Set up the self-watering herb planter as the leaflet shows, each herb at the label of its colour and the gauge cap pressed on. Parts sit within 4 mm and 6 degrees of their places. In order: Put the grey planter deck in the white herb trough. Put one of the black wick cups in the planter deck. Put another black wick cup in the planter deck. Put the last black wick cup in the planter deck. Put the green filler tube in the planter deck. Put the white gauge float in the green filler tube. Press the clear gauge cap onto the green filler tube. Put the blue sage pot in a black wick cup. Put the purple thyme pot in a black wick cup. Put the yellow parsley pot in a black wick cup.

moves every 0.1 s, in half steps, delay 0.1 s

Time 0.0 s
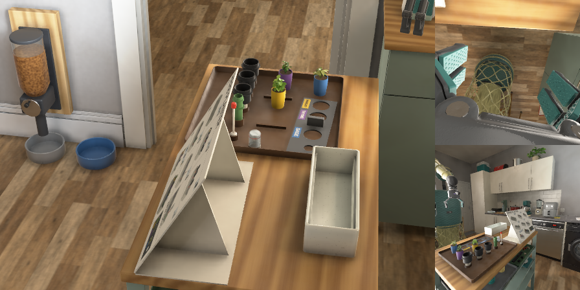C535 R614683640500600500542500591112e711554646

hold
B503500504
B510500514
B518500527
R492504499 B527501540
B536502552
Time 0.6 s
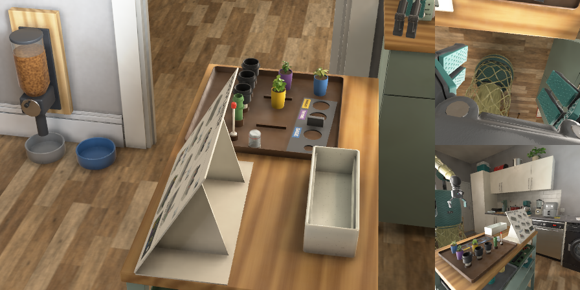C535 R603683633500600500535500594112e698554646

R495502496 B542502560
B547503566
B551503572
R499500497 B552504574
R499500497 B551504574
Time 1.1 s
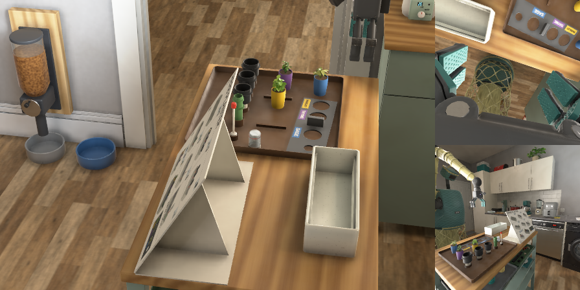C535 R568683599500600500509500600112e657554636

B549503568
B546503562
B540502556
B532502545
B523501534
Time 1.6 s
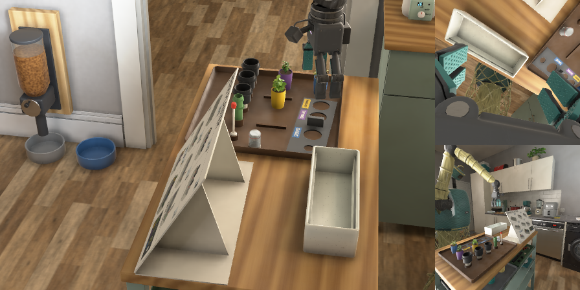C535 R544684564500600500487500599112e624554620

R506496502 B514501519
hold
R504498506
hold
hold
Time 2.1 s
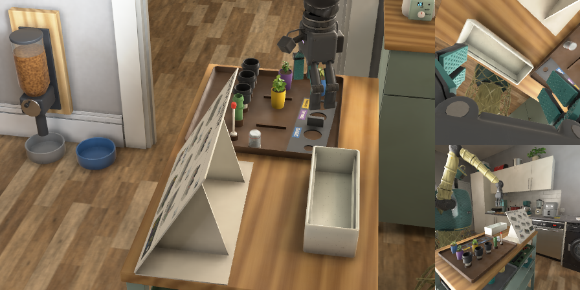C535 R542683559500600500483500599112e619554618

hold
hold
hold
R496498499500496500500 B500500500
R488496498500490500500
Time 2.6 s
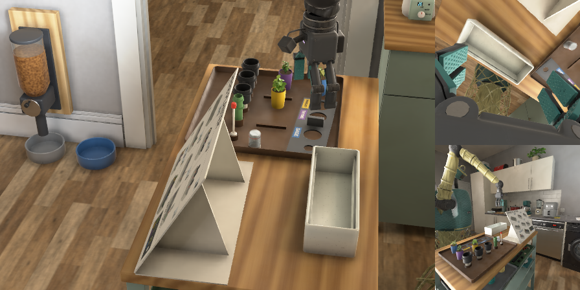C535 R542683559500600500482500598112e619554618

R478496496500484500500
R471494498500478500500
R463490497500470500500
R457488494500466500500
R455488494500466500500
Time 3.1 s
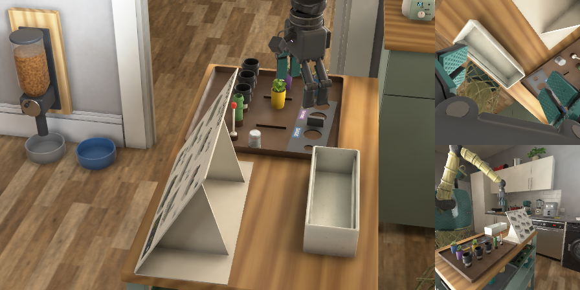C535 R533681558500600500460500591112e610557623

R455488494500466500500
R457488494500466500500
R455488494499466502500
R455488494499464502500
R456488492500464500500
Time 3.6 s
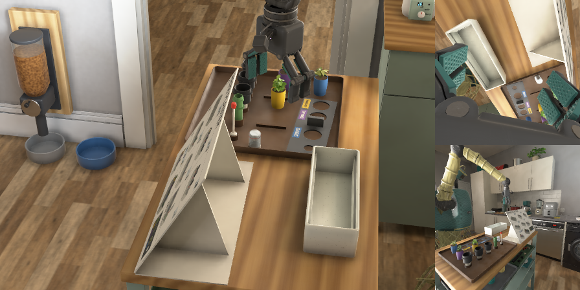C535 R521678556500600500432500573112e599563628

R455488494500466500500
R457488494500466500500
R457488494500464500500
R455490494499464502500
R455494494499466502500
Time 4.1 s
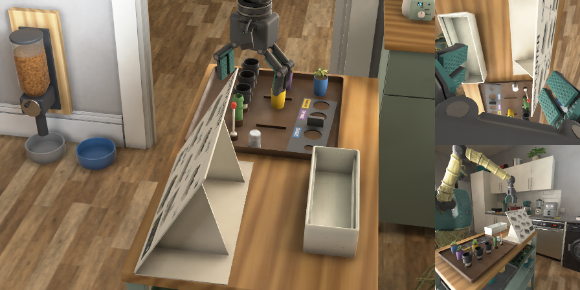C535 R509674555500600500411500546112e588571632

R456494492500466500500e459532512
R458496493500466500500
R457500494499466502500
R456502492499466502500
R456502492500466500500
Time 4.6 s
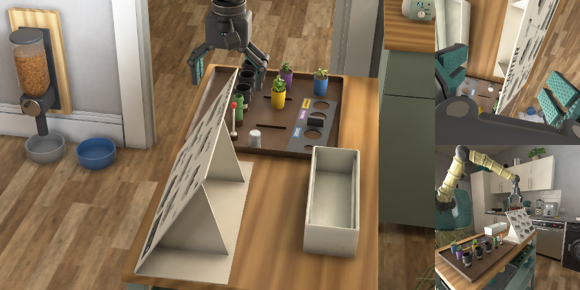C535 R497674553500600500401500515112e578580634

R457502490500464500500
R456502492500464500500
R458500493499466502500
R458502493499466502500
R458502493500466500500
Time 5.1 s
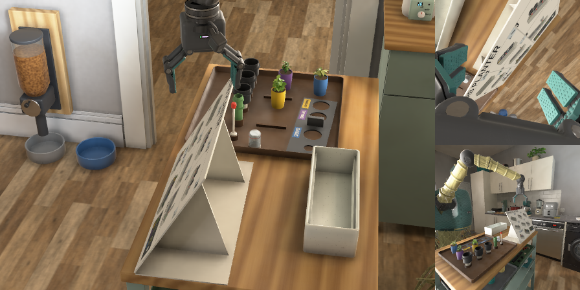C535 R485674551500600500402500481112e568589632

R456502492500464500500
R456504492499464502500
R458502493499466502500
R458500493499466502500e473540488
R456502492500466500500
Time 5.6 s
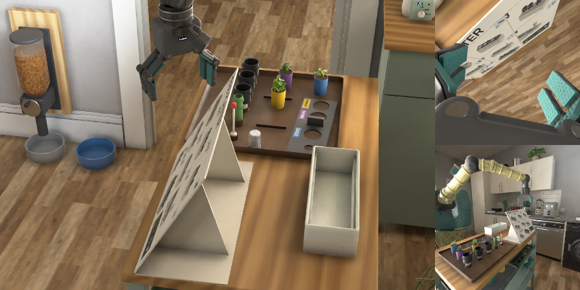C535 R473674549500600499414500449112e561600629

R456502492502466501500
R459502491499466502500
R464500493499470502500
R467500496499474502500
R476500495500480500500
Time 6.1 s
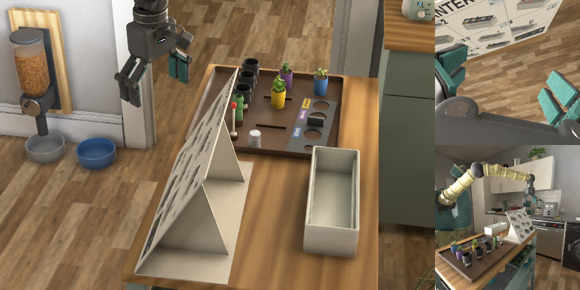C535 R462675547500600500433500426112e555610623

R485502494500488500500
R494500498
hold
hold
hold
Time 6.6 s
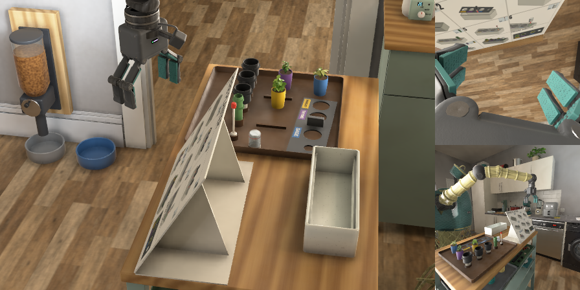C535 R460675547500600500437500423112e554612621

R505500508502498501500
R511500521502496501500
R517500541500494500500
R523502558498492499500e509478572
R531504571498492499500
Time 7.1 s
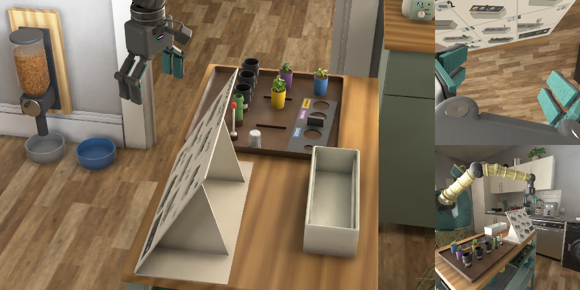C535 R463676555500600500440500420112e556607631

R536502580500490500500
R537502583500488500500
R537502583500488500500e524482590
R536504584501490498500
R536504586501490498500
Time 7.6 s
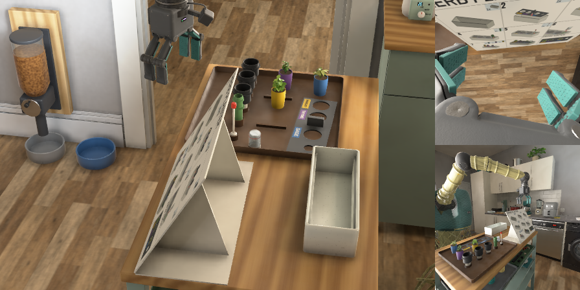C535 R473677577499600500449499414112e562601656

R535502584501488498500
R537504583501488498500e528496585
R537504583501488498500
R536506584501488498500
R536506584501490498500
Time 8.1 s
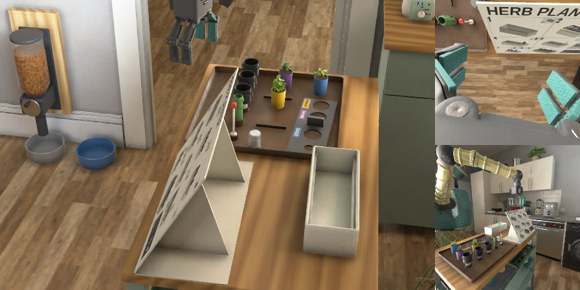C535 R483678600500600499459499409112e571599679

R537510583501490498500
R539514579500490500500e537514578
R540522575502490501500
R541530573503488499500
R542534569501488498500
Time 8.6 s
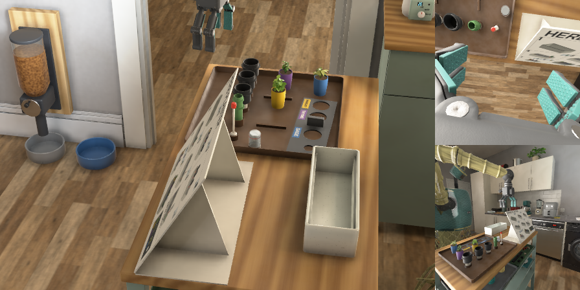C535 R493684622499600500469500405112e582602700

R543538568501490498500e537530572
R542538569501490498500
R538534564501490498500
R531526553500492500500
R523518534
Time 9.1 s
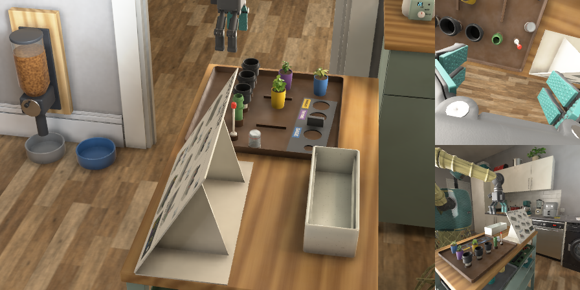C535 R504693640500600499478499403112e592610718

R515510523503498499500
R507506509503498499500
R502502501
hold
hold
hold
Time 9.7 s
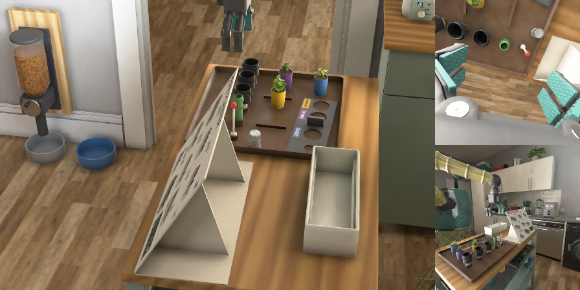C535 R506695643500600500479500402112e594611720

R509504499500500500497
R522510500500500500490
R537518499
R549524499500502500490e520514527
R562530500
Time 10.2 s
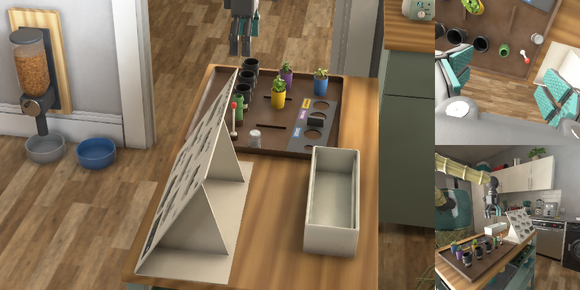C535 R513699643500600500478500402091e597612724

R573534500500502500490
R579536500500502500500
R582536499501502498490e531526537
R580536498499502497500
R575540499498504499492
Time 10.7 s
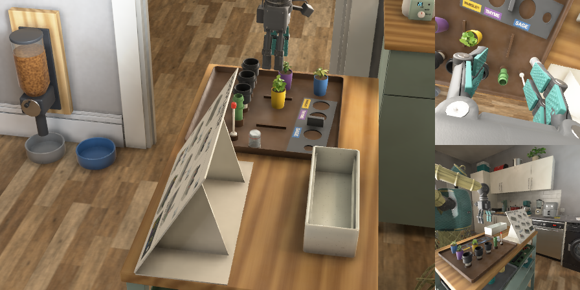C535 R534709643500600500476500403070e606618734

R574544498
R569548498501502498493
R561556497e508528518
R554564499501502498496
R545560500500502500500
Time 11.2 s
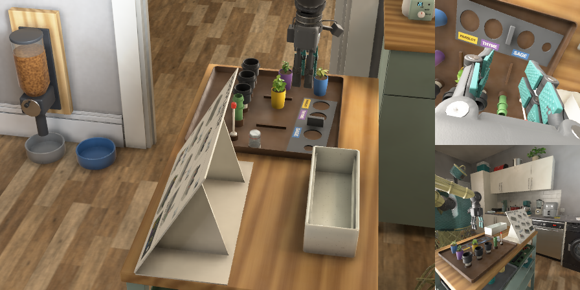C535 R552724643500600500474500403046e610625740

R536550501500502500500
R527536497e497520507
R518522498
R507510498
R502502501500500500503
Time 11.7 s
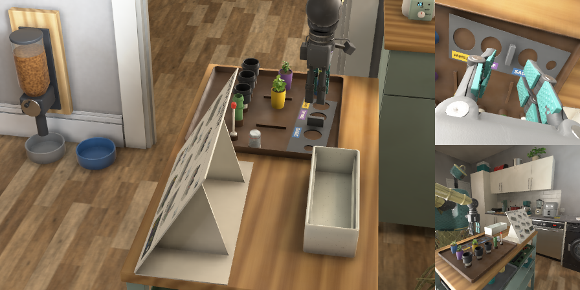C535 R558733643500600500473500404047e610629741

R501500498500500500503
R501498498500500500503
R498498499500500500495
hold
R501500498
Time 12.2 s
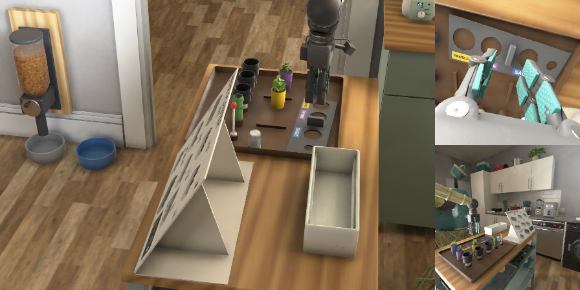C535 R558733643500600500473500404045e610629742

hold
hold
hold
R501506498500500500503
R501516496500500500495
R502528494
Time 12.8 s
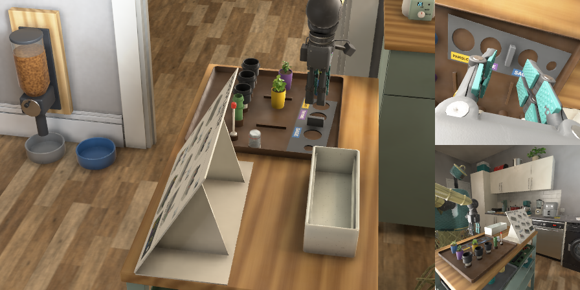C535 R558734643500600500473500404047e609629741

R502538494500500500488
R502548494
R502554494500500500497e471512487
R502550494
R503544497
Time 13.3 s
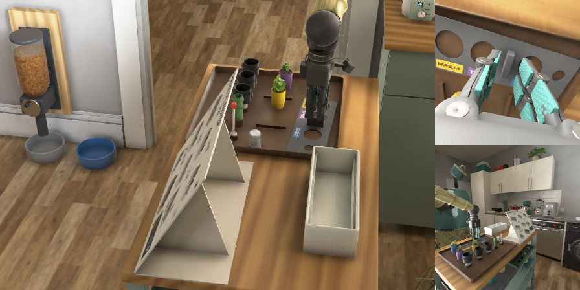C535 R558747641501600500473500404032e601631737

R503530499
R502518501
R500508500
R501502498500500500503
R501500498500500500503
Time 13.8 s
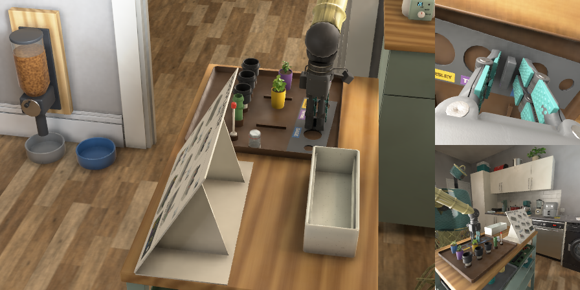C535 R559752641500600500473500404034e599632736

Re501506503
R500500500502500501496
hold
hold
hold
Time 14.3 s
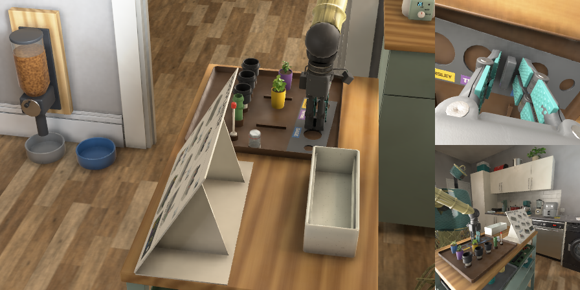C535 R559752641500600501473501404031e599632736

hold
R501498498500500500469
hold
hold
hold
hold
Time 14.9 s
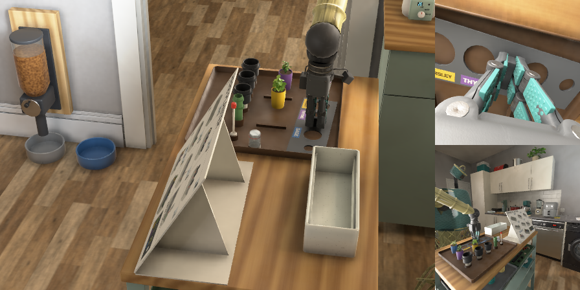C535 R559752641500600501473501404011e599632736

hold
R500494500
R500486500
R501476498
R501466496
R499454491e519490507
R499444487
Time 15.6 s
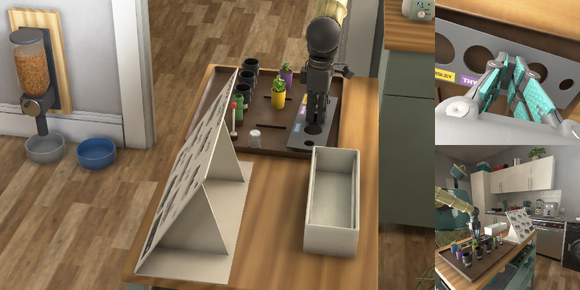C535 R559746641500600500473500404011e602630737

R498440482
R498440478
R501446470
R502454462e486470480
R505466448498498499500
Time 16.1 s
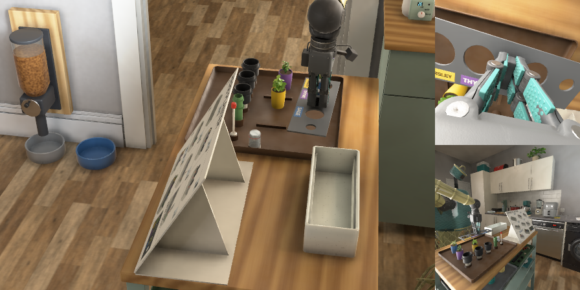C535 R558731635500600501473501404011e603622733

R505476436
R507486426498498499500
R506492421e446464433
R506496421500496500500
R502498422497496501500
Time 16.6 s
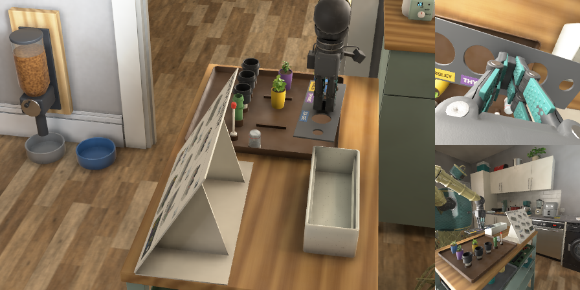C535 R560726616500600500475501403011e589610715

R500500421e447478426
R501500419498498499500
R499502418498496499500
R499502418e457488422
R498500420499498502500
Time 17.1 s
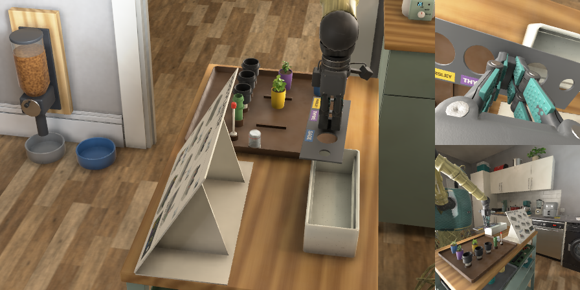C535 R560726595501600500478500402011e575604693

R500500421499496502500
R501502419e463496424
R500502421498498499500
R499502423498498499500
R499502425498498499500
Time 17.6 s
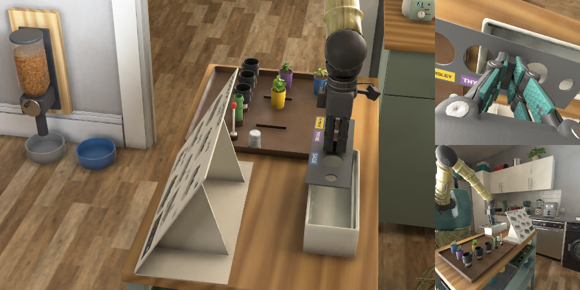C535 R560727573500600500480500402011e566602671

R499506429e474506433
R500512438499498502500
R497514452499498502500
R496514464
R498512478
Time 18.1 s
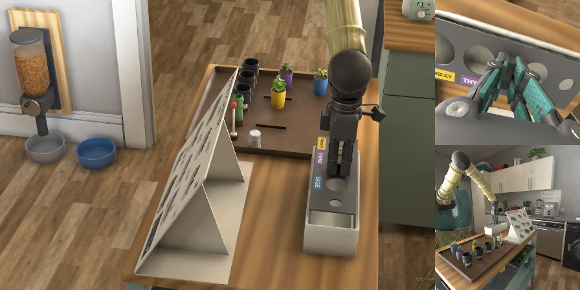C535 R559730557500600500482500402011e560603654

R498508489
R500502496
R501500498
hold
hold
hold
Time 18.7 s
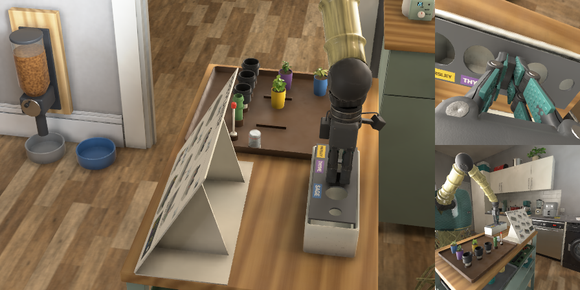C535 R559731554500600500482500402011e559604652

R500500500
R502502501
R502504501500498500500
R500506500
R500508500
R501510498
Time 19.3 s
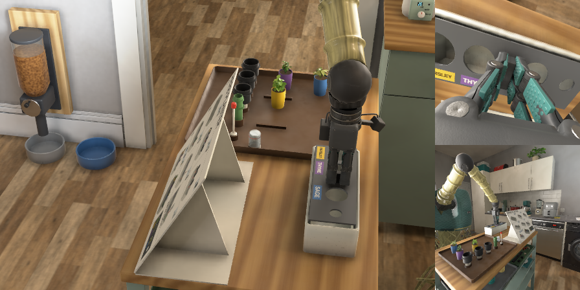C535 R559733555500600500483500401011e559604652

R503510499e494512500
R500508500
R500508500
R500508500
R501506498
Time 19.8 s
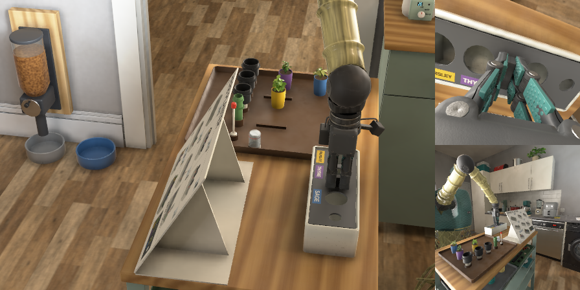C535 R559736555500600500483500401011e558606651

R500504500
R502504501
R502506501
hold
R500504500
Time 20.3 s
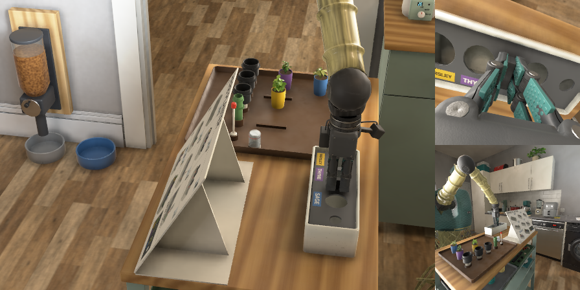C535 R559737555500600500483500401011e557607651

R500504500
R500504500
R500504500
R500504500
R500500500
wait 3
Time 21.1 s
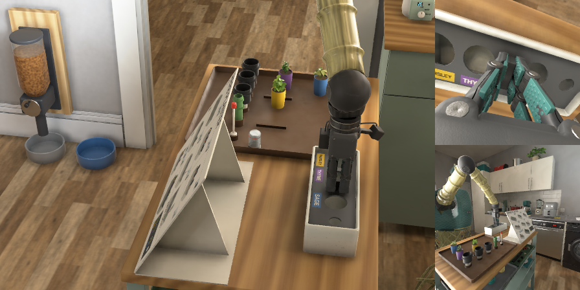C535 R559738555500600500483500401011e557607650

hold
hold
R500500500500500500520
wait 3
R501496498
R501486498
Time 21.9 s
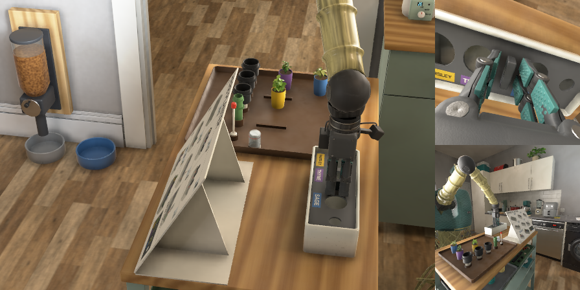C535 R559738555500600500483500401032e557607650

R501474498
R502462501
R500456500
R500462500
R500472500
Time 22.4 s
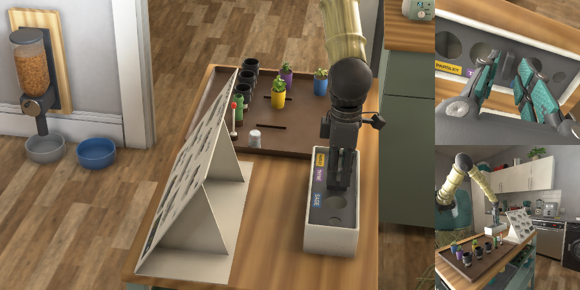C535 R559729555500600500483500401032e561602654

hold
hold
hold
hold
R497494507500504500500e500504517
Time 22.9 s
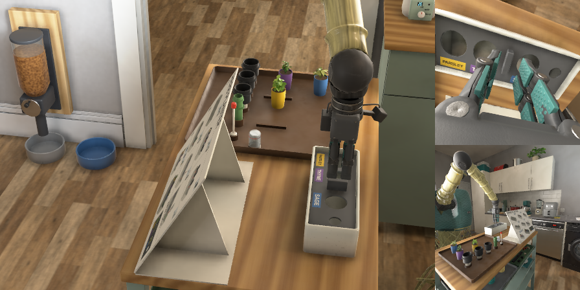C535 R559726555500600500483500401032e561601654

R490490520498508499503
R483482539498516499500
R478476554500522500506
R473470567502528501500
R471470577502532501504e534488579
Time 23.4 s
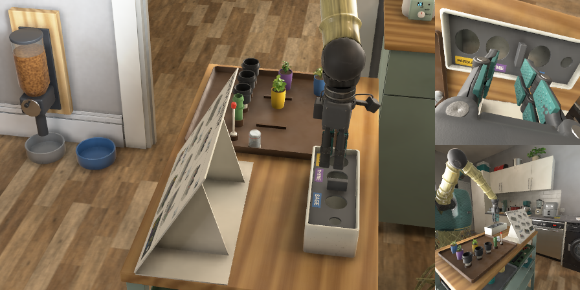C535 R555722564500600499469499405038e567599668

R467476582500532500500
R466484585500534500503
R466490585500534500500
R466494583502534501503e535506571
R467496586503536499500
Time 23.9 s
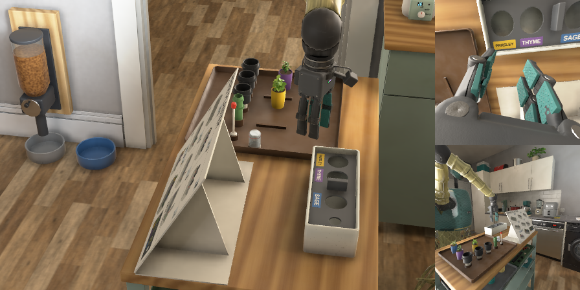C535 R546717587500600498441499419049e577599690

R467498588503536499503
R467498588502536501500e539510562
R467498586502534501504
R469498587502534501500
R467498588502536501503e539514555
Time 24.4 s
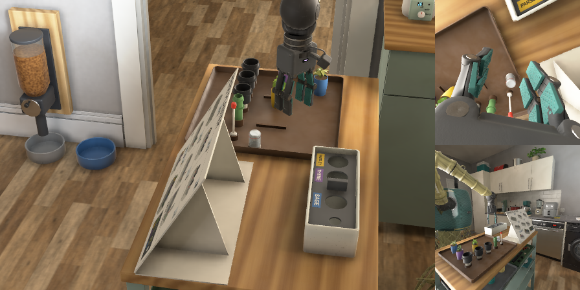C535 R537717611500600499418499443056e588603707

R467498586502536501500
R466498585502534501503
R467498586502534501500e534518545
R466500585502536501500
R464502585502534501500
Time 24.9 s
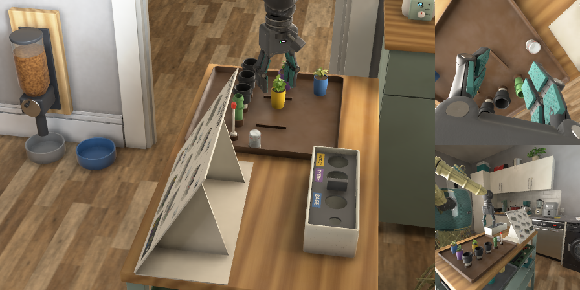C535 R528717635500600499404499474063e598608722

R460506583502534501504e523518530
R458516578503534499500
R453524572502534501500e501520513
R453528561502530501500
R457528550502524501500
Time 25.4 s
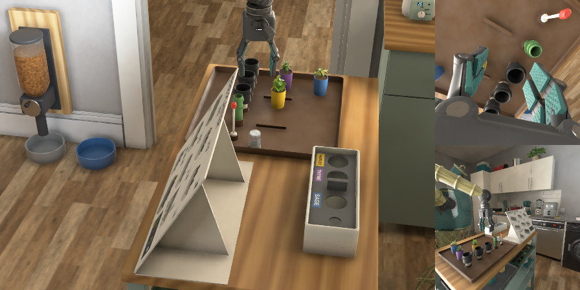C535 R517721657500600499400500505067e601614727

R470520534502516501500
R482512519502512501500
R493504508
R497500501
hold
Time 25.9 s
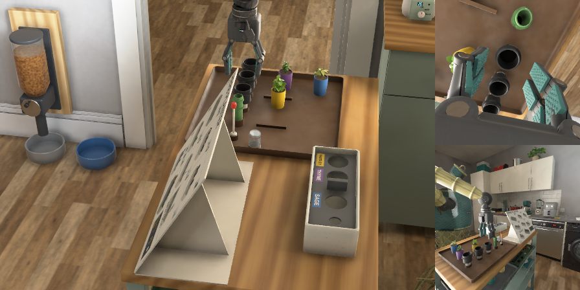C535 R511725664500600499401500517067e599615727

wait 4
R501498496
hold
R501498498
hold
hold
R500506500500500500503e499508504
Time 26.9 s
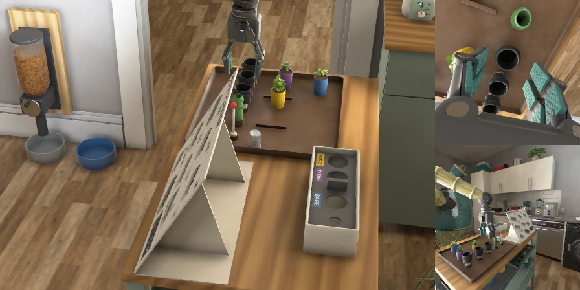C535 R511725664500600500401500517067e599614727

R500514500500500500497
R500524500
R500532500500500500493
R500538500
R502540501e485514499
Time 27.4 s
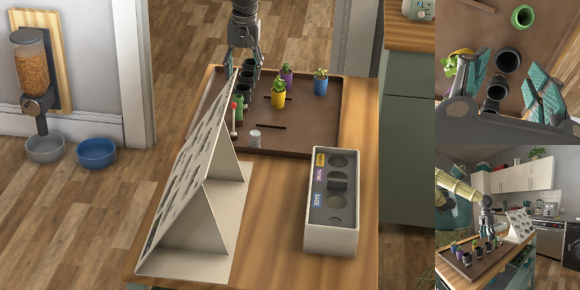C535 R511731664500600500401500517062e596617726

R503536499
R501526498
R501516498
R499508497502500501503
R501504498502500501503
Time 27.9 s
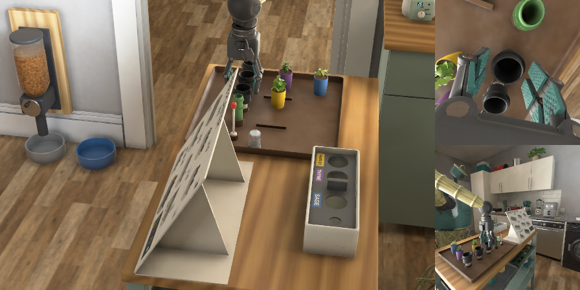C535 R511739664500600500401500517062e593619725

hold
R500498500500500500496
R500498500
hold
hold
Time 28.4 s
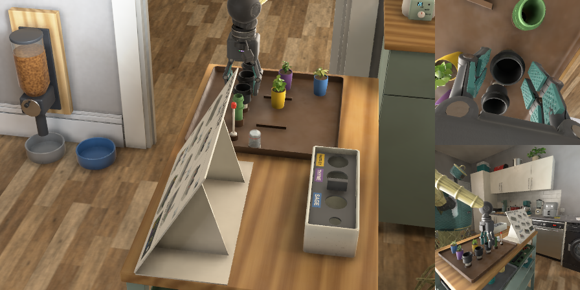C535 R511739664500600500401500517061e593619725

R501498498500500500475
hold
hold
hold
hold
hold
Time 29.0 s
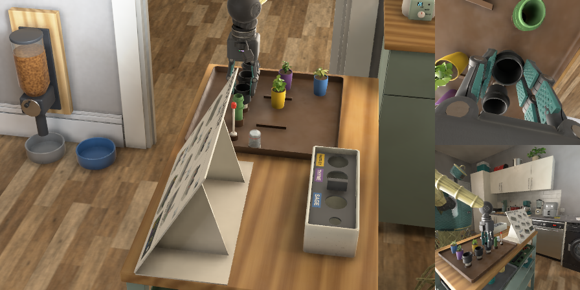C535 R511739664500600500401500517043e593619725

hold
hold
R500502500
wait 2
R500498500
R500492500e506504507
R501482498
R501472498
R501460498
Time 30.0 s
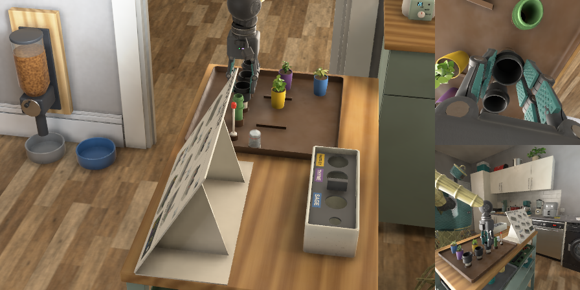C535 R510735664500600500401500517043e595618726

R501452498500500500500
R501444496
R504442495e521484506
R508444486
R516450474
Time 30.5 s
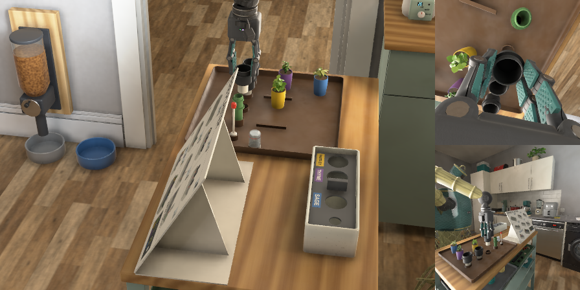C535 R511721663499600500401499517043e600613727

R525462456
R535472441e501476485
R541480430
R544484425
R544488423e490472470
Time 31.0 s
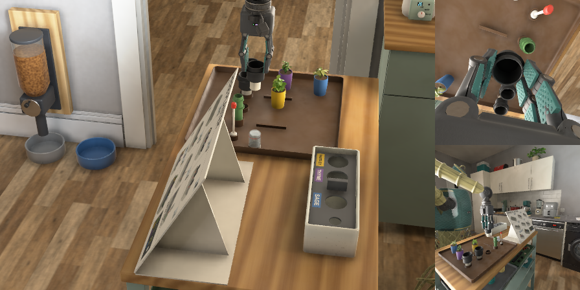C535 R521714647499600501401499517043e600605721

R545488421
R543490420
R539490419e481474459
R534494417
R532498416
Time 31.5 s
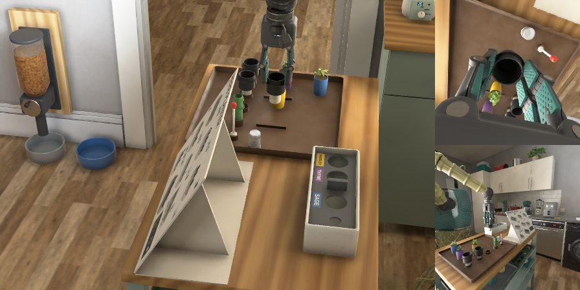C535 R532711625499600501401499517043e595597709

R528500414e468476443
R528500414
R528502414
R527502412e468480432
R526502409
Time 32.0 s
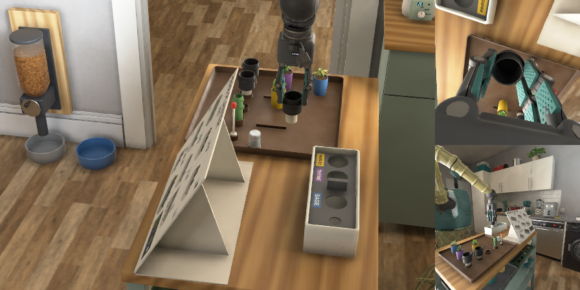C535 R539712602500600501401499517043e587589691

R525502411
R527502412e474486428
R527500412
R527502412
R527500412e479490426
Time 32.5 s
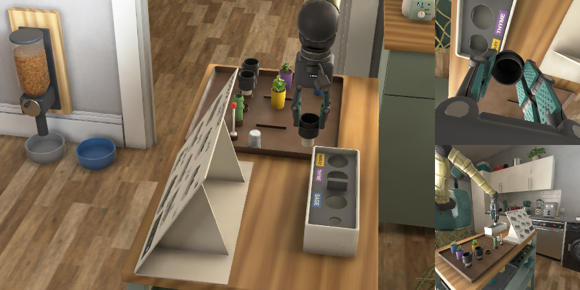C535 R547712578500600501401500517043e580584669

R527500412
R526502414
R525504417e485496426
R523508423
R521516433
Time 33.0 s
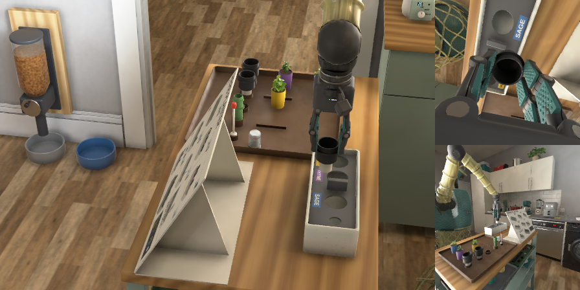C535 R554713555500600501401500517043e576583648

R519524445e486508441
R514528456
R508526469
R505520481
R505512487
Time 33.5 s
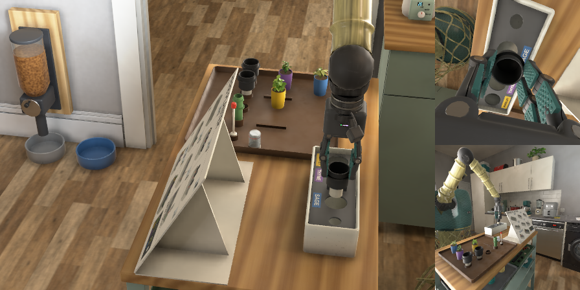C535 R557720544500600500401500517043e573585635

hold
hold
hold
hold
R500500500
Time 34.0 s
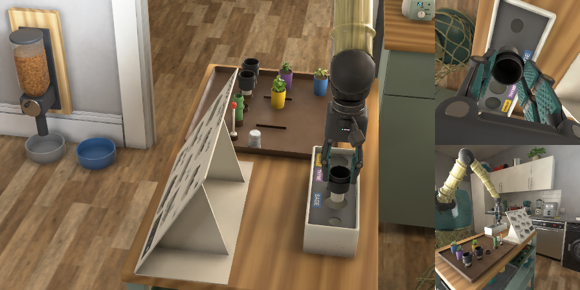C535 R557721544500600500401500517043e573585634

hold
R500502500
hold
R500504500
R501508498
R501510498
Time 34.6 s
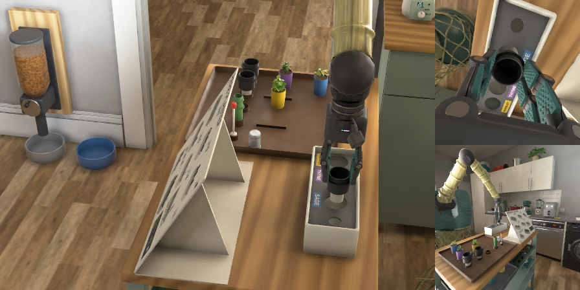C535 R557722544500600500401500517043e572585633

R500510500
R500510500
R502510501
R500512500e491508501
R500512500
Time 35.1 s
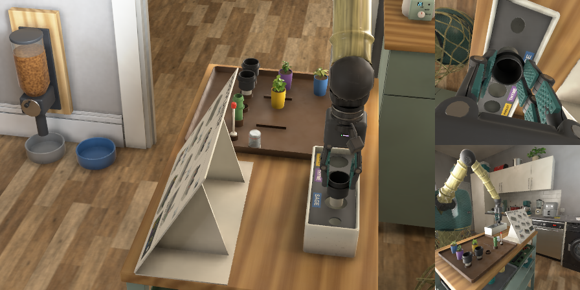C535 R557725544500600500401500517043e571587632

R500512500
R500512500500502500500
R500510500
R500510500
R500512500
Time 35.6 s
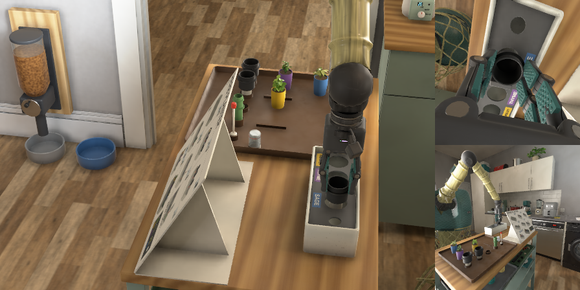C535 R557728544500600500402500518043e570588630

R502512501
R500510500
R501510498
R501510498
R500510500
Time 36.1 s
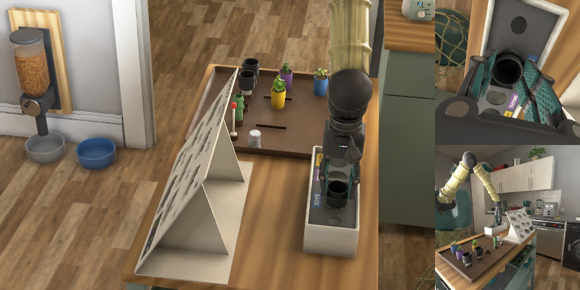C535 R557731544500600500402500518043e569589628

R500510500
R502512501
R500512500
R500512500
R500510500
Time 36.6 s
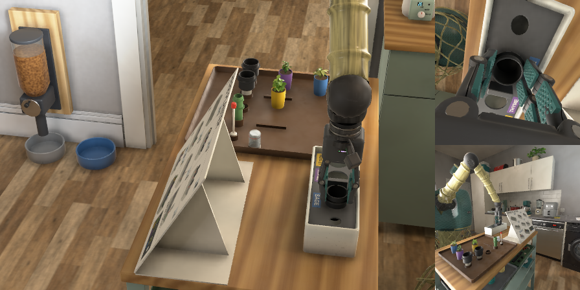C535 R557735544500600500402500518043e568590626

R502510501
R503508499
R501508498
R498506499
R500506500
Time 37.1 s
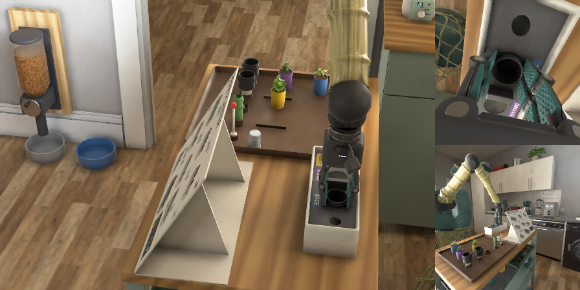C535 R557737544500600500402500518043e567591625

R500504500
R500504500
R500504500
R500500500
hold
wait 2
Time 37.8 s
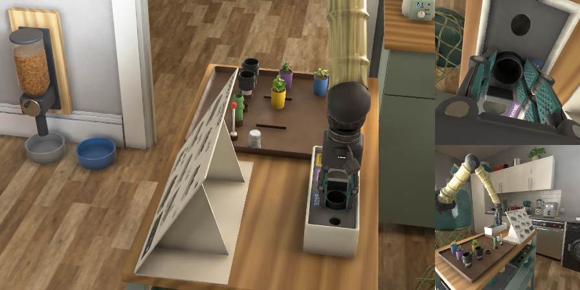C535 R557738544500600500402500518043e567591624

hold
hold
R500500500500500500515
R500500500500500500510
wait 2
R501498498
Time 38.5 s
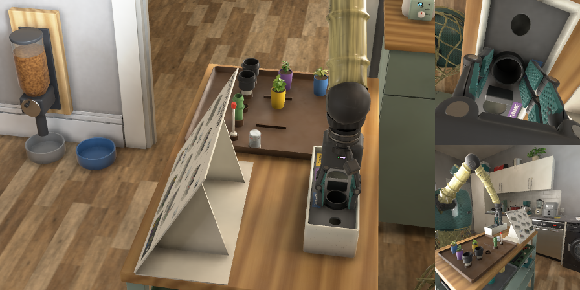C535 R557738544500600500402500518053e567591624

R501490498
R500480500
R502470501
R502464501
R500470500
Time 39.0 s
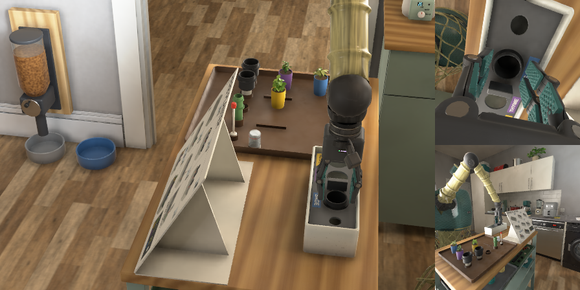C535 R557732544500600500402500518054e570588627

R500480500
R501490498
hold
hold
R499500502
R496496509
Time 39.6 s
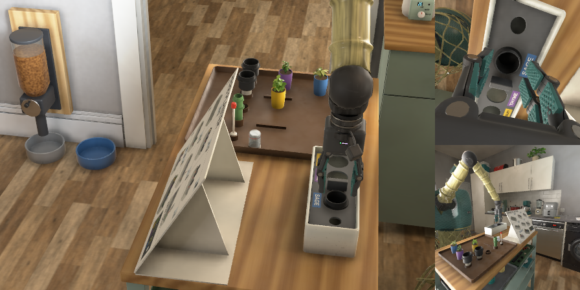C535 R557729544500600500402500518053e571587629

R493492519500500500505
R488486536e501498548
R483480551500500500503
R477476566
R474474576
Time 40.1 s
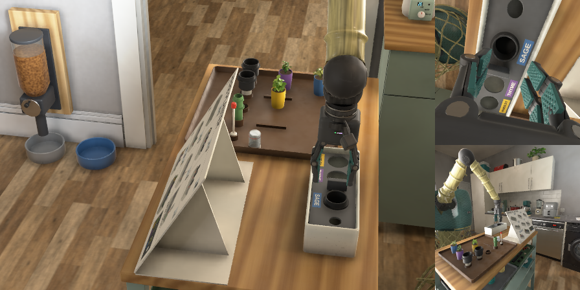C535 R554725553500600500402500518056e572586642

R474476580e515498591
R473480582
R473488582
R473492582500500500503
R476496581e517512579
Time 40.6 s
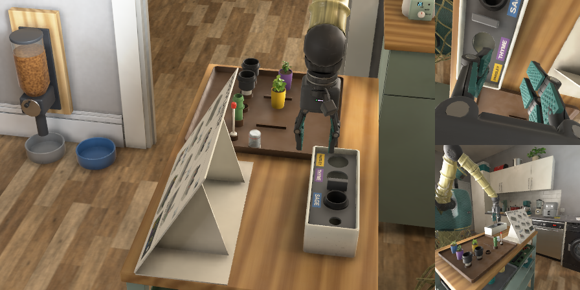C535 R547720575500600499402500518057e577586665

R474498584
R474500586
R474500584502500501504e521516574
R477500583
R474500584
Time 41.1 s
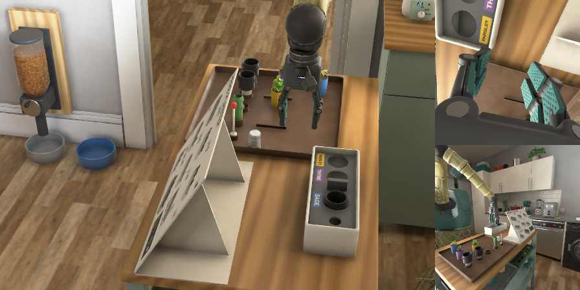C535 R540720598500600499402500518061e583590687

R474500584e530520569
R474500584
R474500584503500499505
R474498584e530524561
R475498583502500501497
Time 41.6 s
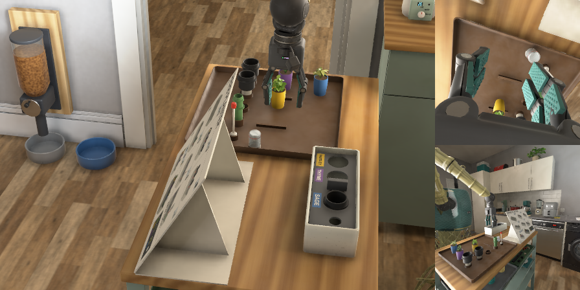C535 R533720622500600499402501518065e592597706

R474500584
R474500584e533526555
R475498583
R476498585
R474498584e532528546
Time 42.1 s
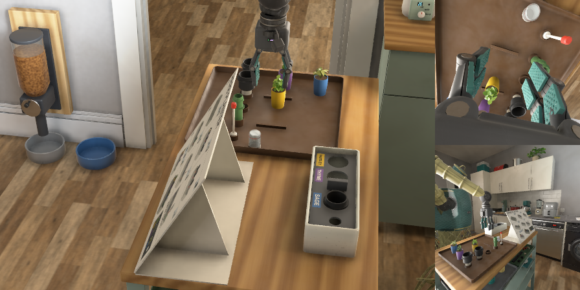C535 R526720645500600499402500518063e601604721

R473502582
R474508580502500501504
R477512572e518528530
R478516564
R479524561502500501497
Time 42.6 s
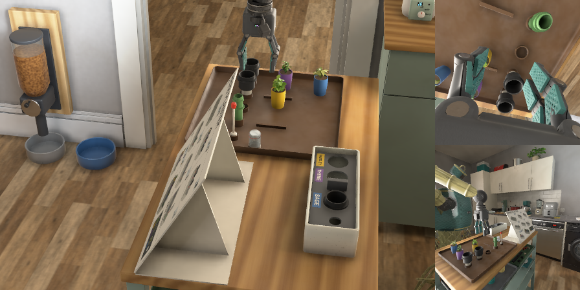C535 R519722667500600499402500518067e607613731

R481528555
R484528547e503526516
R485522539
R490516526
R494508515
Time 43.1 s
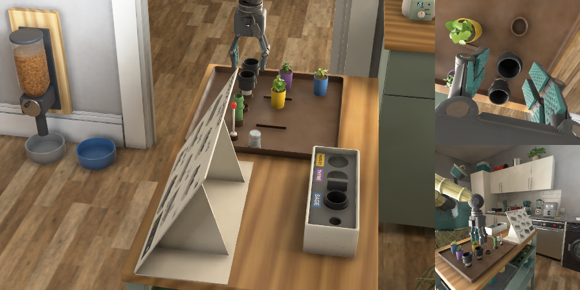C535 R515729681500600500402500517065e608619735

R498502506
hold
R501500498500500500500
R501500498
R501500498500500500503
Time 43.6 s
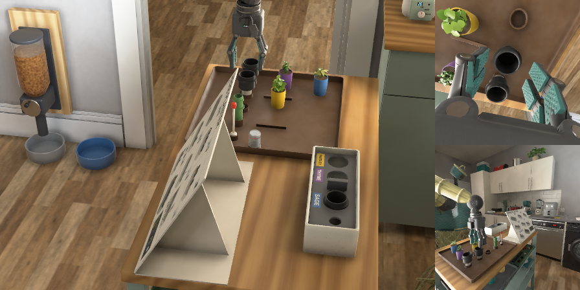C535 R514730682500600500402500517065e608619735

R501504498
R503510499500500500497
R501518498
R501526498500500500493
R501530498e489512500
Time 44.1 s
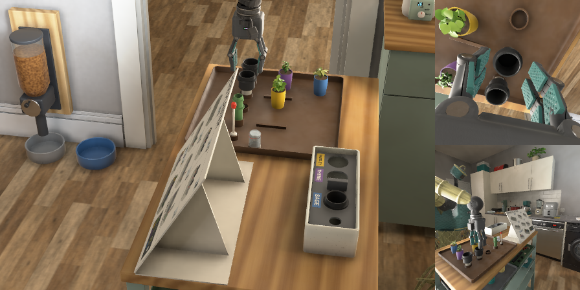C535 R514733682500600500402500517061e606620735

R501526498
R501518498
R501510498
R501504498
hold
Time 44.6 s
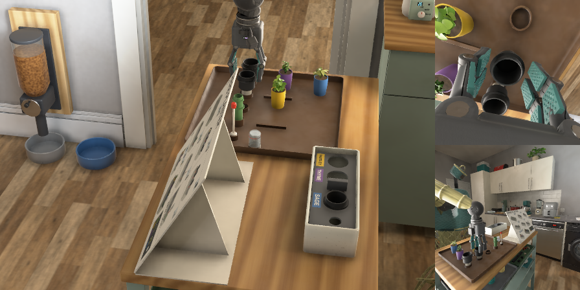C535 R514739682500600500402500517061e604622735

hold
R501500498500500500475
hold
hold
hold
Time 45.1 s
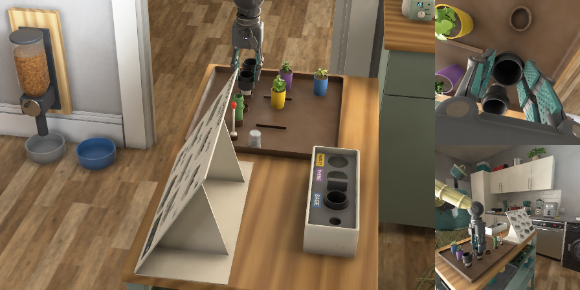C535 R514739682500600500402500517044e604621734

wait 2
R500498500
R502492501
R500482500
R501472498e511494504
R501460496
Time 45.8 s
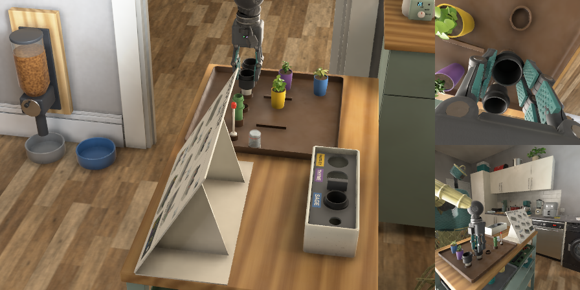C535 R514736682500600500402500517043e606621735

R501454498
R500444500e518486503
R501440498
R506442489
R512446479e516478497
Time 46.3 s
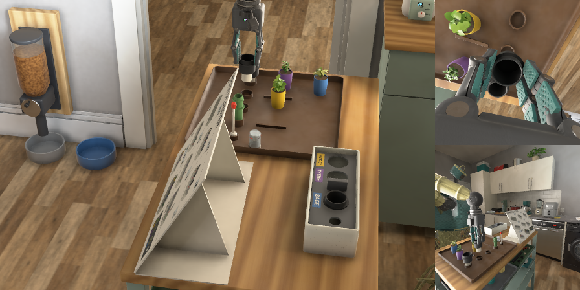C535 R514723682500600499402500518043e611616736

R522458464
R530468449
R538478433e501476485
R542482424
R542488422
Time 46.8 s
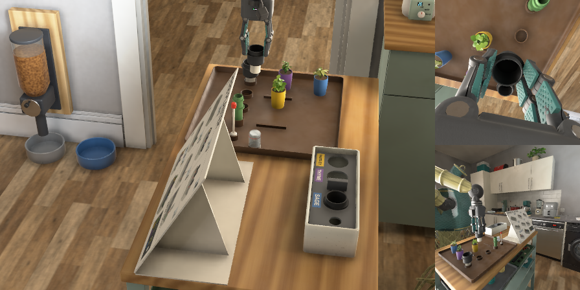C535 R522713669500600500402500517043e613609732

R541490421e488472474
R537492418
R536494417e477472466
R533498414
R531500413
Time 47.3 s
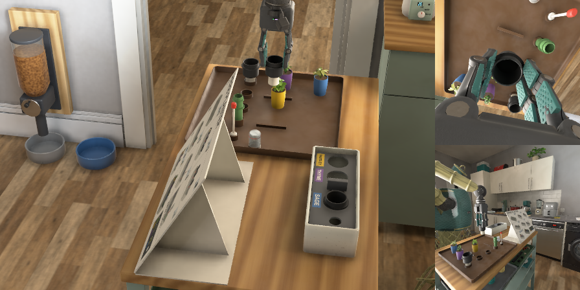C535 R532711647500600500402500518043e607600722

R530502415e467472451
R530500415
R530502415e467476447
R527502416
R528502414
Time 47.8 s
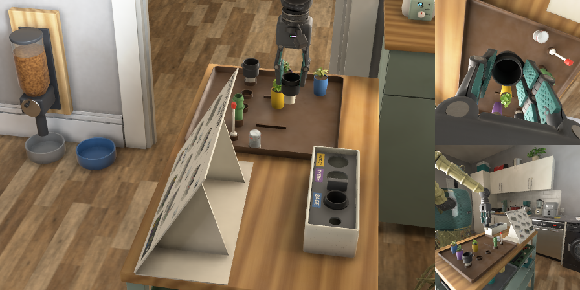C535 R540712624500600500402500518043e598591706

R531502413e466476436
R531502413
R527500416
R527500416e470482431
R531502413
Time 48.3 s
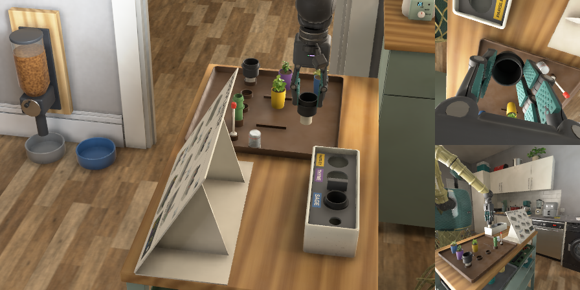C535 R548712601500600500402500517043e590584687

R529502413
R528500414e477486425
R526506420
R523512428
R521520438e477498436
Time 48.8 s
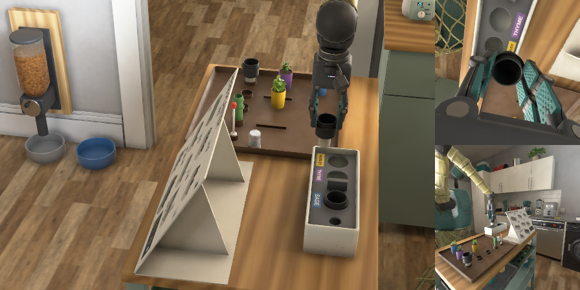C535 R556713579500600501402500517043e584579665

R520526448
R516528459
R511526470
R510518480
R507510488
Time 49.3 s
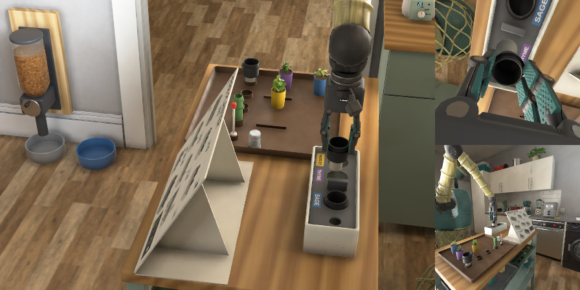C535 R561720567500600500402500518043e579580652

R502504494
hold
hold
hold
hold
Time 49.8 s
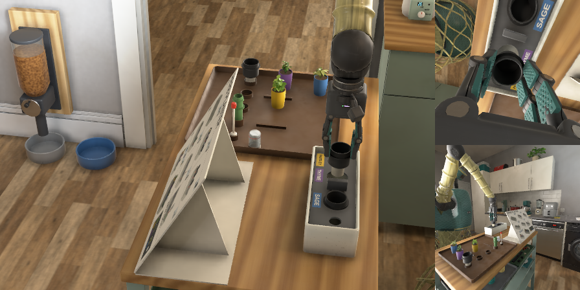C535 R561721566500600500402500517043e579580651

R501500498
R501502498e496504500
R501506498
R501508498
R501510498
R501510498
R501510498
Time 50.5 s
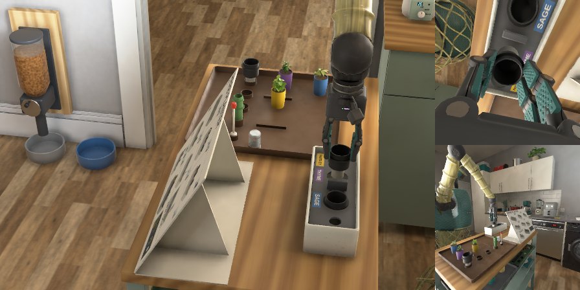C535 R561723566500600500402500517043e578581650

R499510497
R500510500
R500510500
R500510500
R501510498
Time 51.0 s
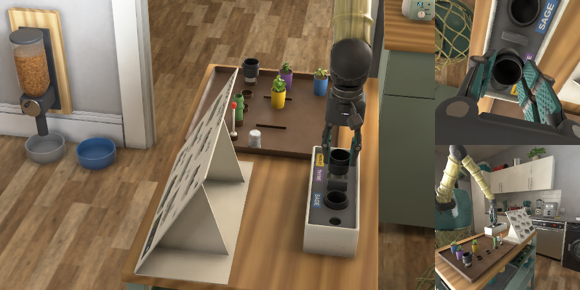C535 R561726566500600500402500517043e576582647

R501512498
R500512500
R500510500
R502510501
R503512499e493508495
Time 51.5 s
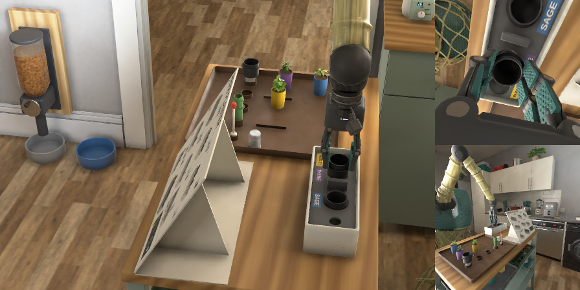C535 R561729566500600500402500517043e575583645

R501512498
R498510499
R500510500
R502510501
R500510500
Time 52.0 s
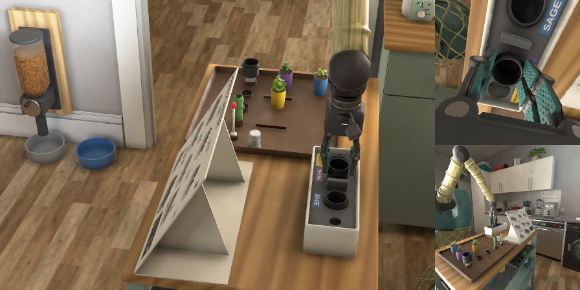C535 R561733565500600500402500517043e574584644

R500510500
R500512500
R500510500
R501510498
R503508499
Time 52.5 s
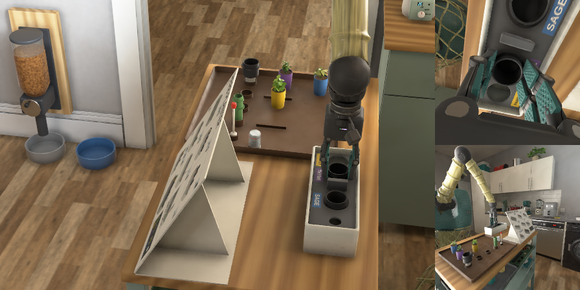C535 R561735566500600500402500518043e572585641

R503506499
R500506500
hold
R500504500
R500504500
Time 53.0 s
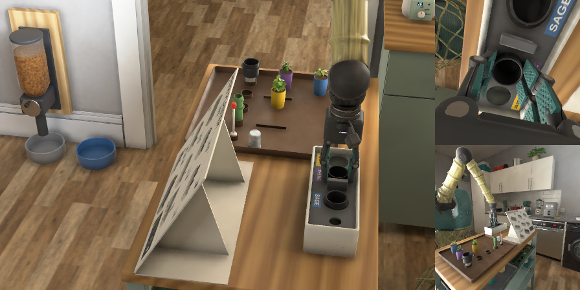C535 R561737565500600500402500517043e572586640

R501504498
R500500500
hold
hold
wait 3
R501500498500500500514
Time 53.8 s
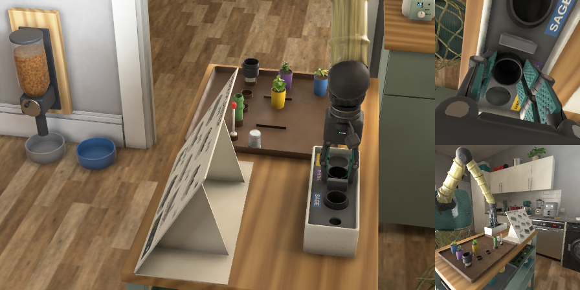C535 R561738566500600500402500517043e572586640

R501500498500500500510
hold
hold
R500498500
R500490500
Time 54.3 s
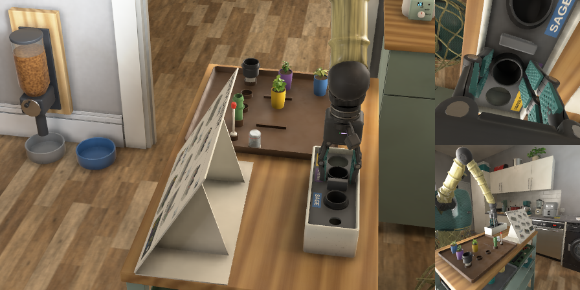C535 R561738565500600500402500517054e572586640

R500480500
R501470498
R503464499
R500468500
R500478500
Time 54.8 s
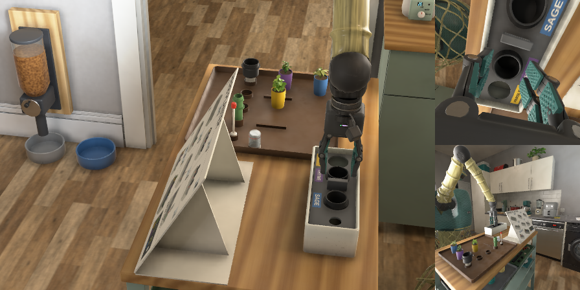C535 R561731565500600500402500517054e575583645

hold
hold
R500500500
R496496509
R492492521500500500505
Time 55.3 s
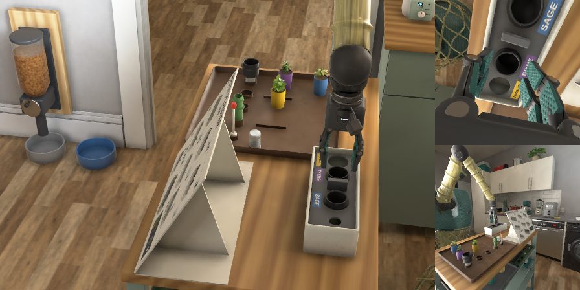C535 R561729566500600500402500517054e576582646

R486484537e509500550
R479476554500500500504
R474472569
R470474579e524504590
R469478582
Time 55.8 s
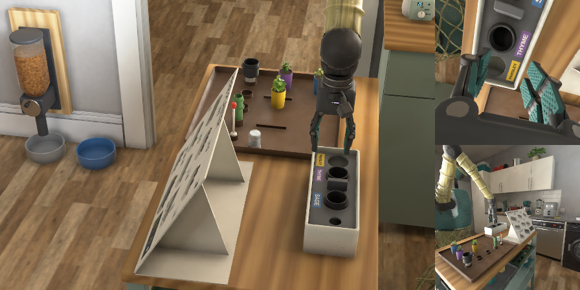C535 R556723580500600499402500517058e581582666

R470482585e528510590
R472488586502500501505
R473494588e531518582
R473498588502500501496
R473500588
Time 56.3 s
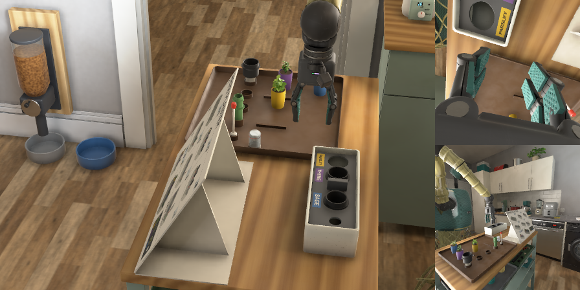C535 R548720603500600499401500517063e589587690

R473500588e530522573
R473500588
R473500588e535526567
R473502588
R473500588502500501505e537528561
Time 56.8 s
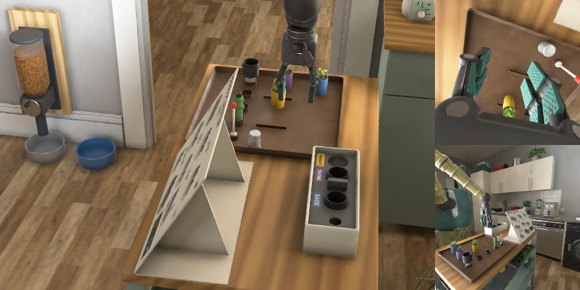C535 R541720627500600499401500517059e599594710

R473498588502500501503
R475500589e537530555
R473500588
R473500588e535530548
R472498590
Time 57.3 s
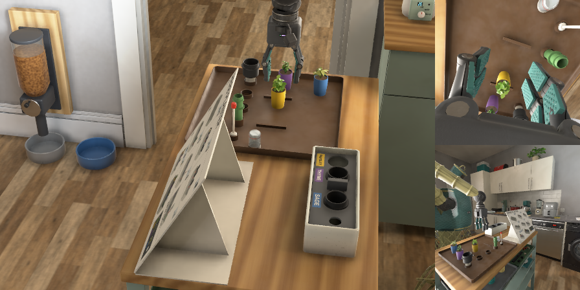C535 R534720652500600499401500517063e610603726

R474498591e533530542
R475498589502502501505
R474502586e528530534
R472504586503500499497
R474508580e515528523
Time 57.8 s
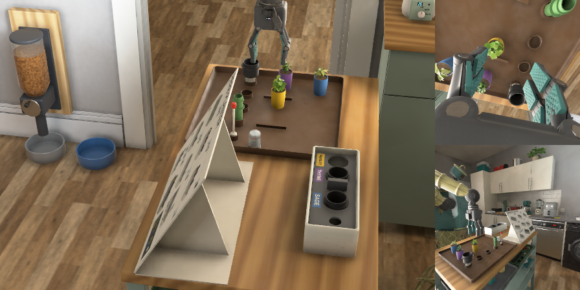C535 R527721676500600498402500518067e618612737

R476514570504500501500
R476522564e503526516
R475528559
R480530552
R484526543
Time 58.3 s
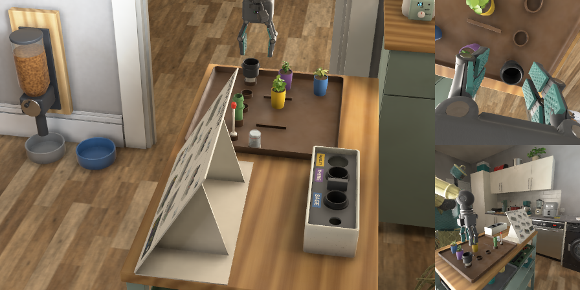C535 R520727694500600500402500518064e619619741

R489516530
R494510517
R497504507e500510504
hold
hold
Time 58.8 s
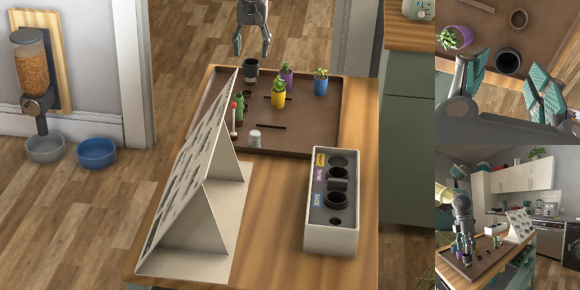C535 R518730701500600500402500518064e619622743

hold
hold
hold
R501498498
hold
hold
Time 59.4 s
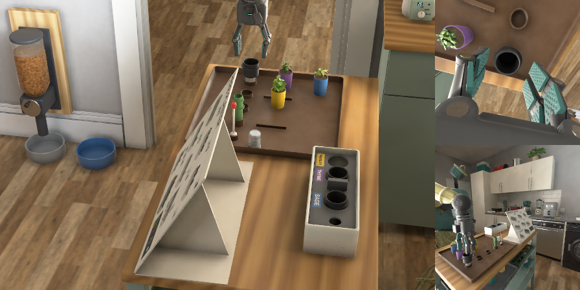C535 R518730701500600500402500518064e619622742

R501502498
R501510498500500500503
R501518498
R501524498500500500493
R501528498
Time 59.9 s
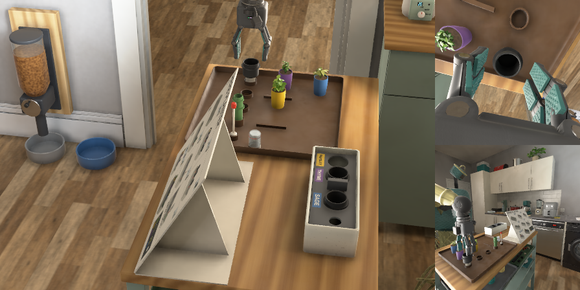C535 R518734700500600500402500518067e617623742

R501526498
R501518498
R501510498
R501504498
hold
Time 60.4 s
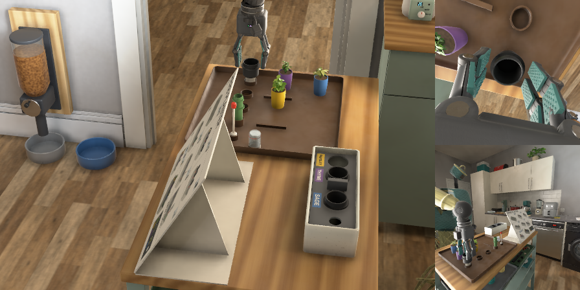C535 R518739700500600500402500518061e615624742

hold
hold
R501500498500500500475
hold
hold
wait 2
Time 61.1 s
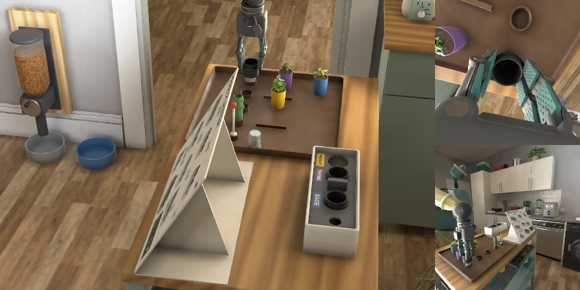C535 R518739700500600500402500518043e615624742

R501498498500500500492
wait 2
R500494500
R500488500e507504505
R503480499
R503472499
R501460498
R499448497
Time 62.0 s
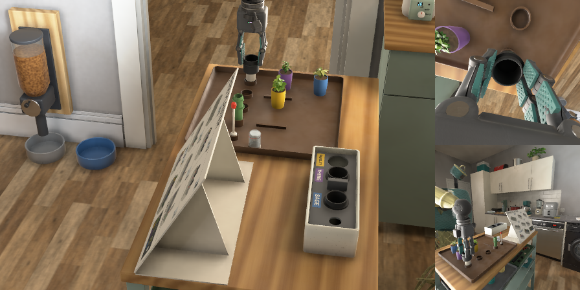C535 R518734701500600500402500517043e618622742

R501440498e519484501
R501438496
R504440489
R507444477e511476493
R511454459
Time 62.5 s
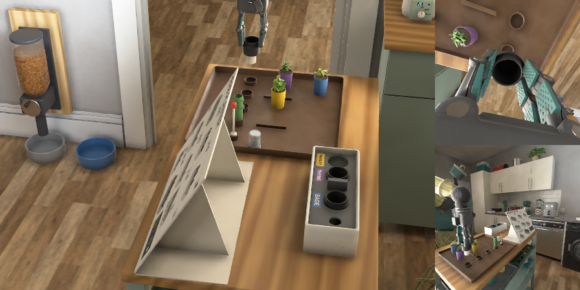C535 R518718699500600500402500518043e623617742

R517462442
R526472426e496470481
R529482417
R530488415e490472477
R530490415
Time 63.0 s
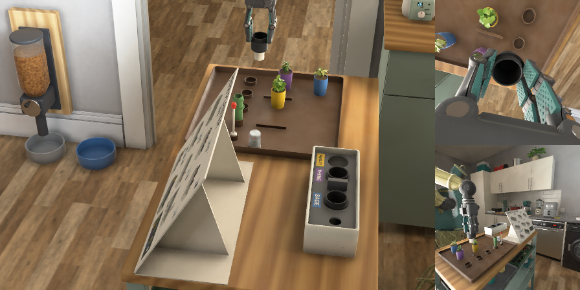C535 R524710681500600501402500518043e621608736

R533494414e484474475
R535498413
R535502413
R537502414e478474468
R535500413
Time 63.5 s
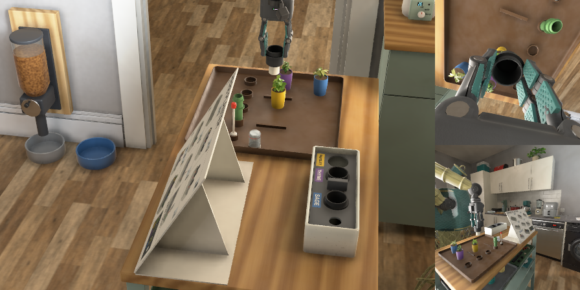C535 R534710655500600501402500518043e615599726

R534502415
R535504413e471472457
R536504411
R534502415
R534502415e467472447
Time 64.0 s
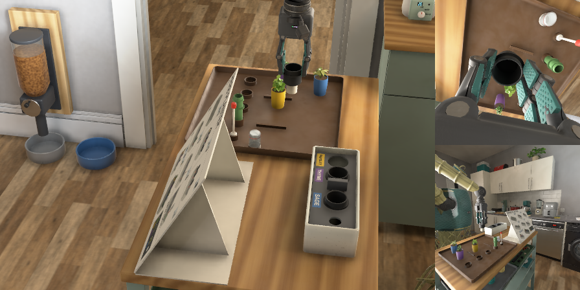C535 R543711635500600501402500518043e607590712

R535504413
R534504415
R534504415e470476437
R534502415
R534504415
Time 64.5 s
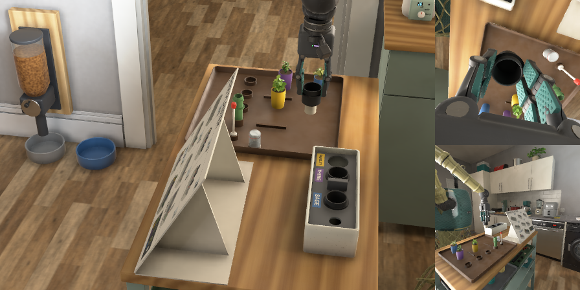C535 R552712612500600501402500518043e598581693

R534504415e471480429
R530508420
R528512427
R521520438
R517526444e469500441
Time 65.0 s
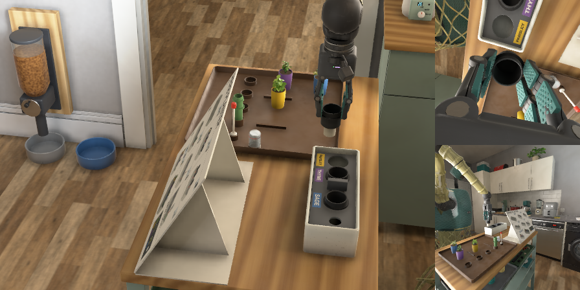C535 R561714591500600501402500518043e591576672

R513528454
R509524465
R505516476
R504510484
R503506493
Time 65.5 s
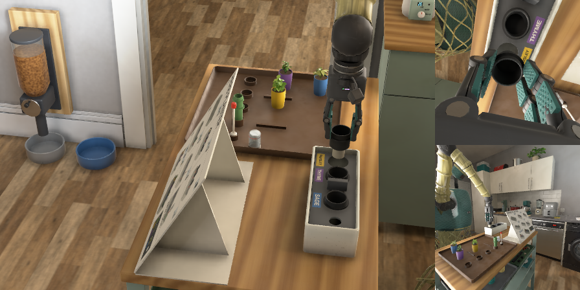C535 R564721581500600500402500518043e585577661

hold
hold
R500498500
hold
hold
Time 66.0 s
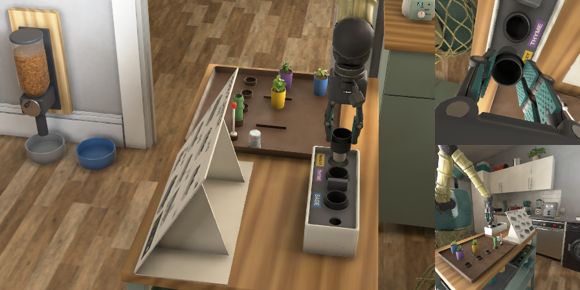C535 R564721580500600500402500518043e585577661

hold
R500500500
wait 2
R500500500
R500502500
R500504500
R500506500
R500508500
R500508500
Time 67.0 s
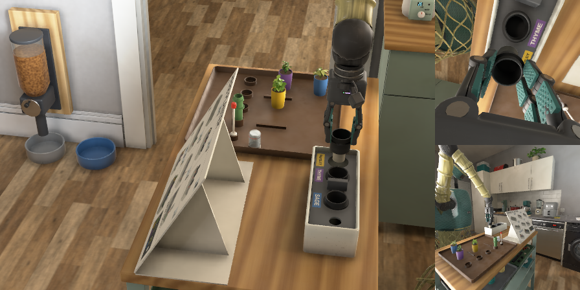C535 R564722580500600500402500518043e585577660

R500510500
R501512498
R501512498
R500510500
R500510500
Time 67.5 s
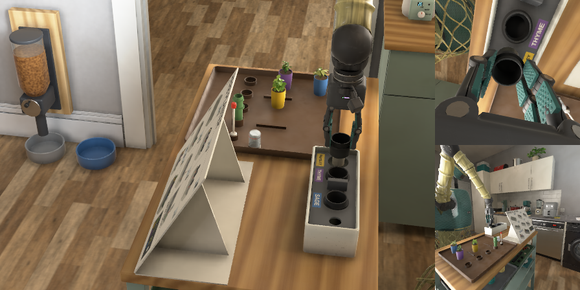C535 R564725580500600500402500518043e583578658

R500512500e491506496
R500512500
R500510500
R503510499
R503510499
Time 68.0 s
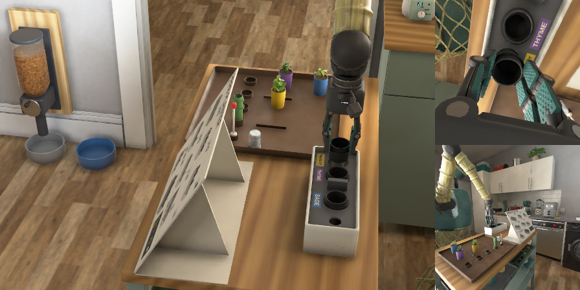C535 R563728581500600500402500518043e581579656

R500512500
R500512500
R500510500
R500510500
R501510498
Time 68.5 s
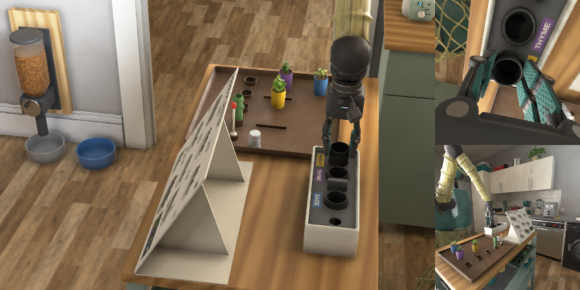C535 R564731581500600500402500518043e580580654

R501512498
R500510500
R500510500
R502510501
R500510500
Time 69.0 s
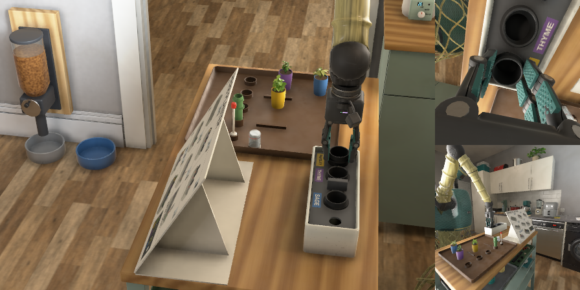C535 R564735581500600500402500518043e578581651

R500508500
R500508500e494506498
R500506500
R500506500
hold
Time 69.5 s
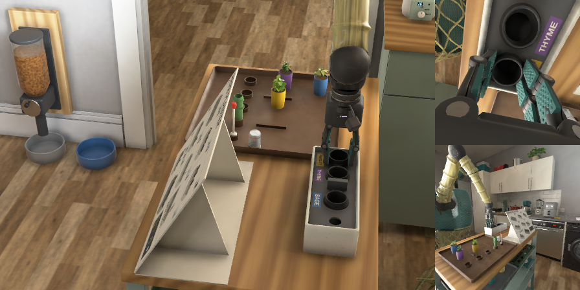C535 R563737581500600500402500518043e577582650

R501504498
R501504498
R500504500
R500500500
hold
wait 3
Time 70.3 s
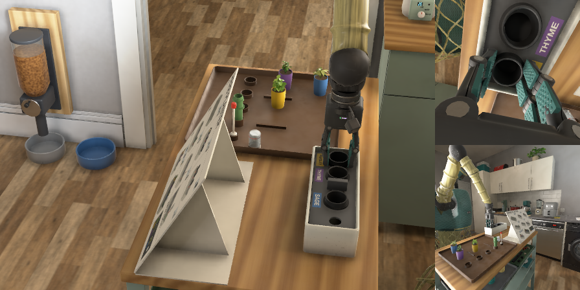C535 R564738581500600500402500518043e577582649

hold
R500500500500500500515
R500500500500500500510
hold
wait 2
R501494498
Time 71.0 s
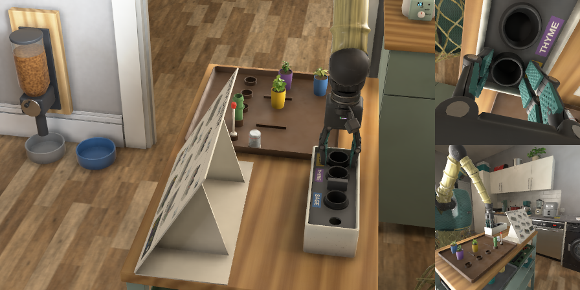C535 R563738581500600500402500518054e577582649

R501486498
R502474501
R500466500
R501466498
R501474498
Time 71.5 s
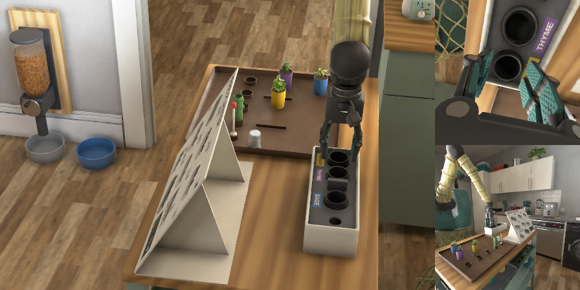C535 R564732581500600500402500518054e580579654

R501484498
R500494500
hold
hold
R500498500
R495496507
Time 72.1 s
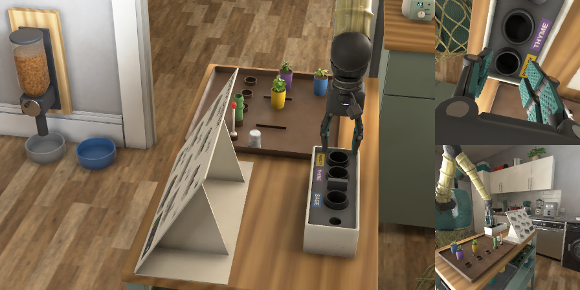C535 R564729580500600500402500518054e582579655

R489492517500500500503
R479486533500500500503e509506550
R470480544500500500494
R464474557
R460472566e524510584
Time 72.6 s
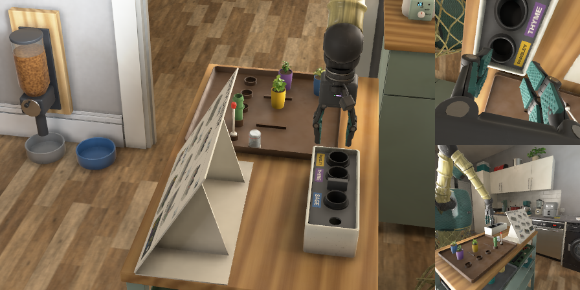C535 R558725589500600500402500517051e585580669

R457474567
R453480568
R449488568e518522567
R445492567502500501497
R443494566502500501507
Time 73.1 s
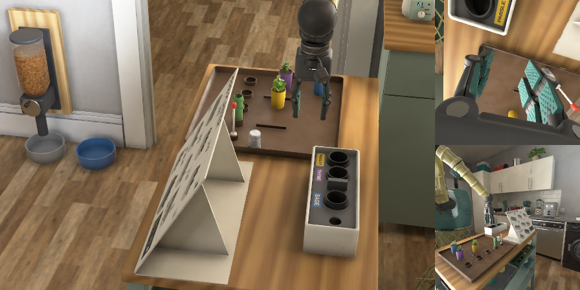C535 R545720607500600499402501517051e590586690

R443496566e511526551
R443496566
R443498566
R443496566
R444496562499500502497e505526538
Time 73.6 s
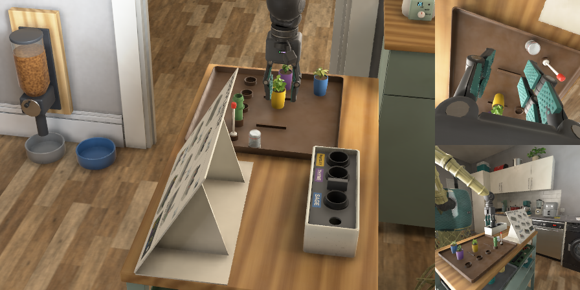C535 R530719626501600500402501517048e593593703

R444500558
R443506555502500501500
R446516546502500501507e487526512
R450522537
R458524527
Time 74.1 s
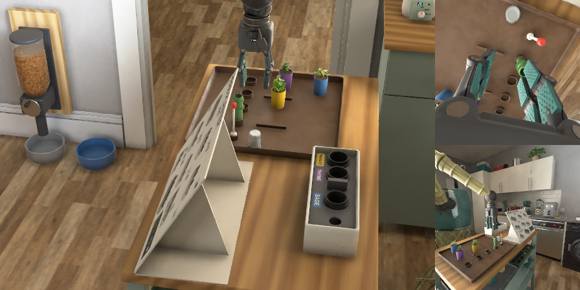C535 R515721641501600499401501517045e591601709

R465522519
R476516512
R485508507
R492502503
R500500500
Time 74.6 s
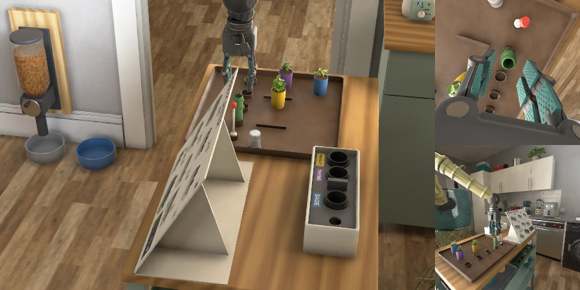C535 R507725645500600499402500517045e587604708

hold
hold
hold
hold
R501506498500500500503
R501512498500500500494e493508502
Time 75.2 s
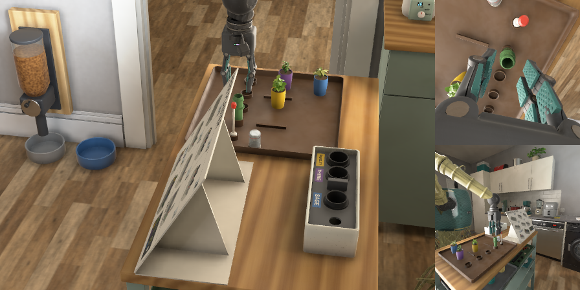C535 R507725645500600500402500517045e587604708

R500520500
R500528500500500500495
R501530498
R501526498
R501518498
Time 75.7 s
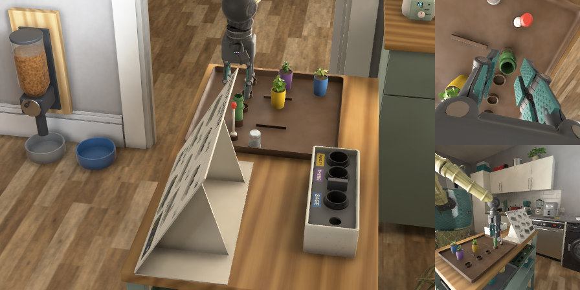C535 R507732645500600500401500517036e584606707

R501510498
R501504498
hold
hold
hold
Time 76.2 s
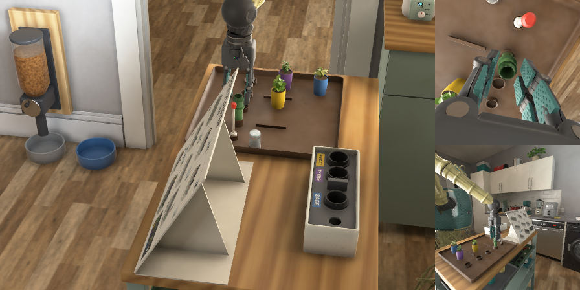C535 R507734645500600500402500517036e583607707

R500500500500500500477
hold
hold
hold
R501502498
Re499506502
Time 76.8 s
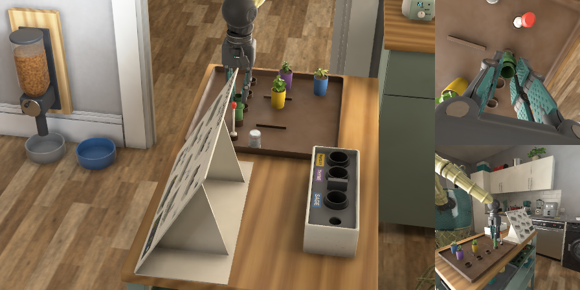C535 R507734645500600500402500517022e584607707

hold
hold
hold
R500498500
R500494500
R500484500
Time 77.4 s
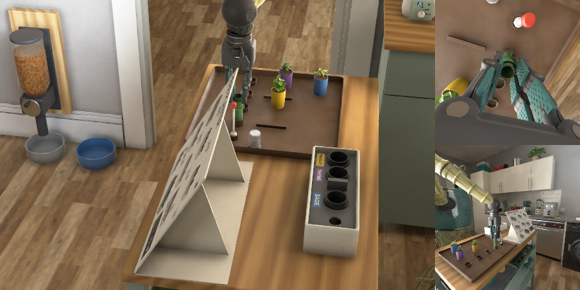C535 R507734645500600500402500517022e584607707

R501476498
R503466499
R503460497
R506454496e519484507
R512450492
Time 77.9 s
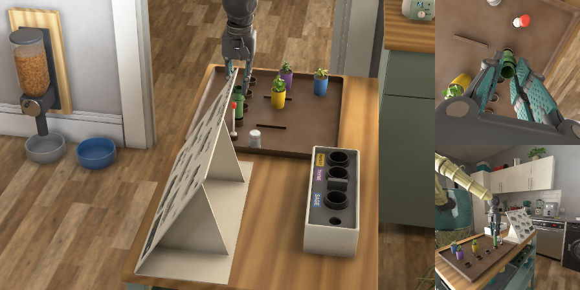C535 R507726645500600499402500517022e588603709

R523450483
R537454471e524474498
R550460459
R557468451
R559472445e519470484
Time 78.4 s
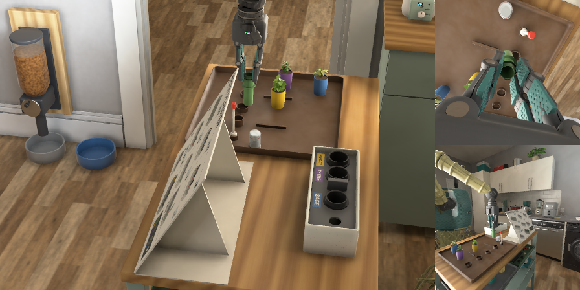C535 R517714638500600500402500517022e595595708

R559474441
R556478436e507472475
R550484431
R537490424e487476455
R529494419
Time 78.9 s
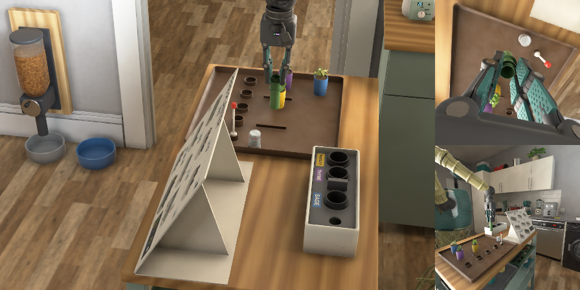C535 R531708621500600500402500517022e596587699

R524498415e472480438
R520500413
R518500413e470486433
R519500411
R518500413e475488431
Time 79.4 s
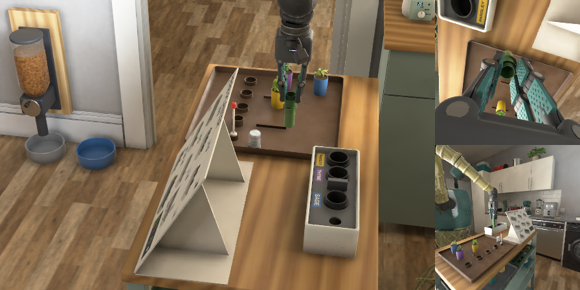C535 R537708598500600500402500517022e589581680

R518498413
R518498413e478492429
R518500413
R518500413e482496429
R519500415
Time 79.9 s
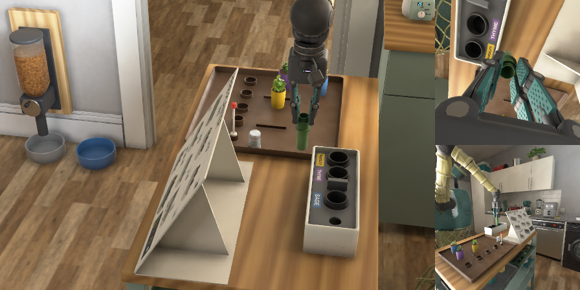C535 R542708574500600500402500517022e583578659

R520500413
R521500412e487498427
R521500412500500500500
R522500414e491502428
R520504420
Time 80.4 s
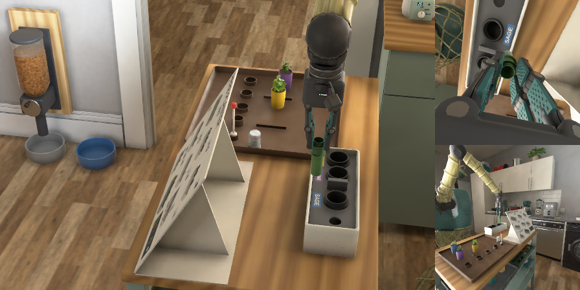C535 R548708550500600501402500517022e580577638

R519508428
R518516436
R519522445e490512447
R516524457
R511524470
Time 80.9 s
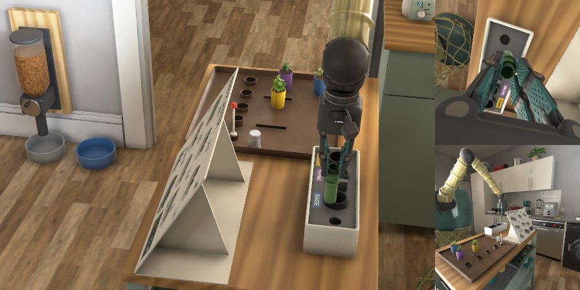C535 R553712532500600500402500517022e578580622

R509520482
R507512488
hold
R501500498
hold
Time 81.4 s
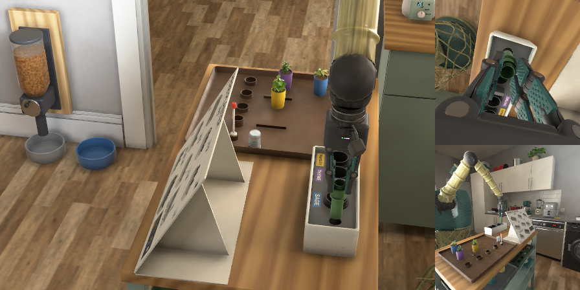C535 R555715528500600500402500517022e578581618

R500500500
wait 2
R500502500
R498504499
R499506497
R499506497
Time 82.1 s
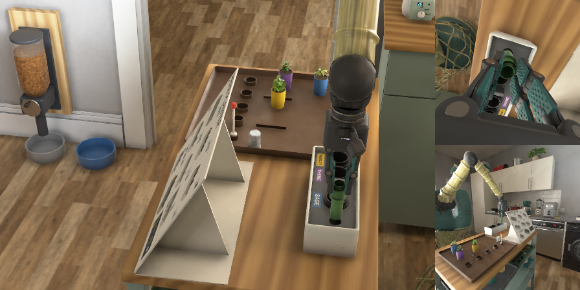C535 R554716528500600500402500517022e577581617

R501506498
R501506498
R500508500
R500508500
R500508500
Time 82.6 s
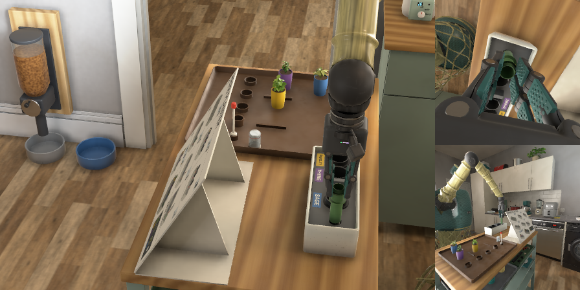C535 R554718528500600500402500517021e577582616

R500508500
R501508498
R501508498
R500510500
R500512500
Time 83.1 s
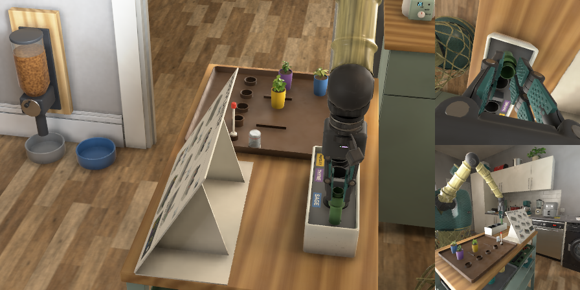C535 R554720528500600500402500517021e576583615

R500512500
R500510500
R502510501
R502510501e494508500
R500510500
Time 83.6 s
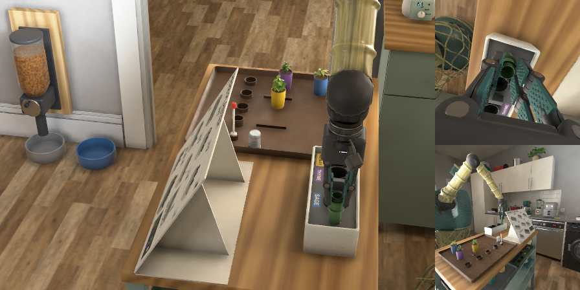C535 R554724528500600500402500517021e575585614

R500510500
R500512500
R502512501
R500510500
R500510500
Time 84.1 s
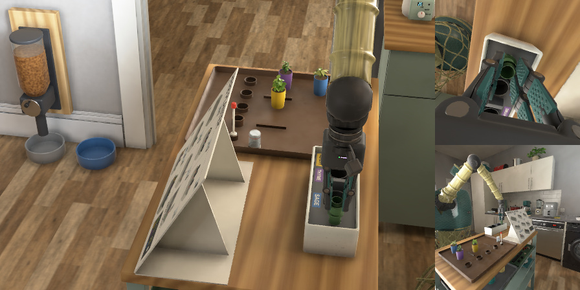C535 R554727528500600500402500517021e574586612

R500512500
R501512498
R501510498
R502508501
R502508501
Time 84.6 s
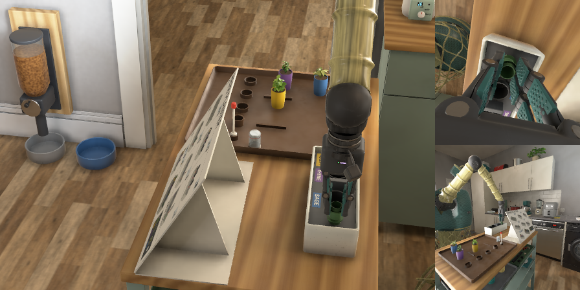C535 R554730528500600500402500517021e573587611

R500506500
R500506500
R500504500
R500504500
R500504500
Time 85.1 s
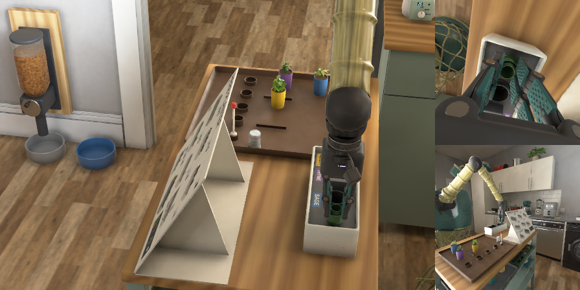C535 R554731528500600500402500517021e573588610

R500504500
R500504500
R500500500
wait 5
R501500498500500500515
hold
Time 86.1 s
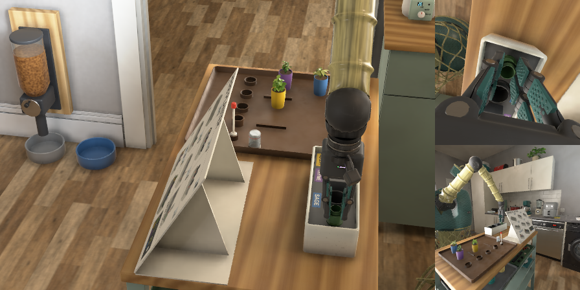C535 R554732528500600500402500517021e573588609

R500500500
hold
R500496500
R502488501
R502478501
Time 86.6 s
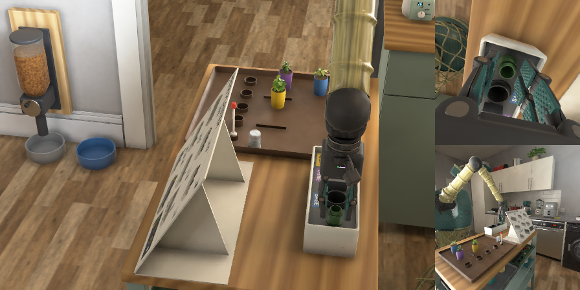C535 R554731528500600500402500517037e573587610

R500468500
R501466498
R501472498
R501482498
R498492499
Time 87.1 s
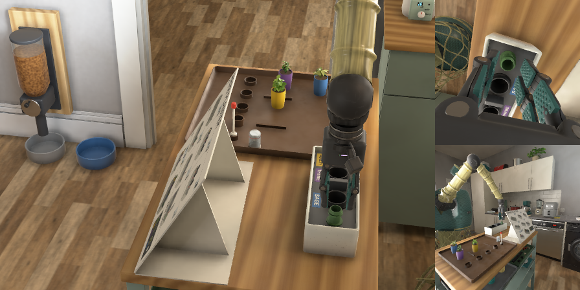C535 R554724528500600500402500517037e576584613

R500498500
R500500500
hold
R500498504
R497496514
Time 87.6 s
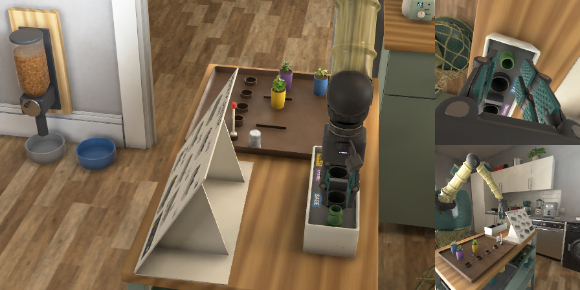C535 R554723528500600500402500517037e576584614

R493492529
R490490548e499492547
R487486563
R484482577
R481482585
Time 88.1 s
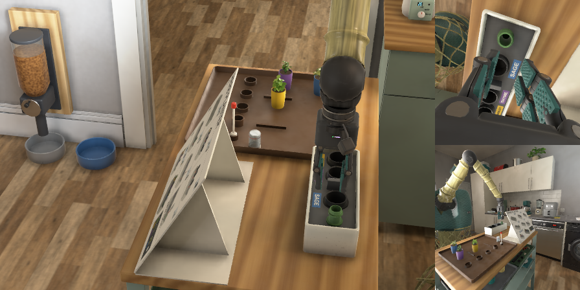C535 R551720542500600500402500517037e577581627

R483484585e507492582
R480488587
R477492588
R476496585502500501503
R476496585502500501503e510504576
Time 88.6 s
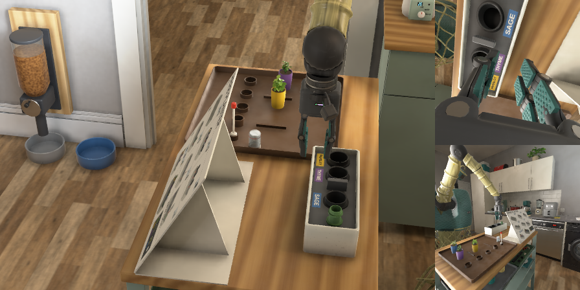C535 R545717566500600499401500517040e580579649

R476496585500500500495
R476498587
R477498588
R478496586e518508571
R477496583
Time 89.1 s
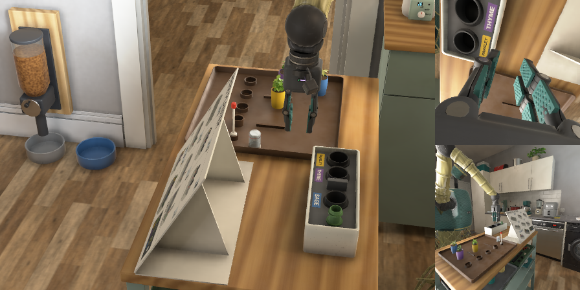C535 R539716590500600499401500517035e584582671

R476496585e521514570
R474498584502500501503
R471496581e521518564
R463496574
R453500568503502499495
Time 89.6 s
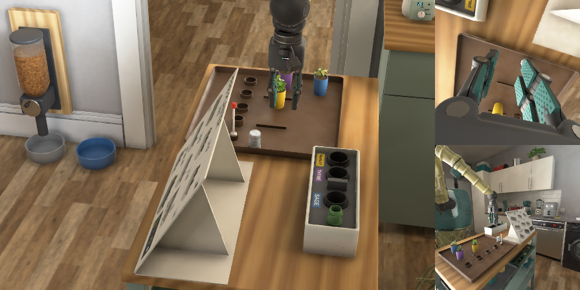C535 R531716612500600499401500517038e589586690

R441502559503502499494
R433506547502500501500e489530524
R429510540
R430516531
R438520523
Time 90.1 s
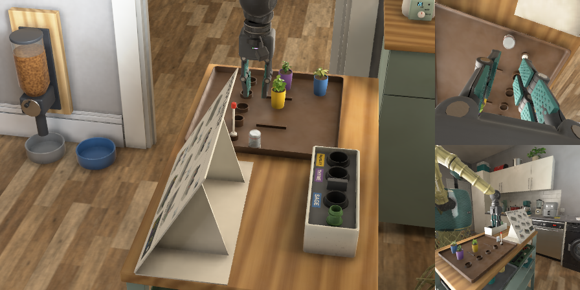C535 R513718626501600500402501518032e585594695

R448522512
R461520507
R475514503
R487508501
hold
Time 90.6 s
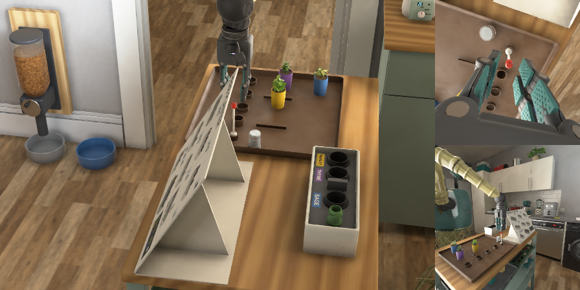C535 R504723628500600500402500518032e580599693

hold
hold
R500500500
R500502500500500500497
R501506498500500500507e496508505
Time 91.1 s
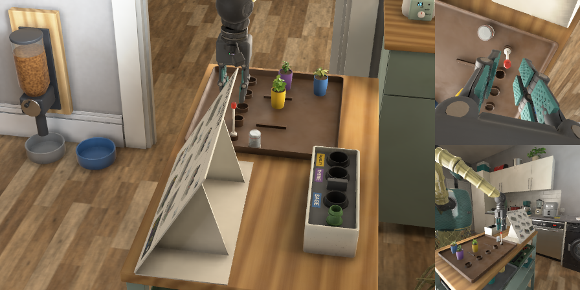C535 R504723628500600500402500518032e580599693

R501512498500500500490
R501520498500500500496
R501524498
R501526498500500500497
R501522498500500500496
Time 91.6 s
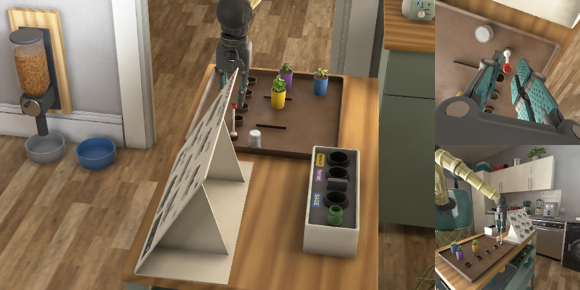C535 R504728628500600500402500518023e577601693

R500514500
R500508500
hold
hold
hold
R501498498500500500486
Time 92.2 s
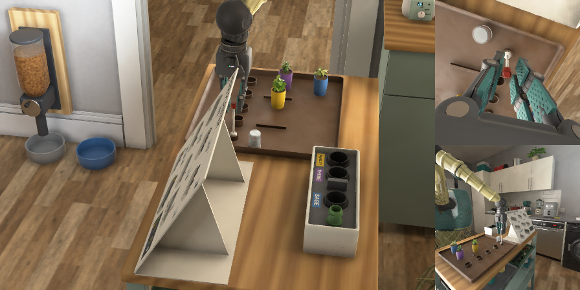C535 R504731628500600500402500518021e576602692

hold
hold
hold
hold
R500500500500500500497
hold
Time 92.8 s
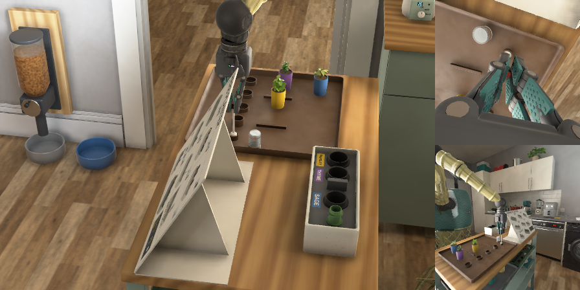C535 R504731628500600500402500518007e576602692

hold
R501496498
R501490498
R503482499
R503476499
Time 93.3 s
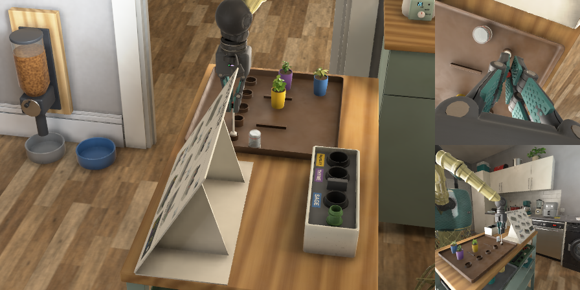C535 R503729628500600500402500518006e577601693

R504466500
R505458498e519486512
R511450498
R520448497
R534448489
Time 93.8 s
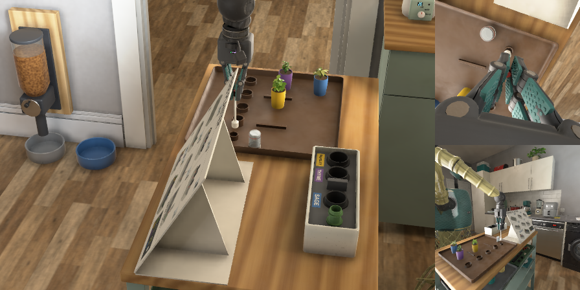C535 R506719628500600500402500518006e583596695

R548454482
R560462471e534470506
R570468467
R574470464
R573472459
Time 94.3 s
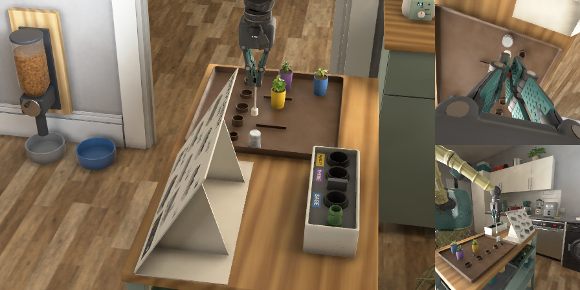C535 R521708621500600500402500518006e593587695

R565476452e522474487
R555482446
R542488435
R533492425
R526494416e478482440
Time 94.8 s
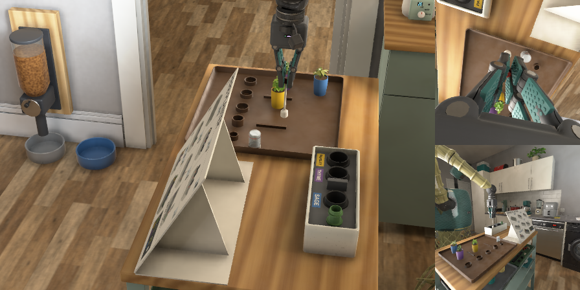C535 R536703607500600500402500518006e596579686

R520496413
R518498413
R518498413e479490432
R519496411
R519496411
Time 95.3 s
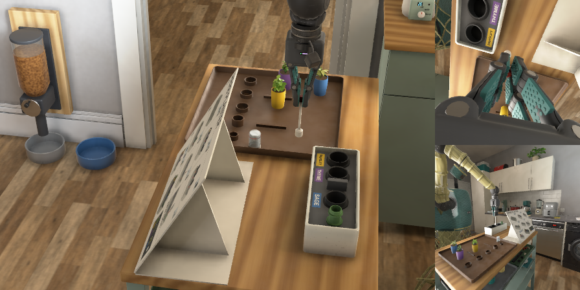C535 R541702583500600501402500518006e590575667

R521498412e483494432
R518496413
R518496413
R520496413e488496431
R521496412
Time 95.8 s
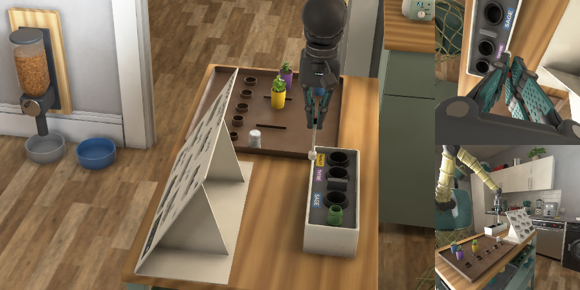C535 R547701559500600500402500518006e586573646

R520496413
R518500419
R518504425e492508441
R516508435
R514512447
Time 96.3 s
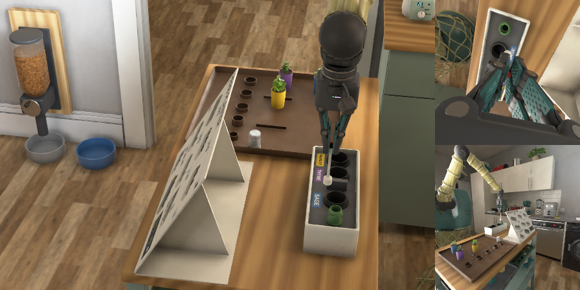C535 R552701537500600500402500518006e585574628

R511514459
R509514471
R505510481
R502508488
R502504494
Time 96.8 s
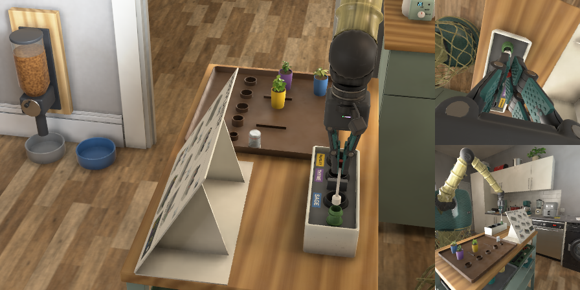C535 R554704528500600500402500518006e584575620

hold
hold
hold
hold
hold
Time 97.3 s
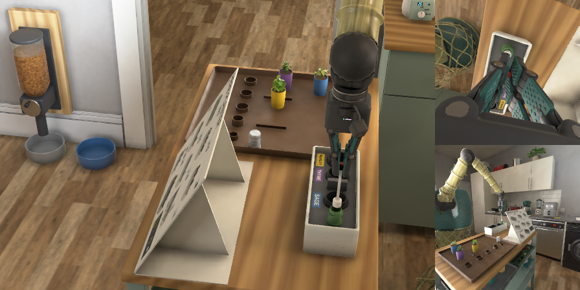C535 R554705528500600500402500518006e584576620

R500502500
R500504500
R500506500
R500506500
R499506502
R499506502
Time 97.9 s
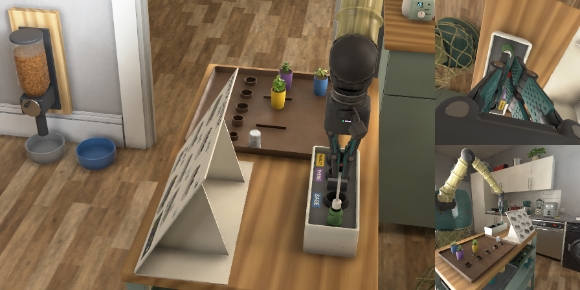C535 R554706528500600500402500518006e583576619

R500506500
R500506500
R500506500
R500508500
R501508498
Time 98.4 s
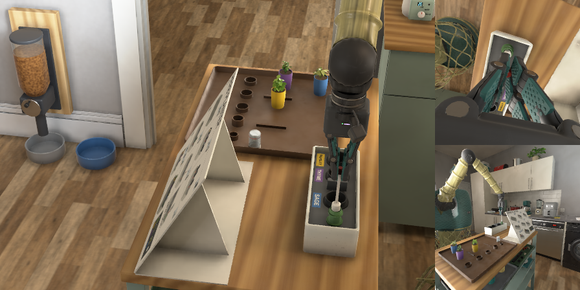C535 R554708528500600500402500518006e583577619

R501508498
R500508500
R500510500e492506499
R500510500
R502510501
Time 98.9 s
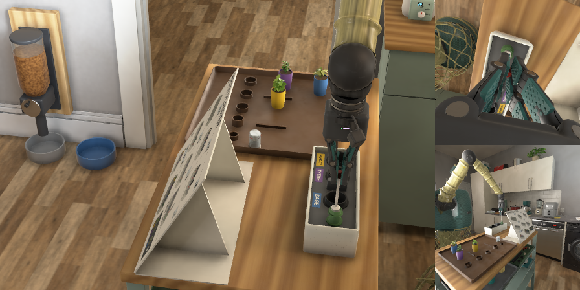C535 R554710528500600500402500518006e581578618

R502512501
R501510498
R501510498
R500512500
R500512500
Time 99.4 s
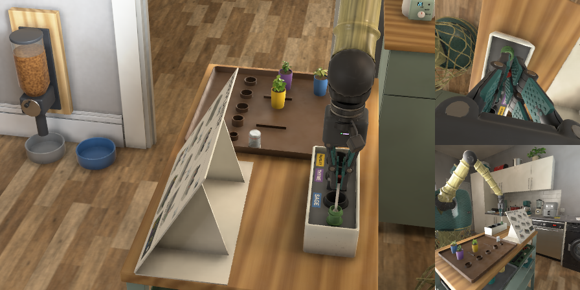C535 R554713528500600500402500518006e580579616

R500510500
R500510500
R502510501
R502512501
R500512500
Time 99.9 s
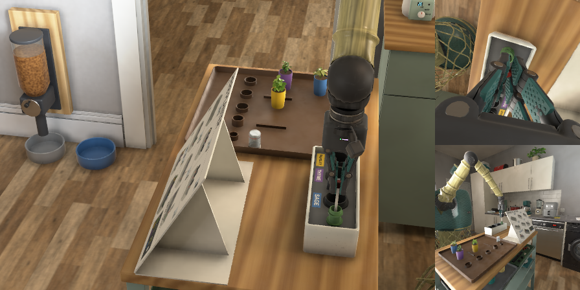C535 R554716528500600500402500518006e580580615

R500512500
R501510498
R500510500
R500510500
R500512500
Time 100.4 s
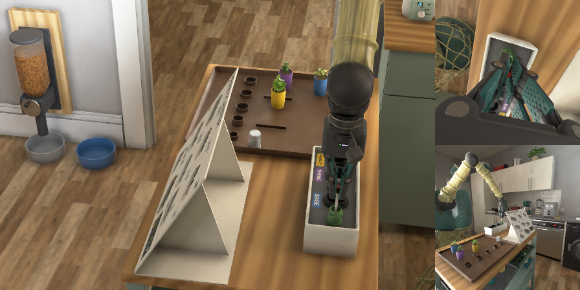C535 R554720528500600500402500518006e579581613

R500512500
R500510500
R500510500
R502510501
R503510499
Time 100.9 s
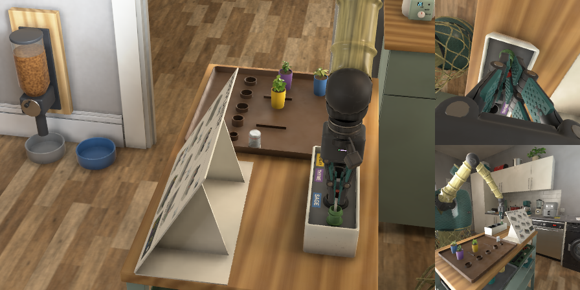C535 R554723528500600500402500518006e578582611

R500510500
R500512500e493508497
R500512500
R500510500
R500506500
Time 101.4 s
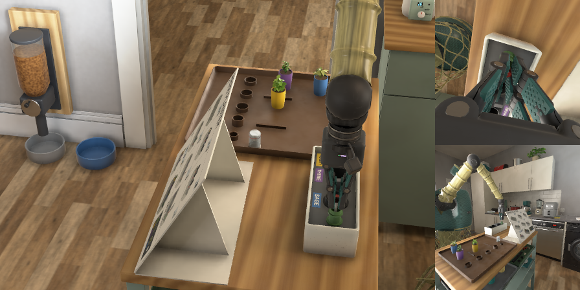C535 R554726528500600500402500518006e577584610

R502506501
hold
R500504500
R500504500
R500506500
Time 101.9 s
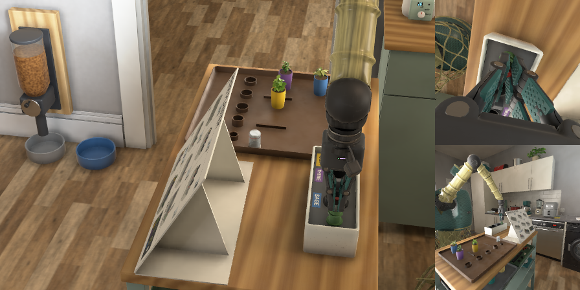C535 R554727528500600500402500518006e576584610

R501504498
R501504498
R500504500
R500504500
R500504500
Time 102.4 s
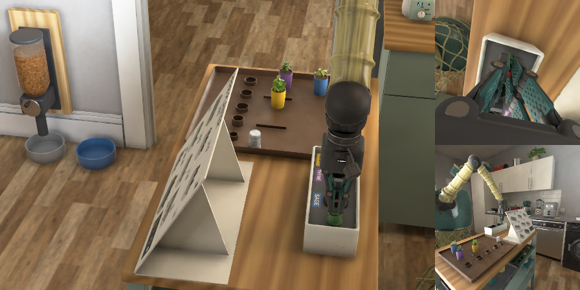C535 R554729528500600500402500518006e576585609

R500504500
R502504501
R503504499
R501504498
R500500500
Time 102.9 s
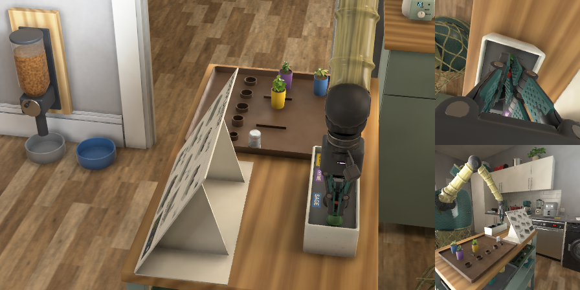C535 R554730528500600500402500518006e576585608

hold
hold
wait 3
R501500498500500500518
hold
R500500500
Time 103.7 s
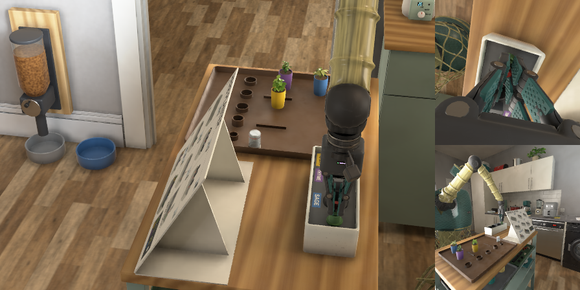C535 R554730528500600500402500518016e576585608

hold
hold
R500496500
R500490500
R501482498
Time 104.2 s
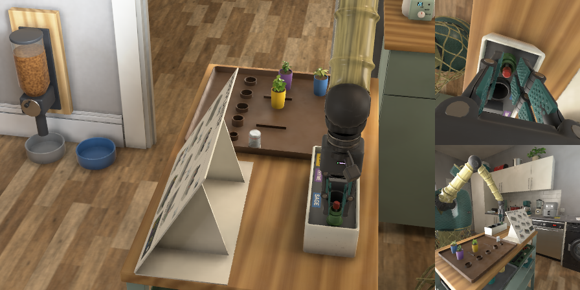C535 R554729528500600500402500518024e576585609

R501476498500500500504
R500474500
R500476500
R500480500
R500486500
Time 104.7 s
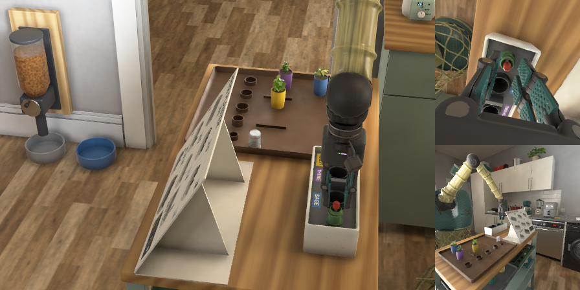C535 R554723528500600500402500518029e578582612

hold
R500498500
hold
hold
R500500511500500500504
R500498523500500500503
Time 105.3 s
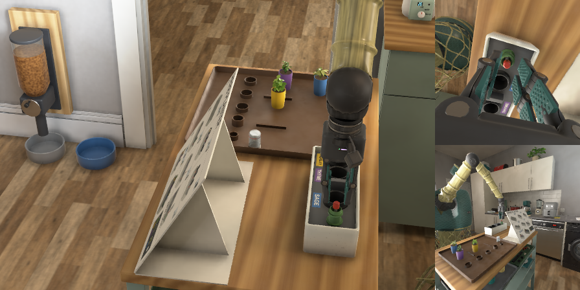C535 R554722529500600500402500518033e578581613

R499496542
R496494561
R496496578e504486563
R493496587500500500505
R491498591
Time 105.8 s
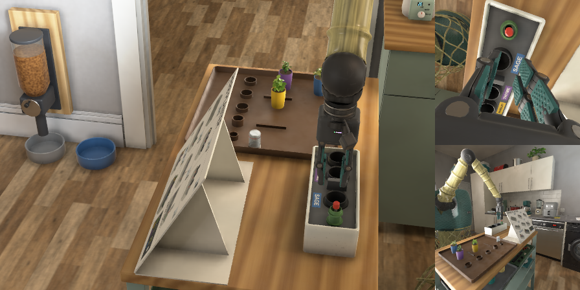C535 R553721546500600499402500518034e580578627

R491502591502500501504e509492572
R491504591
R489504592
R487504591
R488504589500500500505e510502576
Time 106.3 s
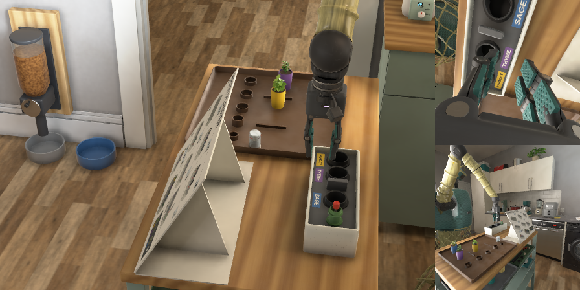C535 R550722572500600500402500518038e583576647

R488502589
R487502591
R488502589
R486504589502500501504e517508573
R477508583
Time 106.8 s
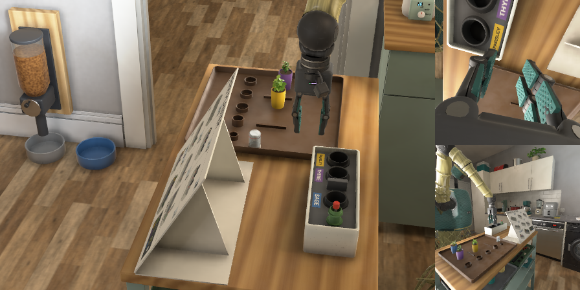C535 R546723596500600499402500518048e587578669

R467512577
R451516567
R440518556503500499503e485534539
R436522544
R435528535502500501500
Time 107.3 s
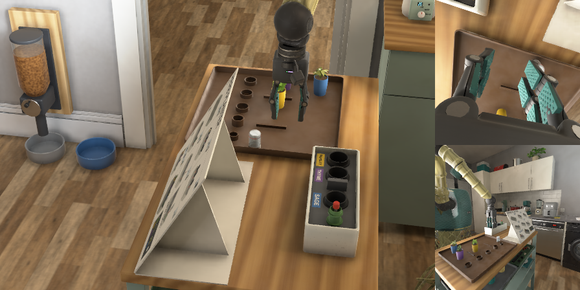C535 R533727614501600499402501518050e585586682

R440528524
R446528514e468532501
R455528506
R463526501
R475518499
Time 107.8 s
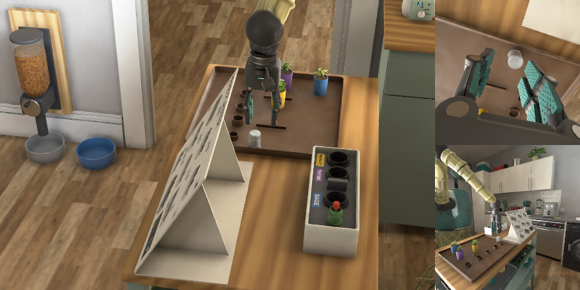C535 R519735618501600500402501518050e577594682

R486510497
hold
R498500499
hold
hold
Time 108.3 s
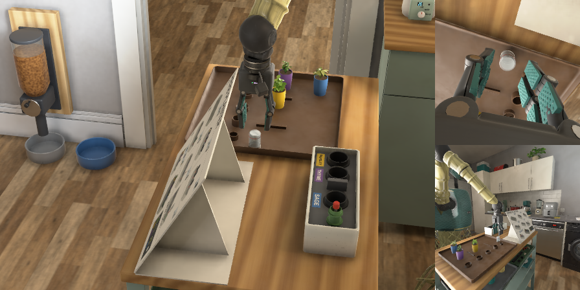C535 R517737618500600500402500518050e576595681

R501504498
R502510501500500500497
R502520501500500500507
R501528498500500500505
R501532498
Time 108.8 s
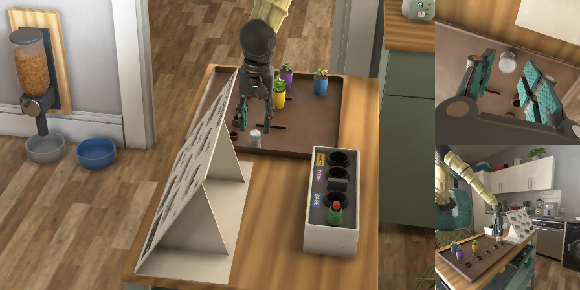C535 R517741618500600500402500518046e573597680

R501534498500500500507e483518494
R501532498
R500526500
R500516500
R501510498
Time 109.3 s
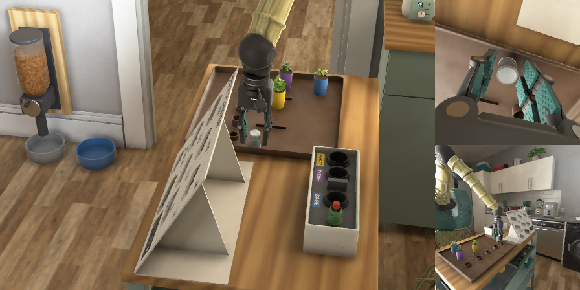C535 R517748618500600500402500518043e570601678

hold
hold
hold
R500500500500500500460
R500500500500500500460
R501500498500500500460
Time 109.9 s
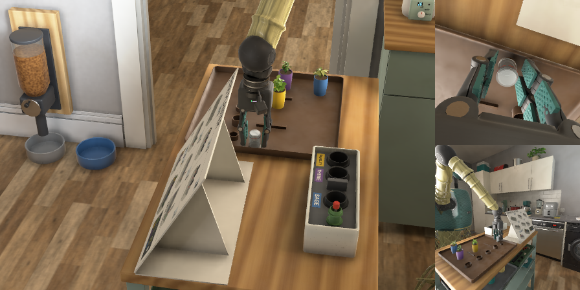C535 R517749618500600500402500518028e569601677

hold
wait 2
R502494501
R502488501
R502478501
R504468500
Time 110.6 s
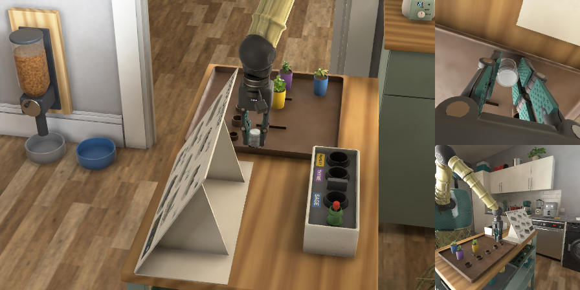C535 R517748618500600500402500518027e571600678

R511458498
R520454497e530474518
R529452496
R539452493
R545452487
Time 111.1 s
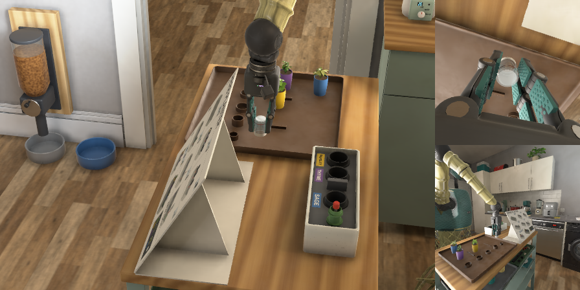C535 R522736617500600500402500518027e579591681

R551454479
R557456468e534464496
R561460459
R559464452
R554466443
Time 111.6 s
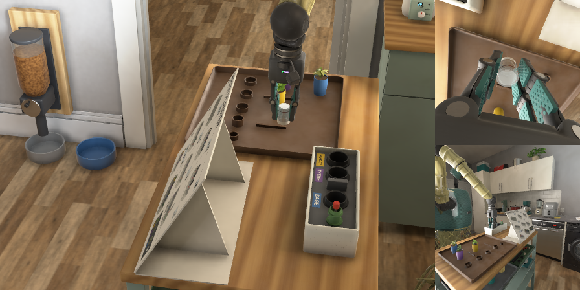C535 R537724610500600500402500518027e588581678

R543472433e508476462
R533480425
R522488419
R514492413e482494435
R511494410
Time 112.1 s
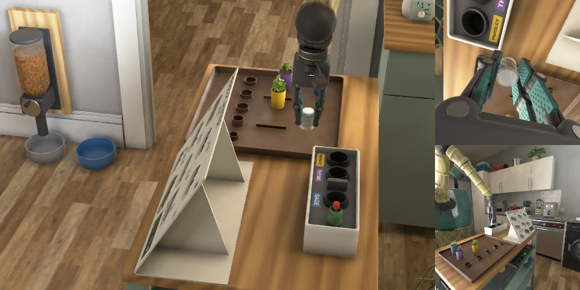C535 R547718590500600500402500518027e587575662

R511496410
R511496410e483500432
R511496410
R511494410
R512496411e489504434
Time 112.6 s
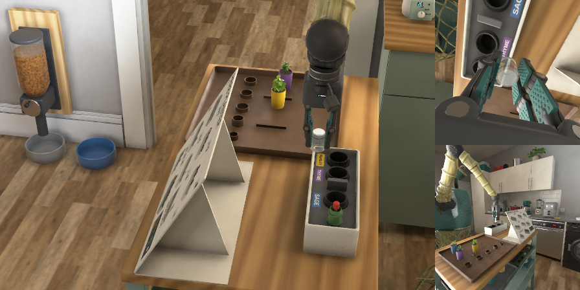C535 R549717566500600500402500518027e584575642

R511494410
R510494412
R508496416e491510439
R508502422
R508506433
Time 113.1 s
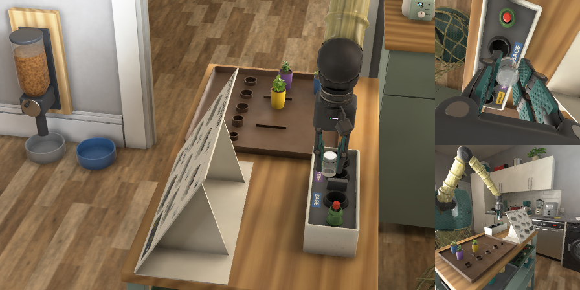C535 R552716542500600500402500518027e581577623

R509510443
R508512456
R506514468
R501512479
R501508487
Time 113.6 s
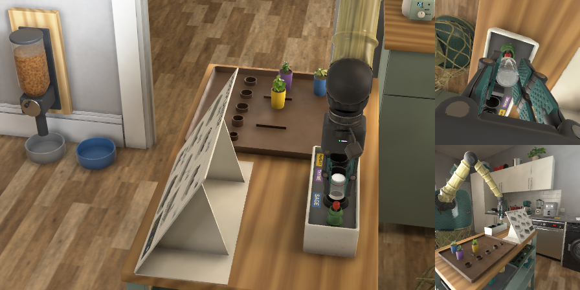C535 R554719529500600500402500518027e580580613

hold
hold
hold
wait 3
R501502498
R501504498
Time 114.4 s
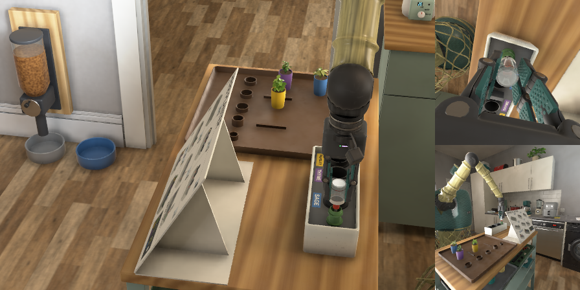C535 R554720528500600500402500518027e580580612

R500506500
R500508500
R500508500e494506500
R500508500
R500508500
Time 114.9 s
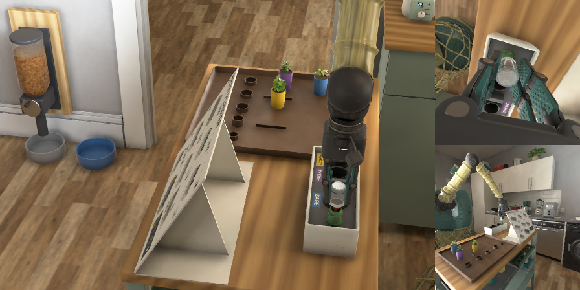C535 R554722528500600500402500518027e579581611

R500508500
R500508500
R500508500
R500506500
R500504500
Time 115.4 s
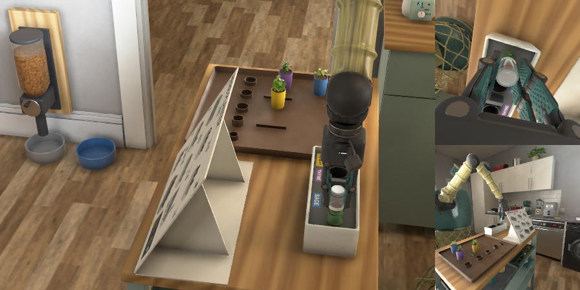C535 R554724528500600500402500518027e578582610

R502504501
hold
R500502500
R500502500
R501502498
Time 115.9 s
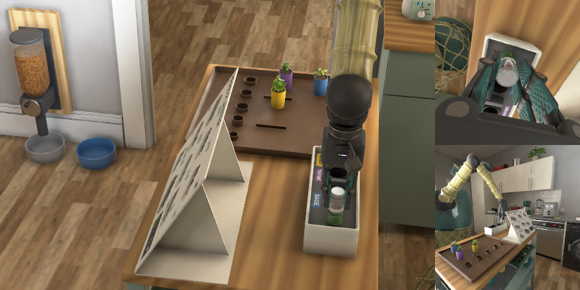C535 R554725528500600500402500518027e578583610

R501502498
R500504500
R500504500
hold
R501502498
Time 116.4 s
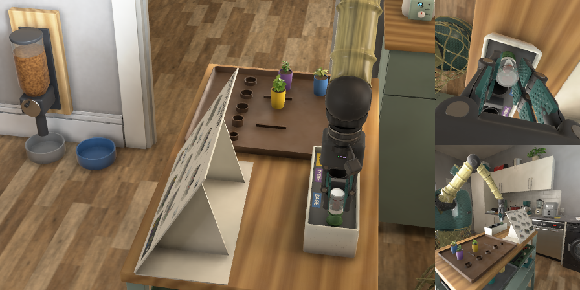C535 R554726528500600500402500518027e578583609

R501504498
R500504500
hold
R500502500
R500504500
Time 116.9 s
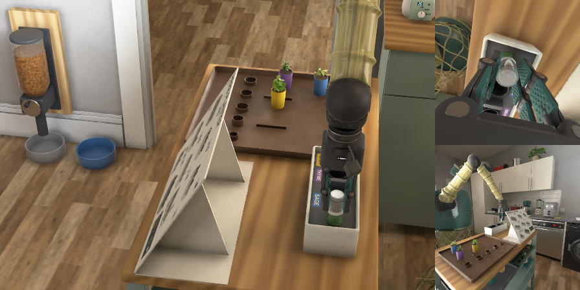C535 R554727528500600500402500518027e578583609

R500504500
R502504501
R500500500
hold
hold
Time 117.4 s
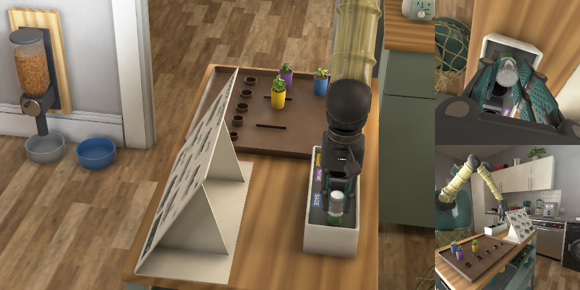C535 R554727528500600500402500518027e577584609

hold
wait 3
R502506501
R502510501
R502514501
R500518500
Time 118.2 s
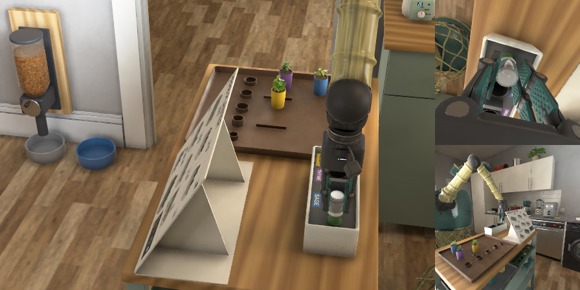C535 R554727528500600500402500518027e578583608

R500518500
hold
R500520500
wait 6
R500516500
R500512500
R500510500
R500506500500500500519
hold
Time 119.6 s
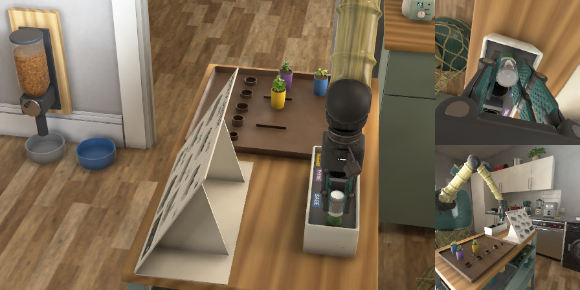C535 R554727528500600500402500518034e578584608

hold
hold
R502498501
R500494500
R500486500
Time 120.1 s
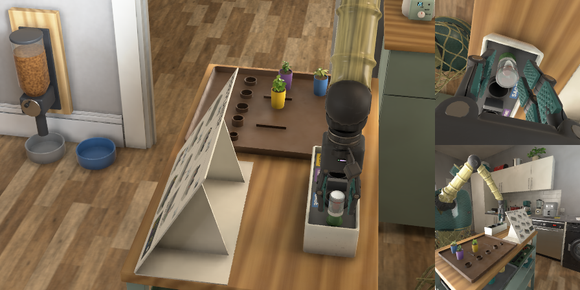C535 R554728528500600500402500518047e578583608

R500478500
R500472500
R501468498
R501468498
R500476500
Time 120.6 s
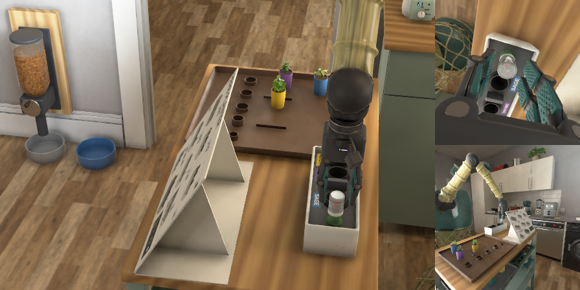C535 R554720528500600500402500518047e580580612

R500486500
R498494499
hold
hold
hold
R503498510
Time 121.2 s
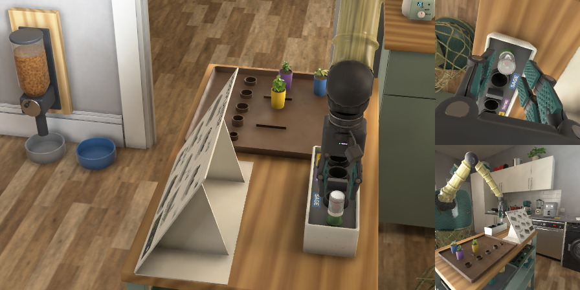C535 R554718528500600500402500518047e581579613

R506496524500500500505
R508496541
R508494559500500500497e508486548
R508492574
R509492583
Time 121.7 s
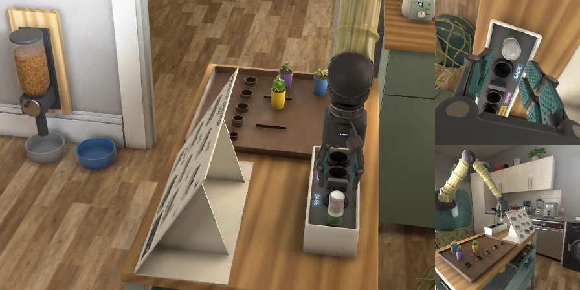C535 R555717538500600500402500518052e583576623

R512492586
R512494588500500500504e517484573
R509496589502500501503
R509498589
R507498588e519492574
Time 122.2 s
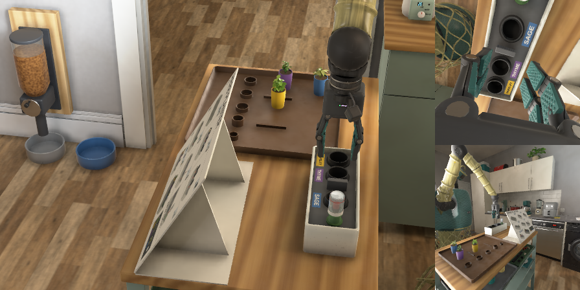C535 R558715562500600499402500518051e589571642

R507500588501500498504
R505502588
R505502588
R507502588502500501500
R507502588502500501503e531500571
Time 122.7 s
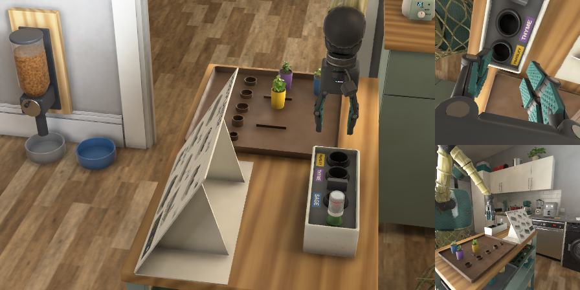C535 R560716587500600499402501518056e595570663

R505500588
R505502588
R505502588e536508574
R505500588502500501503
R507500590
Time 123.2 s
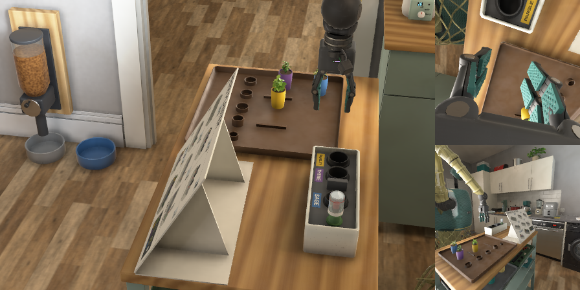C535 R562716611500600499402500517062e605572685

R507500590e547512573
R505500588
R505500588502500501504e549516568
R505502588e554520567
R505502583
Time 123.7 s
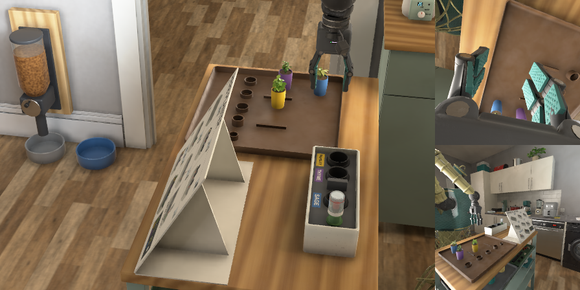C535 R564717635500600498402500517066e619577707

R503502559
R502498529
R499498513504500500500e507502505
R498498512504500500504
R501500515
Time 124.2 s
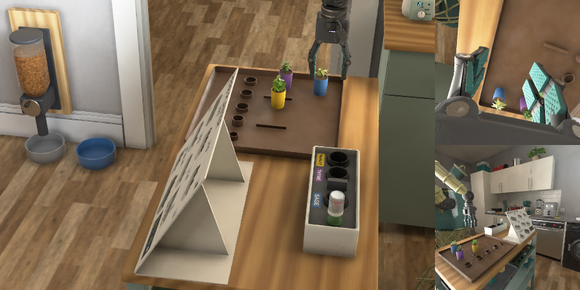C535 R564717646500600499401500517066e626580713

R503500516
R505502510499500497500e505472470
R506502507499500497497e500432410
R501500509e498412371
R498496512501500503500e500430387
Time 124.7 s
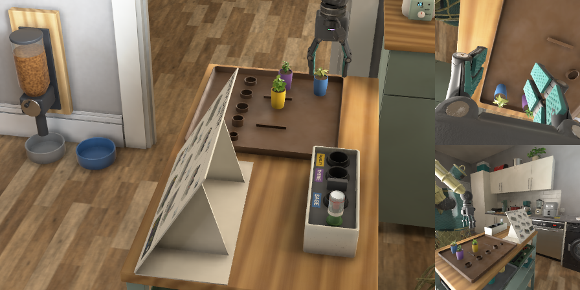C535 R565718650501600499402502517067e627568697

R498496516
R501498520e507488481
R501502530e508488479
R502502550e509478460
R507504567502500501503e508478456
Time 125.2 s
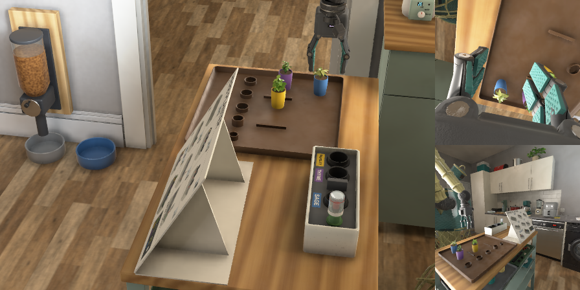C535 R565718657500600499401501517067e629562687

R507508573e505486474
R506516575502500501504e501500498
R505520570
R505520560
R504518551
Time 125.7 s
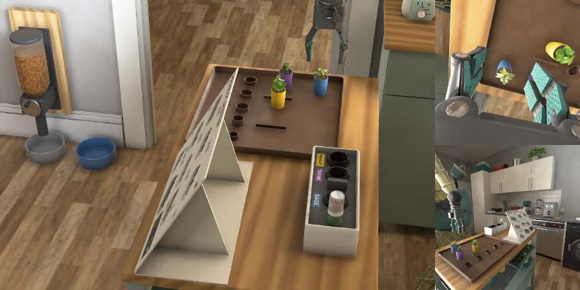C535 R567722676500600499402500517071e630562689

R502516541
R502512529
R503506516
hold
R500500500
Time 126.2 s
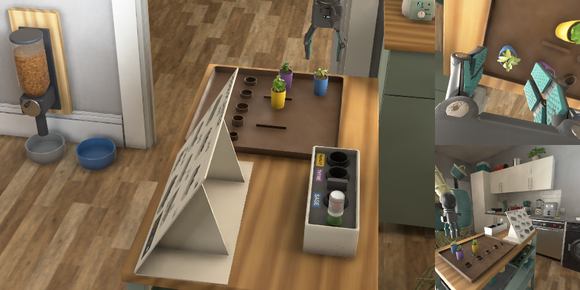C535 R567725685500600500401500517071e630565693

hold
R500500500
R501502498
R501506498
R501514498500500500503
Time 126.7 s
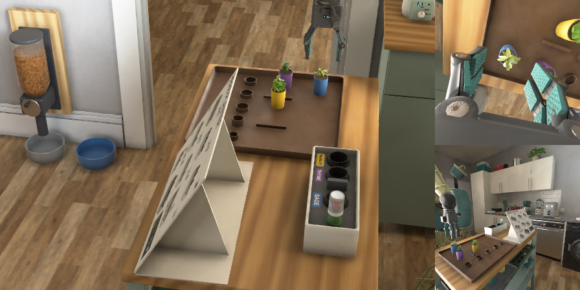C535 R567725685500600500401500517071e629565692

R500526500
R500536500500500500495
R498542499
R498544499500500500490
R498542499
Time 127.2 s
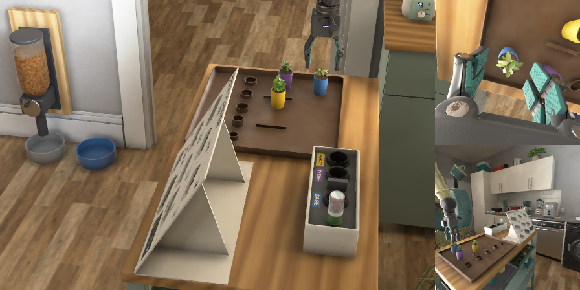C535 R567734685500600500401500517064e617569692

R500538500500500500496
R503530499
R501522498
R501514498
R500508500
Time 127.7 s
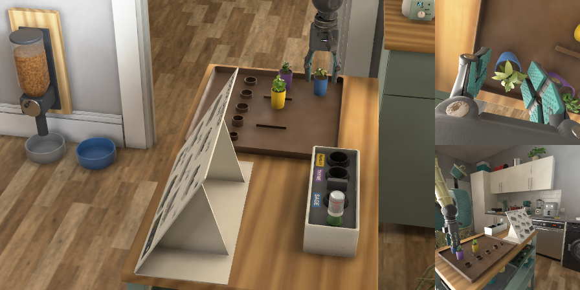C535 R567743685500600500401500517059e608573690

hold
R500498500500500500503
R501498498500500500503
R501498498500500500495
hold
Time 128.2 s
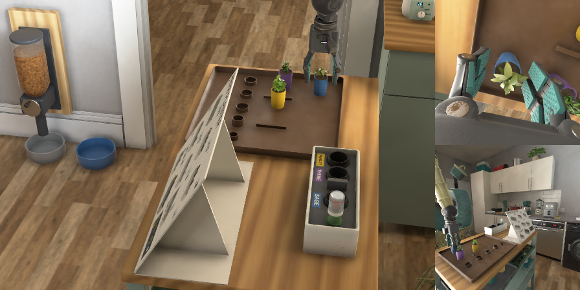C535 R567744685500600500401500517059e608573690

R500500500
hold
hold
R501498498500500500473
hold
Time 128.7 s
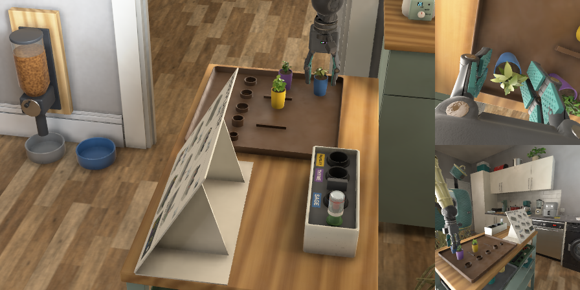C535 R567744685500600500401500517045e608573690

hold
R500500500
hold
hold
R501500498500500500520
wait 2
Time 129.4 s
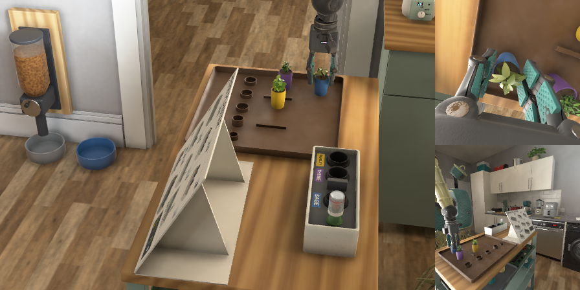C535 R567744685501600500401501517054e608573690

hold
hold
R500498500500504500500
R500500500500510500500
R501500498500518500500
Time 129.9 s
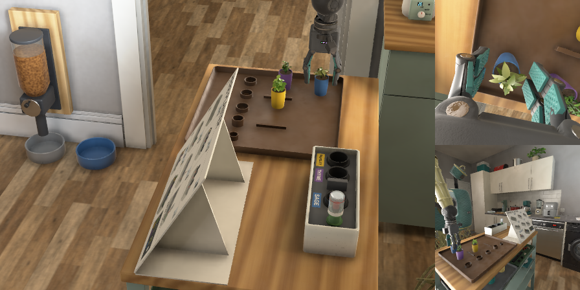C535 R567744685500600500402501519065e608573690

R501500498502526501503
R501498498502532501500
R501498498500536500496
R502500501500534500500
R502500501500530500496
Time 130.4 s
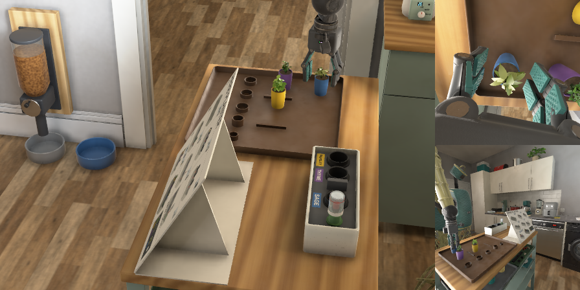C535 R567744685500600500411500546063e605572684

R501500498500524500500
R501498498499516502500
R503498499500508500500
hold
R500500500500500500500
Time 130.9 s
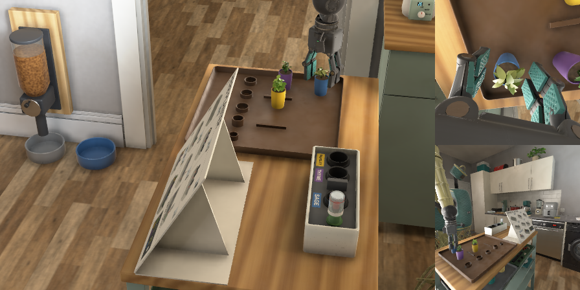C535 R567744685500600500420500560063e604572683

hold
R500498500500500500468
hold
hold
hold
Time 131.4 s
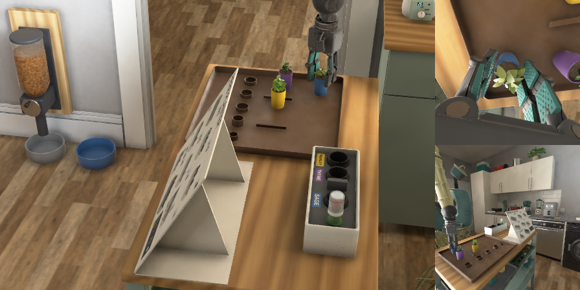C535 R567744685500600500420500560039e604572683

hold
hold
R501496498
R501488496
R501474492500498500500
R499462485
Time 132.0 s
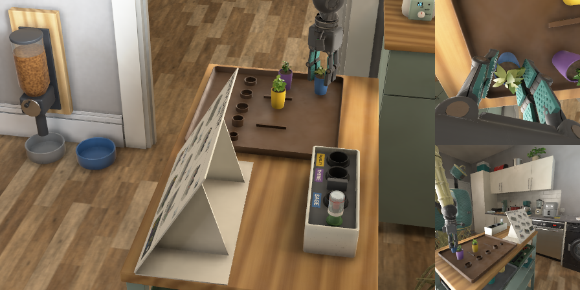C535 R567741684500600500419500559039e607570682

R501450470500496500500
R501442458500492500500
R500442444500490500500
R498448433500490500500
R497462424498490499500
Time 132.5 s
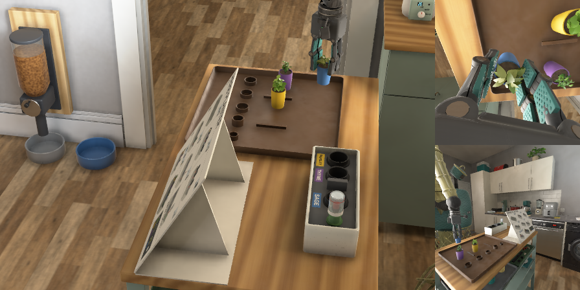C535 R567727672500600501415499553039e619560674

R495472417498490499500
R495478412498490499500
R495480411498490499500
R495482411498490499500
R495482411498490499500
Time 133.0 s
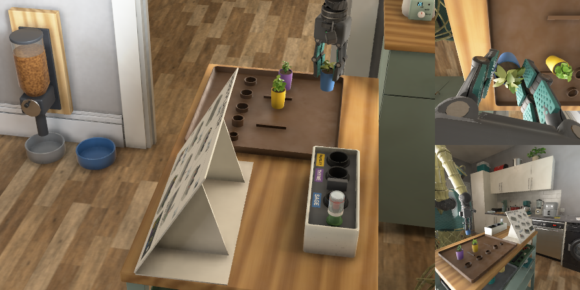C535 R566720648500600501411500545039e620556661

R496484409497488501500
R496484409497488501500
R496484409498490499500
R496486409498490499500
R493490410498490499500
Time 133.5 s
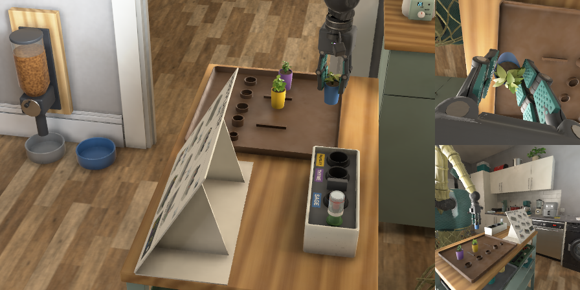C535 R565716624500600501407500536039e620554648

R492492409498492499500
R492496409498492499500
R492500407497494501500
R490504407497494501500
R489504406498494499500
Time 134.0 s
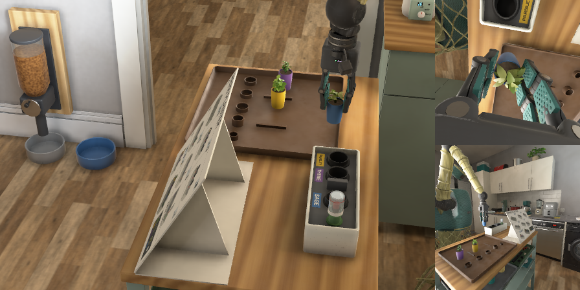C535 R563715599500600501404500529039e615555632

R490504407498494499500
R492504407497494501500
R492502407497494501500
R492502407498494499500
R490502407498494499500
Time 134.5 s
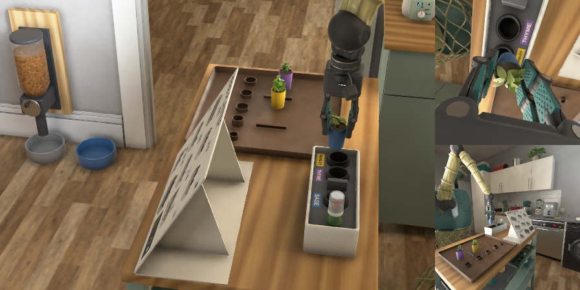C535 R561716574500600501403500523039e611558617

R490502408498494499500
R493502412498494499500
R493506418497494501500
R493512429497496501500
R492516441
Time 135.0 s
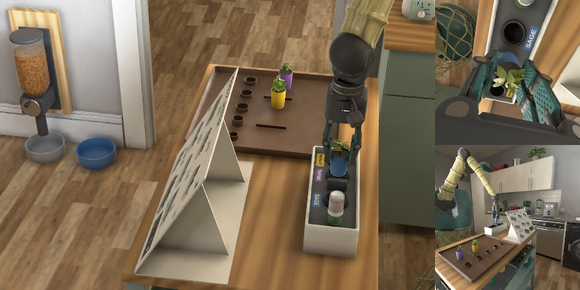C535 R558718551500600500402500518039e607563603

R495520456498498499500
R497520469
R496514481
R498510489
hold
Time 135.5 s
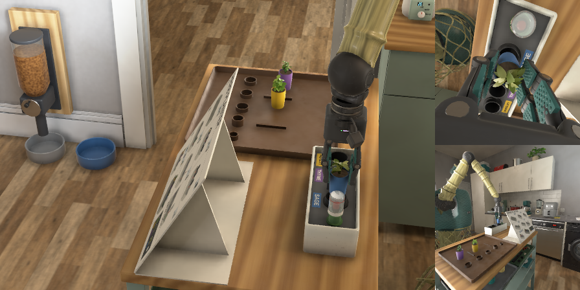C535 R557722543500600500402500518039e603567597

hold
hold
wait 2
R500500500
R500502500
R500504500
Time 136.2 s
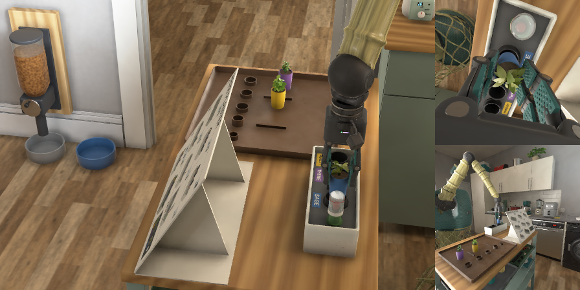C535 R557722543500600500402500517039e603567597

R499504502
R499506502
R500508500
R500510500
R499510502
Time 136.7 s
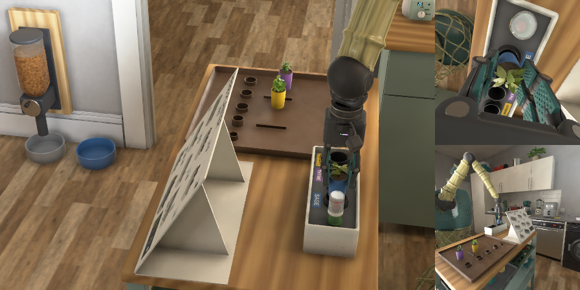C535 R557724544500600500402500517039e602568596

R501510503
R502510501
R500510500
R500510500
R500512500
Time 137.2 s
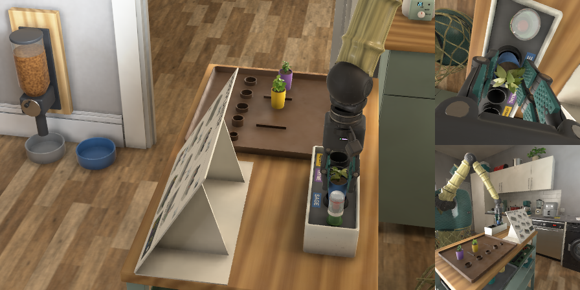C535 R557727544500600500402500517039e601570594

R500512500
R500510500
R500510500
R502510501
R503510499
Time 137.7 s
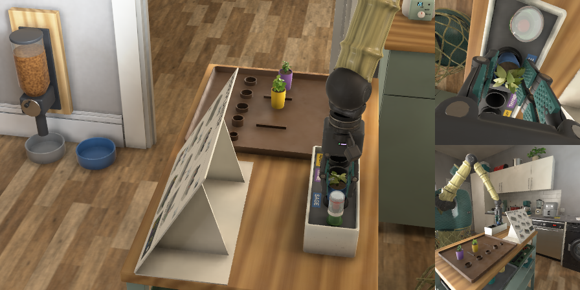C535 R557730544500600500402500518039e599571593

R501510498
R500510500
R500508500
R500506500
R500504500
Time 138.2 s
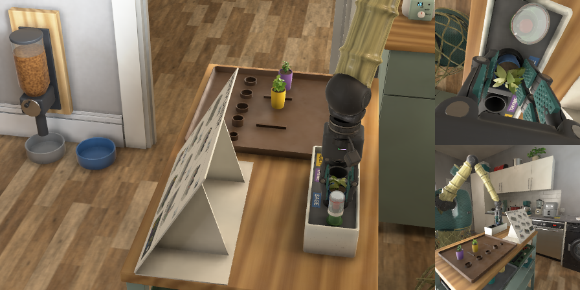C535 R557733544500600500402500518039e598573591

R500502500
R500504500
R501504498
R501504498
R502504501
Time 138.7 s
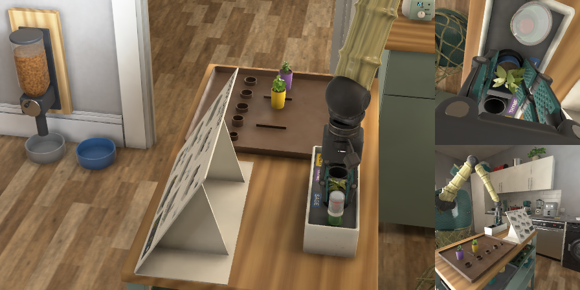C535 R557734544500600500402500517039e597573590

R502504501
R500500500
hold
hold
hold
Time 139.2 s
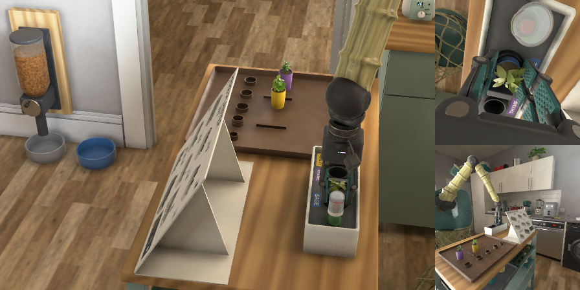C535 R557735544500600500402500518039e597573590

hold
hold
R500500500500500500519
hold
hold
hold
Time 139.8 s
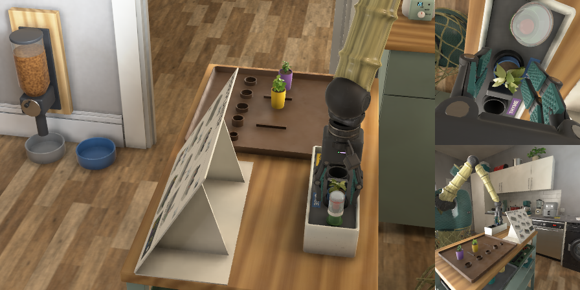C535 R557735544500600500402500518058e597573590

hold
R502494501
R502488501
R500476500
R501462498
R501454498
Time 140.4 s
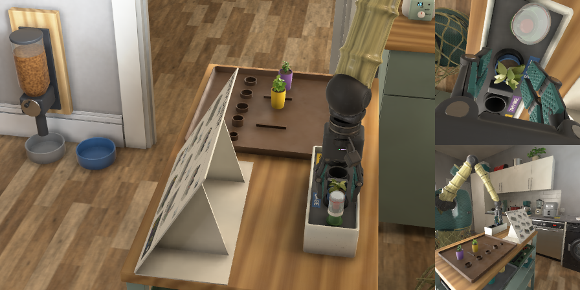C535 R557731544500600500402500518058e600571593

R500456500
R497462501
R500474500
R500486500
hold
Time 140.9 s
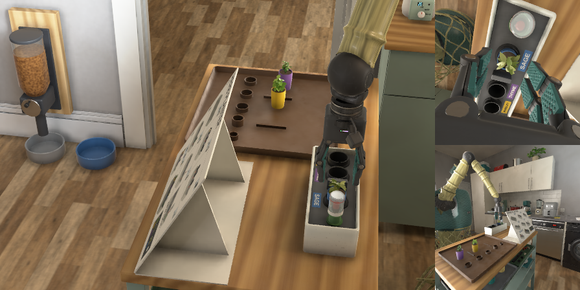C535 R557721544500600499402500518058e604566598

hold
hold
hold
R501498509
R500498523500500500505
R497496542
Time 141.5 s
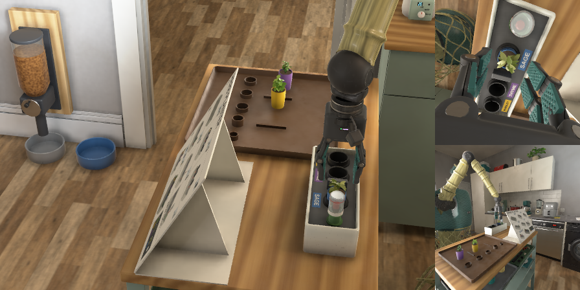C535 R557721545500600500402500518058e604566599

R495492558500500500503
R495490575
R493488585
R493488587
R493492587
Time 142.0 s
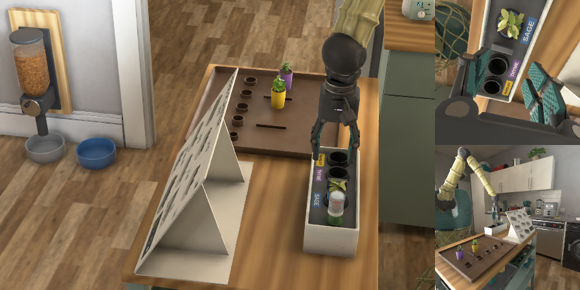C535 R555718566500600499402500518061e604562615

R492494589502500501500
R492496589
R492496589
R494500590502500501505
R491500591
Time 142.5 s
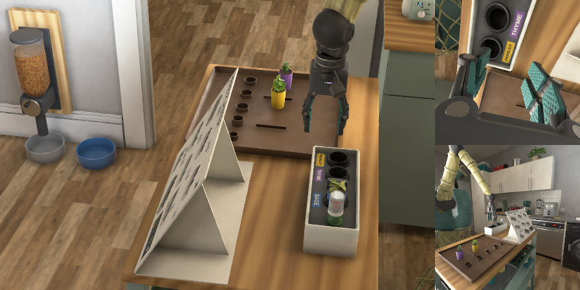C535 R553717588500600499402500518061e606559632

R491500591
R492498589
R492498589
R492500589
R491500586
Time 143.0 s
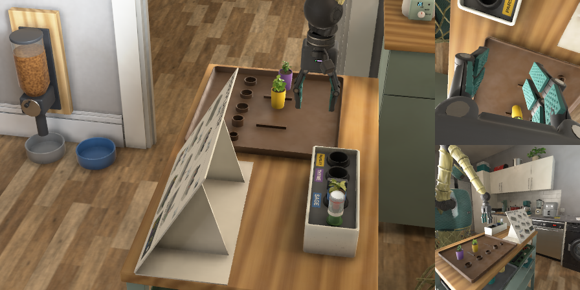C535 R551717613500600499402500518066e608559650

R490500588503500499503
R491498591
R491500591
R491500591502500501497
R491500591
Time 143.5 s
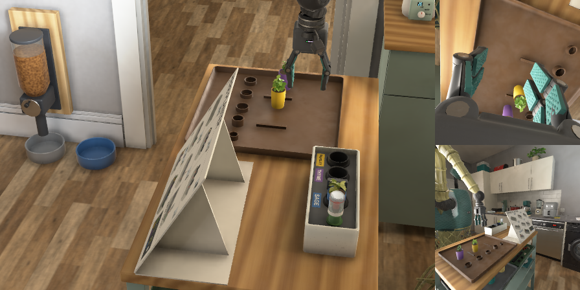C535 R549718638500600499402501517069e612562668

R491498591
R489496590
R489498590
R490500588
R491500586
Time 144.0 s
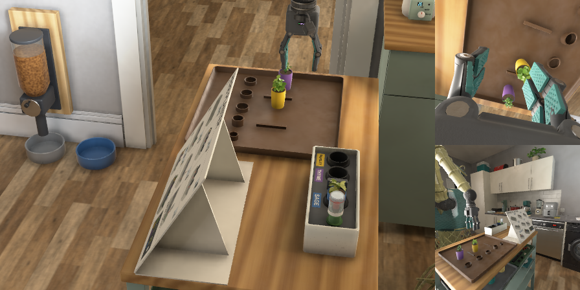C535 R547718662500600499401501517066e618565685

R490506582502500501504
R488510577
R486516570
R487522563
R490522554502500501504
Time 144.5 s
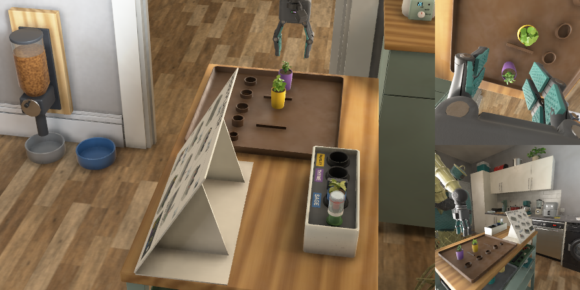C535 R544721683500600499401500517066e620571697

R492518544502502501504
R495512530502500501497
R495508519
R496504509
R499500502
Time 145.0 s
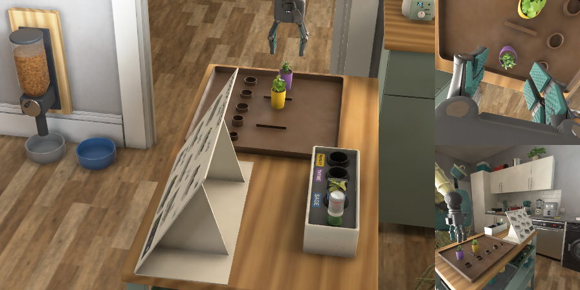C535 R542725693500600500402500517067e618575701

hold
hold
hold
hold
R501506498
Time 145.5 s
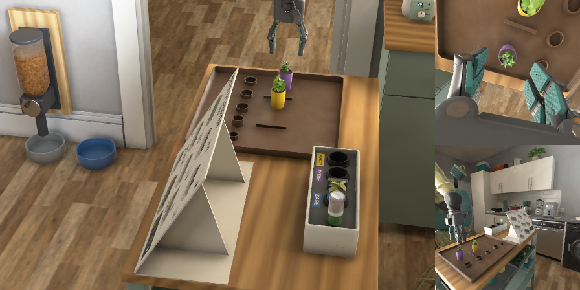C535 R542725693500600500402500517067e618574701

R501512498500500500503
R501522498
R501530498500500500492
R500540500
R500544500500500500494
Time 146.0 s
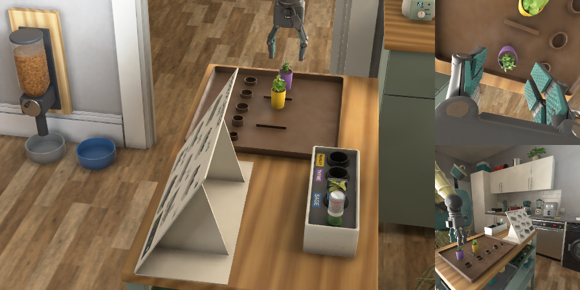C535 R542731693500600500401500517062e613577701

R500544500
R501540498
R501532498500500500497
R501524498500500500496
R501518498
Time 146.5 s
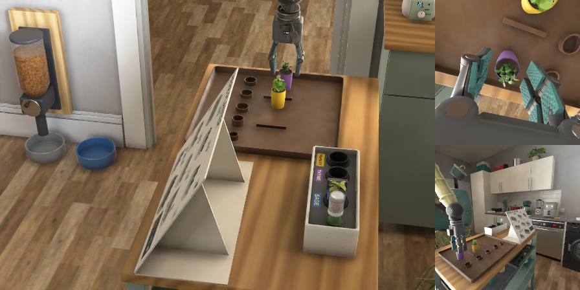C535 R542742693501600500401501517056e605582701

R501510498
R503504499
hold
hold
hold
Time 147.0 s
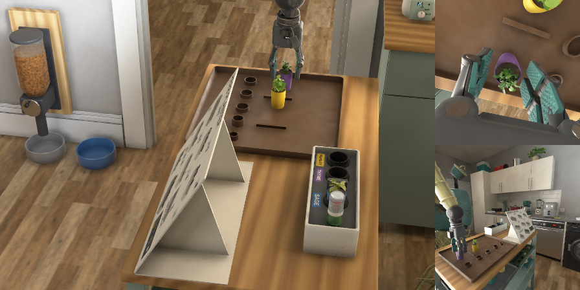C535 R542744693500600500401500517056e603583701

R498500499500500500476
hold
hold
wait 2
R503498499500500500494
hold
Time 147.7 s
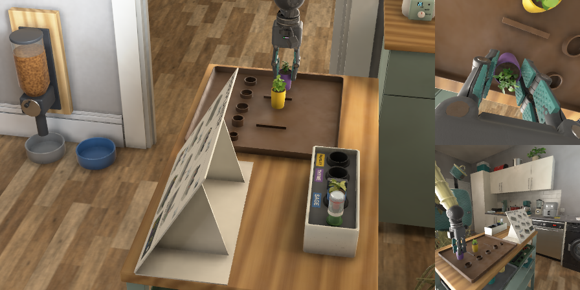C535 R542744693500600500401500517037e603583701

hold
hold
R501494498
R501486498
R504474495
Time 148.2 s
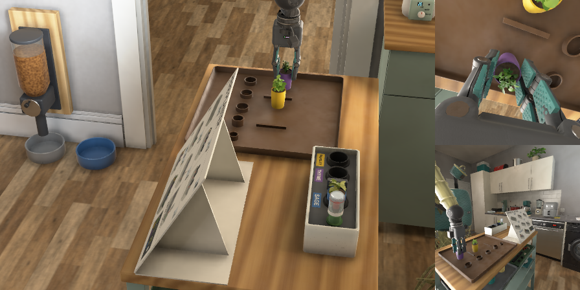C535 R542743693500600500401500517037e605582701

R510464491
R521452484
R531444475
R542442462
R547444454
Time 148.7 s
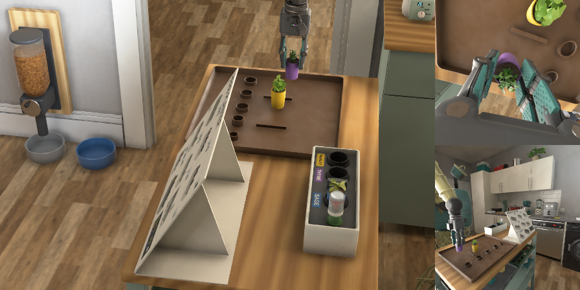C535 R549730688500600500401500517037e616573697

R543452443
R534462434
R523474421
R516484412e498478454
R511488408
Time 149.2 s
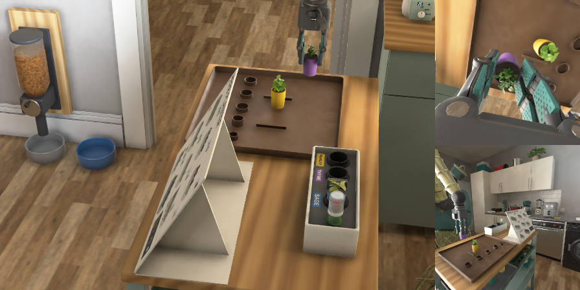C535 R557721668500600500401500517037e622563684

R511488408
R512488406
R510488405
R510486405
R510486405
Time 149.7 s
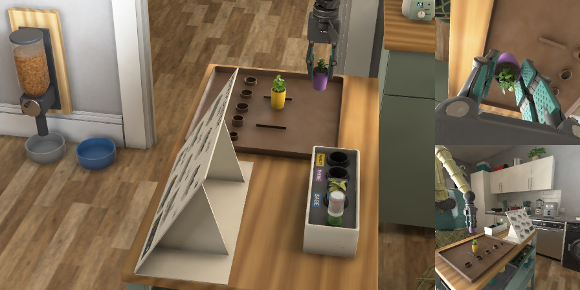C535 R561717643500600501402500517037e620558667

R512488406
R510490405
R508494405
R504496405
R499498406
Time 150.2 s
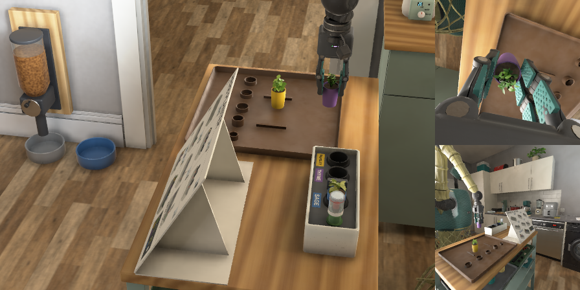C535 R563715618500600501401500517037e617555649

R499500406
R497504405
R497504405
R497504405
R497504405
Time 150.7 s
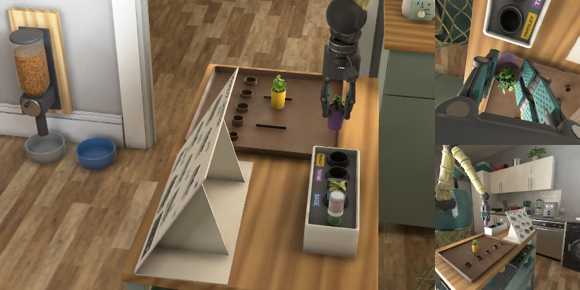C535 R563716593500600501402500517037e613556631

R497504407
R497506413
R495510423
R495516434
R493520450
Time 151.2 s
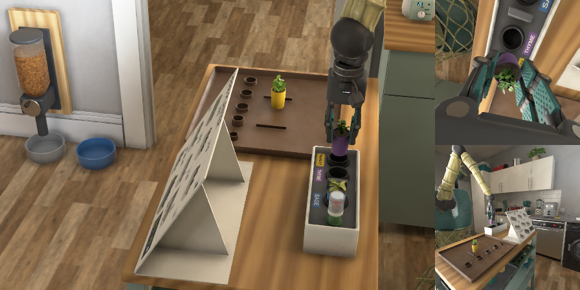C535 R562719571501600501401500517037e608559615

R494520466
R497516480
R500510489
R500504494
hold
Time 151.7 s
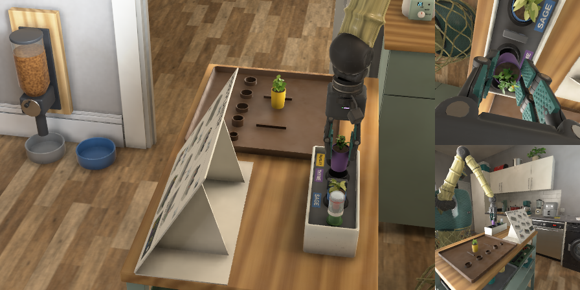C535 R561722566500600500401500517037e605562610

hold
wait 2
R500500500
R500502500
R500504500
R500506500
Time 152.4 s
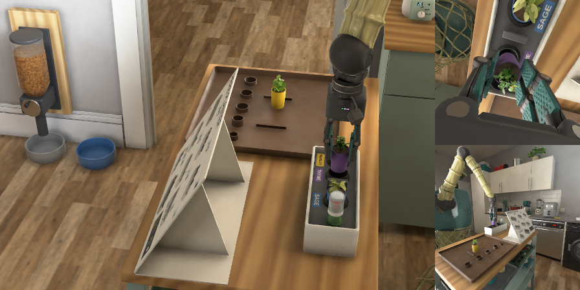C535 R561723566500600500401500517037e605562610

R500508500
R499510502
R499510502
R500510500
R500510500
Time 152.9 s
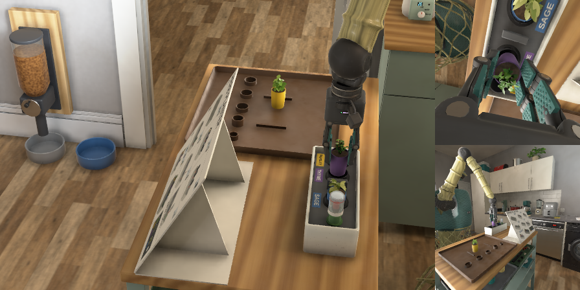C535 R561726566501600500401501517037e603564609

R500510500
R500512500
R500512500
R500510500
R502510501
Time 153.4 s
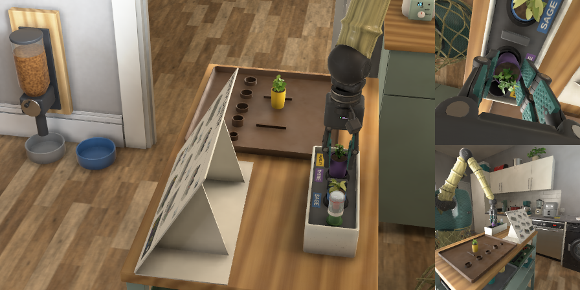C535 R561729566500600500401501517037e601565607

R502510501
R500512500
R498512499
R501510498
R501508498
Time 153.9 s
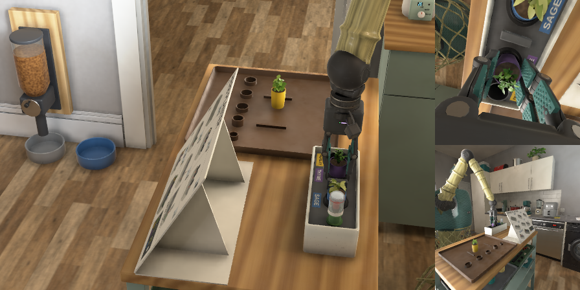C535 R561732566500600500401501517037e599567605

R502508501
R500508500
R500506500
R501504498
R503504499
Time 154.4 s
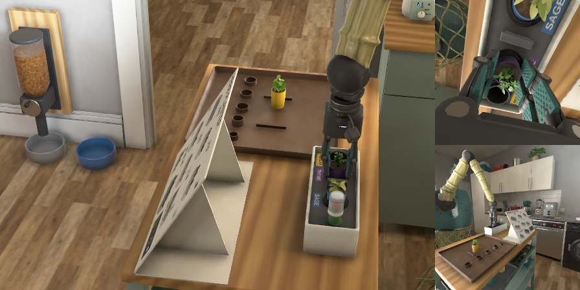C535 R561734566501600500401501517037e598568604

R502504501
R500504500
R500504500
R500504500
R500500500
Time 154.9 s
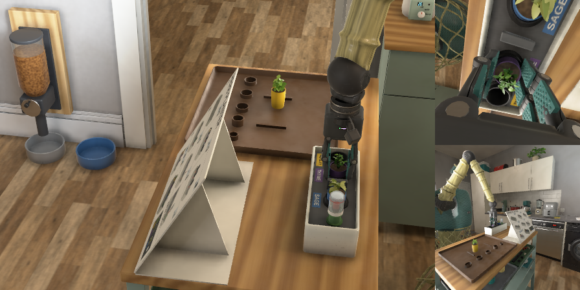C535 R561735566500600500401500517037e598569603

hold
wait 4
R501500498500500500519
hold
hold
R500500500
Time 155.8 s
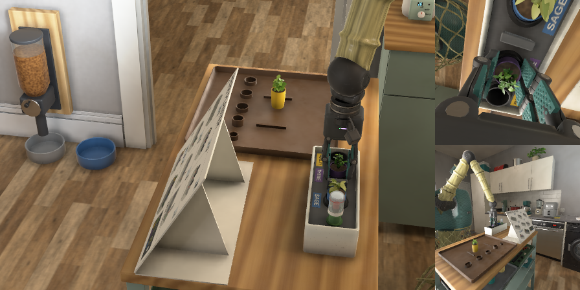C535 R561735566500600500401500517037e598569603

hold
hold
hold
hold
R500496500
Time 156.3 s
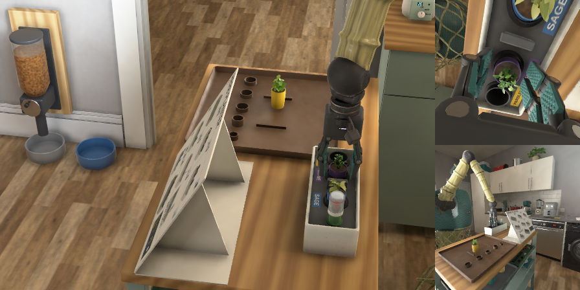C535 R561735566500600500401500517056e597569603

R500490500
R502480501
R502466501
R502456501
R500452500
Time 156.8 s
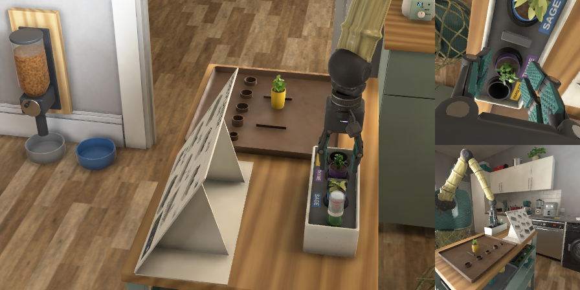C535 R561728566500600500401500517056e602565607

R500456500
R501468498
R501480498
hold
hold
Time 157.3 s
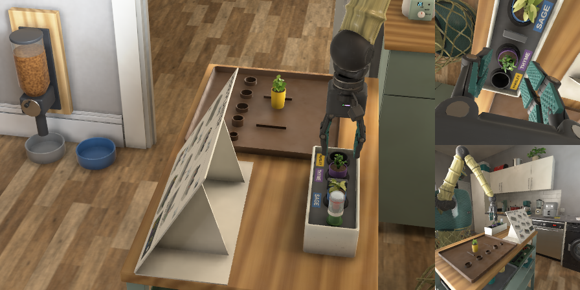C535 R561720566500600500401500517056e607561612

hold
hold
R498498510
R495496524500500500503
R494492545
R491490563500500500505
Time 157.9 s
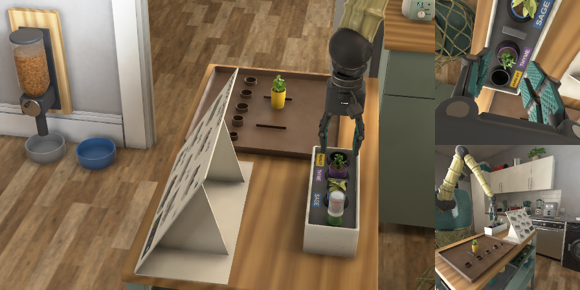C535 R560720569500600500401500517059e607560616

R485490578
R482490587
R481492591
R481496591
R479498590
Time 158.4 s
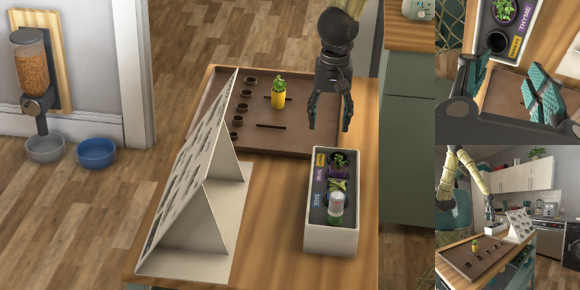C535 R556717592501600499401501517061e607559635

R477500590502502501503
R477500590
R477500590502500501500
R477498590
R477498590
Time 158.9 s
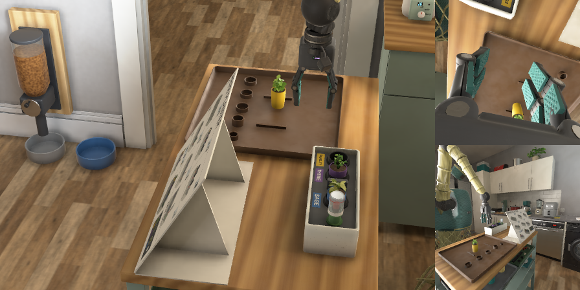C535 R550717617500600499402501518064e608560654

R477498590
R477500590502500501505
R477502590
R477502590502500501503
R476504585
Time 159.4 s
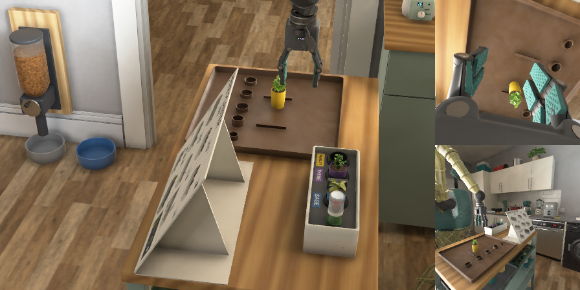C535 R544718641501600499402501518069e610564672

R479508578
R479514571
R480522565
R481524555
R483522545
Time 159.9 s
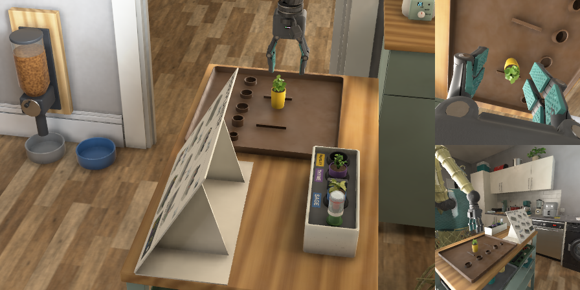C535 R538722662500600499402501518067e608569684

R490516533
R492508521
R496502509
hold
hold
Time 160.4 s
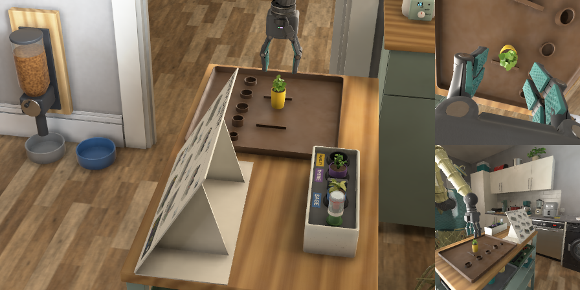C535 R536725668500600500402500518067e607572686

R501506498
R501512498500500500503
R499522497500500500503
R498532499500500500494
R498540499
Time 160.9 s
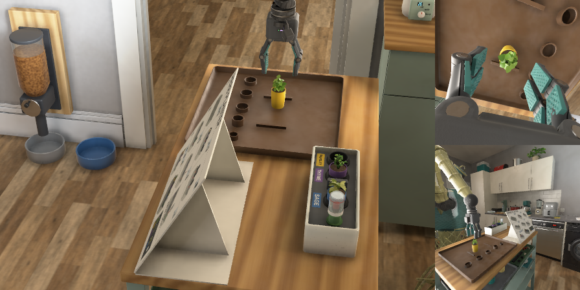C535 R536729668500600500402500518070e603574685

R498544499500500500490
R501542498
R501538498500500500497
R501532498
R501526498
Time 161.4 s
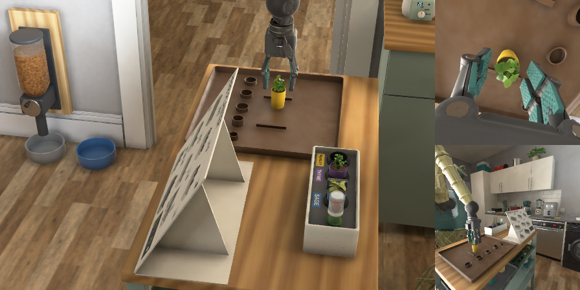C535 R536740668501600500402501518057e594579684

R498518499
R500510500
hold
R501500498501500503503
R501500498501500503503
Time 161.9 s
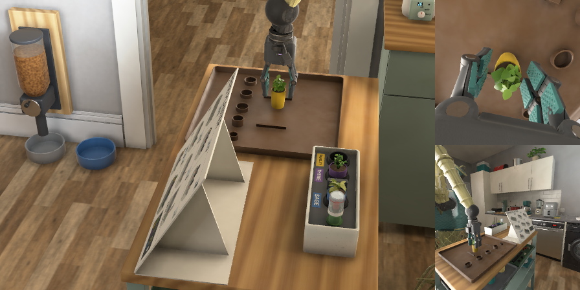C535 R535744668500600500402500518058e592580682

R501500498500500500495
hold
hold
R500498500
hold
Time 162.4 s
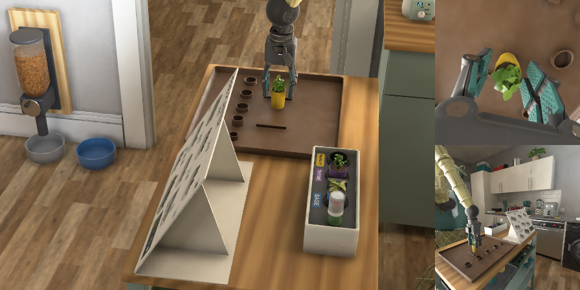C535 R535744668500600500402500518056e592581683

hold
hold
R500500500500500500476
hold
hold
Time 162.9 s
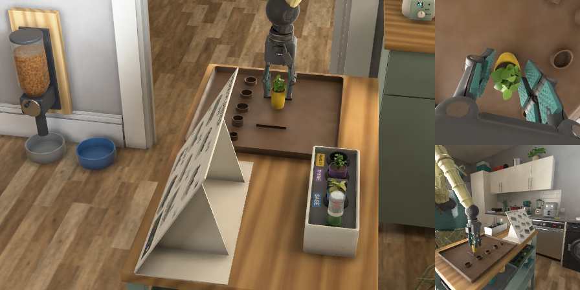C535 R535744668500600500402500518038e592580683

hold
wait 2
R501494498
R503486497
R505476493
R507468488
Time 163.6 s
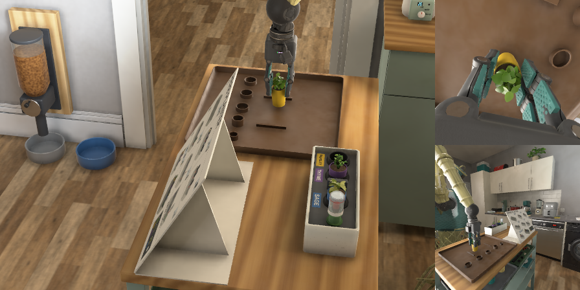C535 R536741667500600500402500518037e594579683

R512460475
R519454462
R528450449
R535450436
R533456429
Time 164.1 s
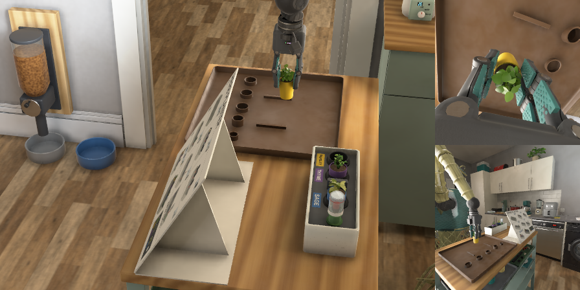C535 R542729656499600500402499518037e603569675

R531464424
R530472420
R531476418
R530478415
R528480414
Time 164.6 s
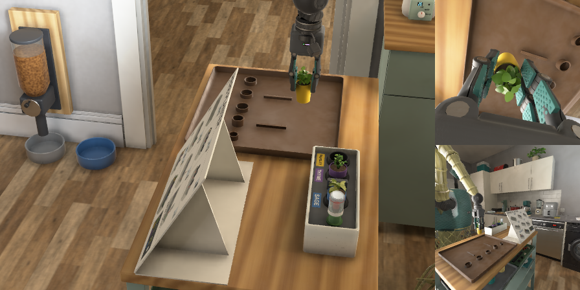C535 R550721635500600500402499518037e609561660

R527482416
R528482414
R526484414
R524488413
R521494412
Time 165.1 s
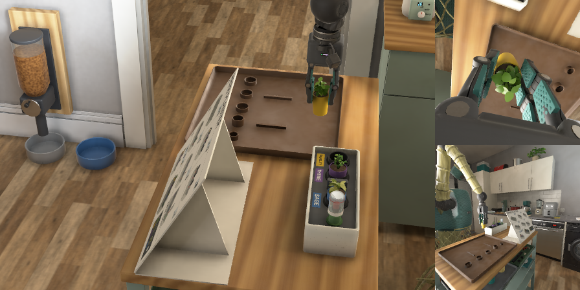C535 R557717611500600501402500518037e612557645

R519500411
R516504412
R517508416
R513512426
R511516438
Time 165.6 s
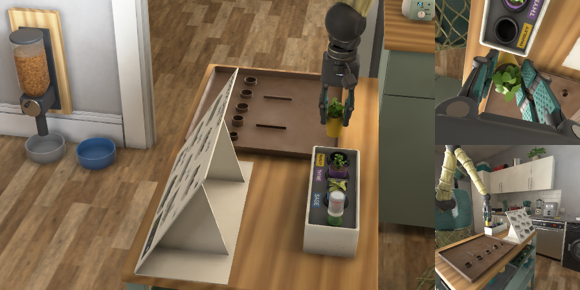C535 R562718589500600501402500518037e610557627

R508518452
R506518466
R504512478
R502506488
R500504494
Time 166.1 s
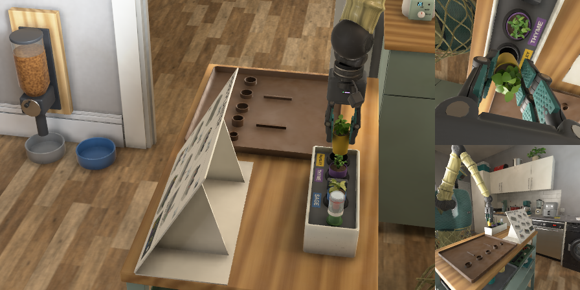C535 R564722581500600500402500518037e608559620

hold
hold
hold
hold
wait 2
R502502501501500503500
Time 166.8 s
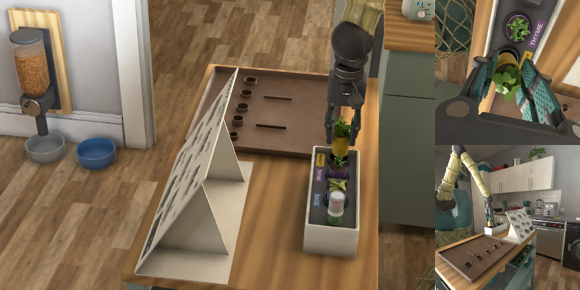C535 R564722580500600500402500518037e607560620

R503504499503500503500
R503504499503500503500
R501504498503500503500
R500506500502500505500
R500508500
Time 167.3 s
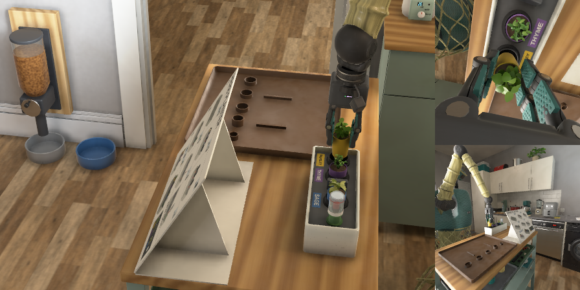C535 R564724580496600502402496518037e609559613

R503508499
R500510500
R500510500
R500510500
R502512501
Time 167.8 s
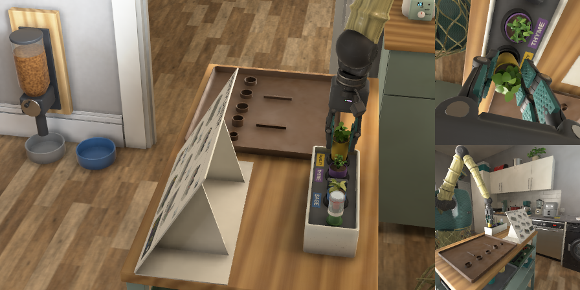C535 R564726580496600502402496518037e608561611

R502512501
R501510498
R501510498
R501510498
R500510500
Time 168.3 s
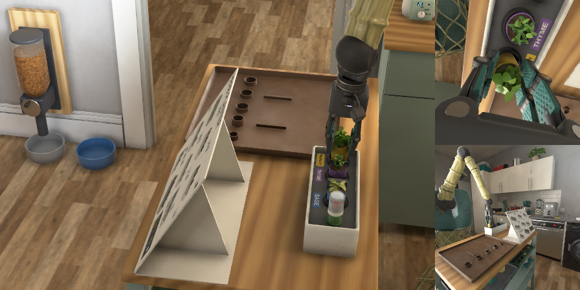C535 R564730580496600502402496518037e606562609

R500510500
R500512500
R500510500
R500508500
R500506500
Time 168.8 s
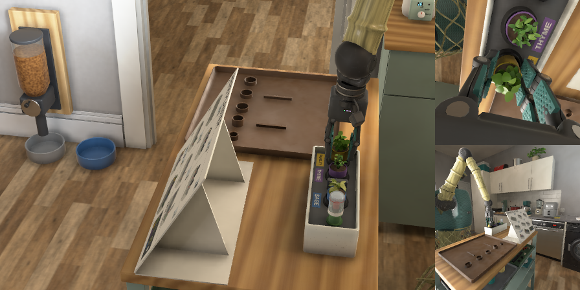C535 R564733580496600502402496518037e603564607

R500506500
R500506500
hold
R500504500
R502504501
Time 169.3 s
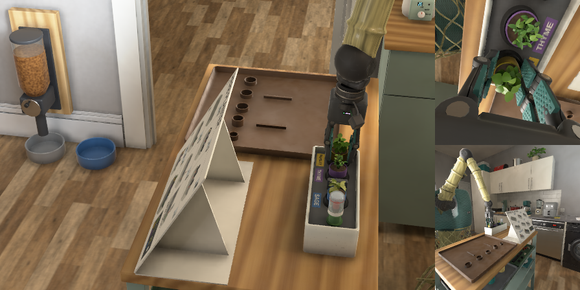C535 R564734580496600502402496518037e602565606

R501504498
R501504498
R500500500
hold
hold
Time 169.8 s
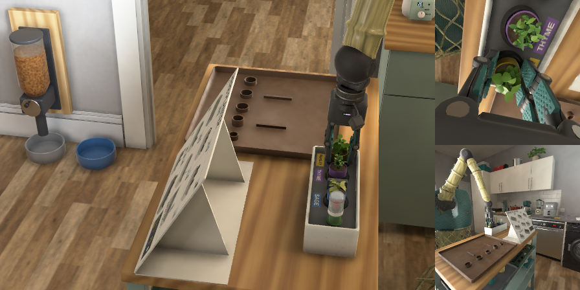C535 R564735580496600502402496518037e602565605

hold
hold
hold
R500500500500500500518
hold
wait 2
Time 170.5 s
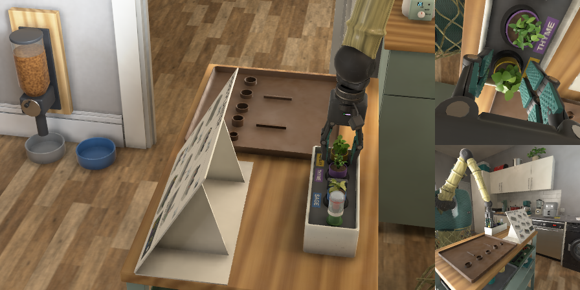C535 R564735580496600502402496518055e602565605

hold
R501494498
R503486499
R502474501500500500505
R502462501
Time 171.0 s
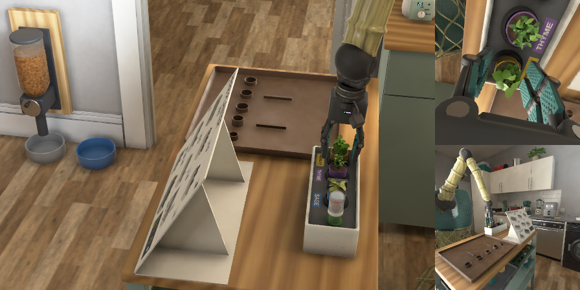C535 R564732580496600502402496518055e604563607

R501450498
R501442496500500500512
R500436496
R498434495499500497518
R496432494
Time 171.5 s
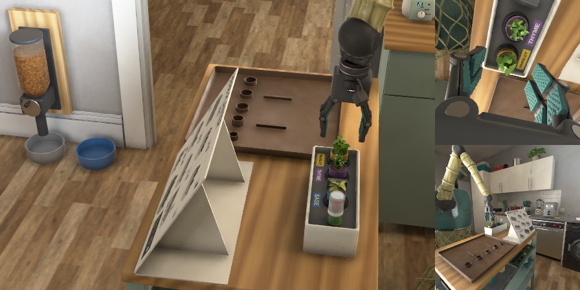C535 R564716579496600502402496518089e615556619

R494432493498500495517
R495434492498500495500
R495442492500500496507
R496456494499500497500
R495470496
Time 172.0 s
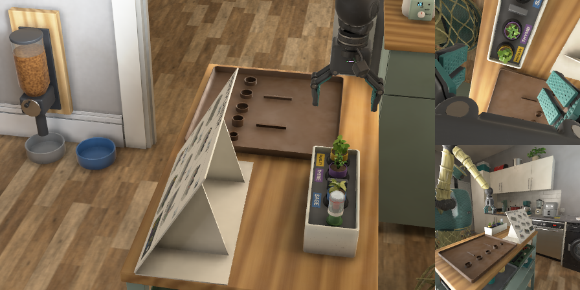C535 R563699578499600500402499518112e623552631

R498486499
hold
hold
hold
hold
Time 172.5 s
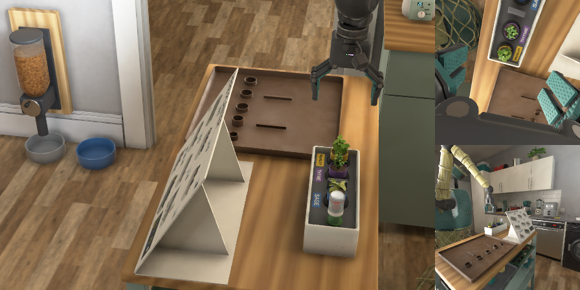C535 R562698578500600500402500518112e624552632

hold
hold
hold
hold
hold
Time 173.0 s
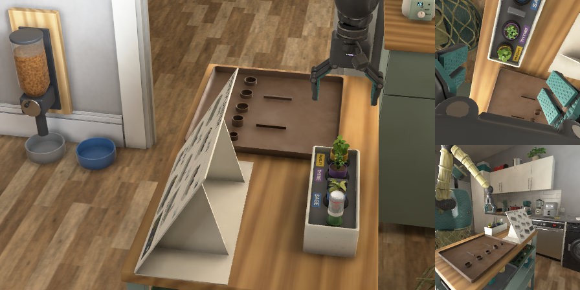C535 R562698578500600500402500518112e623552632

hold
hold
hold
hold
hold
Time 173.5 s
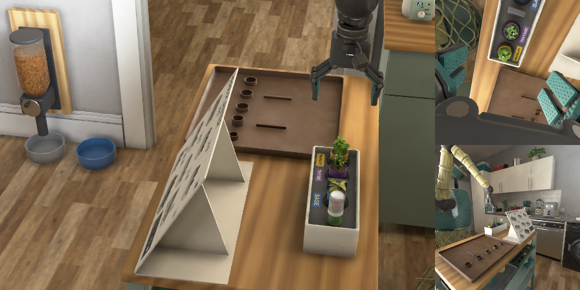C535 R562698578500600500402500518112e623552632

done
